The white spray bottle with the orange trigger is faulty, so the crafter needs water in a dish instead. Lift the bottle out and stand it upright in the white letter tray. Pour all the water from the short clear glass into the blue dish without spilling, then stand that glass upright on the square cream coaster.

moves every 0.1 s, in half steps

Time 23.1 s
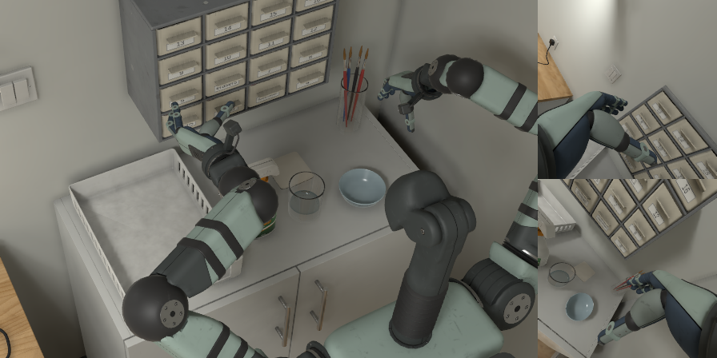C550 R579813562500600500452501588081t513490603i518589604m503590605r489590602e647774508 L485775523515500599595474485081t513510603i518411604m503411605r489410602e474768417

R501498498 L501498498
L500506500499502502500t500497501i500503501m500504500r500504500
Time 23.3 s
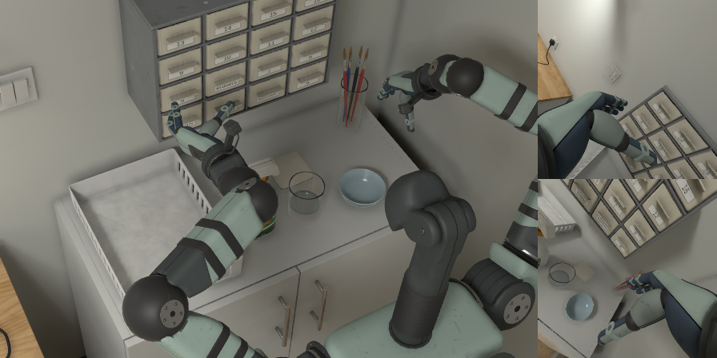C550 R579813562500600500452501588081t513490603i518589604m503590605r489590602e647774508 L485775523516500599595474485081t513510603i518411604m503411605r489410602e474767417

L501518504497504503500t500495501m500502500
L502540515494510507500t500484503i500509502m500505500
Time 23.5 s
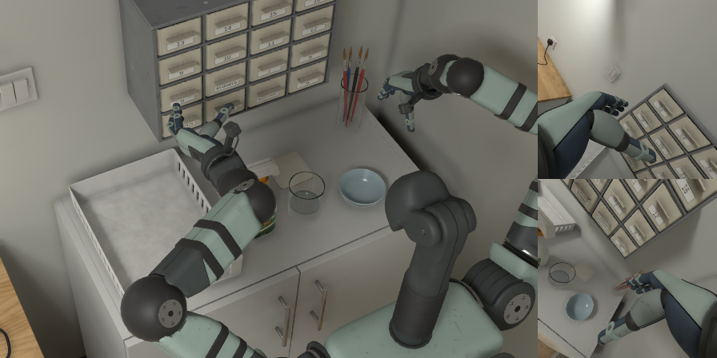C550 R579813562500600499452501588081t513490603i518589604m503590605r489590602e647773508 L486778524518502598595475483080t513506604i518414605m503413605r490414602e474768417

L503562526490516512500t500499500i500501500m500501500
L502580530487518515500m500501500
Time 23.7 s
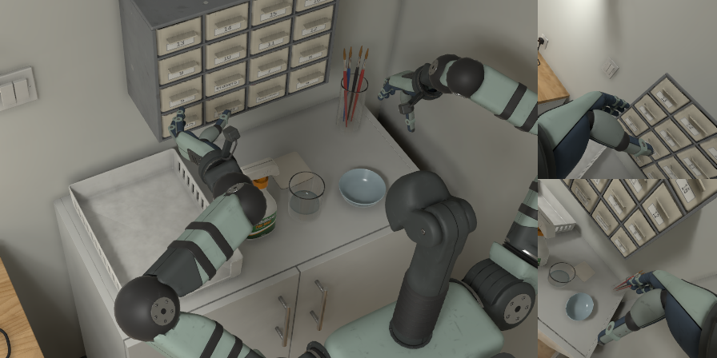C550 R579813562500600499452501588081t513490603i518589604m503590605r489590602e647774508 L486785527524507597595479478074t513502605i518417606m503415605r489414602e471771419

L501594532485520516500
L506600529484522518500i500499500
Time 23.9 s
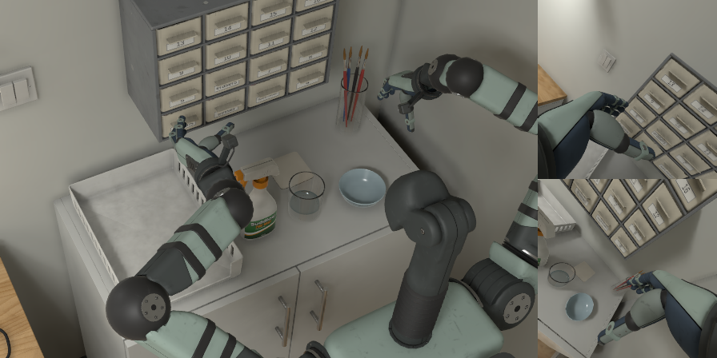C550 R579813562500600499452501588081t513490603i518589604m503590605r489590602e647774508 L486796531530514594595483472079t513506604i518414605m503415605r489414602e468775421

L507602525485522516500
L508602521485522516500
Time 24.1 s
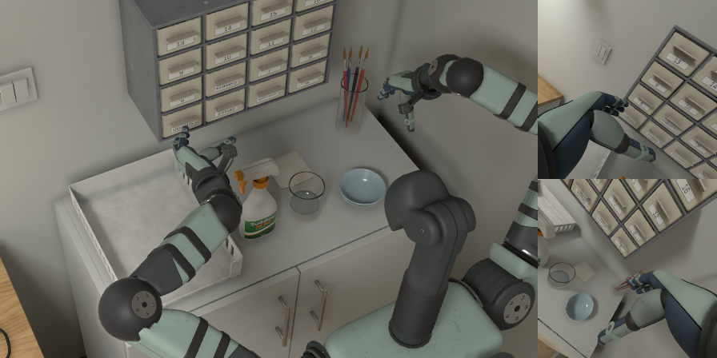C550 R579813562500600499452501588081t513490603i518589604m503590605r489590602e647774508 L488807533536522591593487466079t513506604i518414605m503415605r489414602e464779423

L508602517487522517500e467556521
L511604512487522517500e469556520
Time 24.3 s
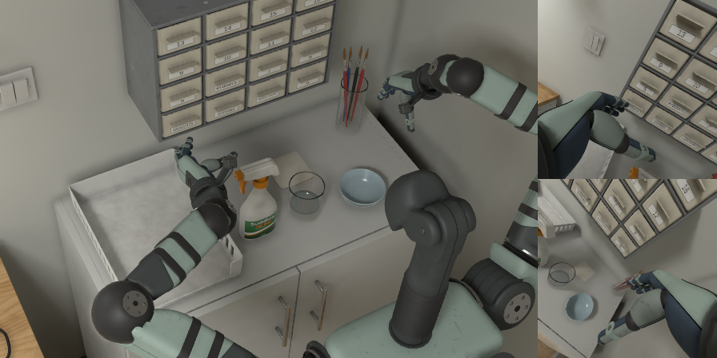C550 R579813562500600499452501588081t513490603i518589604m503590605r489590602e647773508 L489819535542529586591491459079t513507604i518414605m503415605r489414602e461784425

L512606508485520516500e475552520
L515602505487520515500
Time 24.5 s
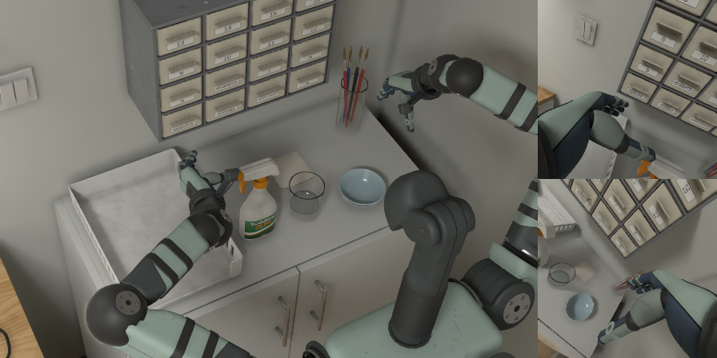C550 R579813562500600499452501588081t513490603i518589604m503590605r489590602e647774508 L490830536546536581588494453079t513507604i518415605m503415605r489414602e458790428

L516604501487520515500
L518602495485522516500
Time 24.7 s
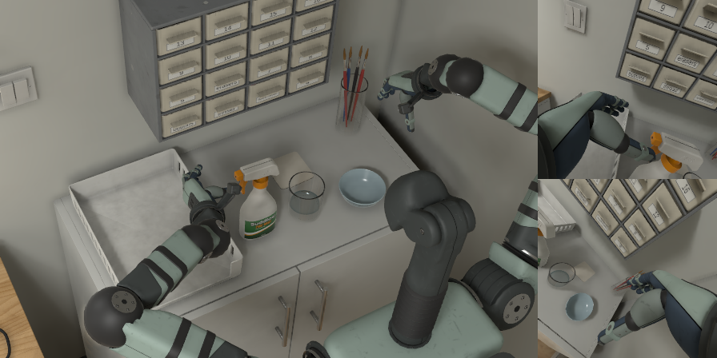C550 R579813562500600499452501588081t513490603i518589604m503590605r489590602e647774508 L492839536549540577585496448079t513507604i518415605m503415605r489414602e456795430

L521602492485522516500
L524596488487520517500
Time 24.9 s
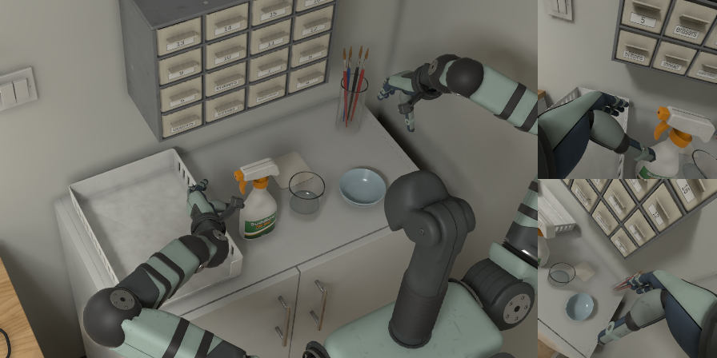C550 R579813562500600500452501588081t513490603i518589604m503590605r489590602e647774508 L495853535553549569580498440079t513507604i518415605m503415605r489414602e455799432

L525588487487518515500
L520568489490516512500
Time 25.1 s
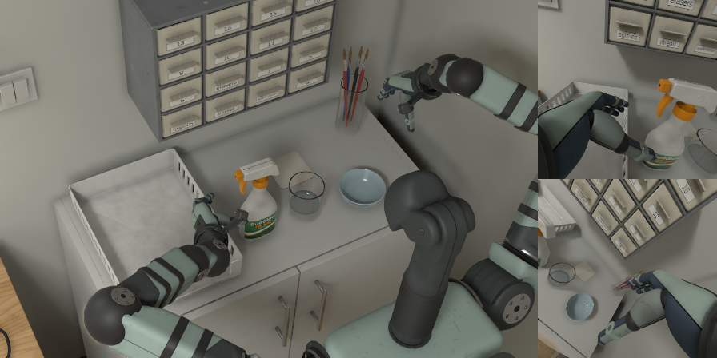C550 R579813562500600499452501588081t513490603i518589604m503590605r489590602e647774508 L497862533554555563576499435079t513507604i518415605m503415605r489414602e455802435

L513548491493512508500
L506524493496506505500
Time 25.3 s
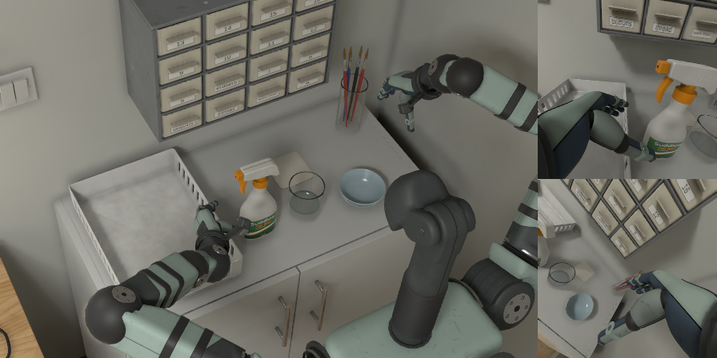C550 R579813562500600499452501588081t513490603i518589604m503590605r489590602e647774508 L498866533555558560574500433079t513507604i518415605m503415605r489414602e455804436

hold
hold
L501498498
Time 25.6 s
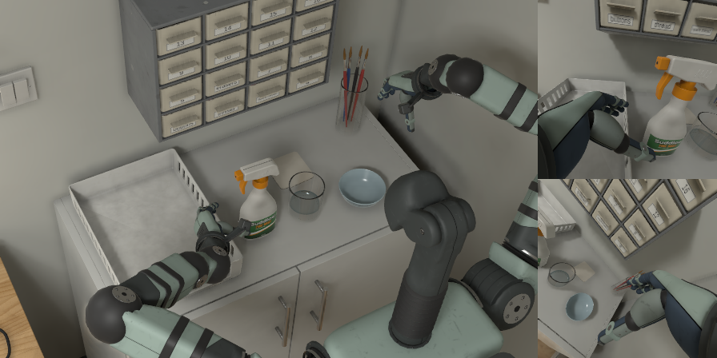C550 R579813562500600499452501588081t513490603i518589604m503590605r489590602e647774508 L498867532555558560574500432079t513507604i518415605m503415605r489414602e455804436

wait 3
L501498496
hold
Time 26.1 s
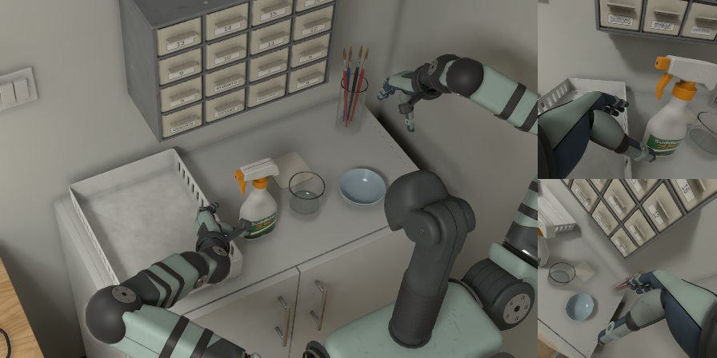C550 R579813562500600499452501588081t513490603i518589604m503590605r489590602e647774508 L498867532555558560574500432079t513507604i518415605m503415605r489414602e455804436

hold
L500498500
L505500504t500497500i500503500m500503500r500503500
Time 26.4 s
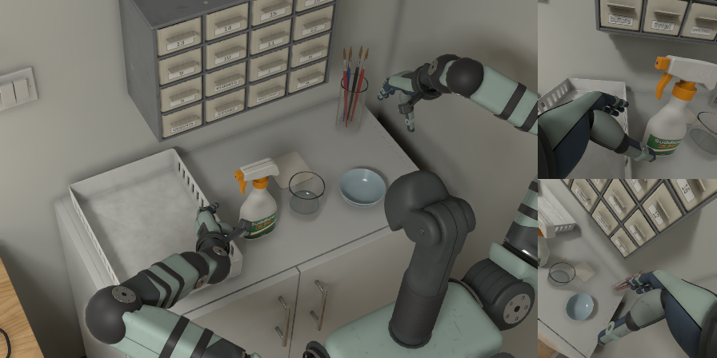C550 R579813562500600499452501588081t513490603i518589604m503590605r489590602e647774508 L498867532555558560574500432079t513507604i518415605m503415605r489414602e455804436

L514506510t500493501m500502500
L527514521t500498500i500500499m500501500r500501500
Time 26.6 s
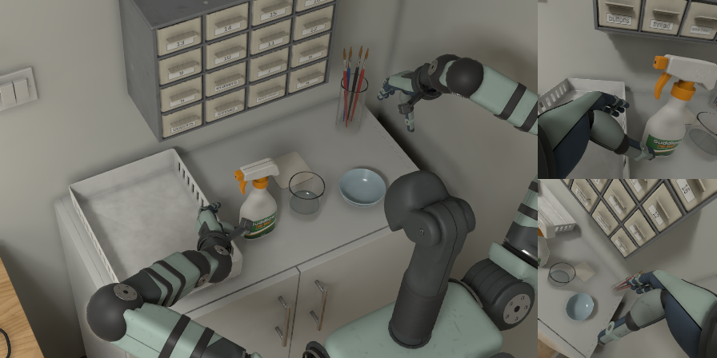C550 R579813562500600500452501588081t513490603i518589604m503590605r489590602e647774508 L500867533555558560574500432074t513503604i518417606m503416605r490416602e456805438

L537518530t500498500i500501500m500501500r500501500
L543520538t500502500i500501500e526514560
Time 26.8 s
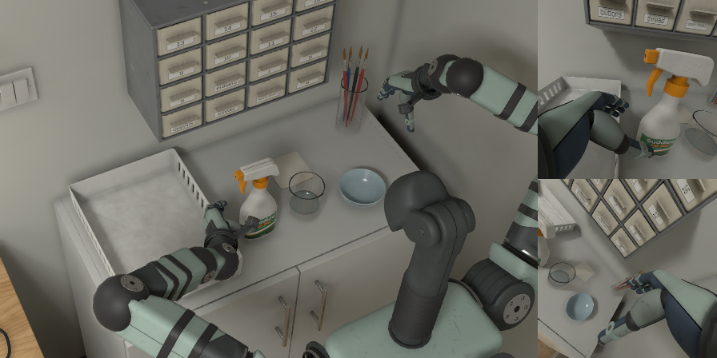C550 R579813562500600500452501588081t513490603i518589604m503590605r489590602e647774508 L503869537555558560574500432073t513502605i518417605m503417605r490416602e458805444

L542522540i500501500e527520558
L540520535
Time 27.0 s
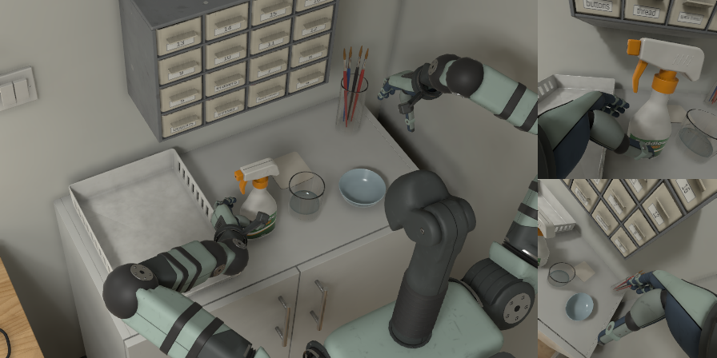C550 R579813562500600499452501588081t513490603i518589604m503590605r489590602e647773508 L507871540555558560574500432073t513503605i518418605m503417605r490417602e461807450

L533516529
L526512524
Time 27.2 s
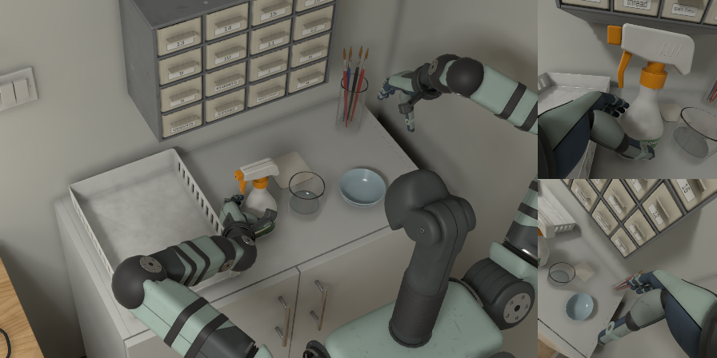C550 R579813562500600499452501588081t513490603i518589604m503590605r489590602e647773508 L512874545555558560574500432074t513504605i518418605m503417605r490417602e464809455

L520508518
L511504512
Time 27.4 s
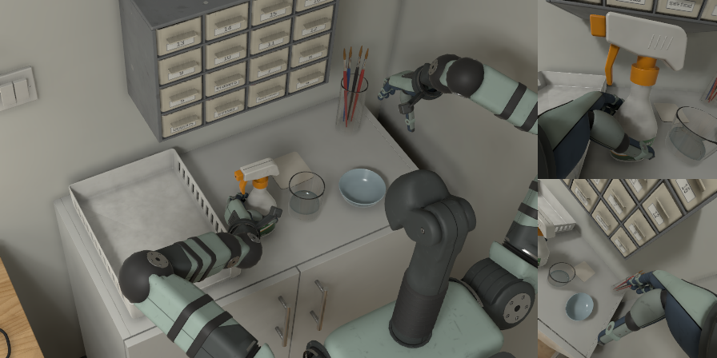C550 R579813562500600499452501588081t513490603i518589604m503590605r489590602e647773508 L514875547555558560574500432074t513504605i518418605m503417605r490417602e466810458

L507502506
hold
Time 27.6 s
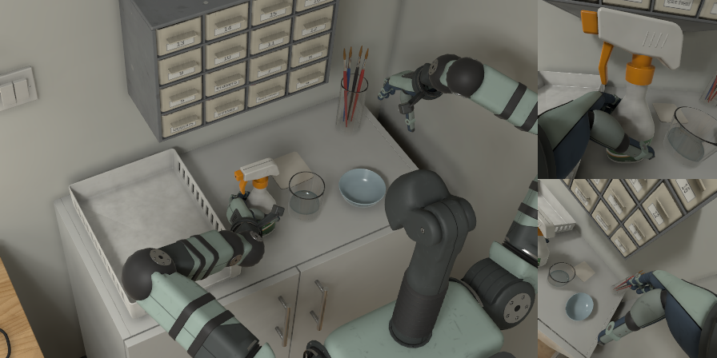C550 R579813562500600499452501588081t513490603i518589604m503590605r489590602e647773508 L514875548555558560574500432074t513504605i518418605m503417605r490417602e466810459

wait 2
L501498498t500497500i500504500m500504500r500504500
L501496498t500496500i500506500m500505500r500505500
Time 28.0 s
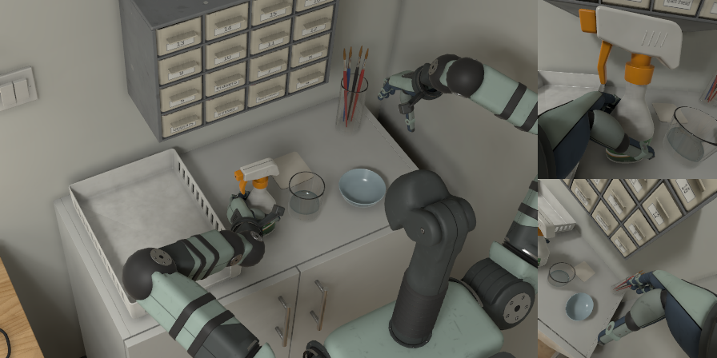C550 R579813562500600499452501588081t513490603i518589604m503590605r489590602e647773508 L515875548555558560574500432073t513504605i518418605m503417605r490417602e467810459

L498498499t500496500i500506500m500505500r500505500
L499502498t500496500i500506500m500505500r500505500
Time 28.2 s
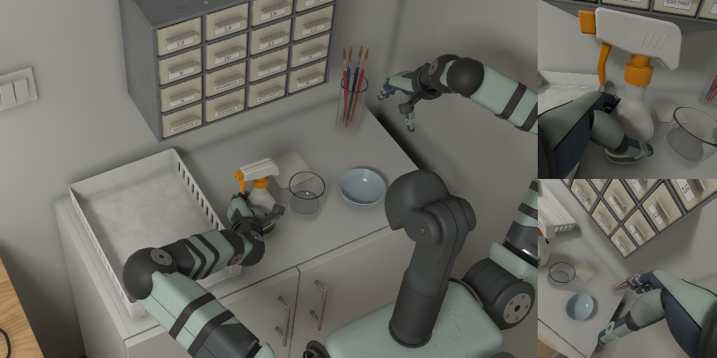C550 R579813562500600499452501588081t513490603i518589604m503590605r489590602e647773508 L515875548555558560574500432065t513500605i518424605m504422605r490422602e467810459

Lt500496500i500506500m500505500r500505500
Lt500496500i500506500m500505500r500501500
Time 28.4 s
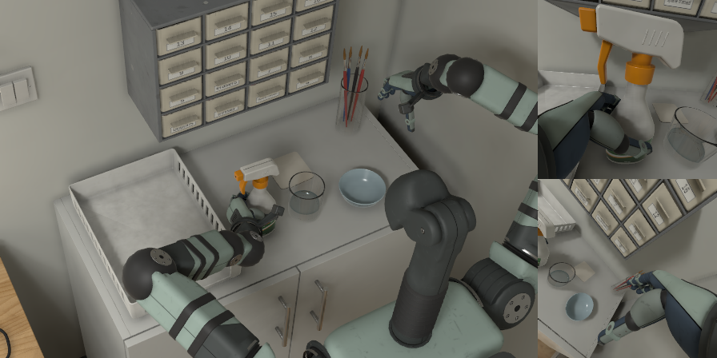C550 R579813562500600499452501588081t513490603i518589604m503590605r489590602e647773508 L514875548555558560574500432059t513498605i518427605m504425605r490424602e467810459

Lt500497500i500506500m500505500
Lt500496500i500505500m500502500r500499500
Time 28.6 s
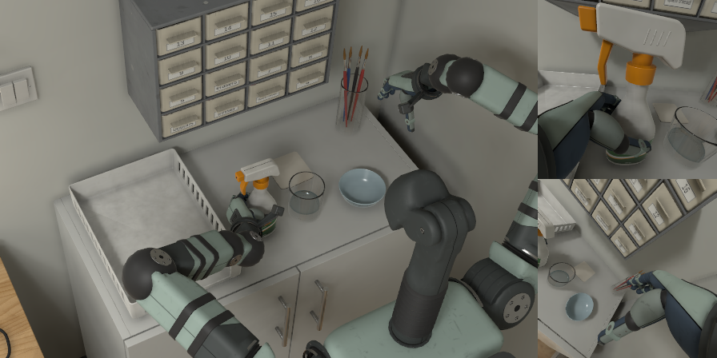C550 R579813562500600499452501588081t513490603i518589604m503590605r489590602e647773508 L514876548555558560574500432056t513496605i518430605m504426605r490424602e467810459

Li500499500m500499500
L501498498t500496500i500498500
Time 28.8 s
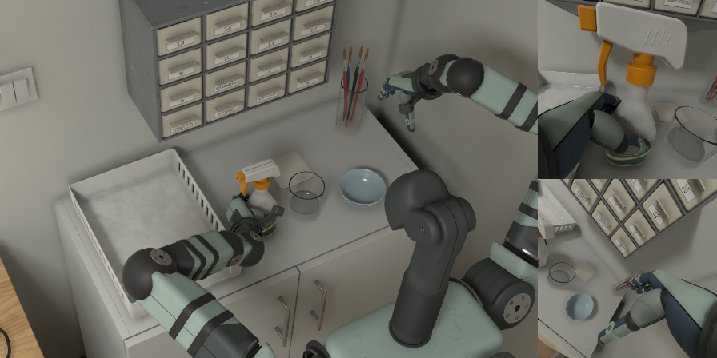C550 R579813562500600499452501588081t513490603i518589604m503590605r489590602e647773508 L515876548555558560574500432052t513493605i518430605m504427605r490424602e467810459

hold
Lt500496500
Lt500495500i500504500m500502500r500501500
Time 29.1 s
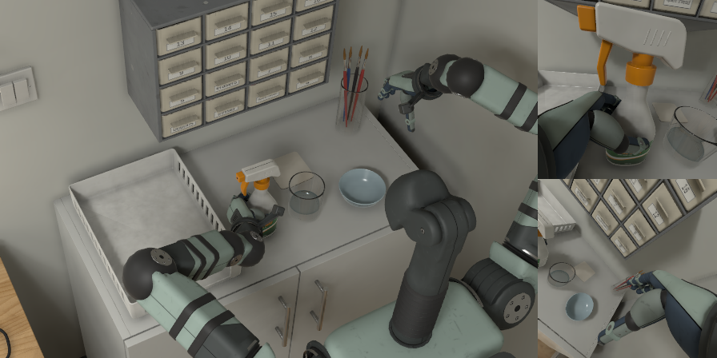C550 R579813562500600499452501588081t513490603i518589604m503590605r489590602e647773508 L515876548555558560574500432051t513492605i518430605m504426605r490424602e467810459

Lt501483498i500511499m500506499r500503500
Lt502472494i500517498m500509499r500504500
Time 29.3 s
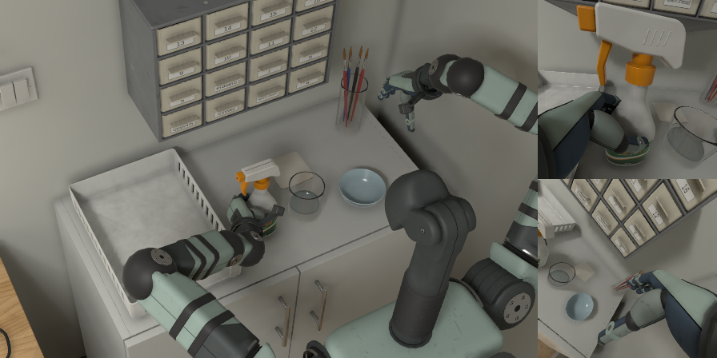C550 R579813562500600499452501588081t513490603i518589604m503590605r489590602e647773508 L515876548555558560574500432047t513490605i518432605m504428605r490425602e467810459

Lt502470493i499517497m500509499r500505500
Lt502468491i499520496m500511498r500505500
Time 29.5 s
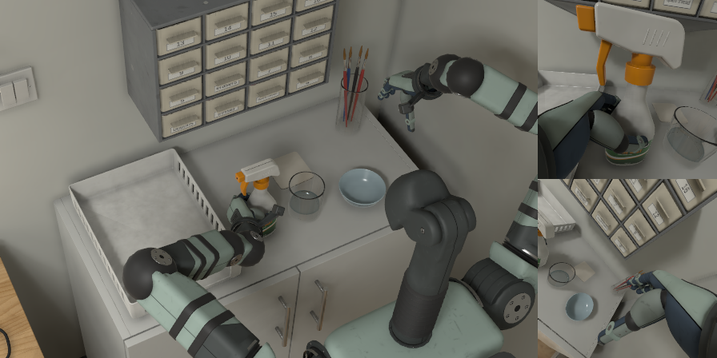C550 R579813562500600499452501588081t513490603i518589604m503590605r489590602e647773508 L515875548555558560574500432046t513489605i518432605m503429605r490426602e467810459

Lm500512498
L499490498
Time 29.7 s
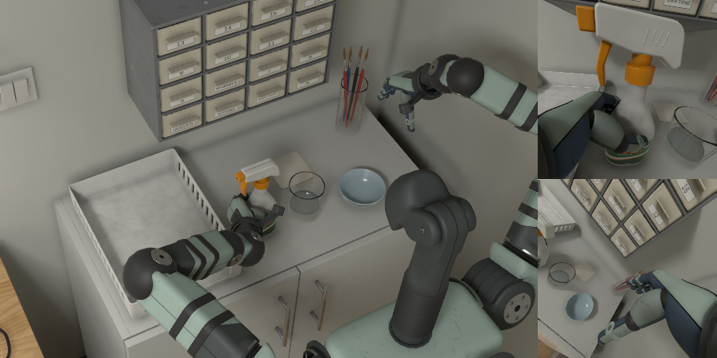C550 R579813562500600499452501588081t513490603i518589604m503590605r489590602e647773508 L515875549555558560574500432045t513489605i518433605m503429605r489427602e467810459

L499476496500498500500
L499448496501494498500
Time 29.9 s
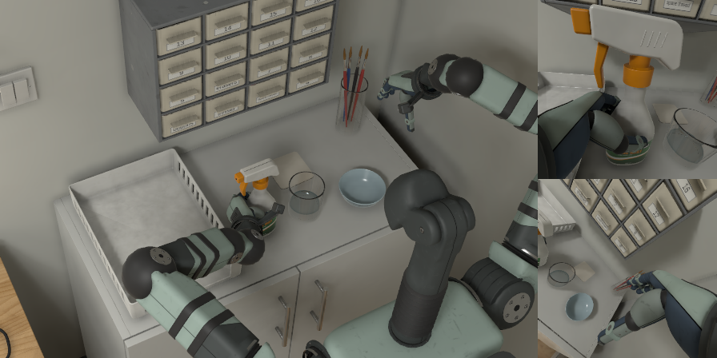C550 R579813562500600499452501588081t513490603i518589604m503590605r489590602e647774508 L514873548554559560574500433045t512489604i517433605m503429605r489427602e467809459

L495422494502488499500
L483410489502482501500
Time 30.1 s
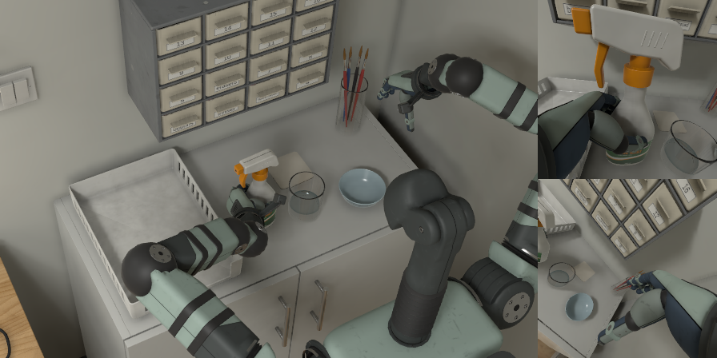C550 R579813562500600499452501588081t513490603i518589604m503590605r489590602e647773508 L513865548552558563578500437045t512489604i517433605m503429605r489427602e467804457

R502498494 L466416482500476500500
L439442474500474500500
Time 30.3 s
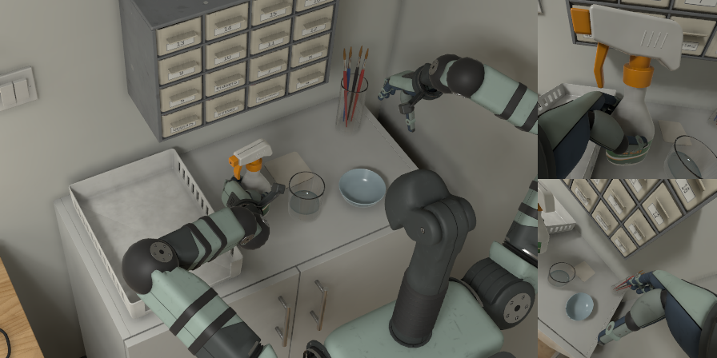C550 R580813562500600499452501588081t513490603i518589604m503590605r489590602e647773508 L509856546546558568583500444045t512489604i517433605m503429605r489427602e468799455

L417468465500474500500
L399486460500472500500e469498451
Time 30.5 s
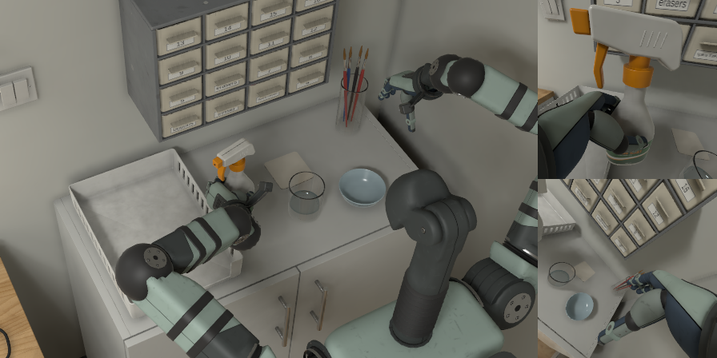C550 R579813562500600499452501588081t513490603i518589604m503590605r489590602e647774508 L499854543539558572588500452045t512489604i517433605m503429605r489427602e466796451

L396492457500472500500e467506449
L402496458500474500500
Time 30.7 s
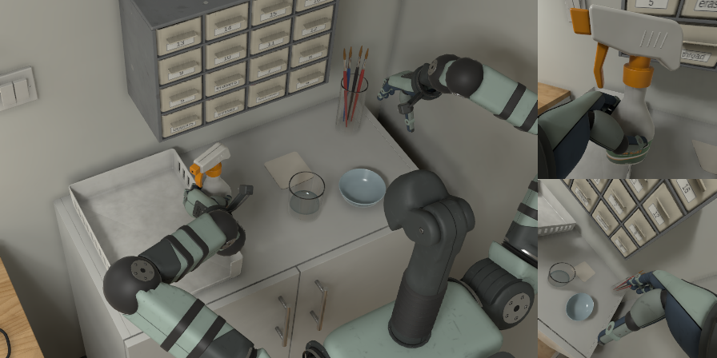C550 R579813562500600499452501588081t513490603i518589604m503590605r489590602e647774508 L488854539531558575592499462045t512489604i517433605m503429605r489427602e462797445

L413496464500478500500
L437496473499484502500
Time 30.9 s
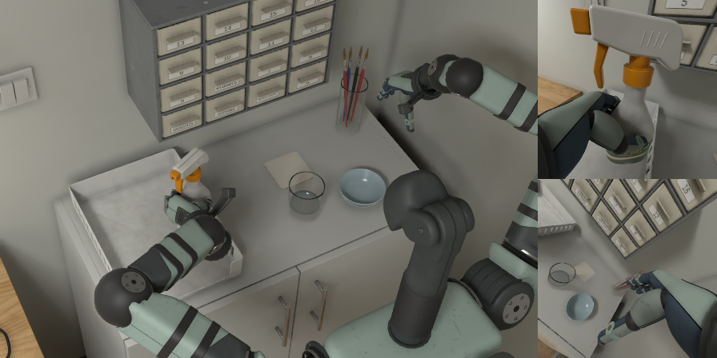C550 R579813562500600499452501588081t513490603i518589604m503590605r489590602e647774507 L478854535526558577595499469045t512489604i517433605m503429605r489427602e459797440

L463498483499490502500
L484496491
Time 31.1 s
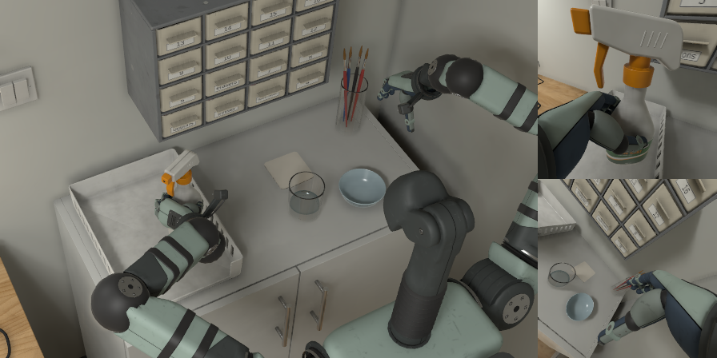C550 R579813562500600499452501588081t513490603i518589604m503590605r489590602e647774507 L475855534523558578596500472045t512489604i517433605m503429605r489427602e458797438

hold
hold
hold
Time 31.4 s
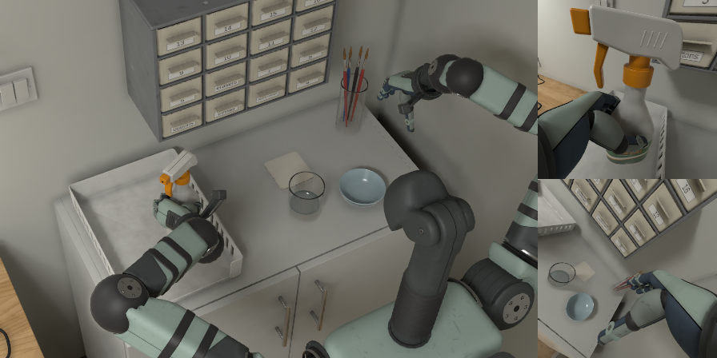C550 R579813562500600499452501588081t513490603i518589604m503590605r489590602e647774507 L475854534523558578596500472045t512489604i517433605m503429605r489427602e458798437

hold
Lt504468491m501511498
L503494497
hold
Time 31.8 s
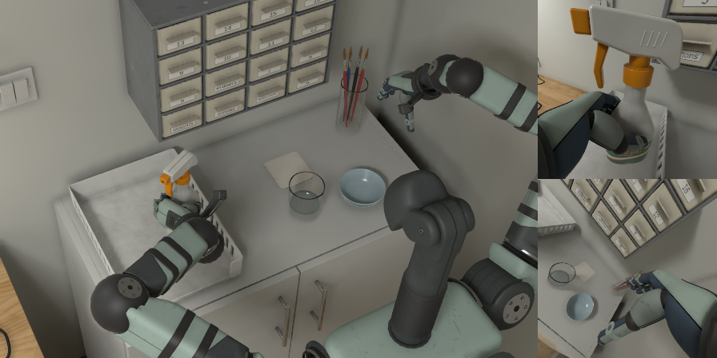C550 R579813562500600499452501588081t513490603i518589604m503590605r489590602e647774507 L475854534523558578596500472045t512489604i517433605m503429605r489427602e458797437

hold
hold
L501508498
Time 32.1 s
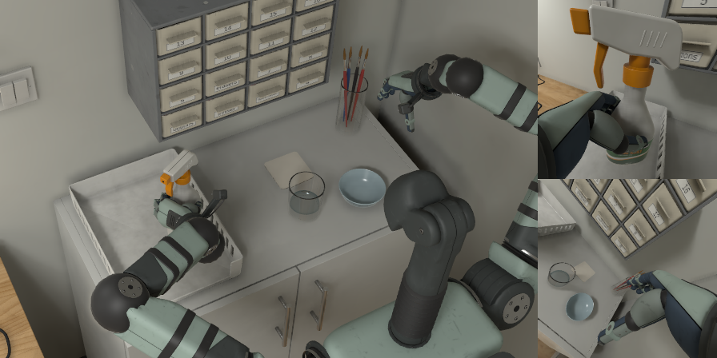C550 R579813562500600499452501588081t513490603i518589604m503590605r489590602e647774507 L475854534523558578596500472045t512489604i517433605m503429605r489427602e458797437

L501524498499500498500
L500546500
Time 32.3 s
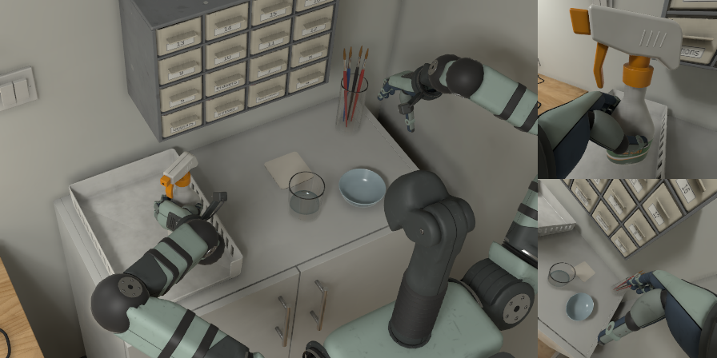C550 R579813562500600499452501588081t513490603i518589604m503590605r489590602e647774507 L475857534523559578596499472045t512489604i517433605m503429605r489427602e458799438

L501562502497500495500
L502566501
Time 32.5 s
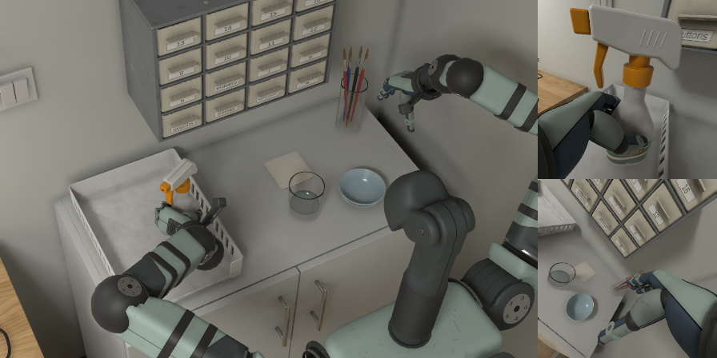C550 R579813562500600499452501588081t513490603i518589604m503590605r489590602e647774507 L475864535524559577596497472045t512489604i517433605m503429605r489427602e457802440

L500556500499500498500
L501540498
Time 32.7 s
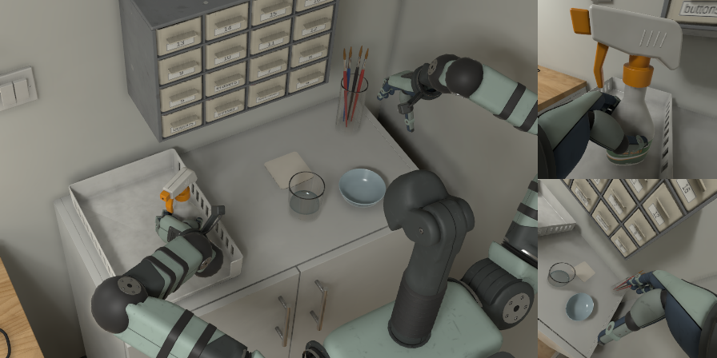C550 R579813562500600499452501588081t513490603i518589604m503590605r489590602e647774507 L475871535525559576596496472045t512489604i517433605m503429605r489427602e457805441

L501526496
L501512496
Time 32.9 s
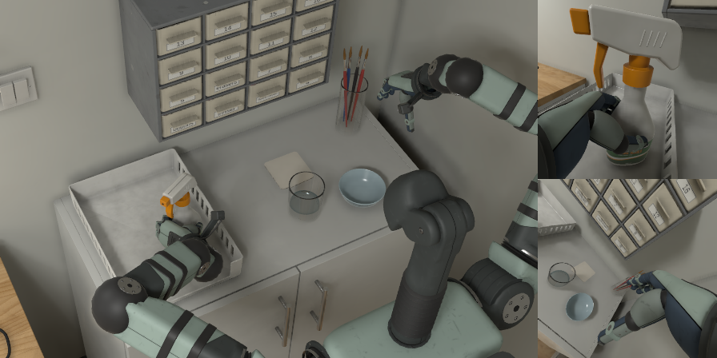C550 R579813562500600499452501588081t513490603i518589604m503590605r489590602e647774507 L475874535525559576596496472045t512489604i517433605m503429605r489427602e457807442

L501504498
hold
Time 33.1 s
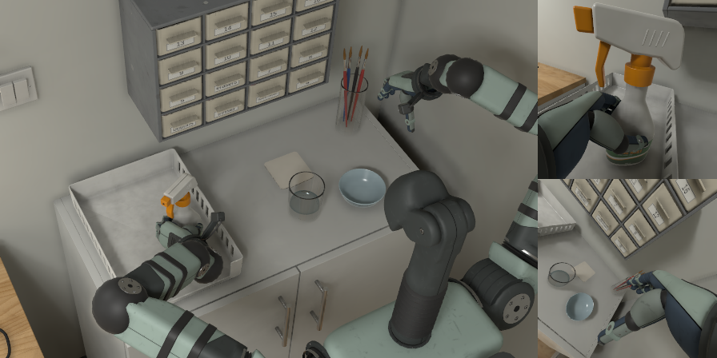C550 R579813562500600500452501588081t513490603i518589604m503590605r489590602e647774507 L475874535525559577596496472045t513489605i518433605m503429605r489427602e457807442

hold
hold
Lt501483498i499510499m500505500r500502500
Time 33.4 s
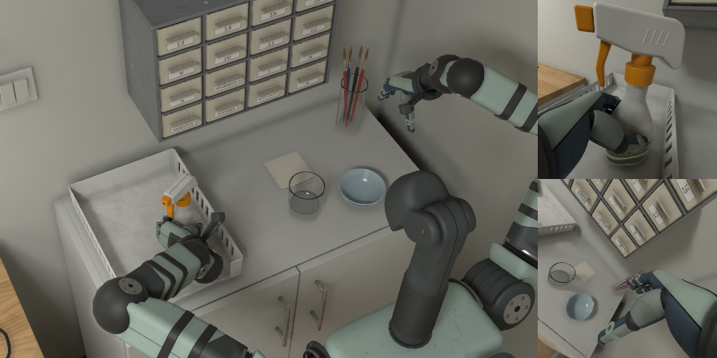C550 R579813562500600499452501588081t513490603i518589604m503590605r489590602e647774508 L475874535525559577596497472045t513489605i518433605m504429605r490427602e457807442

Lt499500500i499500500m499500500r499500500
Lt500501500i500499500m500499500r500499500
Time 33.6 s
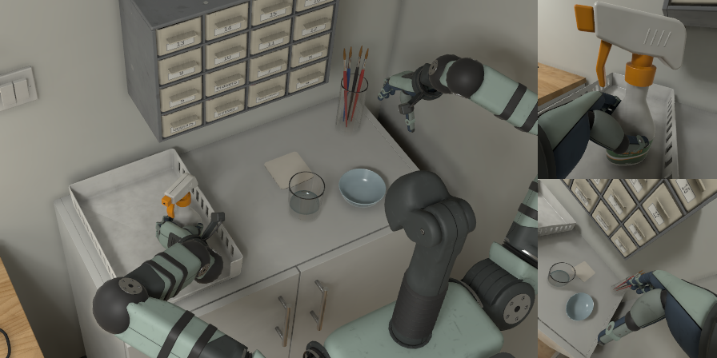C550 R579813562500600499452501588081t513490603i518589604m503590605r489590602e647774508 L475874535525559577596497472047t513491605i518433605m503429605r489427602e457807442

L501498498
Lt500499500i500499500m500499500r500498500
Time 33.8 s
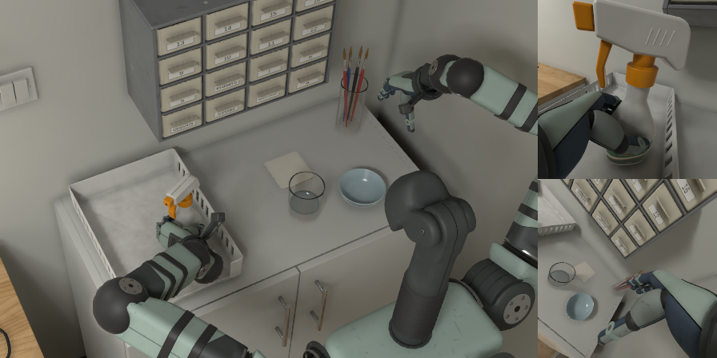C550 R579813562500600499452501588081t513490603i518589604m503590605r489590602e647774508 L476875535525559576596496472050t513493605i518432605m503429605r489427602e457807442

Lt500499500i500499500m500498500r500498500
Lt500503499i500495500m500495500r500495500
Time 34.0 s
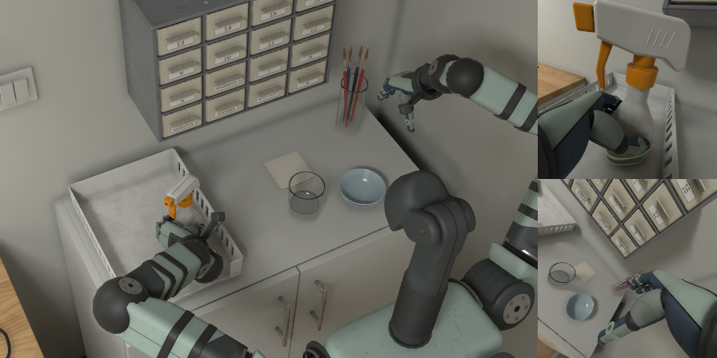C550 R579813562500600499452501588081t513490603i518589604m503590605r489590602e647774508 L476875535525559576596496472051t513493605i518431605m503428605r489425602e457807442

Lt500508499i500492500m500492500r500492500
L501496498t500511499i500490500m500490500r500490500
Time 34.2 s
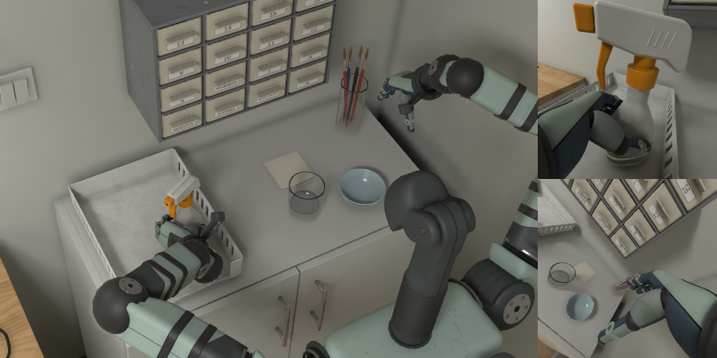C550 R579813562500600499452501588081t513490603i518589604m503590605r489590602e647774508 L475874535525559576596496472062t513498604i518425605m503422605r489419602e457807442

Lt500510500i500490500m500489500r500492500
Lt500508501i500489500m500490500r500494500
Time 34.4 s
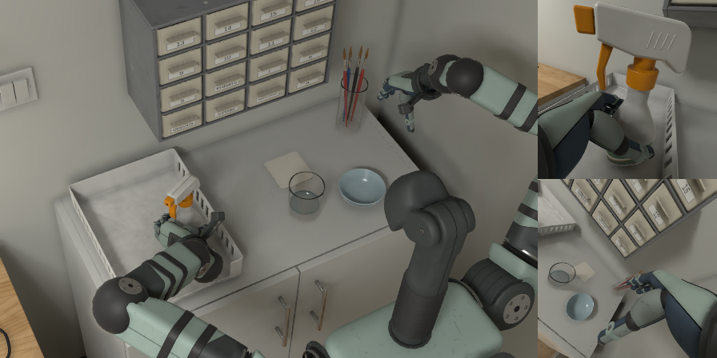C550 R579813562500600499452501588081t513490603i518589604m503590605r489590602e647774508 L475874535525559576596496472076t513505604i518418605m503415605r489414602e457807442

R501500498 L501498496t500507499i500492499r500495500
R495504503501504504500 L498496491i500494499
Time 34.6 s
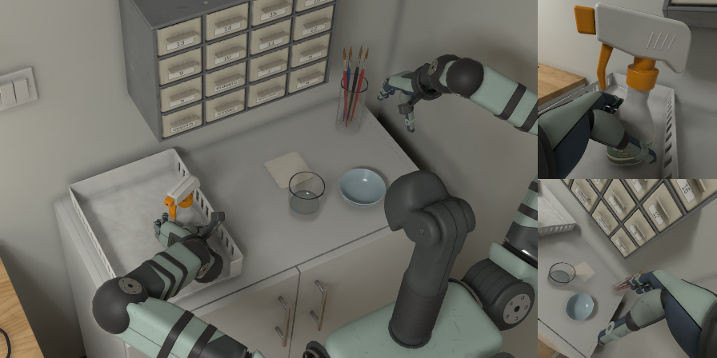C550 R579813562500600500452500588081t513490603i518589604m503590605r489590602e647774508 L476874535525559576596496472081t513510603i518413605m503411605r489411602e457807442

R491510510501510511500 L496492484
R481522522501520519500 L491486472e488500471
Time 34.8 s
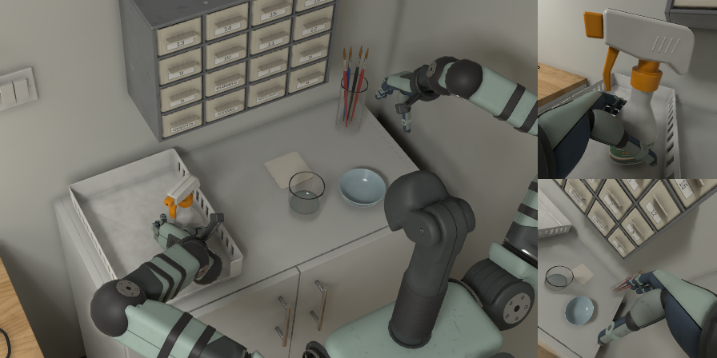C550 R578814563497600500455499589081t513490603i518589604m503590605r489590602e647775508 L475874534525559576596496472081t513511603i518411604m503410605r489410602e456807441

R473534529500528527500 L489482459e483498458
R466546532500532534500 L485472445e482492442
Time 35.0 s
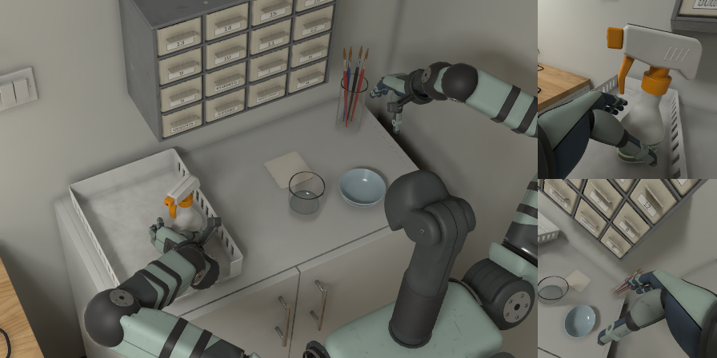C550 R574819568485599501467494594081t513490603i518589604m503590605r489590602e647777511 L474871528525559577596496472081t513511603i518410604m503410605r489410602e454807436

R465558527502534536500 L483464437e482490428
R465570519504536537500 L483460437e483494422
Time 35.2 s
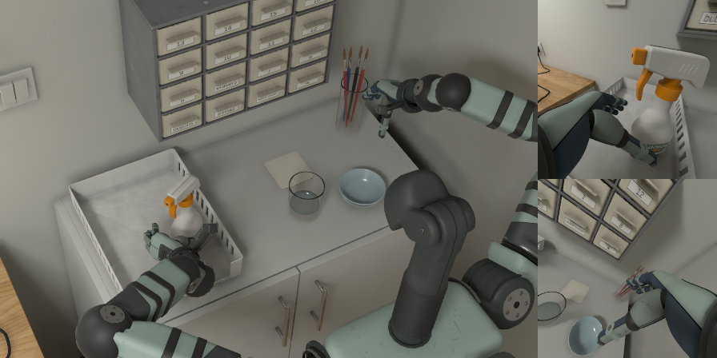C550 R570826571472596504481490598081t513490603i518589604m503590605r489590602e648781514 L472867522525559577596496472081t513511603i518410604m503410605r489410602e452805428

R469578507504538537500 L484464443
R470588495501538538500 L487472459
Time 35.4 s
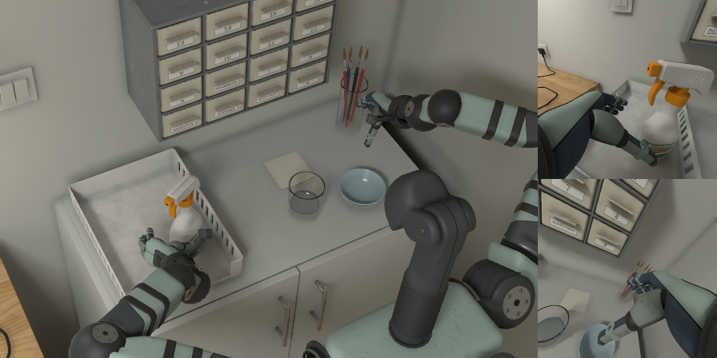C550 R566834571461591510496487599081t513490603i518589604m503590605r489590602e648784517 L470863516525559577596496472081t513511603i518410604m503410605r489410602e451805420

R473594486501536538500 L493482473
R476598474501536538500 L498490487
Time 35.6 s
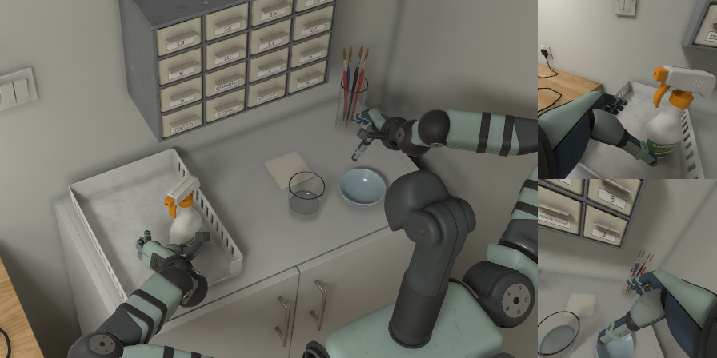C550 R562845570450585516511488599081t513490603i518589604m503590605r489590602e646788520 L469862514525559577596496472081t513511603i518410604m503410605r489410602e451805416

R480596461501536538500
R488588450502534534500e435520537
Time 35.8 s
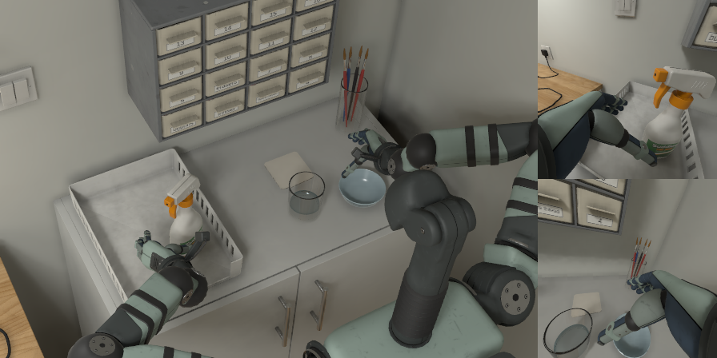C550 R560855566442578523525490596081t513490603i518589604m503590605r489590602e642790524 L469862514525559577596496472081t513511603i518410604m503410605r489410602e451805415

R495574446501532532500
R498560449500528527500
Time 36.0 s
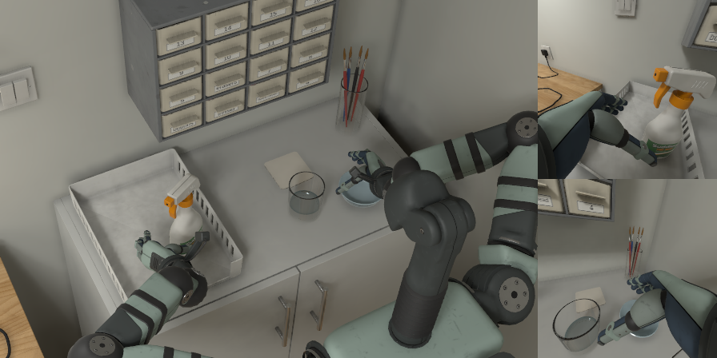C550 R560862560437572530537493593081t513490603i518589604m503590605r489590602e633792527 L469862514525559577596496472081t513511603i518410604m503410605r489410602e451805415

R501546454501522523500
R502536457500518521500e360494500
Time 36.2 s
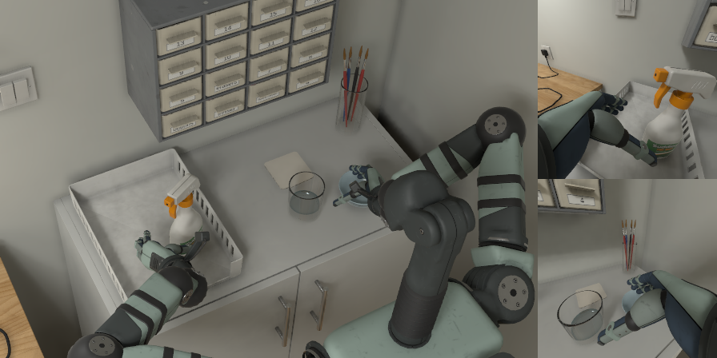C550 R560866557435568534542495591081t513490603i518589604m503590605r489590602e621791529 L469862514525559577596496472081t513511603i518410604m503410605r489410602e451805415

R501532461501518519500e339486481
R501524469500514515500e345484460
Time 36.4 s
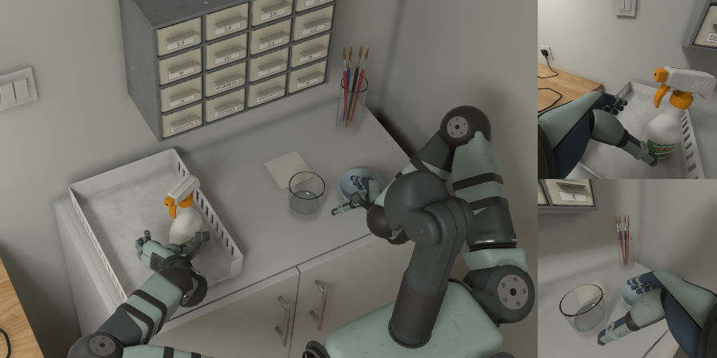C550 R560870552432563539548499587081t513490603i518589604m503590605r489590602e604790528 L469862514525559577596496472081t513511603i518410604m503410605r489410602e451805415

R502514478501512511500e376488455
R505504491e433494472
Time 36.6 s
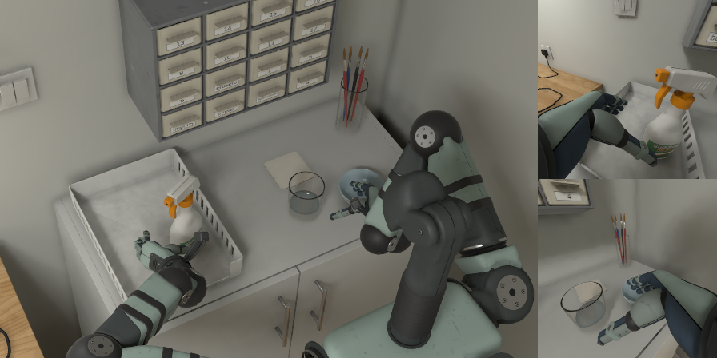C550 R560871550432560541551500586081t513490603i518589604m503590605r489590602e590788523 L469862514525559577596496472081t513511603i518410604m503410605r489410602e451805415

hold
hold
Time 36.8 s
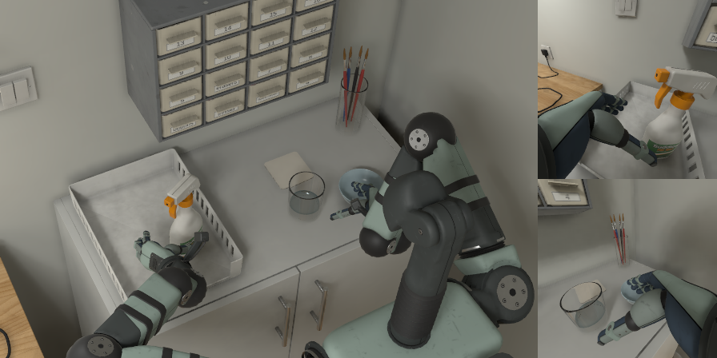C550 R560871551432560542552500585081t513490603i518589604m503590605r489590602e587788522 L469862514525559577596496472081t513511603i518410604m503410605r489410602e451805415

hold
hold
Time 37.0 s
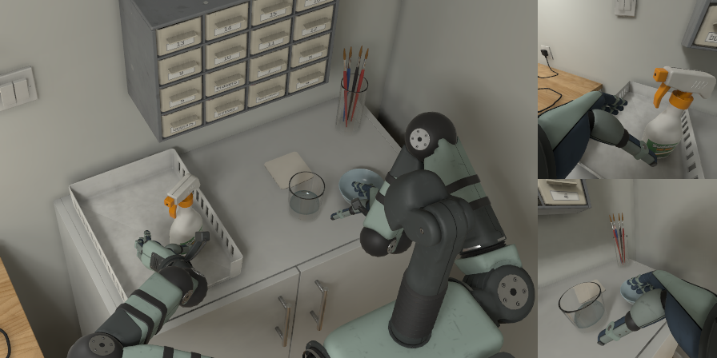C550 R560871551432560542552500585081t513490603i518589604m503590605r489590602e587788522 L469862514525559577596496472081t513511603i518410604m503410605r489410602e451805415

R501498496
R502498494
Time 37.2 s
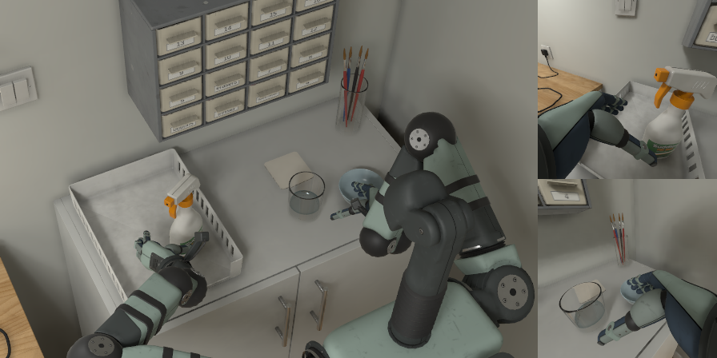C550 R560871551432560542552500585081t513490603i518589604m503590605r489590602e587788522 L469862514525559577596496472081t513511603i518410604m503410605r489410602e451805415

R504498495
hold
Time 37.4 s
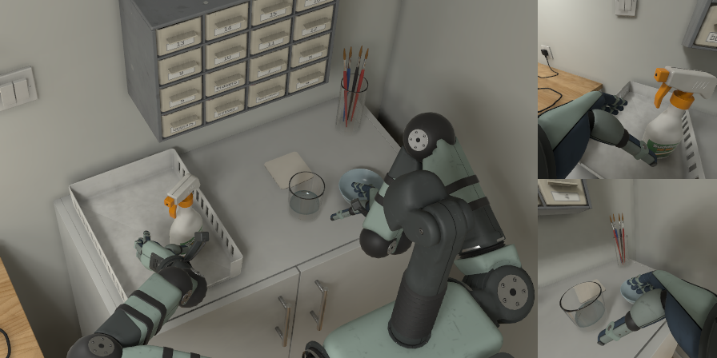C550 R560871550432560542552500585081t513490603i518589604m503590605r489590602e587788521 L469862514525559577596496472081t513511603i518410604m503410605r489410602e451805415

hold
R495504503e500500500
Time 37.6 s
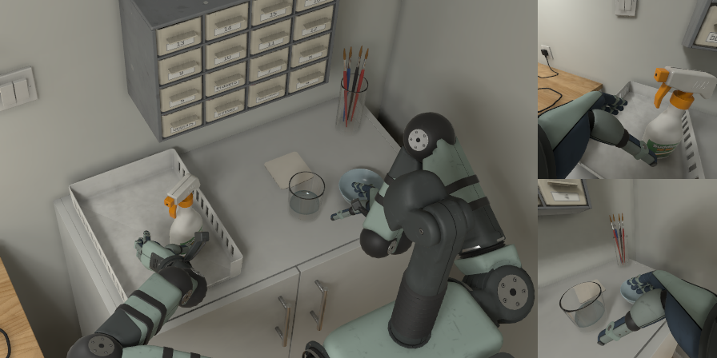C550 R560871550432560542552500585081t513490603i518589604m503590605r489590602e587788521 L469862514525559577596496472081t513511603i518410604m503410605r489410602e451805415

R487510509e497500497
R474518517e487500494
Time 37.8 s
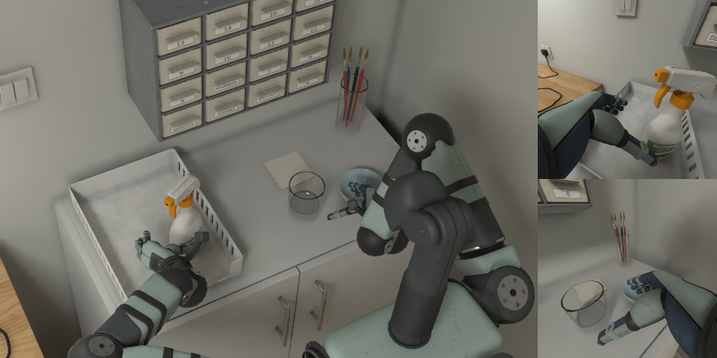C550 R559872551432560542552500585081t513490603i518589604m503590605r489590602e586788521 L469862514525559577596496472081t513511603i518410604m503410605r489410602e451805415

R463524527e478504489
R454530530e482514499
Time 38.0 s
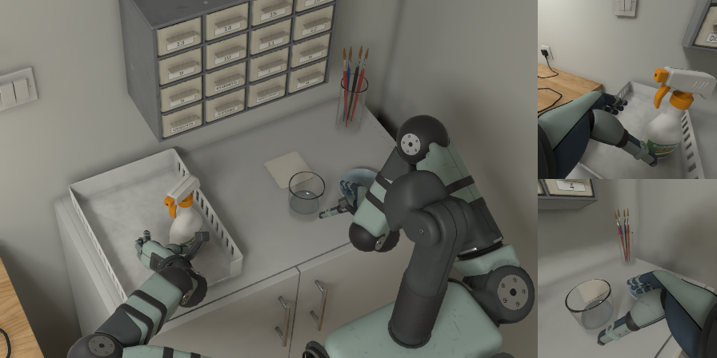C550 R554876555432560542552500585081t513490603i518589604m503590605r489590602e584788520 L469862514525559577596496472081t513511603i518410604m503410605r489410602e451805415

R454530530
R456526529
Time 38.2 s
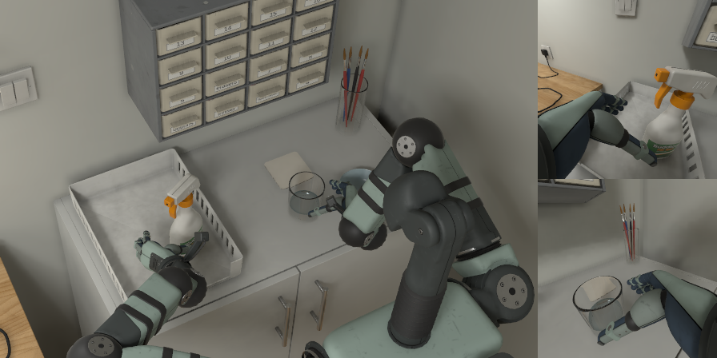C550 R548879559432560542552500585081t513490603i518589604m503590605r489590602e582791520 L469862514525559577596496472081t513511603i518410604m503410605r489410602e451805415

R463518525
R472514517
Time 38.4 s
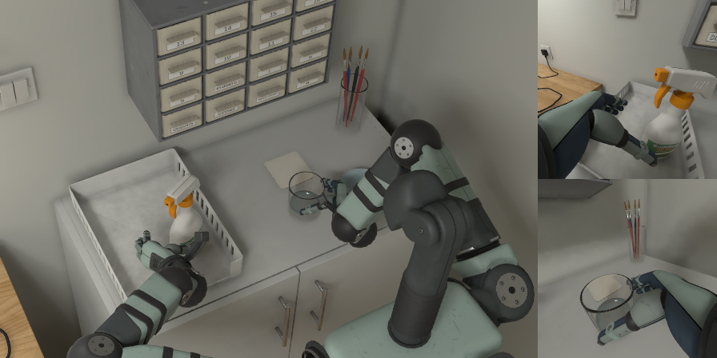C550 R544881561432560542552500585081t513490603i518589604m503590605r489590602e582793521 L469862514525559577596496472081t513511603i518410604m503410605r489410602e451805415

R478508512
R487506509
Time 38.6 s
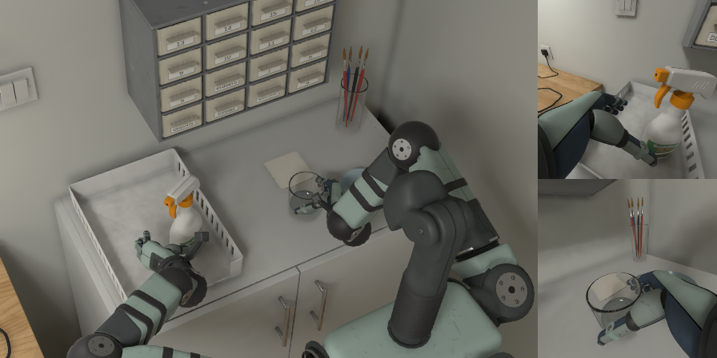C550 R542882562432560542552500585081t513490603i518589604m503590605r489590602e581794521 L469862514525559577596496472081t513511603i518410604m503410605r489410602e451805415

R494502505
hold
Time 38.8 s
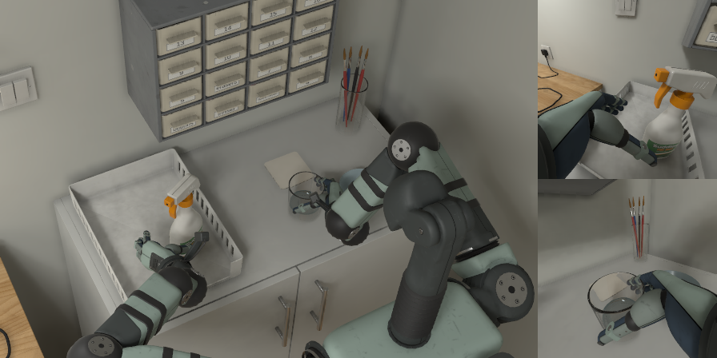C550 R541882563432560542552500585081t513489603i518589604m503590605r489590602e581794521 L469862514525559577596496472081t513511603i518410604m503410605r489410602e451805415

R500500500
hold
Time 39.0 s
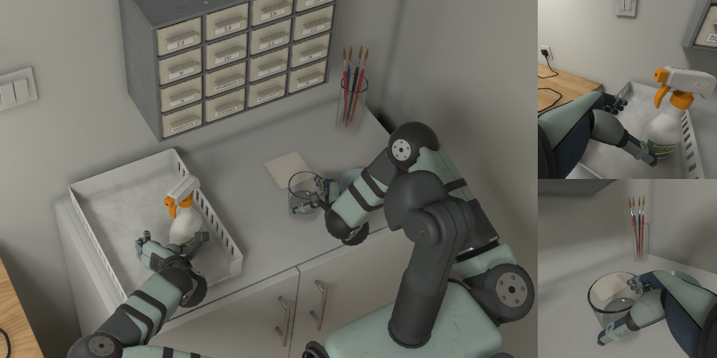C550 R541882563432560542552500585081t513489603i518589604m503590605r489590602e581794521 L469862514525559577596496472081t513511603i518410604m503410605r489410602e451805415

hold
hold
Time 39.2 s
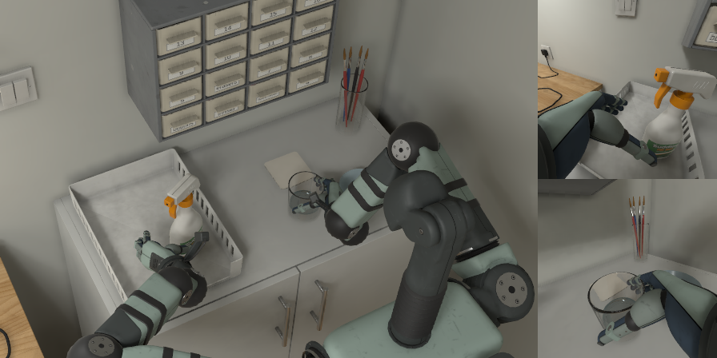C550 R541882563432560542552500585081t513489603i518589604m503590605r489590602e581795522 L469862514525559577596496472081t513511603i518410604m503410605r489410602e451805415

hold
hold
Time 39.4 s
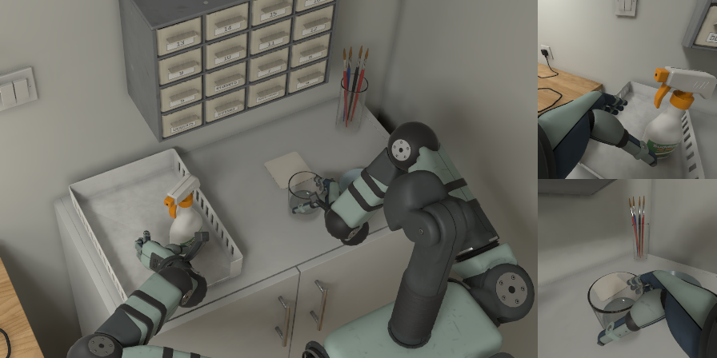C550 R541882563432560542552500585081t513489603i518589604m503590605r489590602e581795522 L469862514525559577596496472081t513511603i518410604m503410605r489410602e451805415

hold
hold
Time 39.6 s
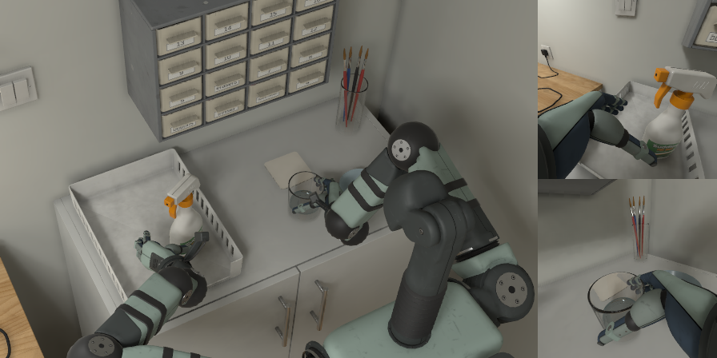C550 R541882563432560542552500585081t513489603i518589604m503590605r489590602e581795522 L469862514525559577596496472081t513511603i518410604m503410605r489410602e451805415

Rt500503501m500497500r500497500
R500500500t500501500m500495500r500495500
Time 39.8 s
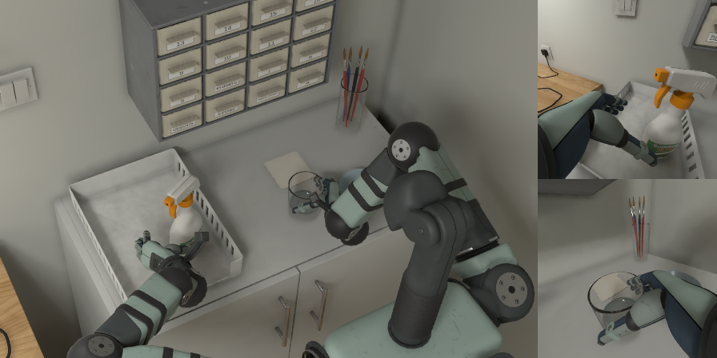C550 R541882563432560542552500585081t512490603i518589604m503588605r490588602e581795522 L469862514525559577596496472081t513511603i518410604m503410605r489410602e451805415

Rm500495500r500495500
R500500500t500499500m500495500r500495500
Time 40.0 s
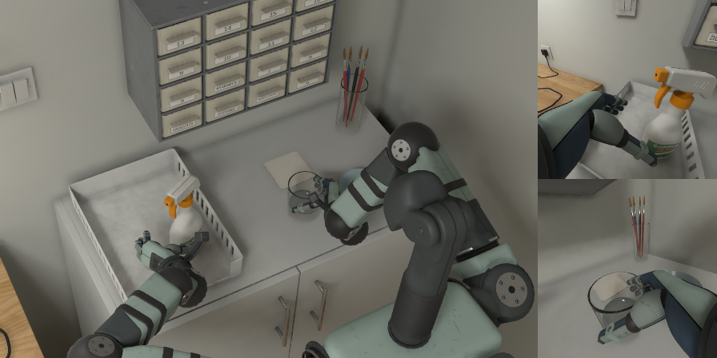C550 R541882563432560542552500585081t513491603i518589604m503585605r490585602e581795522 L469862514525559577596496472081t513511603i518410604m503410605r489410602e451805415

Rm500495500r500495500
Rm500495500r500495500
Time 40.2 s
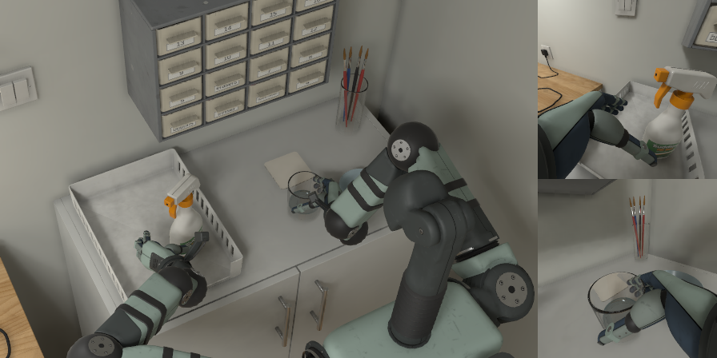C550 R541882563432560542552500585081t512489603i518589604m503581605r490581602e581795522 L469862514525559577596496472081t513511603i518410604m503410605r489410602e451805415

Rm500495500r500495500
Rm500495500r500495500
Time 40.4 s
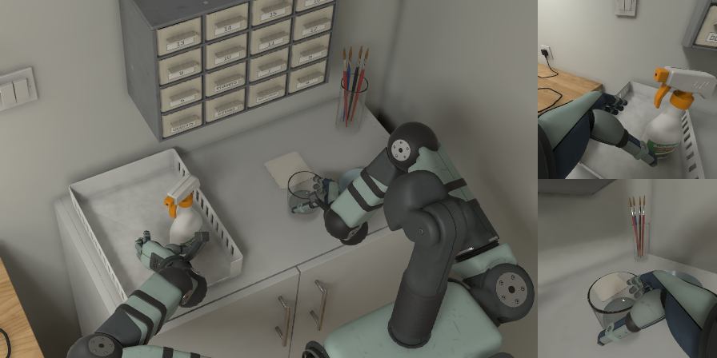C550 R541882563432560542552500585081t513489603i518589604m503579605r490578602e581795522 L469862514525559577596496472081t513511603i518410604m503410605r489410602e451805415

Rt500510503i500497501m500499500r500501500
Rt500523504i500490503m500496500r500502500
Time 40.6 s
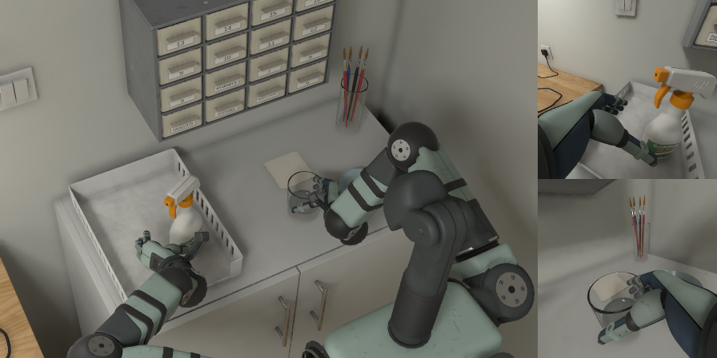C550 R541882563432560542552500585081t512490603i518589604m503579605r490577602e581795522 L469862514525559577596496472081t513511603i518410604m503410605r489410602e451805415

Rt501534503i500484504m500491500
R502498499t501534501i499482503m500487499
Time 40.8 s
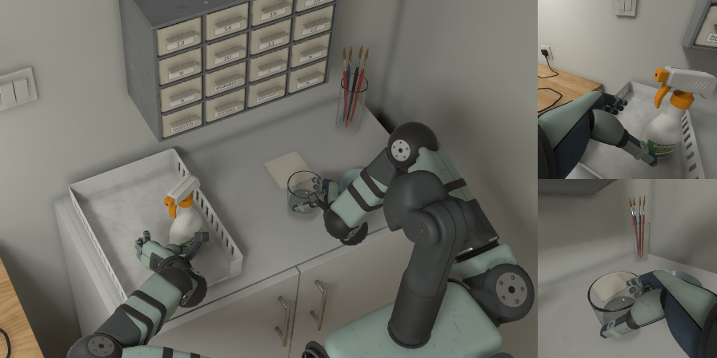C550 R541882563432560542552500585073t513497605i518587605m503580605r490579602e581795522 L469862514525559577596496472081t513511603i518410604m503410605r489410602e451805415

R504490499m500487499
R506482500i500484503m500487499
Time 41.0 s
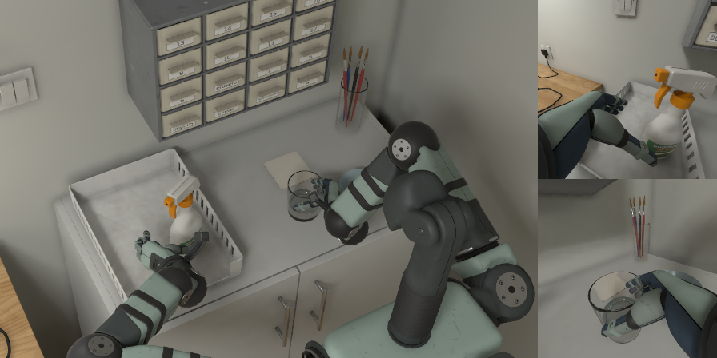C550 R541882563432560541552500585071t512498605i517583606m503580605r490579602e581794521 L469862514525559577596496472081t513511603i518410604m503410605r489410602e451805415

R522464496m501486499
R542450494
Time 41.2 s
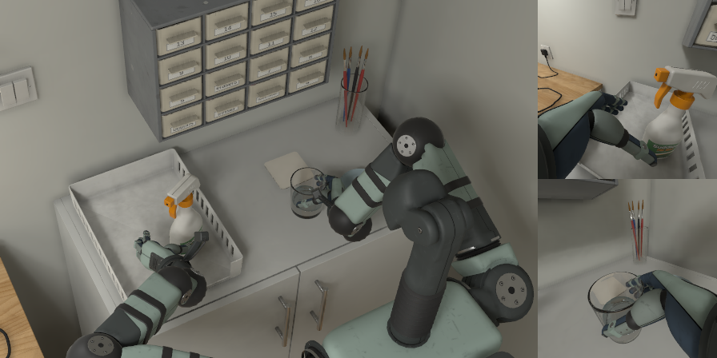C550 R543878563432560542552500585072t511498605i517584606m503580605r490579602e583791521 L469862514525559577596496472081t513511603i518410604m503410605r489410602e451805415

R565442492498500501500
R578446492493500502500
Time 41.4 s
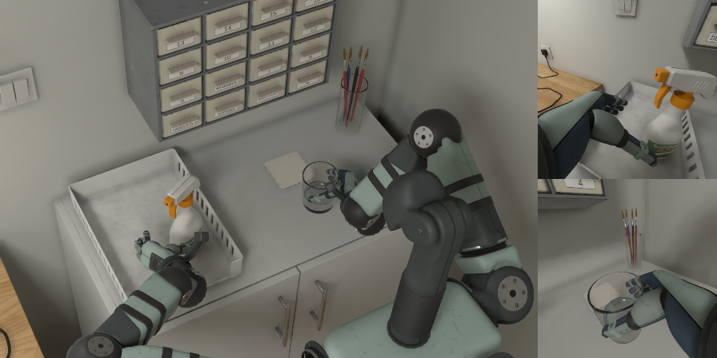C550 R551872562432561541552501585072t511498605i518584606m504579605r490579602e589785521 L469862514525559577596496472081t513511603i518410604m503410605r489410602e451805415

R575456493485500502500
R566470495476500503500t504529500m500486499
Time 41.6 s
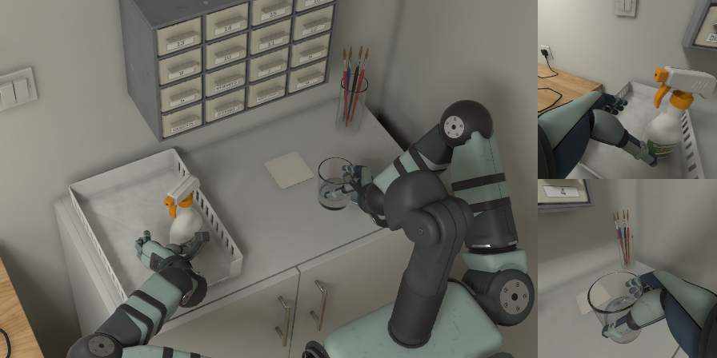C550 R558868562431563537552507585072t511498605i518584606m504579605r490579602e601779520 L469862514525559577596496471081t513511603i518410604m503410605r489410602e451805415

R556478496468500503500
R545484497463500504500
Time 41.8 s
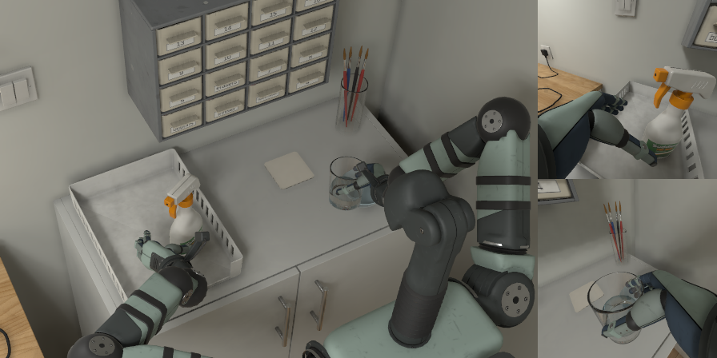C550 R563866561431566529552518583071t511498605i518584606m503579605r490579602e617776519 L469862514525559577596496471081t513511603i518410604m503410605r489410602e451805415

R538490499461500505500
R536496498461500505500
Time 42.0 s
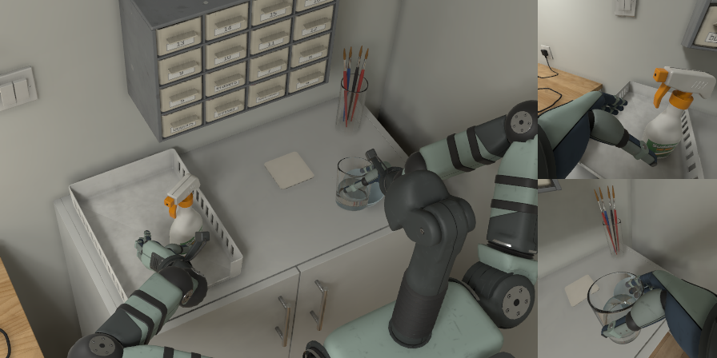C550 R567866561429568519552531579071t512498605i518584606m503579605r490579602e629775518 L469862514525559577596496472081t513511603i518410604m503410605r489410602e451805415

R530504496461498505500
R523512499461498505500
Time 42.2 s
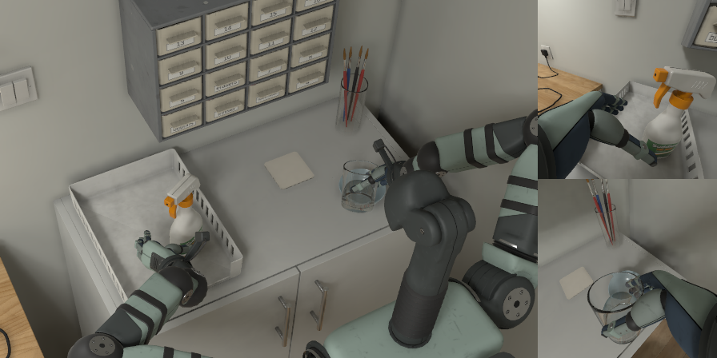C550 R570867560428569509551543575071t512498605i518584606m503579605r490579602e637777517 L469862514525559577596496472081t513511603i518410604m503410605r489410602e451805415

R519518499463500504500
R517520499468500503500
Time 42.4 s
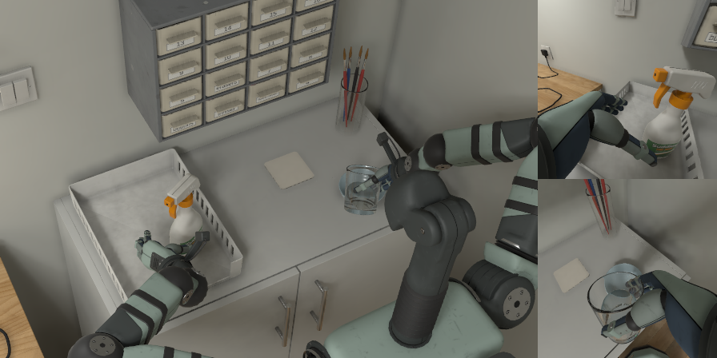C550 R572869560427568500550553568071t512498605i518584606m503579605r490579602e641779517 L469862514525559577596496472081t513511603i518410604m503410605r489410602e451805415

R513514498476500503500
R509508498485500502500
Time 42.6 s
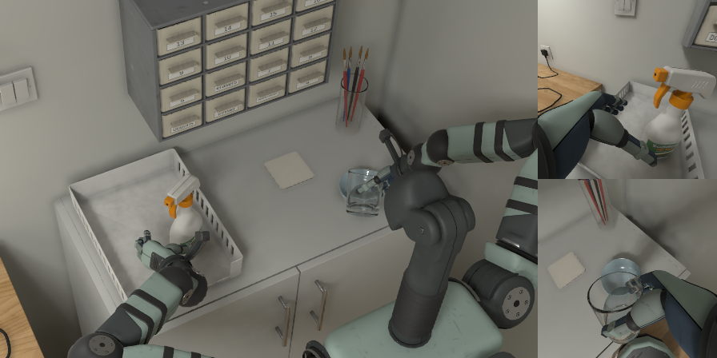C550 R573871560426567495549559564071t512498605i518584606m503579605r490579602e642781517 L469862514525559576596496472081t513511603i518410604m503410605r489410602e451805415

R505502497492500500500
hold
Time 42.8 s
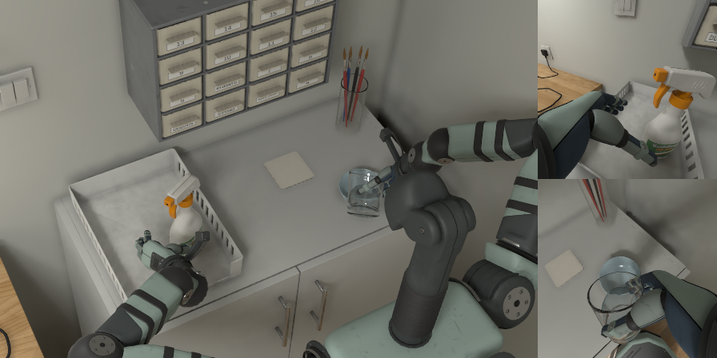C550 R573871560426567493550561562071t512498605i518584606m503579605r490579602e643781518 L469862514525559576596496472081t513511603i518410604m503410605r489410602e451805415

Rt504530500i499486502m500487499
hold
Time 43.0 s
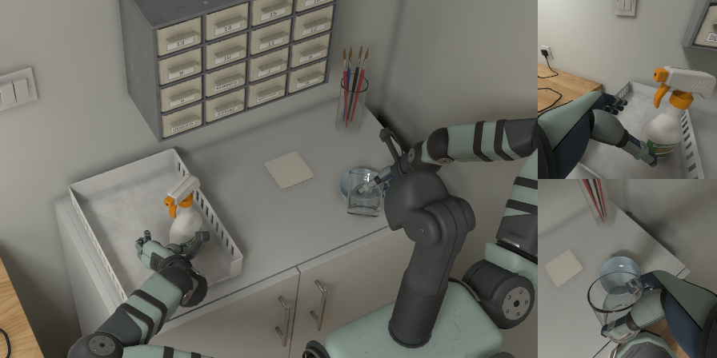C550 R573871560426567493550561562070t513498605i517583606m503579605r490579602e642781518 L469862514525559577596496472081t513511603i518410604m503410605r489410602e451805415

hold
hold
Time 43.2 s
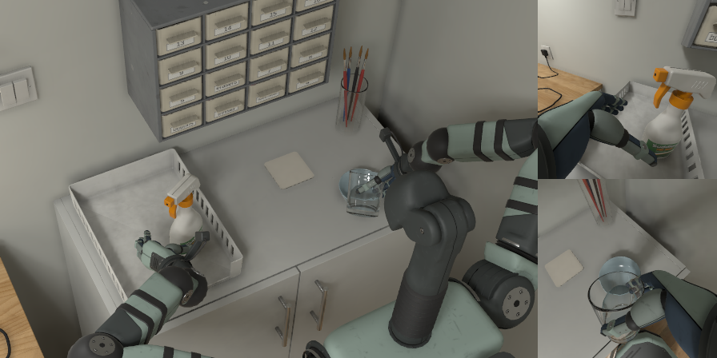C550 R573871560426567493550561562070t513498605i517583606m503579605r490579602e642781518 L469862514525559577596496472081t513511603i518410604m503410605r489410602e451805415

hold
hold
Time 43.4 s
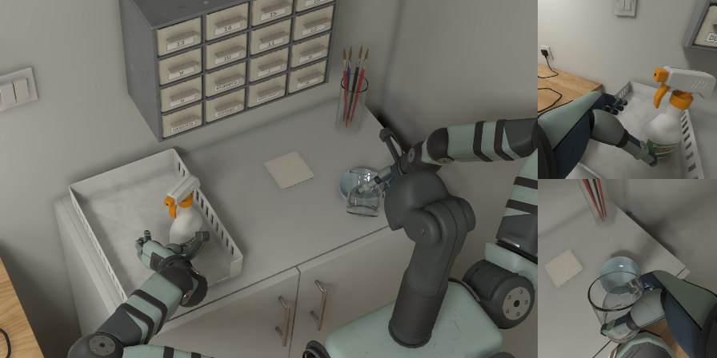C550 R573871560426567493550561562070t513498605i517583606m503579605r490579602e642781518 L469862514525559577596496472081t513511603i518410604m503410605r489410602e451805415

hold
Rt501529500
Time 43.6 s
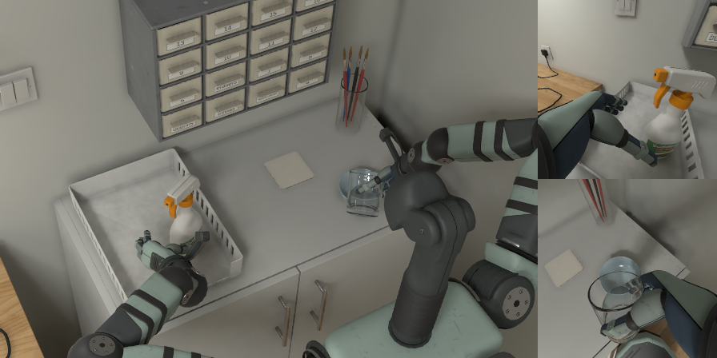C550 R573871560426567493550561562070t513498605i517583606m503579605r490579602e642781518 L469862514525559577596496472081t513511603i518410604m503410605r489410602e451805415

hold
hold
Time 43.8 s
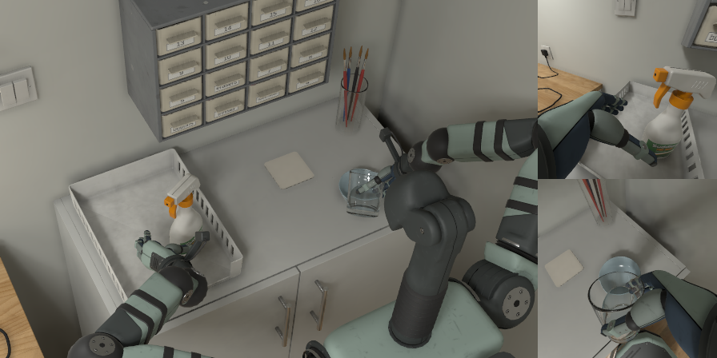C550 R573871560426567493550560562070t513498605i517583606m503579605r490579602e642781518 L469862514525559577596496472081t513511603i518410604m503410605r489410602e451805415

R501498498496500501500
R501500498491500502500
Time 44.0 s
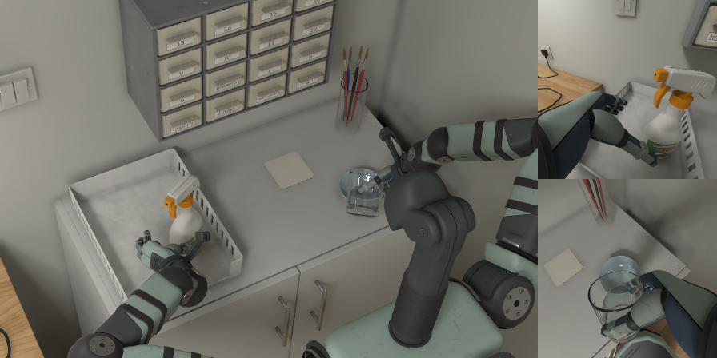C550 R573871559426567492550562561070t513498605i517583606m503579605r490579602e642781518 L469862514525559577596496472081t513511603i518410604m503410605r489410602e451805415

R501502498482500503500
R502502501474500503500
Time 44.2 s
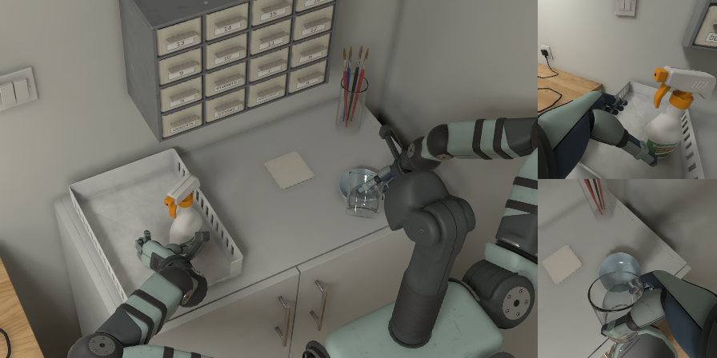C550 R573872559426566487549567556070t513498605i517583606m503579605r490579602e642782518 L469862514525559577596496472081t513511603i518410604m503410605r489410602e451805415

R502502501470498504500
R501504502470498504500
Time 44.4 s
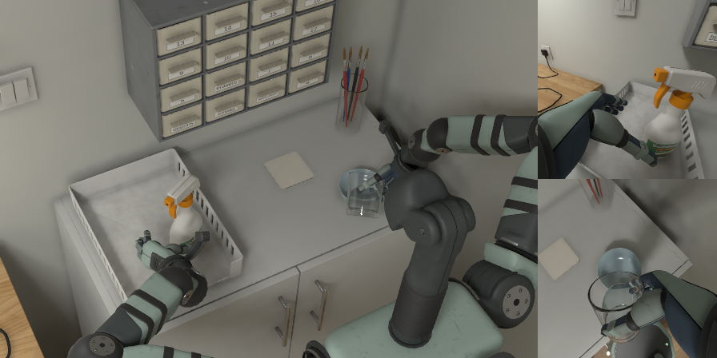C550 R573872559425563479548573548070t513498605i517583606m503579605r490579602e642783519 L469862514525559577596496472081t513511603i518410604m503410605r489410602e451805415

R503502503472500504500t501528500i501488502
R503500503474500503500
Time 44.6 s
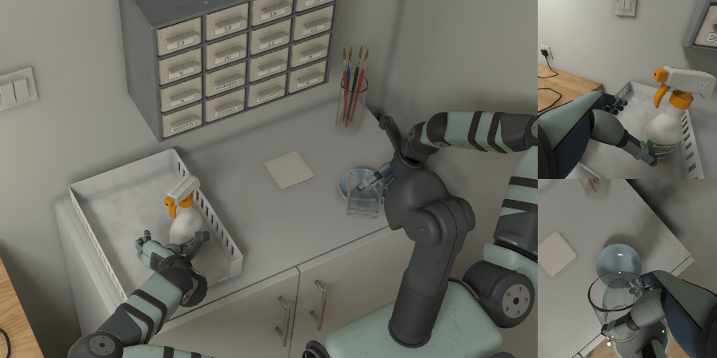C550 R573873560424560474547577542070t513498605i517583606m503579605r490579602e641785521 L469862514525559577596496472081t513511603i518410604m503410605r489410602e451805415

R501500502479500502500
R501500504480500503500
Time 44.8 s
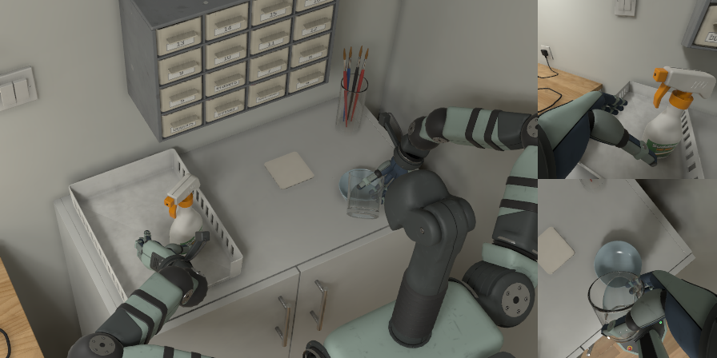C550 R573873560424557468546582534070t512499605i517583606m503580605r490579602e639786522 L469862514525559577596496472081t513511603i518410604m503410605r489410602e451805415

R501498502480500503500
R501498502480500503500
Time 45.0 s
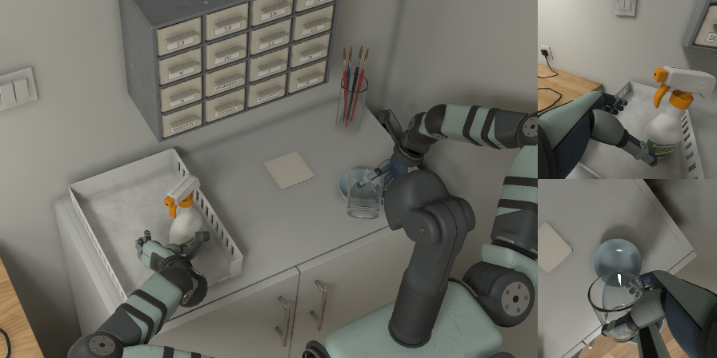C550 R573873561423553464546584528070t512499605i517583606m503580605r490579602e638787523 L469862514525559577596496472081t513511603i518410604m503410605r489410602e451805415

R501498502482500503500
R503498503483500501500
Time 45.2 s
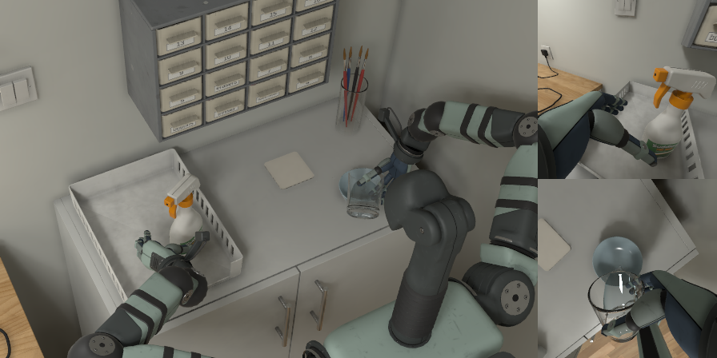C550 R573873561423550461545586523070t512499605i517583606m503580605r490579602e637788524 L469862514525559577596496472081t513511603i518410604m503410605r489410602e451805415

R503498503483500501500
R503500503482500503500
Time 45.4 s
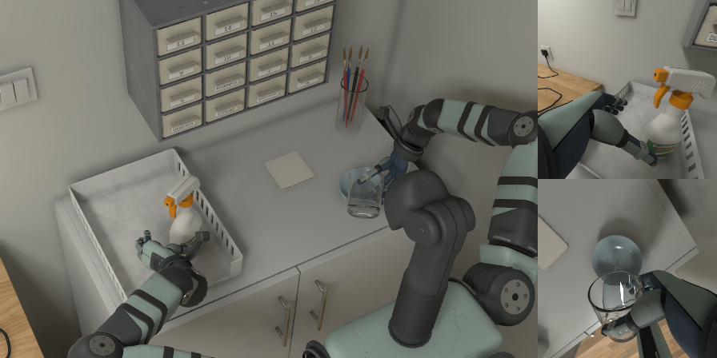C550 R573873562423547458545588517070t512499605i517583606m503580605r490579602e635789526 L469862514525559577596496472081t513511603i518410604m503410605r489410602e451805415

R501500504482500503500
R501500504483500501500
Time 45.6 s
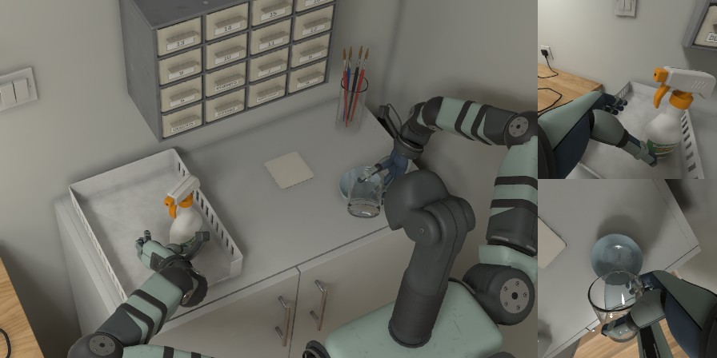C550 R573873562422544455544589511070t512499605i518583606m504580605r490579602e634791527 L469862514525559577596496472081t513511603i518410604m503410605r489410602e451805415

R501500504483500501500
R503498505480500503500
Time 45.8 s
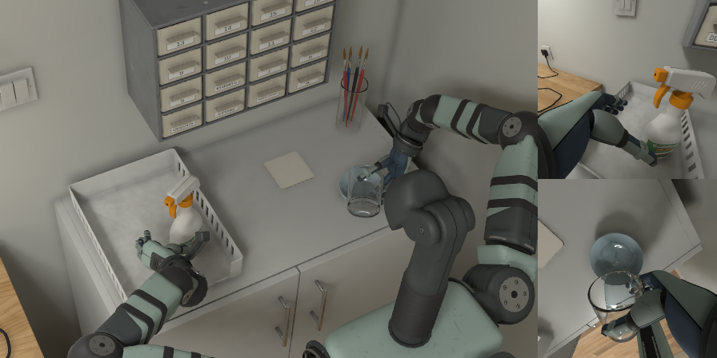C550 R573873563422541452543590505070t512499605i518583606m504580605r490579602e632793528 L469862514525559577596496472081t513511603i518410604m503410605r489410602e451805415

R502498507480500504500
R502498507478500504500
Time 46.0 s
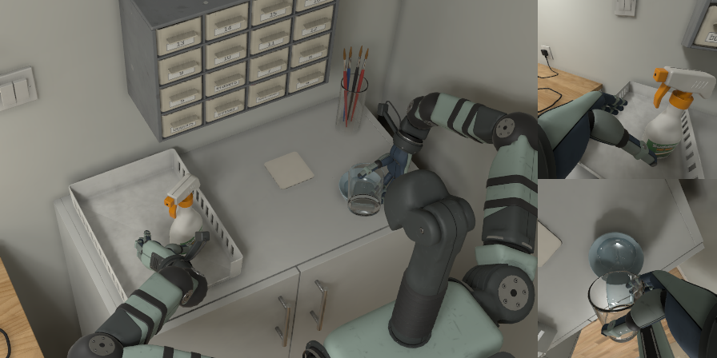C550 R573873564421535449542591498070t512499605i518583606m504580605r490579602e630795530 L469862514525559577596496472081t513511603i518410604m503410605r489410602e451805415

R502498507476500503500
R502496507474500503500
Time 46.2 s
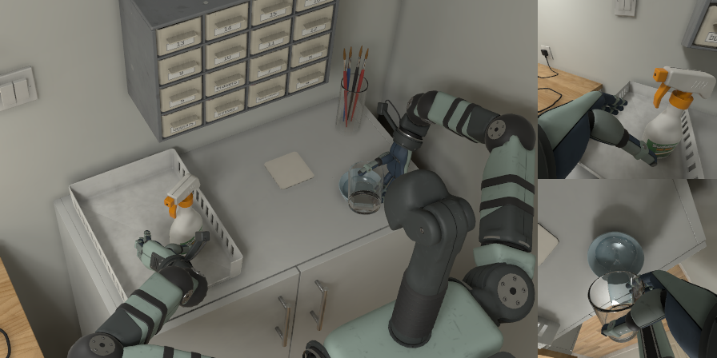C550 R573873565421531447541591492070t512499605i518583606m504580605r490579602e627798531 L469862514525559577596496472081t513511603i518410604m503410605r489410602e451805415

R502494507474500503500
R502494507476500503500
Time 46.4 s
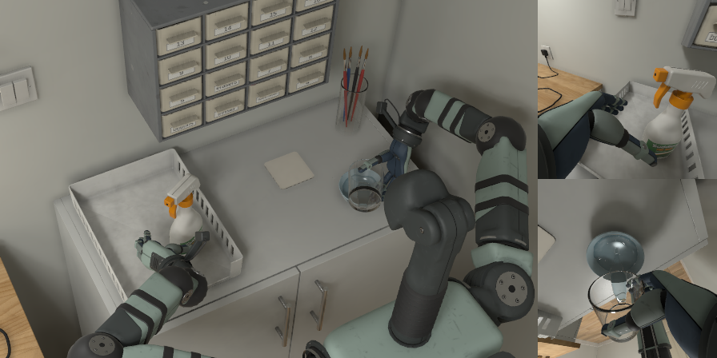C550 R573872566421524444540590481070t512499605i518583606m504580605r490579602e624801533 L469862514525559577596496472081t513511603i518410604m503410605r489410602e451805415

R503494505482500503500
R501496502489500501500
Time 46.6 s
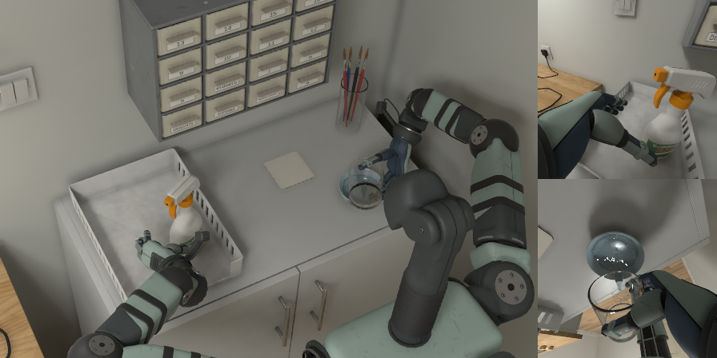C550 R574872567421520442540589476070t512499605i518583606m504580605r490579602e622804534 L469862514525559576596496472081t513511603i518410604m503410605r489410602e451805415

hold
R501498496t501527501m499485500
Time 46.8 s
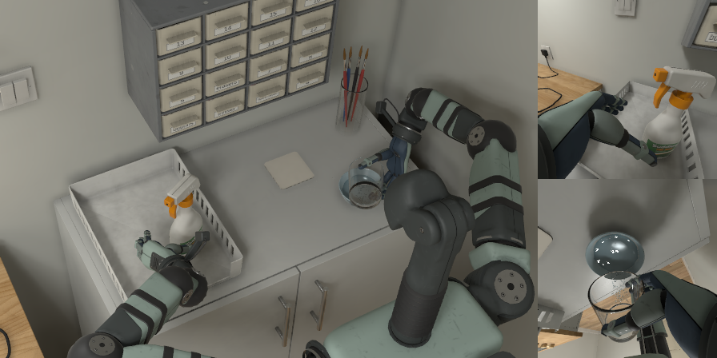C550 R574872567421520442540588475070t513499605i518583606m504580605r490579602e621805535 L469862514525559577596496472081t513511603i518410604m503410605r489410602e451805415

hold
hold
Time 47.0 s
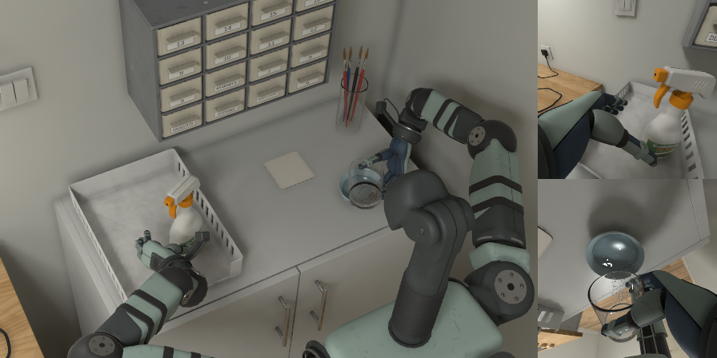C550 R574872567421520442540588475071t513499605i518583606m503580606r490579602e621805534 L469862514525559577596496472081t513511603i518410604m503410605r489410602e451805415

hold
hold
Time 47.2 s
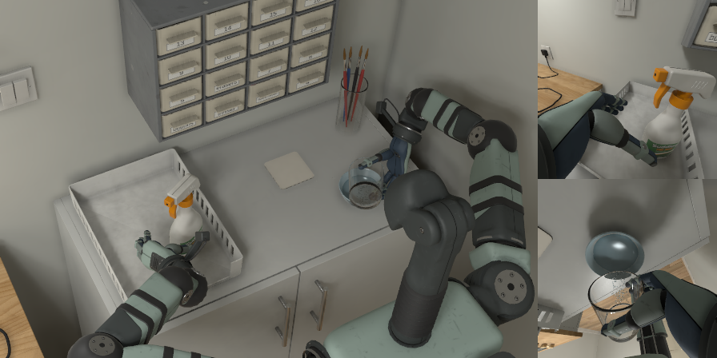C550 R574872567421520442540588475071t513499605i517583606m503580606r490579602e621805535 L469862514525559577596496472081t513511603i518410604m503410605r489410602e451805415

hold
hold
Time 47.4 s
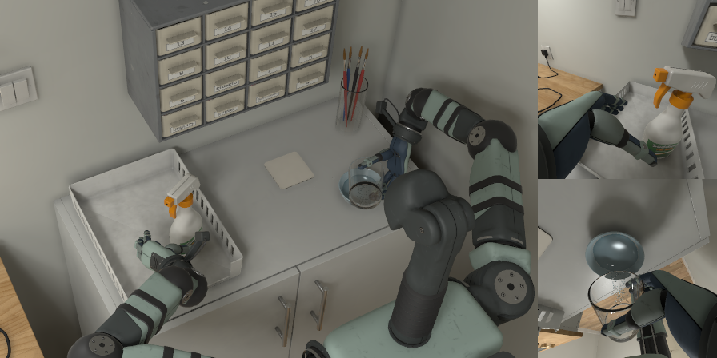C550 R574872567421520442540588475071t513499605i517583606m503580606r490579602e621805535 L469862514525559577596496472081t513511603i518410604m503410605r489410602e451805415

R499496496
hold
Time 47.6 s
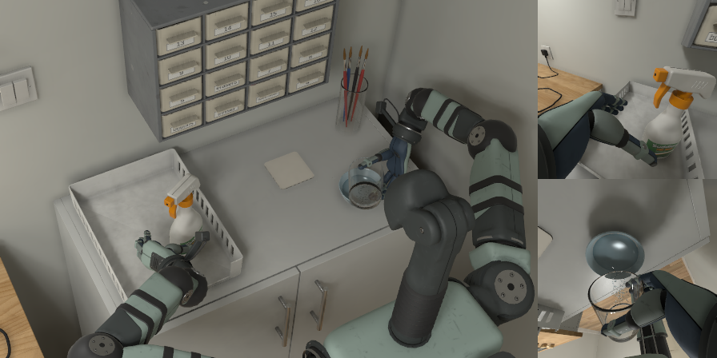C550 R573872566421520442540588475071t513499605i517583606m503580606r490579602e621805534 L469862514525559577596496472081t513511603i518410604m503410605r489410602e451805415

hold
hold
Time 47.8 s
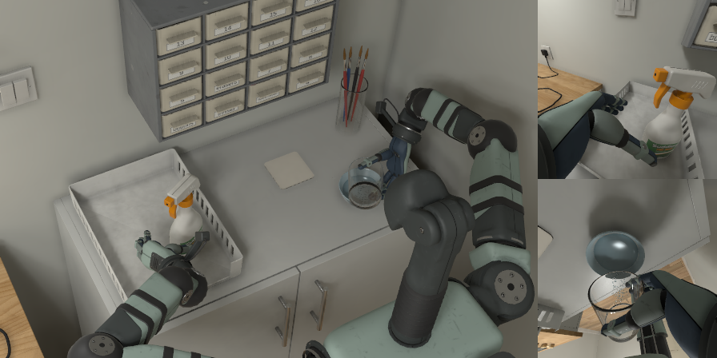C550 R573872566421520442540588475071t513499605i517583606m503580606r490579602e621805534 L469862514525559577596496472081t513511603i518410604m503410605r489410602e451805415

Rt500526500
hold
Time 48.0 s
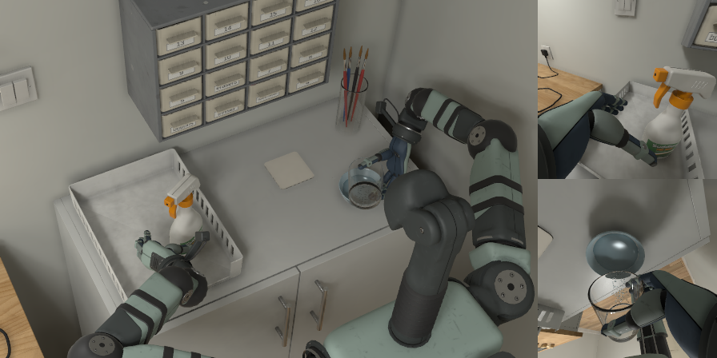C550 R573872566421520442540588475070t513499605i517583606m503580606r490579602e621805534 L469862514525559577596496472081t513511603i518410604m503410605r489410602e451805415

hold
hold
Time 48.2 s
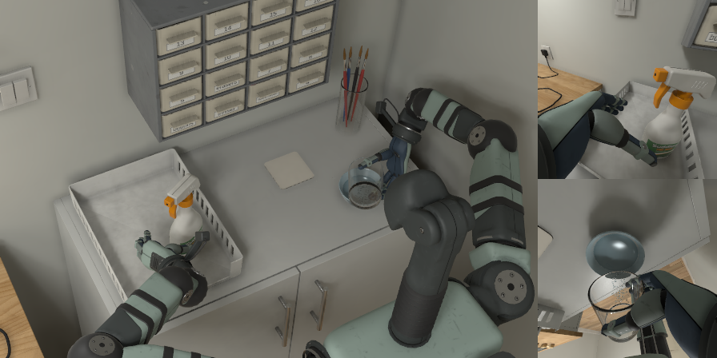C550 R573872566421520442540588475070t513499605i517583606m503580606r490579602e621805534 L469862514525559577596496472081t513511603i518410604m503410605r489410602e451805415

R502498494506500500500
R502498492513500500500
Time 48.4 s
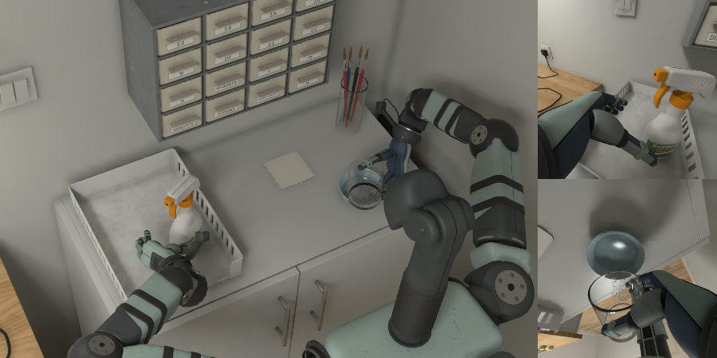C550 R573872566421522443540589478070t512499605i517583606m503580606r490579602e622804534 L469862514525559576596496472081t513511603i518410604m503410605r489410602e451805415

R501496488526500497500
R501494484537500496500
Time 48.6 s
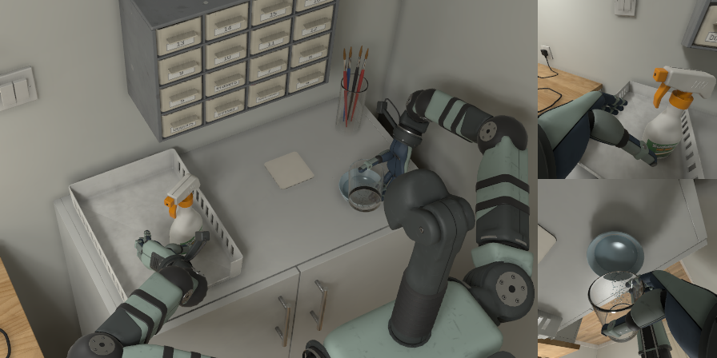C550 R573872565421528445541590488070t512499605i517583606m503580606r490579602e625800533 L469862514525559576596496472081t513511603i518410604m503410605r489410602e451805415

R500494479543500494500
R500494479548500493500
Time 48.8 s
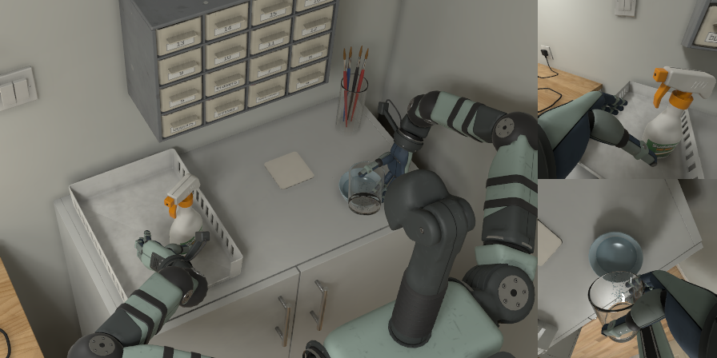C550 R573872563422539451543590503070t512499605i517583606m503580606r490579602e630795530 L469862514525559577596496472081t513511603i518410604m503410605r489410602e451805415

R499492481550500494500
R499490483550500494500
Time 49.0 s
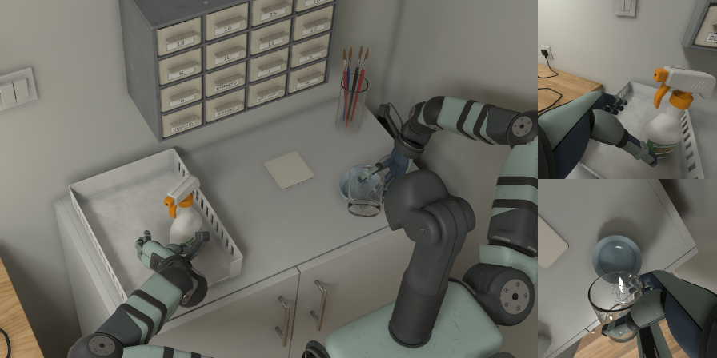C550 R573872562423549459545587520070t512499605i517583606m503580606r490579602e635790526 L469862514525559577596496472081t513511603i518410604m503410605r489410602e451805415

R499488483550500494500
R498486485552500494500
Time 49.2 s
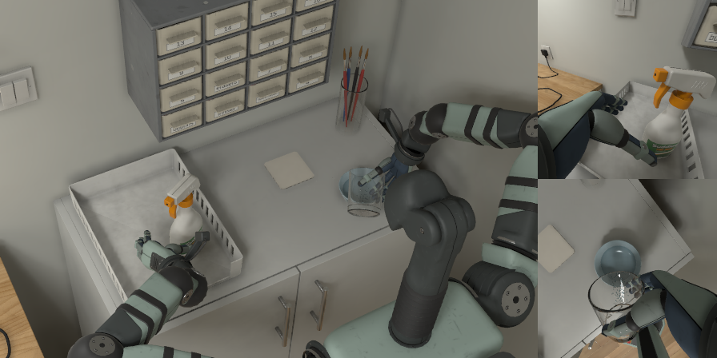C550 R573871561424555466546583532070t512499605i517583606m503580606r490579602e639786522 L469862514525559577596496472081t513511603i518410604m503410605r489410602e451805415

R492484491552500494500e519480478
R485482502552502494500
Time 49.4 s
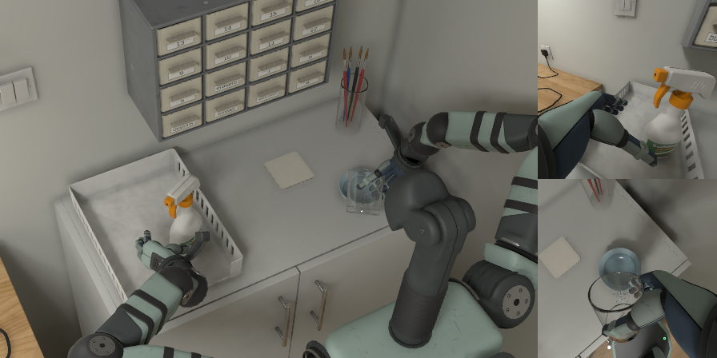C550 R572870560425564481548572551070t511499605i517583606m503580606r490579602e642783520 L469862514525559577596496472081t513511603i518410604m503410605r489410602e451805415

R473482513550502494500
R464484523550500494500
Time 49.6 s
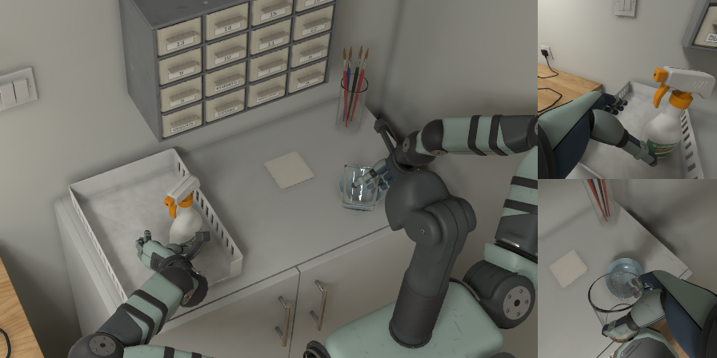C550 R569868562427568493550560563070t511499605i517583606m503580606r490579602e640781519 L469862514525559577596496472081t513511603i518410604m503410605r489410602e451805415

R458484529552500494500
R454486534552500494500
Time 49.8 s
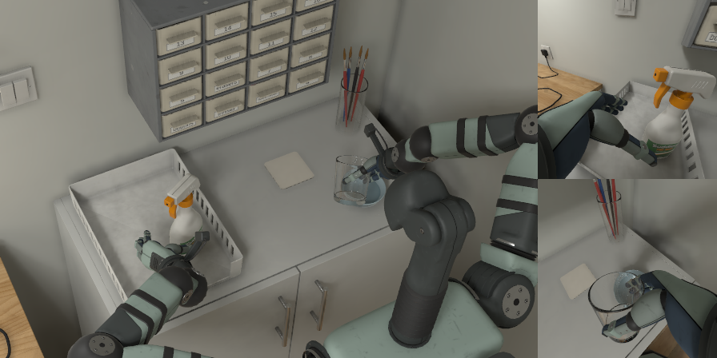C550 R564867566428569506551546573070t511499605i517583606m503580606r490579602e634779519 L469862514525559576596496472081t513511603i518410604m503410605r489410602e451805415

R448490541549500496500
R440498547547500495500
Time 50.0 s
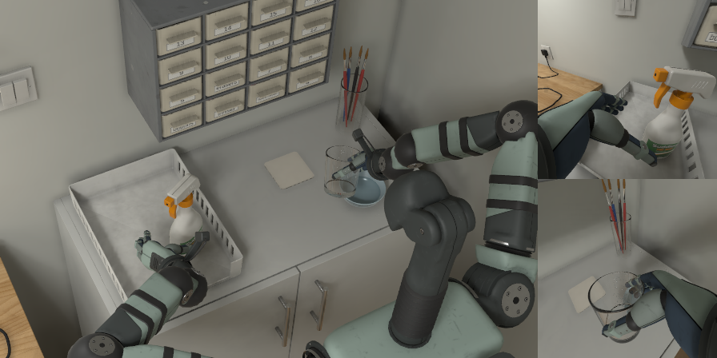C550 R559867572430569518551532580070t511499605i517583606m503580606r490579602e626778521 L469862514525559577596496472081t513511603i518410604m503410605r489410602e451805415

R432508553545502495500
R427516558543500496500
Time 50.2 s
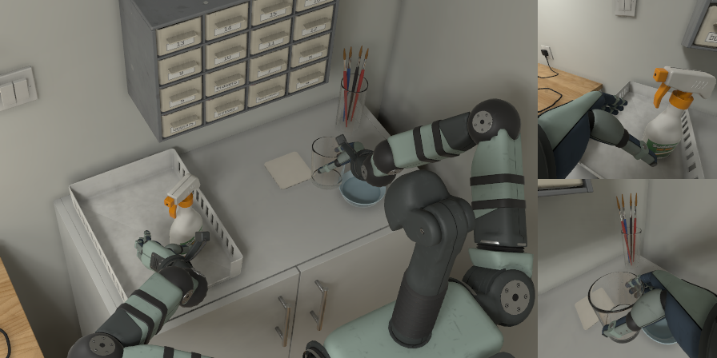C550 R553868576431567527552520583070t511498605i517583606m503580606r490579602e614781523 L469862514525559577596496472081t513511603i518410604m503410605r489410602e451805415

R427524556534500498500
R436528554528500498500
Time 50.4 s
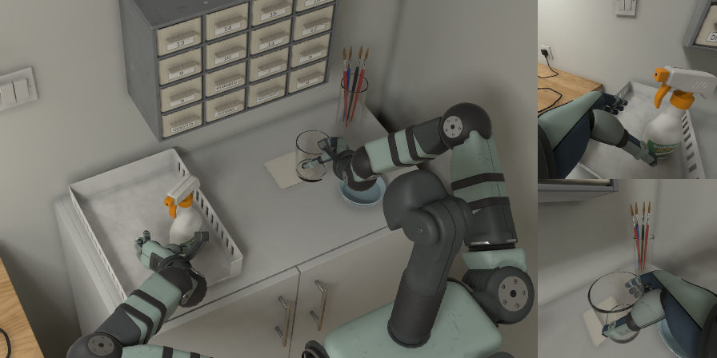C550 R543871584432563537552507585070t511498605i517583606m503579606r490579602e604786525 L469862514525559577596496472081t513511603i518410604m503410605r489410602e451805415

R447530547519500499500
R457528539510502501500
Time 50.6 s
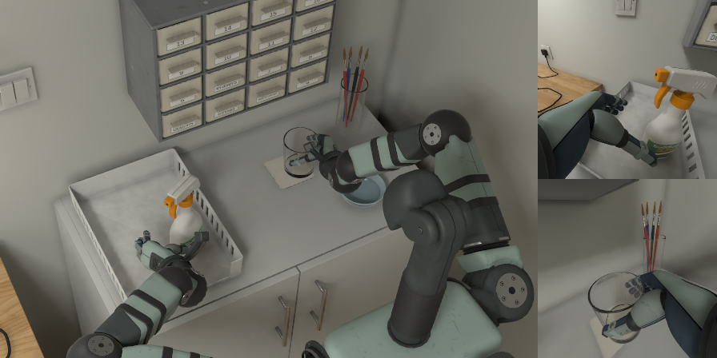C550 R537875589432561540552501586070t511498605i517583606m503579606r490579602e596792527 L469862514525559577596496472081t513511603i518410604m503410605r489410602e451805415

R473520527504502499500t503526501m501485499
R485510516
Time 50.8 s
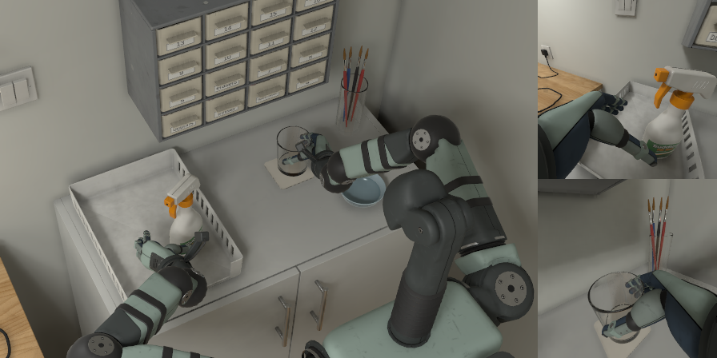C550 R534877592432561541552500585070t511498605i517583606m503579606r490579602e592796528 L469862514525559577596496472081t513511603i518410604m503410605r489410602e451805415

R496502507502500501500
hold
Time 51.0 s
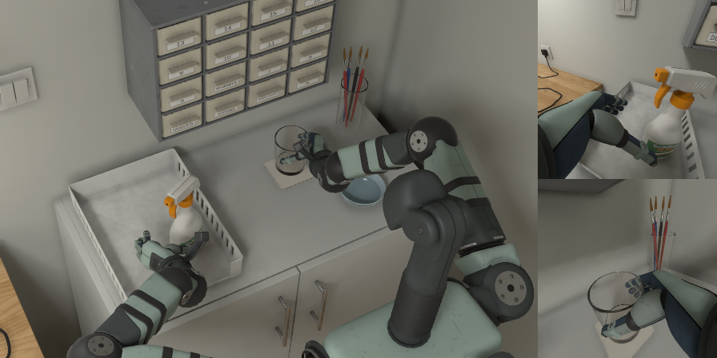C550 R533877592432561541552500585070t512498605i517583606m503579606r490579602e591797528 L469862514525559577596496472081t513511603i518410604m503410605r489410602e451805415

hold
hold
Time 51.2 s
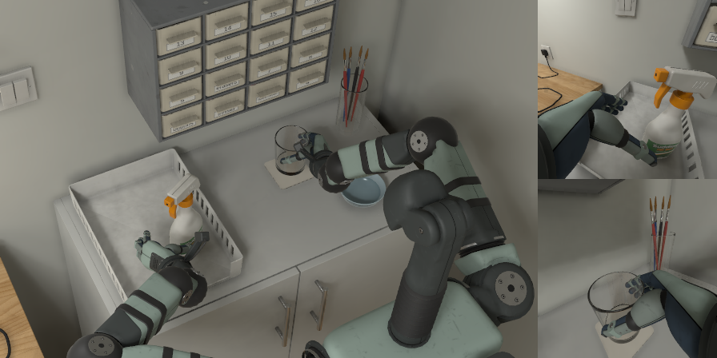C550 R534877593432561541552500585070t512498605i517583606m503579606r490579602e591797528 L469862514525559577596496472081t513511603i518410604m503410605r489410602e451805415

hold
hold
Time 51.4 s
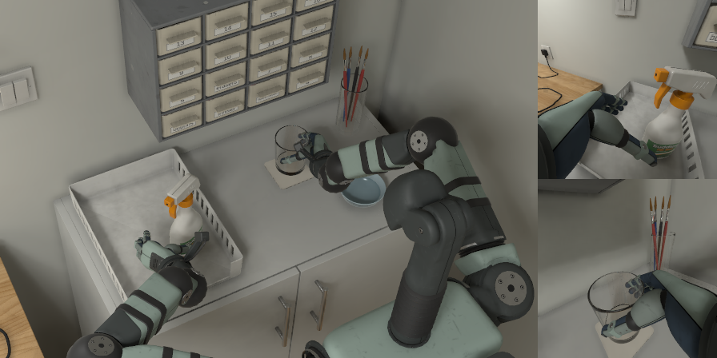C550 R534877593432561541552500585070t512498605i517583606m503579606r490579602e591797528 L469862514525559577596496472081t513511603i518410604m503410605r489410602e451805415

R504496499
hold
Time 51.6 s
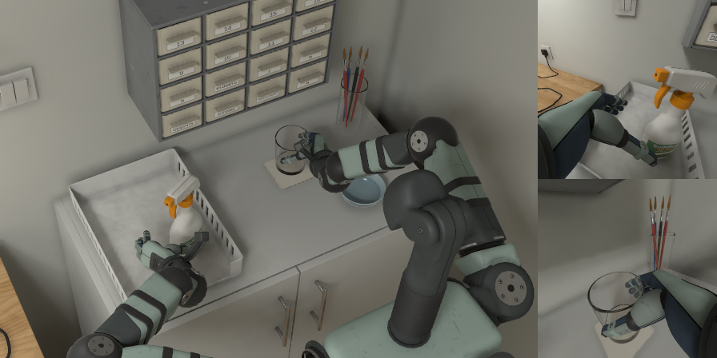C550 R534877593432561541552500585070t512498605i517583606m503579606r490579602e591797528 L469862514525559577596496472081t513511603i518410604m503410605r489410602e451805415

R504496499
hold
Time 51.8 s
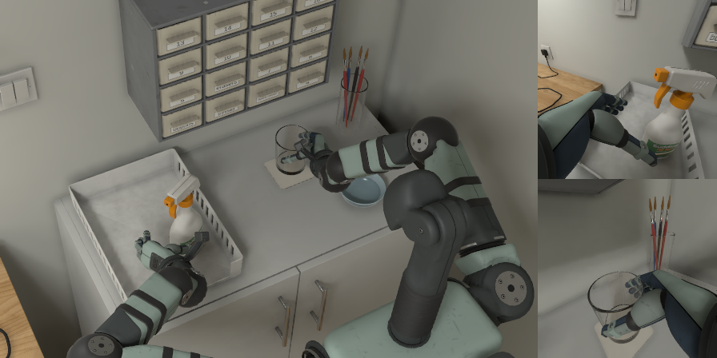C550 R534877593432561541552500585070t512498605i517583606m503579606r490579602e591797528 L469862514525559577596496472081t513511603i518410604m503410605r489410602e451805415

hold
R501502498
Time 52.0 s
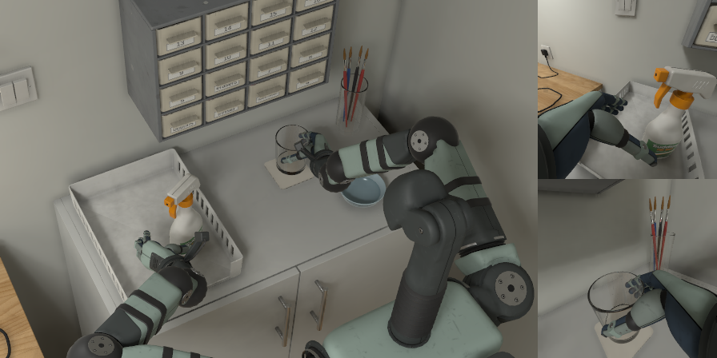C550 R534877593432561541552500585070t512498605i517583606m503579606r490579602e591797528 L469862514525559577596496472081t513511603i518410604m503410605r489410602e451805415

R501506496
R499512496501500502500
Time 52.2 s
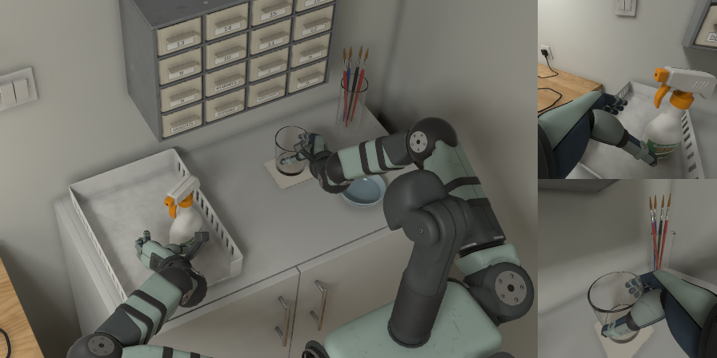C550 R534878593432560542552500585070t512498605i517583606m503579606r490579602e591798528 L469862514525559577596496472081t513511603i518410604m503410605r489410602e451805415

R499514496
R501516496
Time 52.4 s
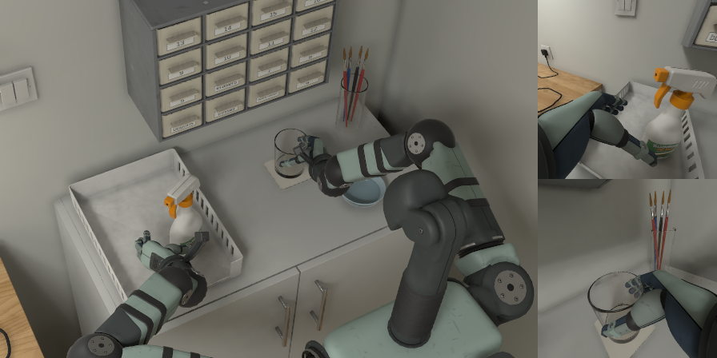C550 R533880592432560542552500585070t512498605i517583606m503579606r490579602e590799528 L469862514525559577596496472081t513511603i518410604m503410605r489410602e451805415

R503512497
R503510497
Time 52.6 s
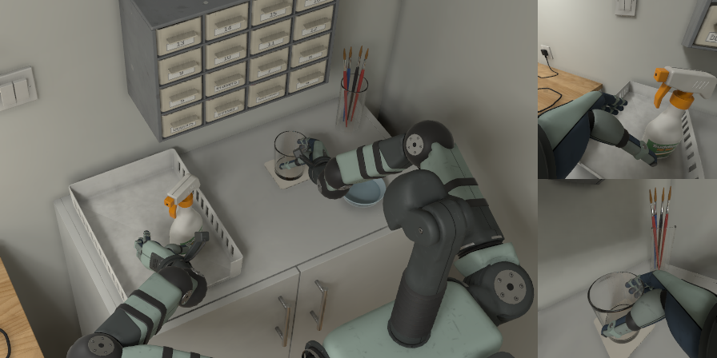C550 R533882592432560542552500585070t512498605i517583606m503579606r490579602e590801529 L469862514525559577596496472081t513511603i518410604m503410605r489410602e451805415

hold
R502502499
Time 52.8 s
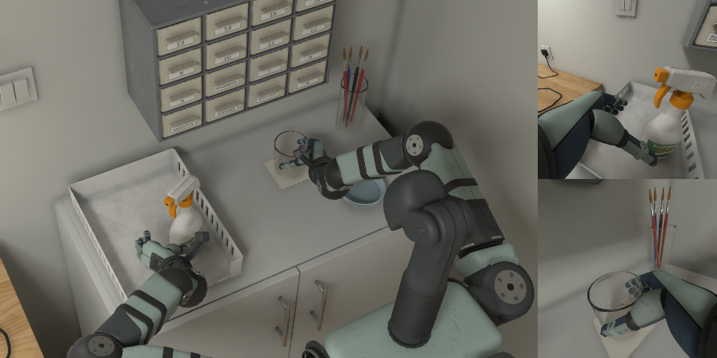C550 R533882592432560542552500585070t513498605i518583606m503579606r490579602e590801529 L469862514525559577596496472081t513511603i518410604m503410605r489410602e451805415

hold
hold
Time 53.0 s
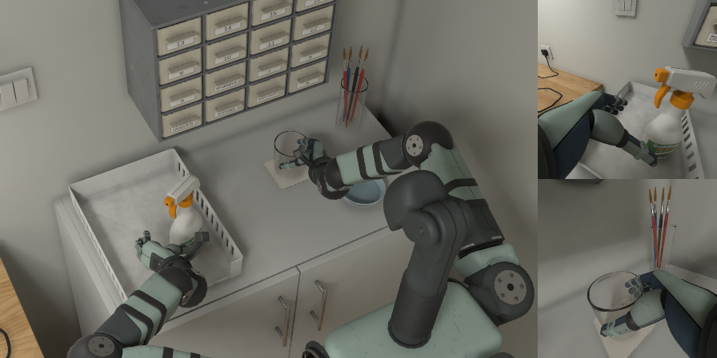C550 R533882592432560542552500585070t513498605i518583606m503579606r490579602e590801529 L469862514525559577596496472081t513511603i518410604m503410605r489410602e451805415

Rt501520502i500492502m500489500
R501500498t500506501i500497501m500496500
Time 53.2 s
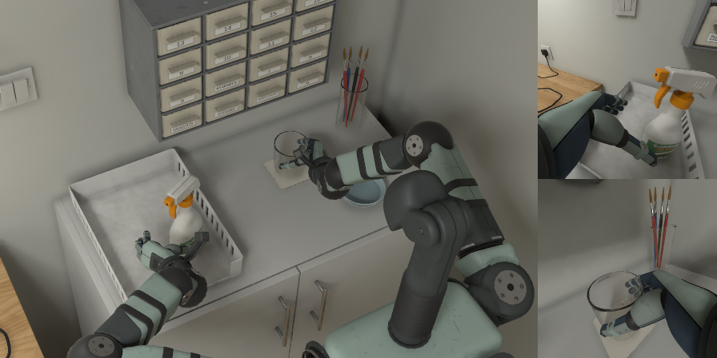C550 R533882592432560542552500585072t513497605i518584606m504579606r490579602e590801529 L469862514525559577596496472081t513511603i518410604m503410605r489410602e451805415

R501498498t499500500i500499500m500501500
Rt499500500i500499500r500501500
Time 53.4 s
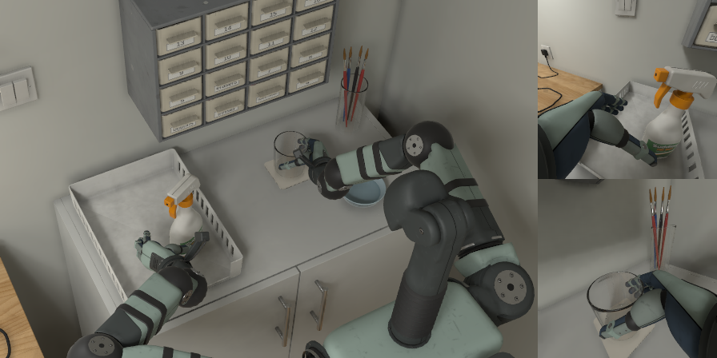C550 R533882592432560542552500585074t513495605i518584606m504580606r490579602e590801529 L469862514525559577596496472081t513511603i518410604m503410605r489410602e451805415

Rt500501500i499500500m500501500r500502500
Rt500501500i500501500m500501500r500502500
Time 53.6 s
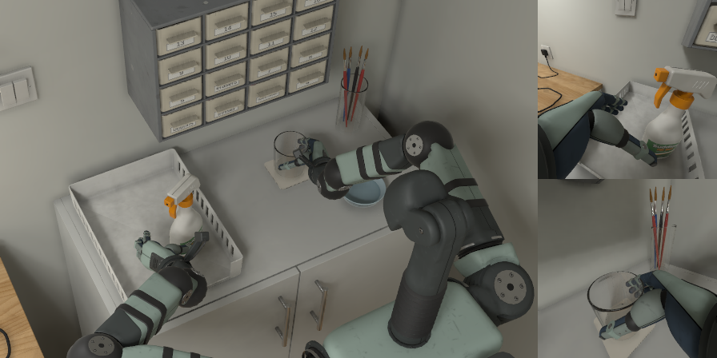C550 R533882592432560542552500585076t513495605i517585605m504581606r490581602e590801529 L469862514525559577596496472081t513511603i518410604m503410605r489410602e451805415

Rt500499500i500502500m500503500r500504500
R502496499t500496499i500502499m500508500r500507500
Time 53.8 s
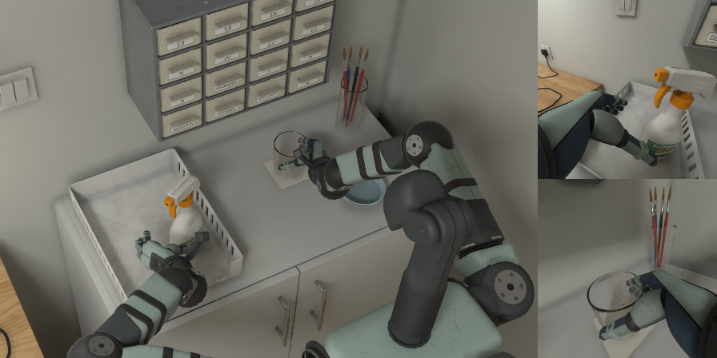C550 R533882592432560542552500585078t513494604i518587605m504582606r490582602e590801529 L469862514525559577596496472081t513511603i518410604m503410605r489410602e451805415

Rt500495498i500502499r500508500
Rt500496498i500502499m500505499
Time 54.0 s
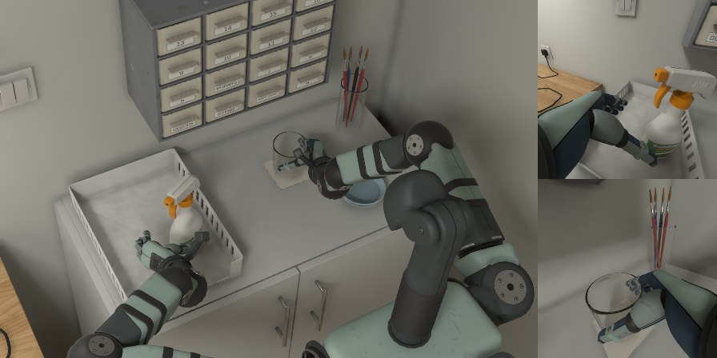C550 R533882592432560542552500585081t513490603i517586605m503588606r489589602e590801529 L469862514525559577596496472081t513511603i518410604m503410605r489410602e451805415

R507496496t500497499i500504499
R515492492t500499500i500505498
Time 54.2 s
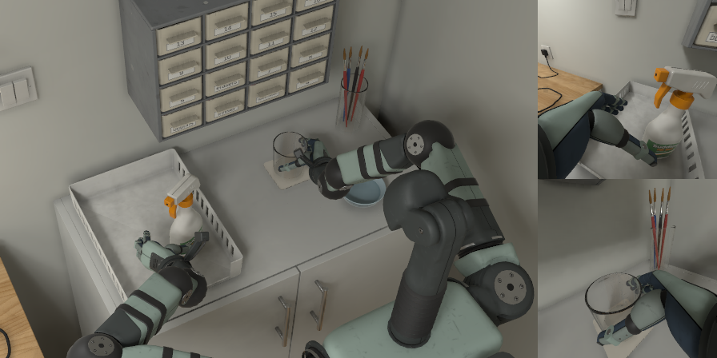C550 R534881592432560542552500585081t513489602i517587605m503589606r489590602e590800529 L469862514525559577596496472081t513511603i518410604m503410605r489410602e451805415

R528486483i500503499
R540478477
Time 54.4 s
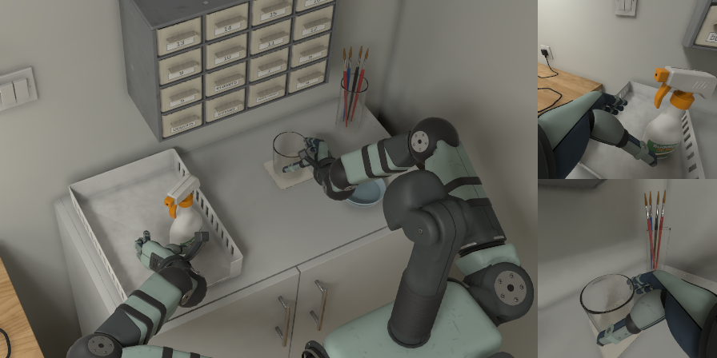C550 R537880590432560542552500585081t513489603i517590604m503589605r489590602e592799528 L469862514525559577596496472081t513511603i518410604m503410605r489410602e451805415

R551466469
R558456465i500499500
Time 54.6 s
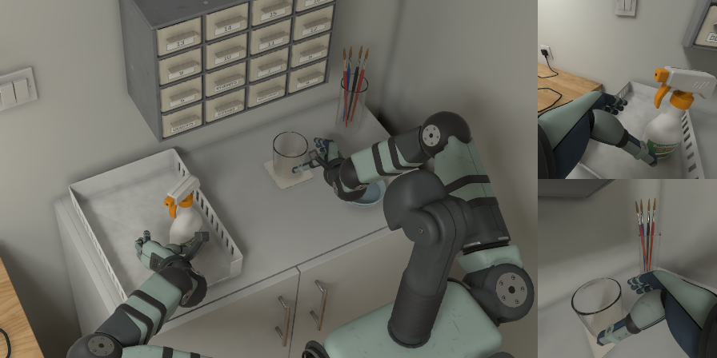C550 R542876586432560542552500585081t513489603i517590604m503589605r489590602e596794528 L469862514525559577596496472081t513511603i518410604m503410605r489410602e451805415

R566444461
R566438459
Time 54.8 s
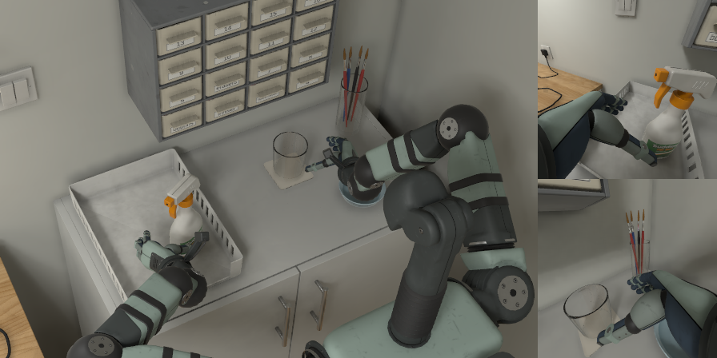C550 R550870582432560542552500585081t513489603i517589604m503589605r489590602e603788526 L469862514525559577596496471081t513511603i518410604m503410605r489410602e451805415

R561440462
R553448468
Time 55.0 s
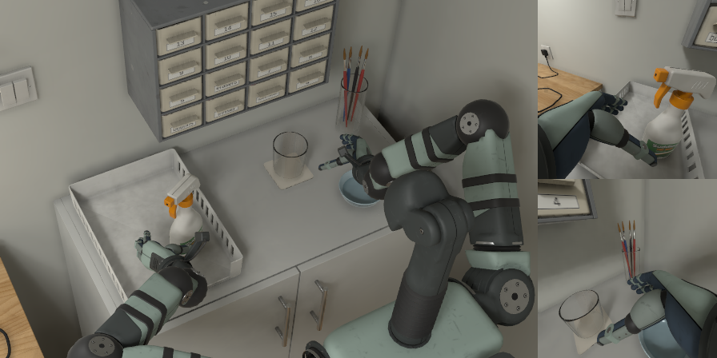C550 R556863579432560542552500585081t513489603i517589604m503589605r489590602e610782524 L469862514525559577596496472081t513511603i518410604m503410605r489410602e451805415

R538462476
R524476484
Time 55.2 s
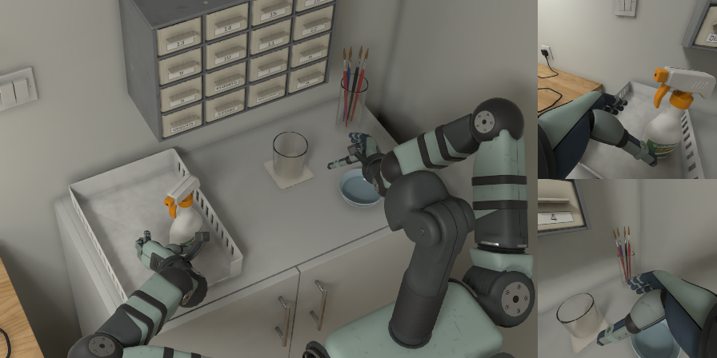C550 R559860576432560542552500585081t513489603i517589604m503589605r489590602e615778521 L469862514525559577596496472081t513511603i518410604m503410605r489410602e451805415

R511488493
hold
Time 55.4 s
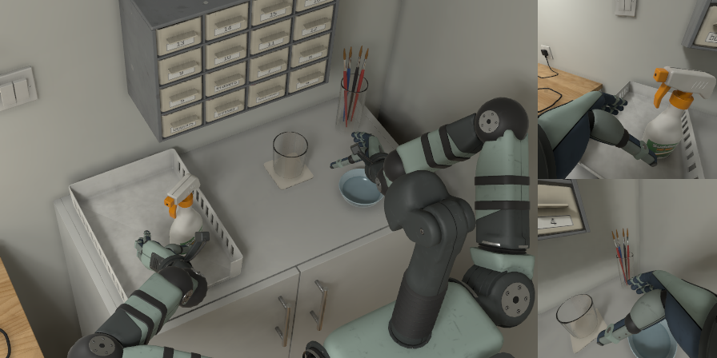C550 R560859576432560542552500585081t513489603i517589604m503589605r489590602e616777520 L469862514525559577596496472081t513511603i518410604m503410605r489410602e451805415

hold
hold
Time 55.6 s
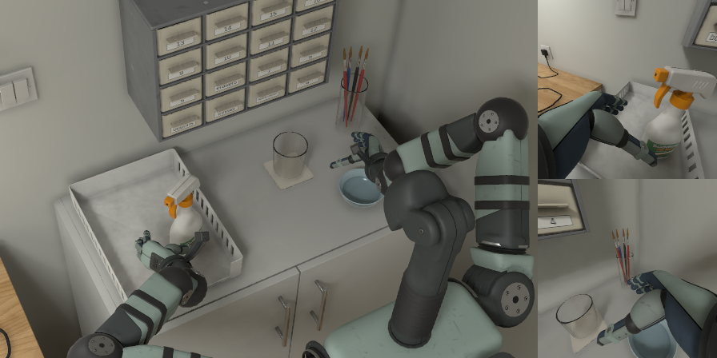C550 R560859576432560542552500585081t513489603i517589604m503589605r489590602e616777520 L469862514525559577596496472081t513511603i518410604m503410605r489410602e451805415

hold
hold
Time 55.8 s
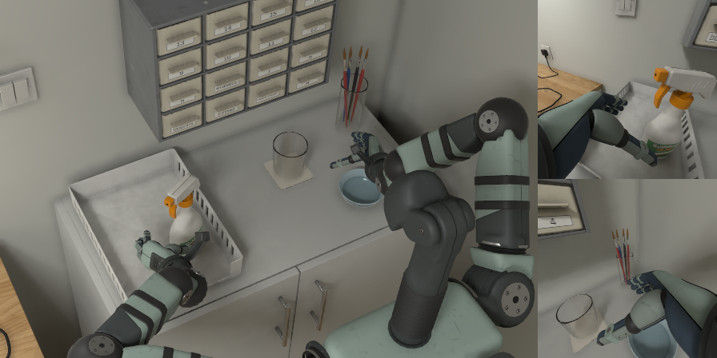C550 R560859576432560542552500585081t513489603i517589604m503589605r489590602e616777520 L469862514525559577596496472081t513511603i518410604m503410605r489410602e451805415

R501500498
hold
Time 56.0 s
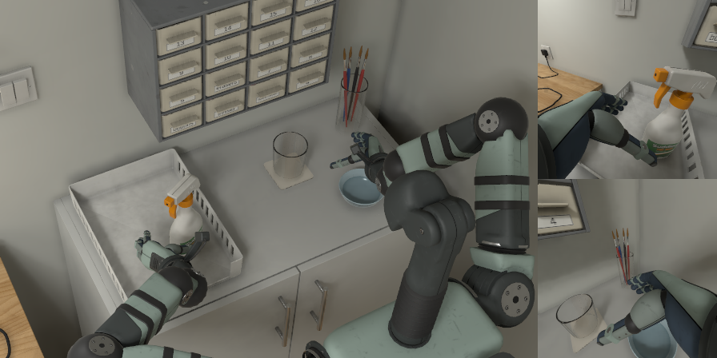C550 R560859576432560542552500585081t513489603i517589604m503589605r489590602e616777520 L469862514525559577596496472081t513511603i518410604m503410605r489410602e451805415

hold
L502498499
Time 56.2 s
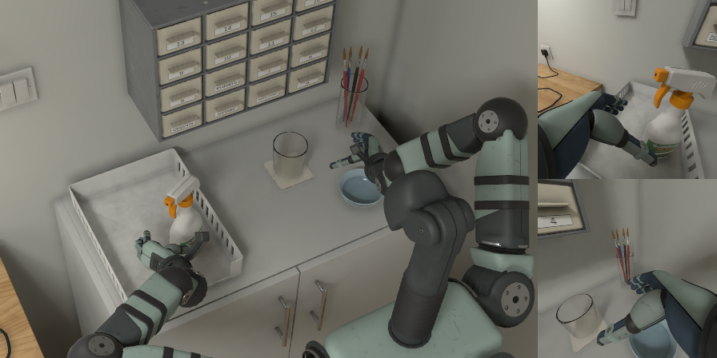C550 R560859576432560542552500585081t513489603i517589604m503589605r489590602e616777520 L469862514525559577596496472081t513511603i518410604m503410605r489410602e451805415

hold
hold
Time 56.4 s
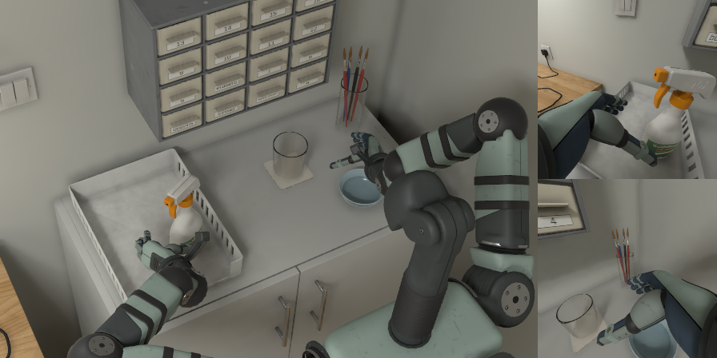C550 R560859576432560542552500585081t513489603i517589604m503589605r489590602e616777520 L469862514525559577596496472081t513511603i518410604m503410605r489410602e451805415

hold
hold
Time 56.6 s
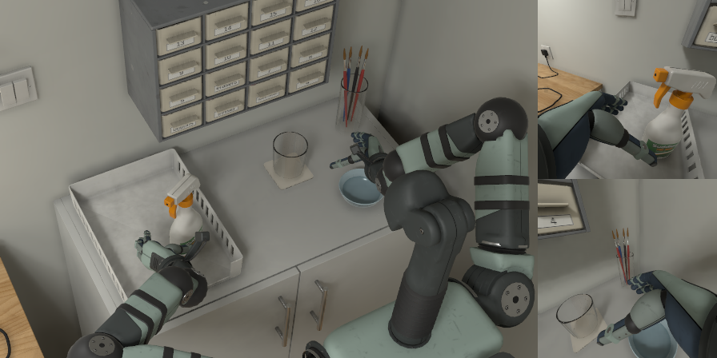C550 R560859576432560542552500585081t513489603i517589604m503589605r489590602e616777520 L469862514525559577596496472081t513511603i518410604m503410605r489410602e451805415

hold
hold
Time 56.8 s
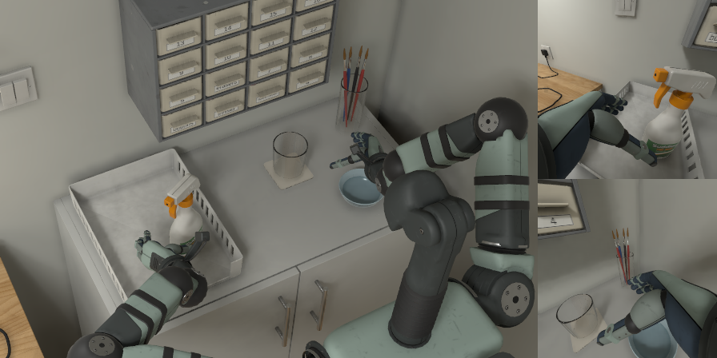C550 R560859576432560542552500585081t513489603i517589604m503589605r489590602e616777520 L469862514525559577596496472081t513511603i518410604m503410605r489410602e451805415

hold
hold
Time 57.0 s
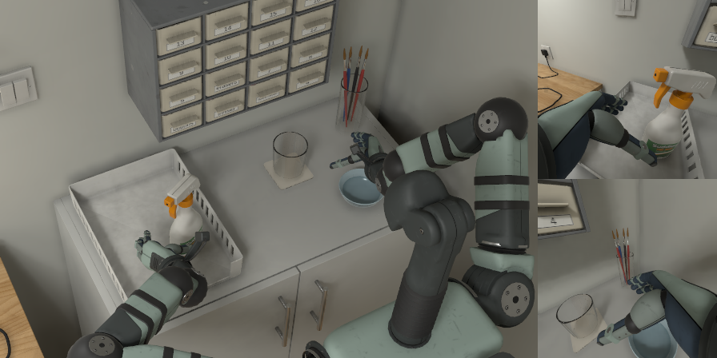C550 R560859576432560542552500585081t513489603i517589604m503589605r489590602e616777520 L469862514525559577596496472081t513511603i518410604m503410605r489410602e451805415

hold
hold
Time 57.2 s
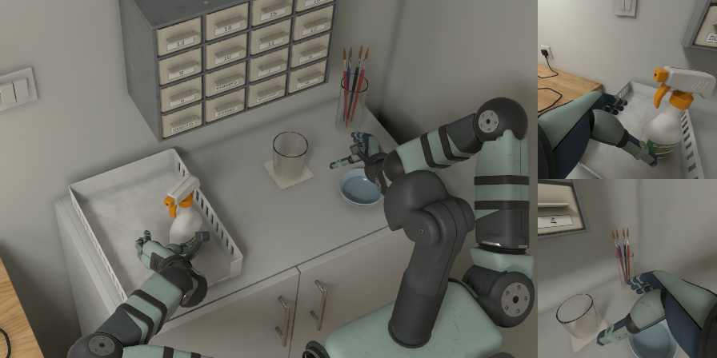C550 R560859576432560542552500585081t513489603i517589604m503589605r489590602e616777520 L469862514525559577596496472081t513511603i518410604m503410605r489410602e451805415

hold
hold
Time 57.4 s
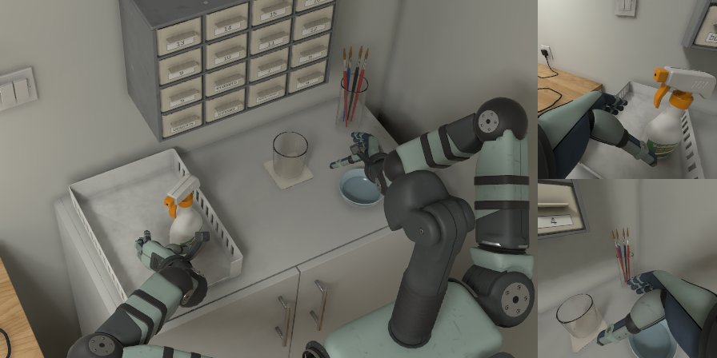C550 R560859576432560542552500585081t513489603i517589604m503589605r489590602e616777520 L469862514525559577596496472081t513511603i518410604m503410605r489410602e451805415

hold
hold
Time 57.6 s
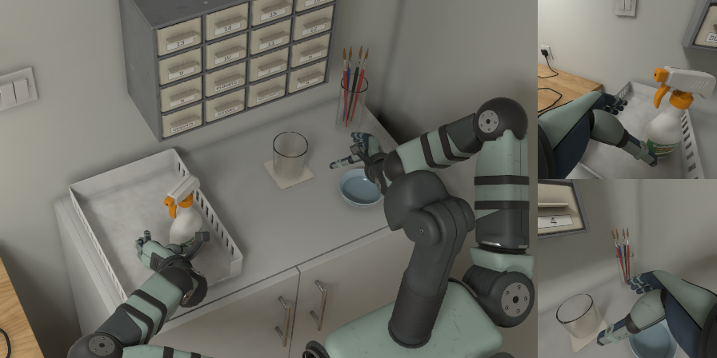C550 R560859576432560542552500585081t513489603i517589604m503589605r489590602e616777520 L469862514525559577596496472081t513511603i518410604m503410605r489410602e451805415

hold
hold
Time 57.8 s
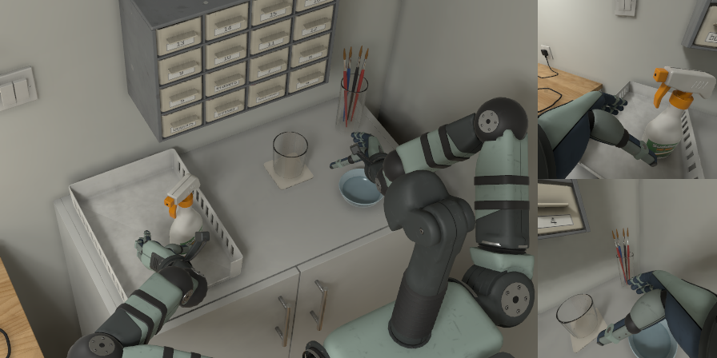C550 R560859576432560542552500585081t513489603i517589604m503589605r489590602e616777520 L469862514525559577596496472081t513511603i518410604m503410605r489410602e451805415

done
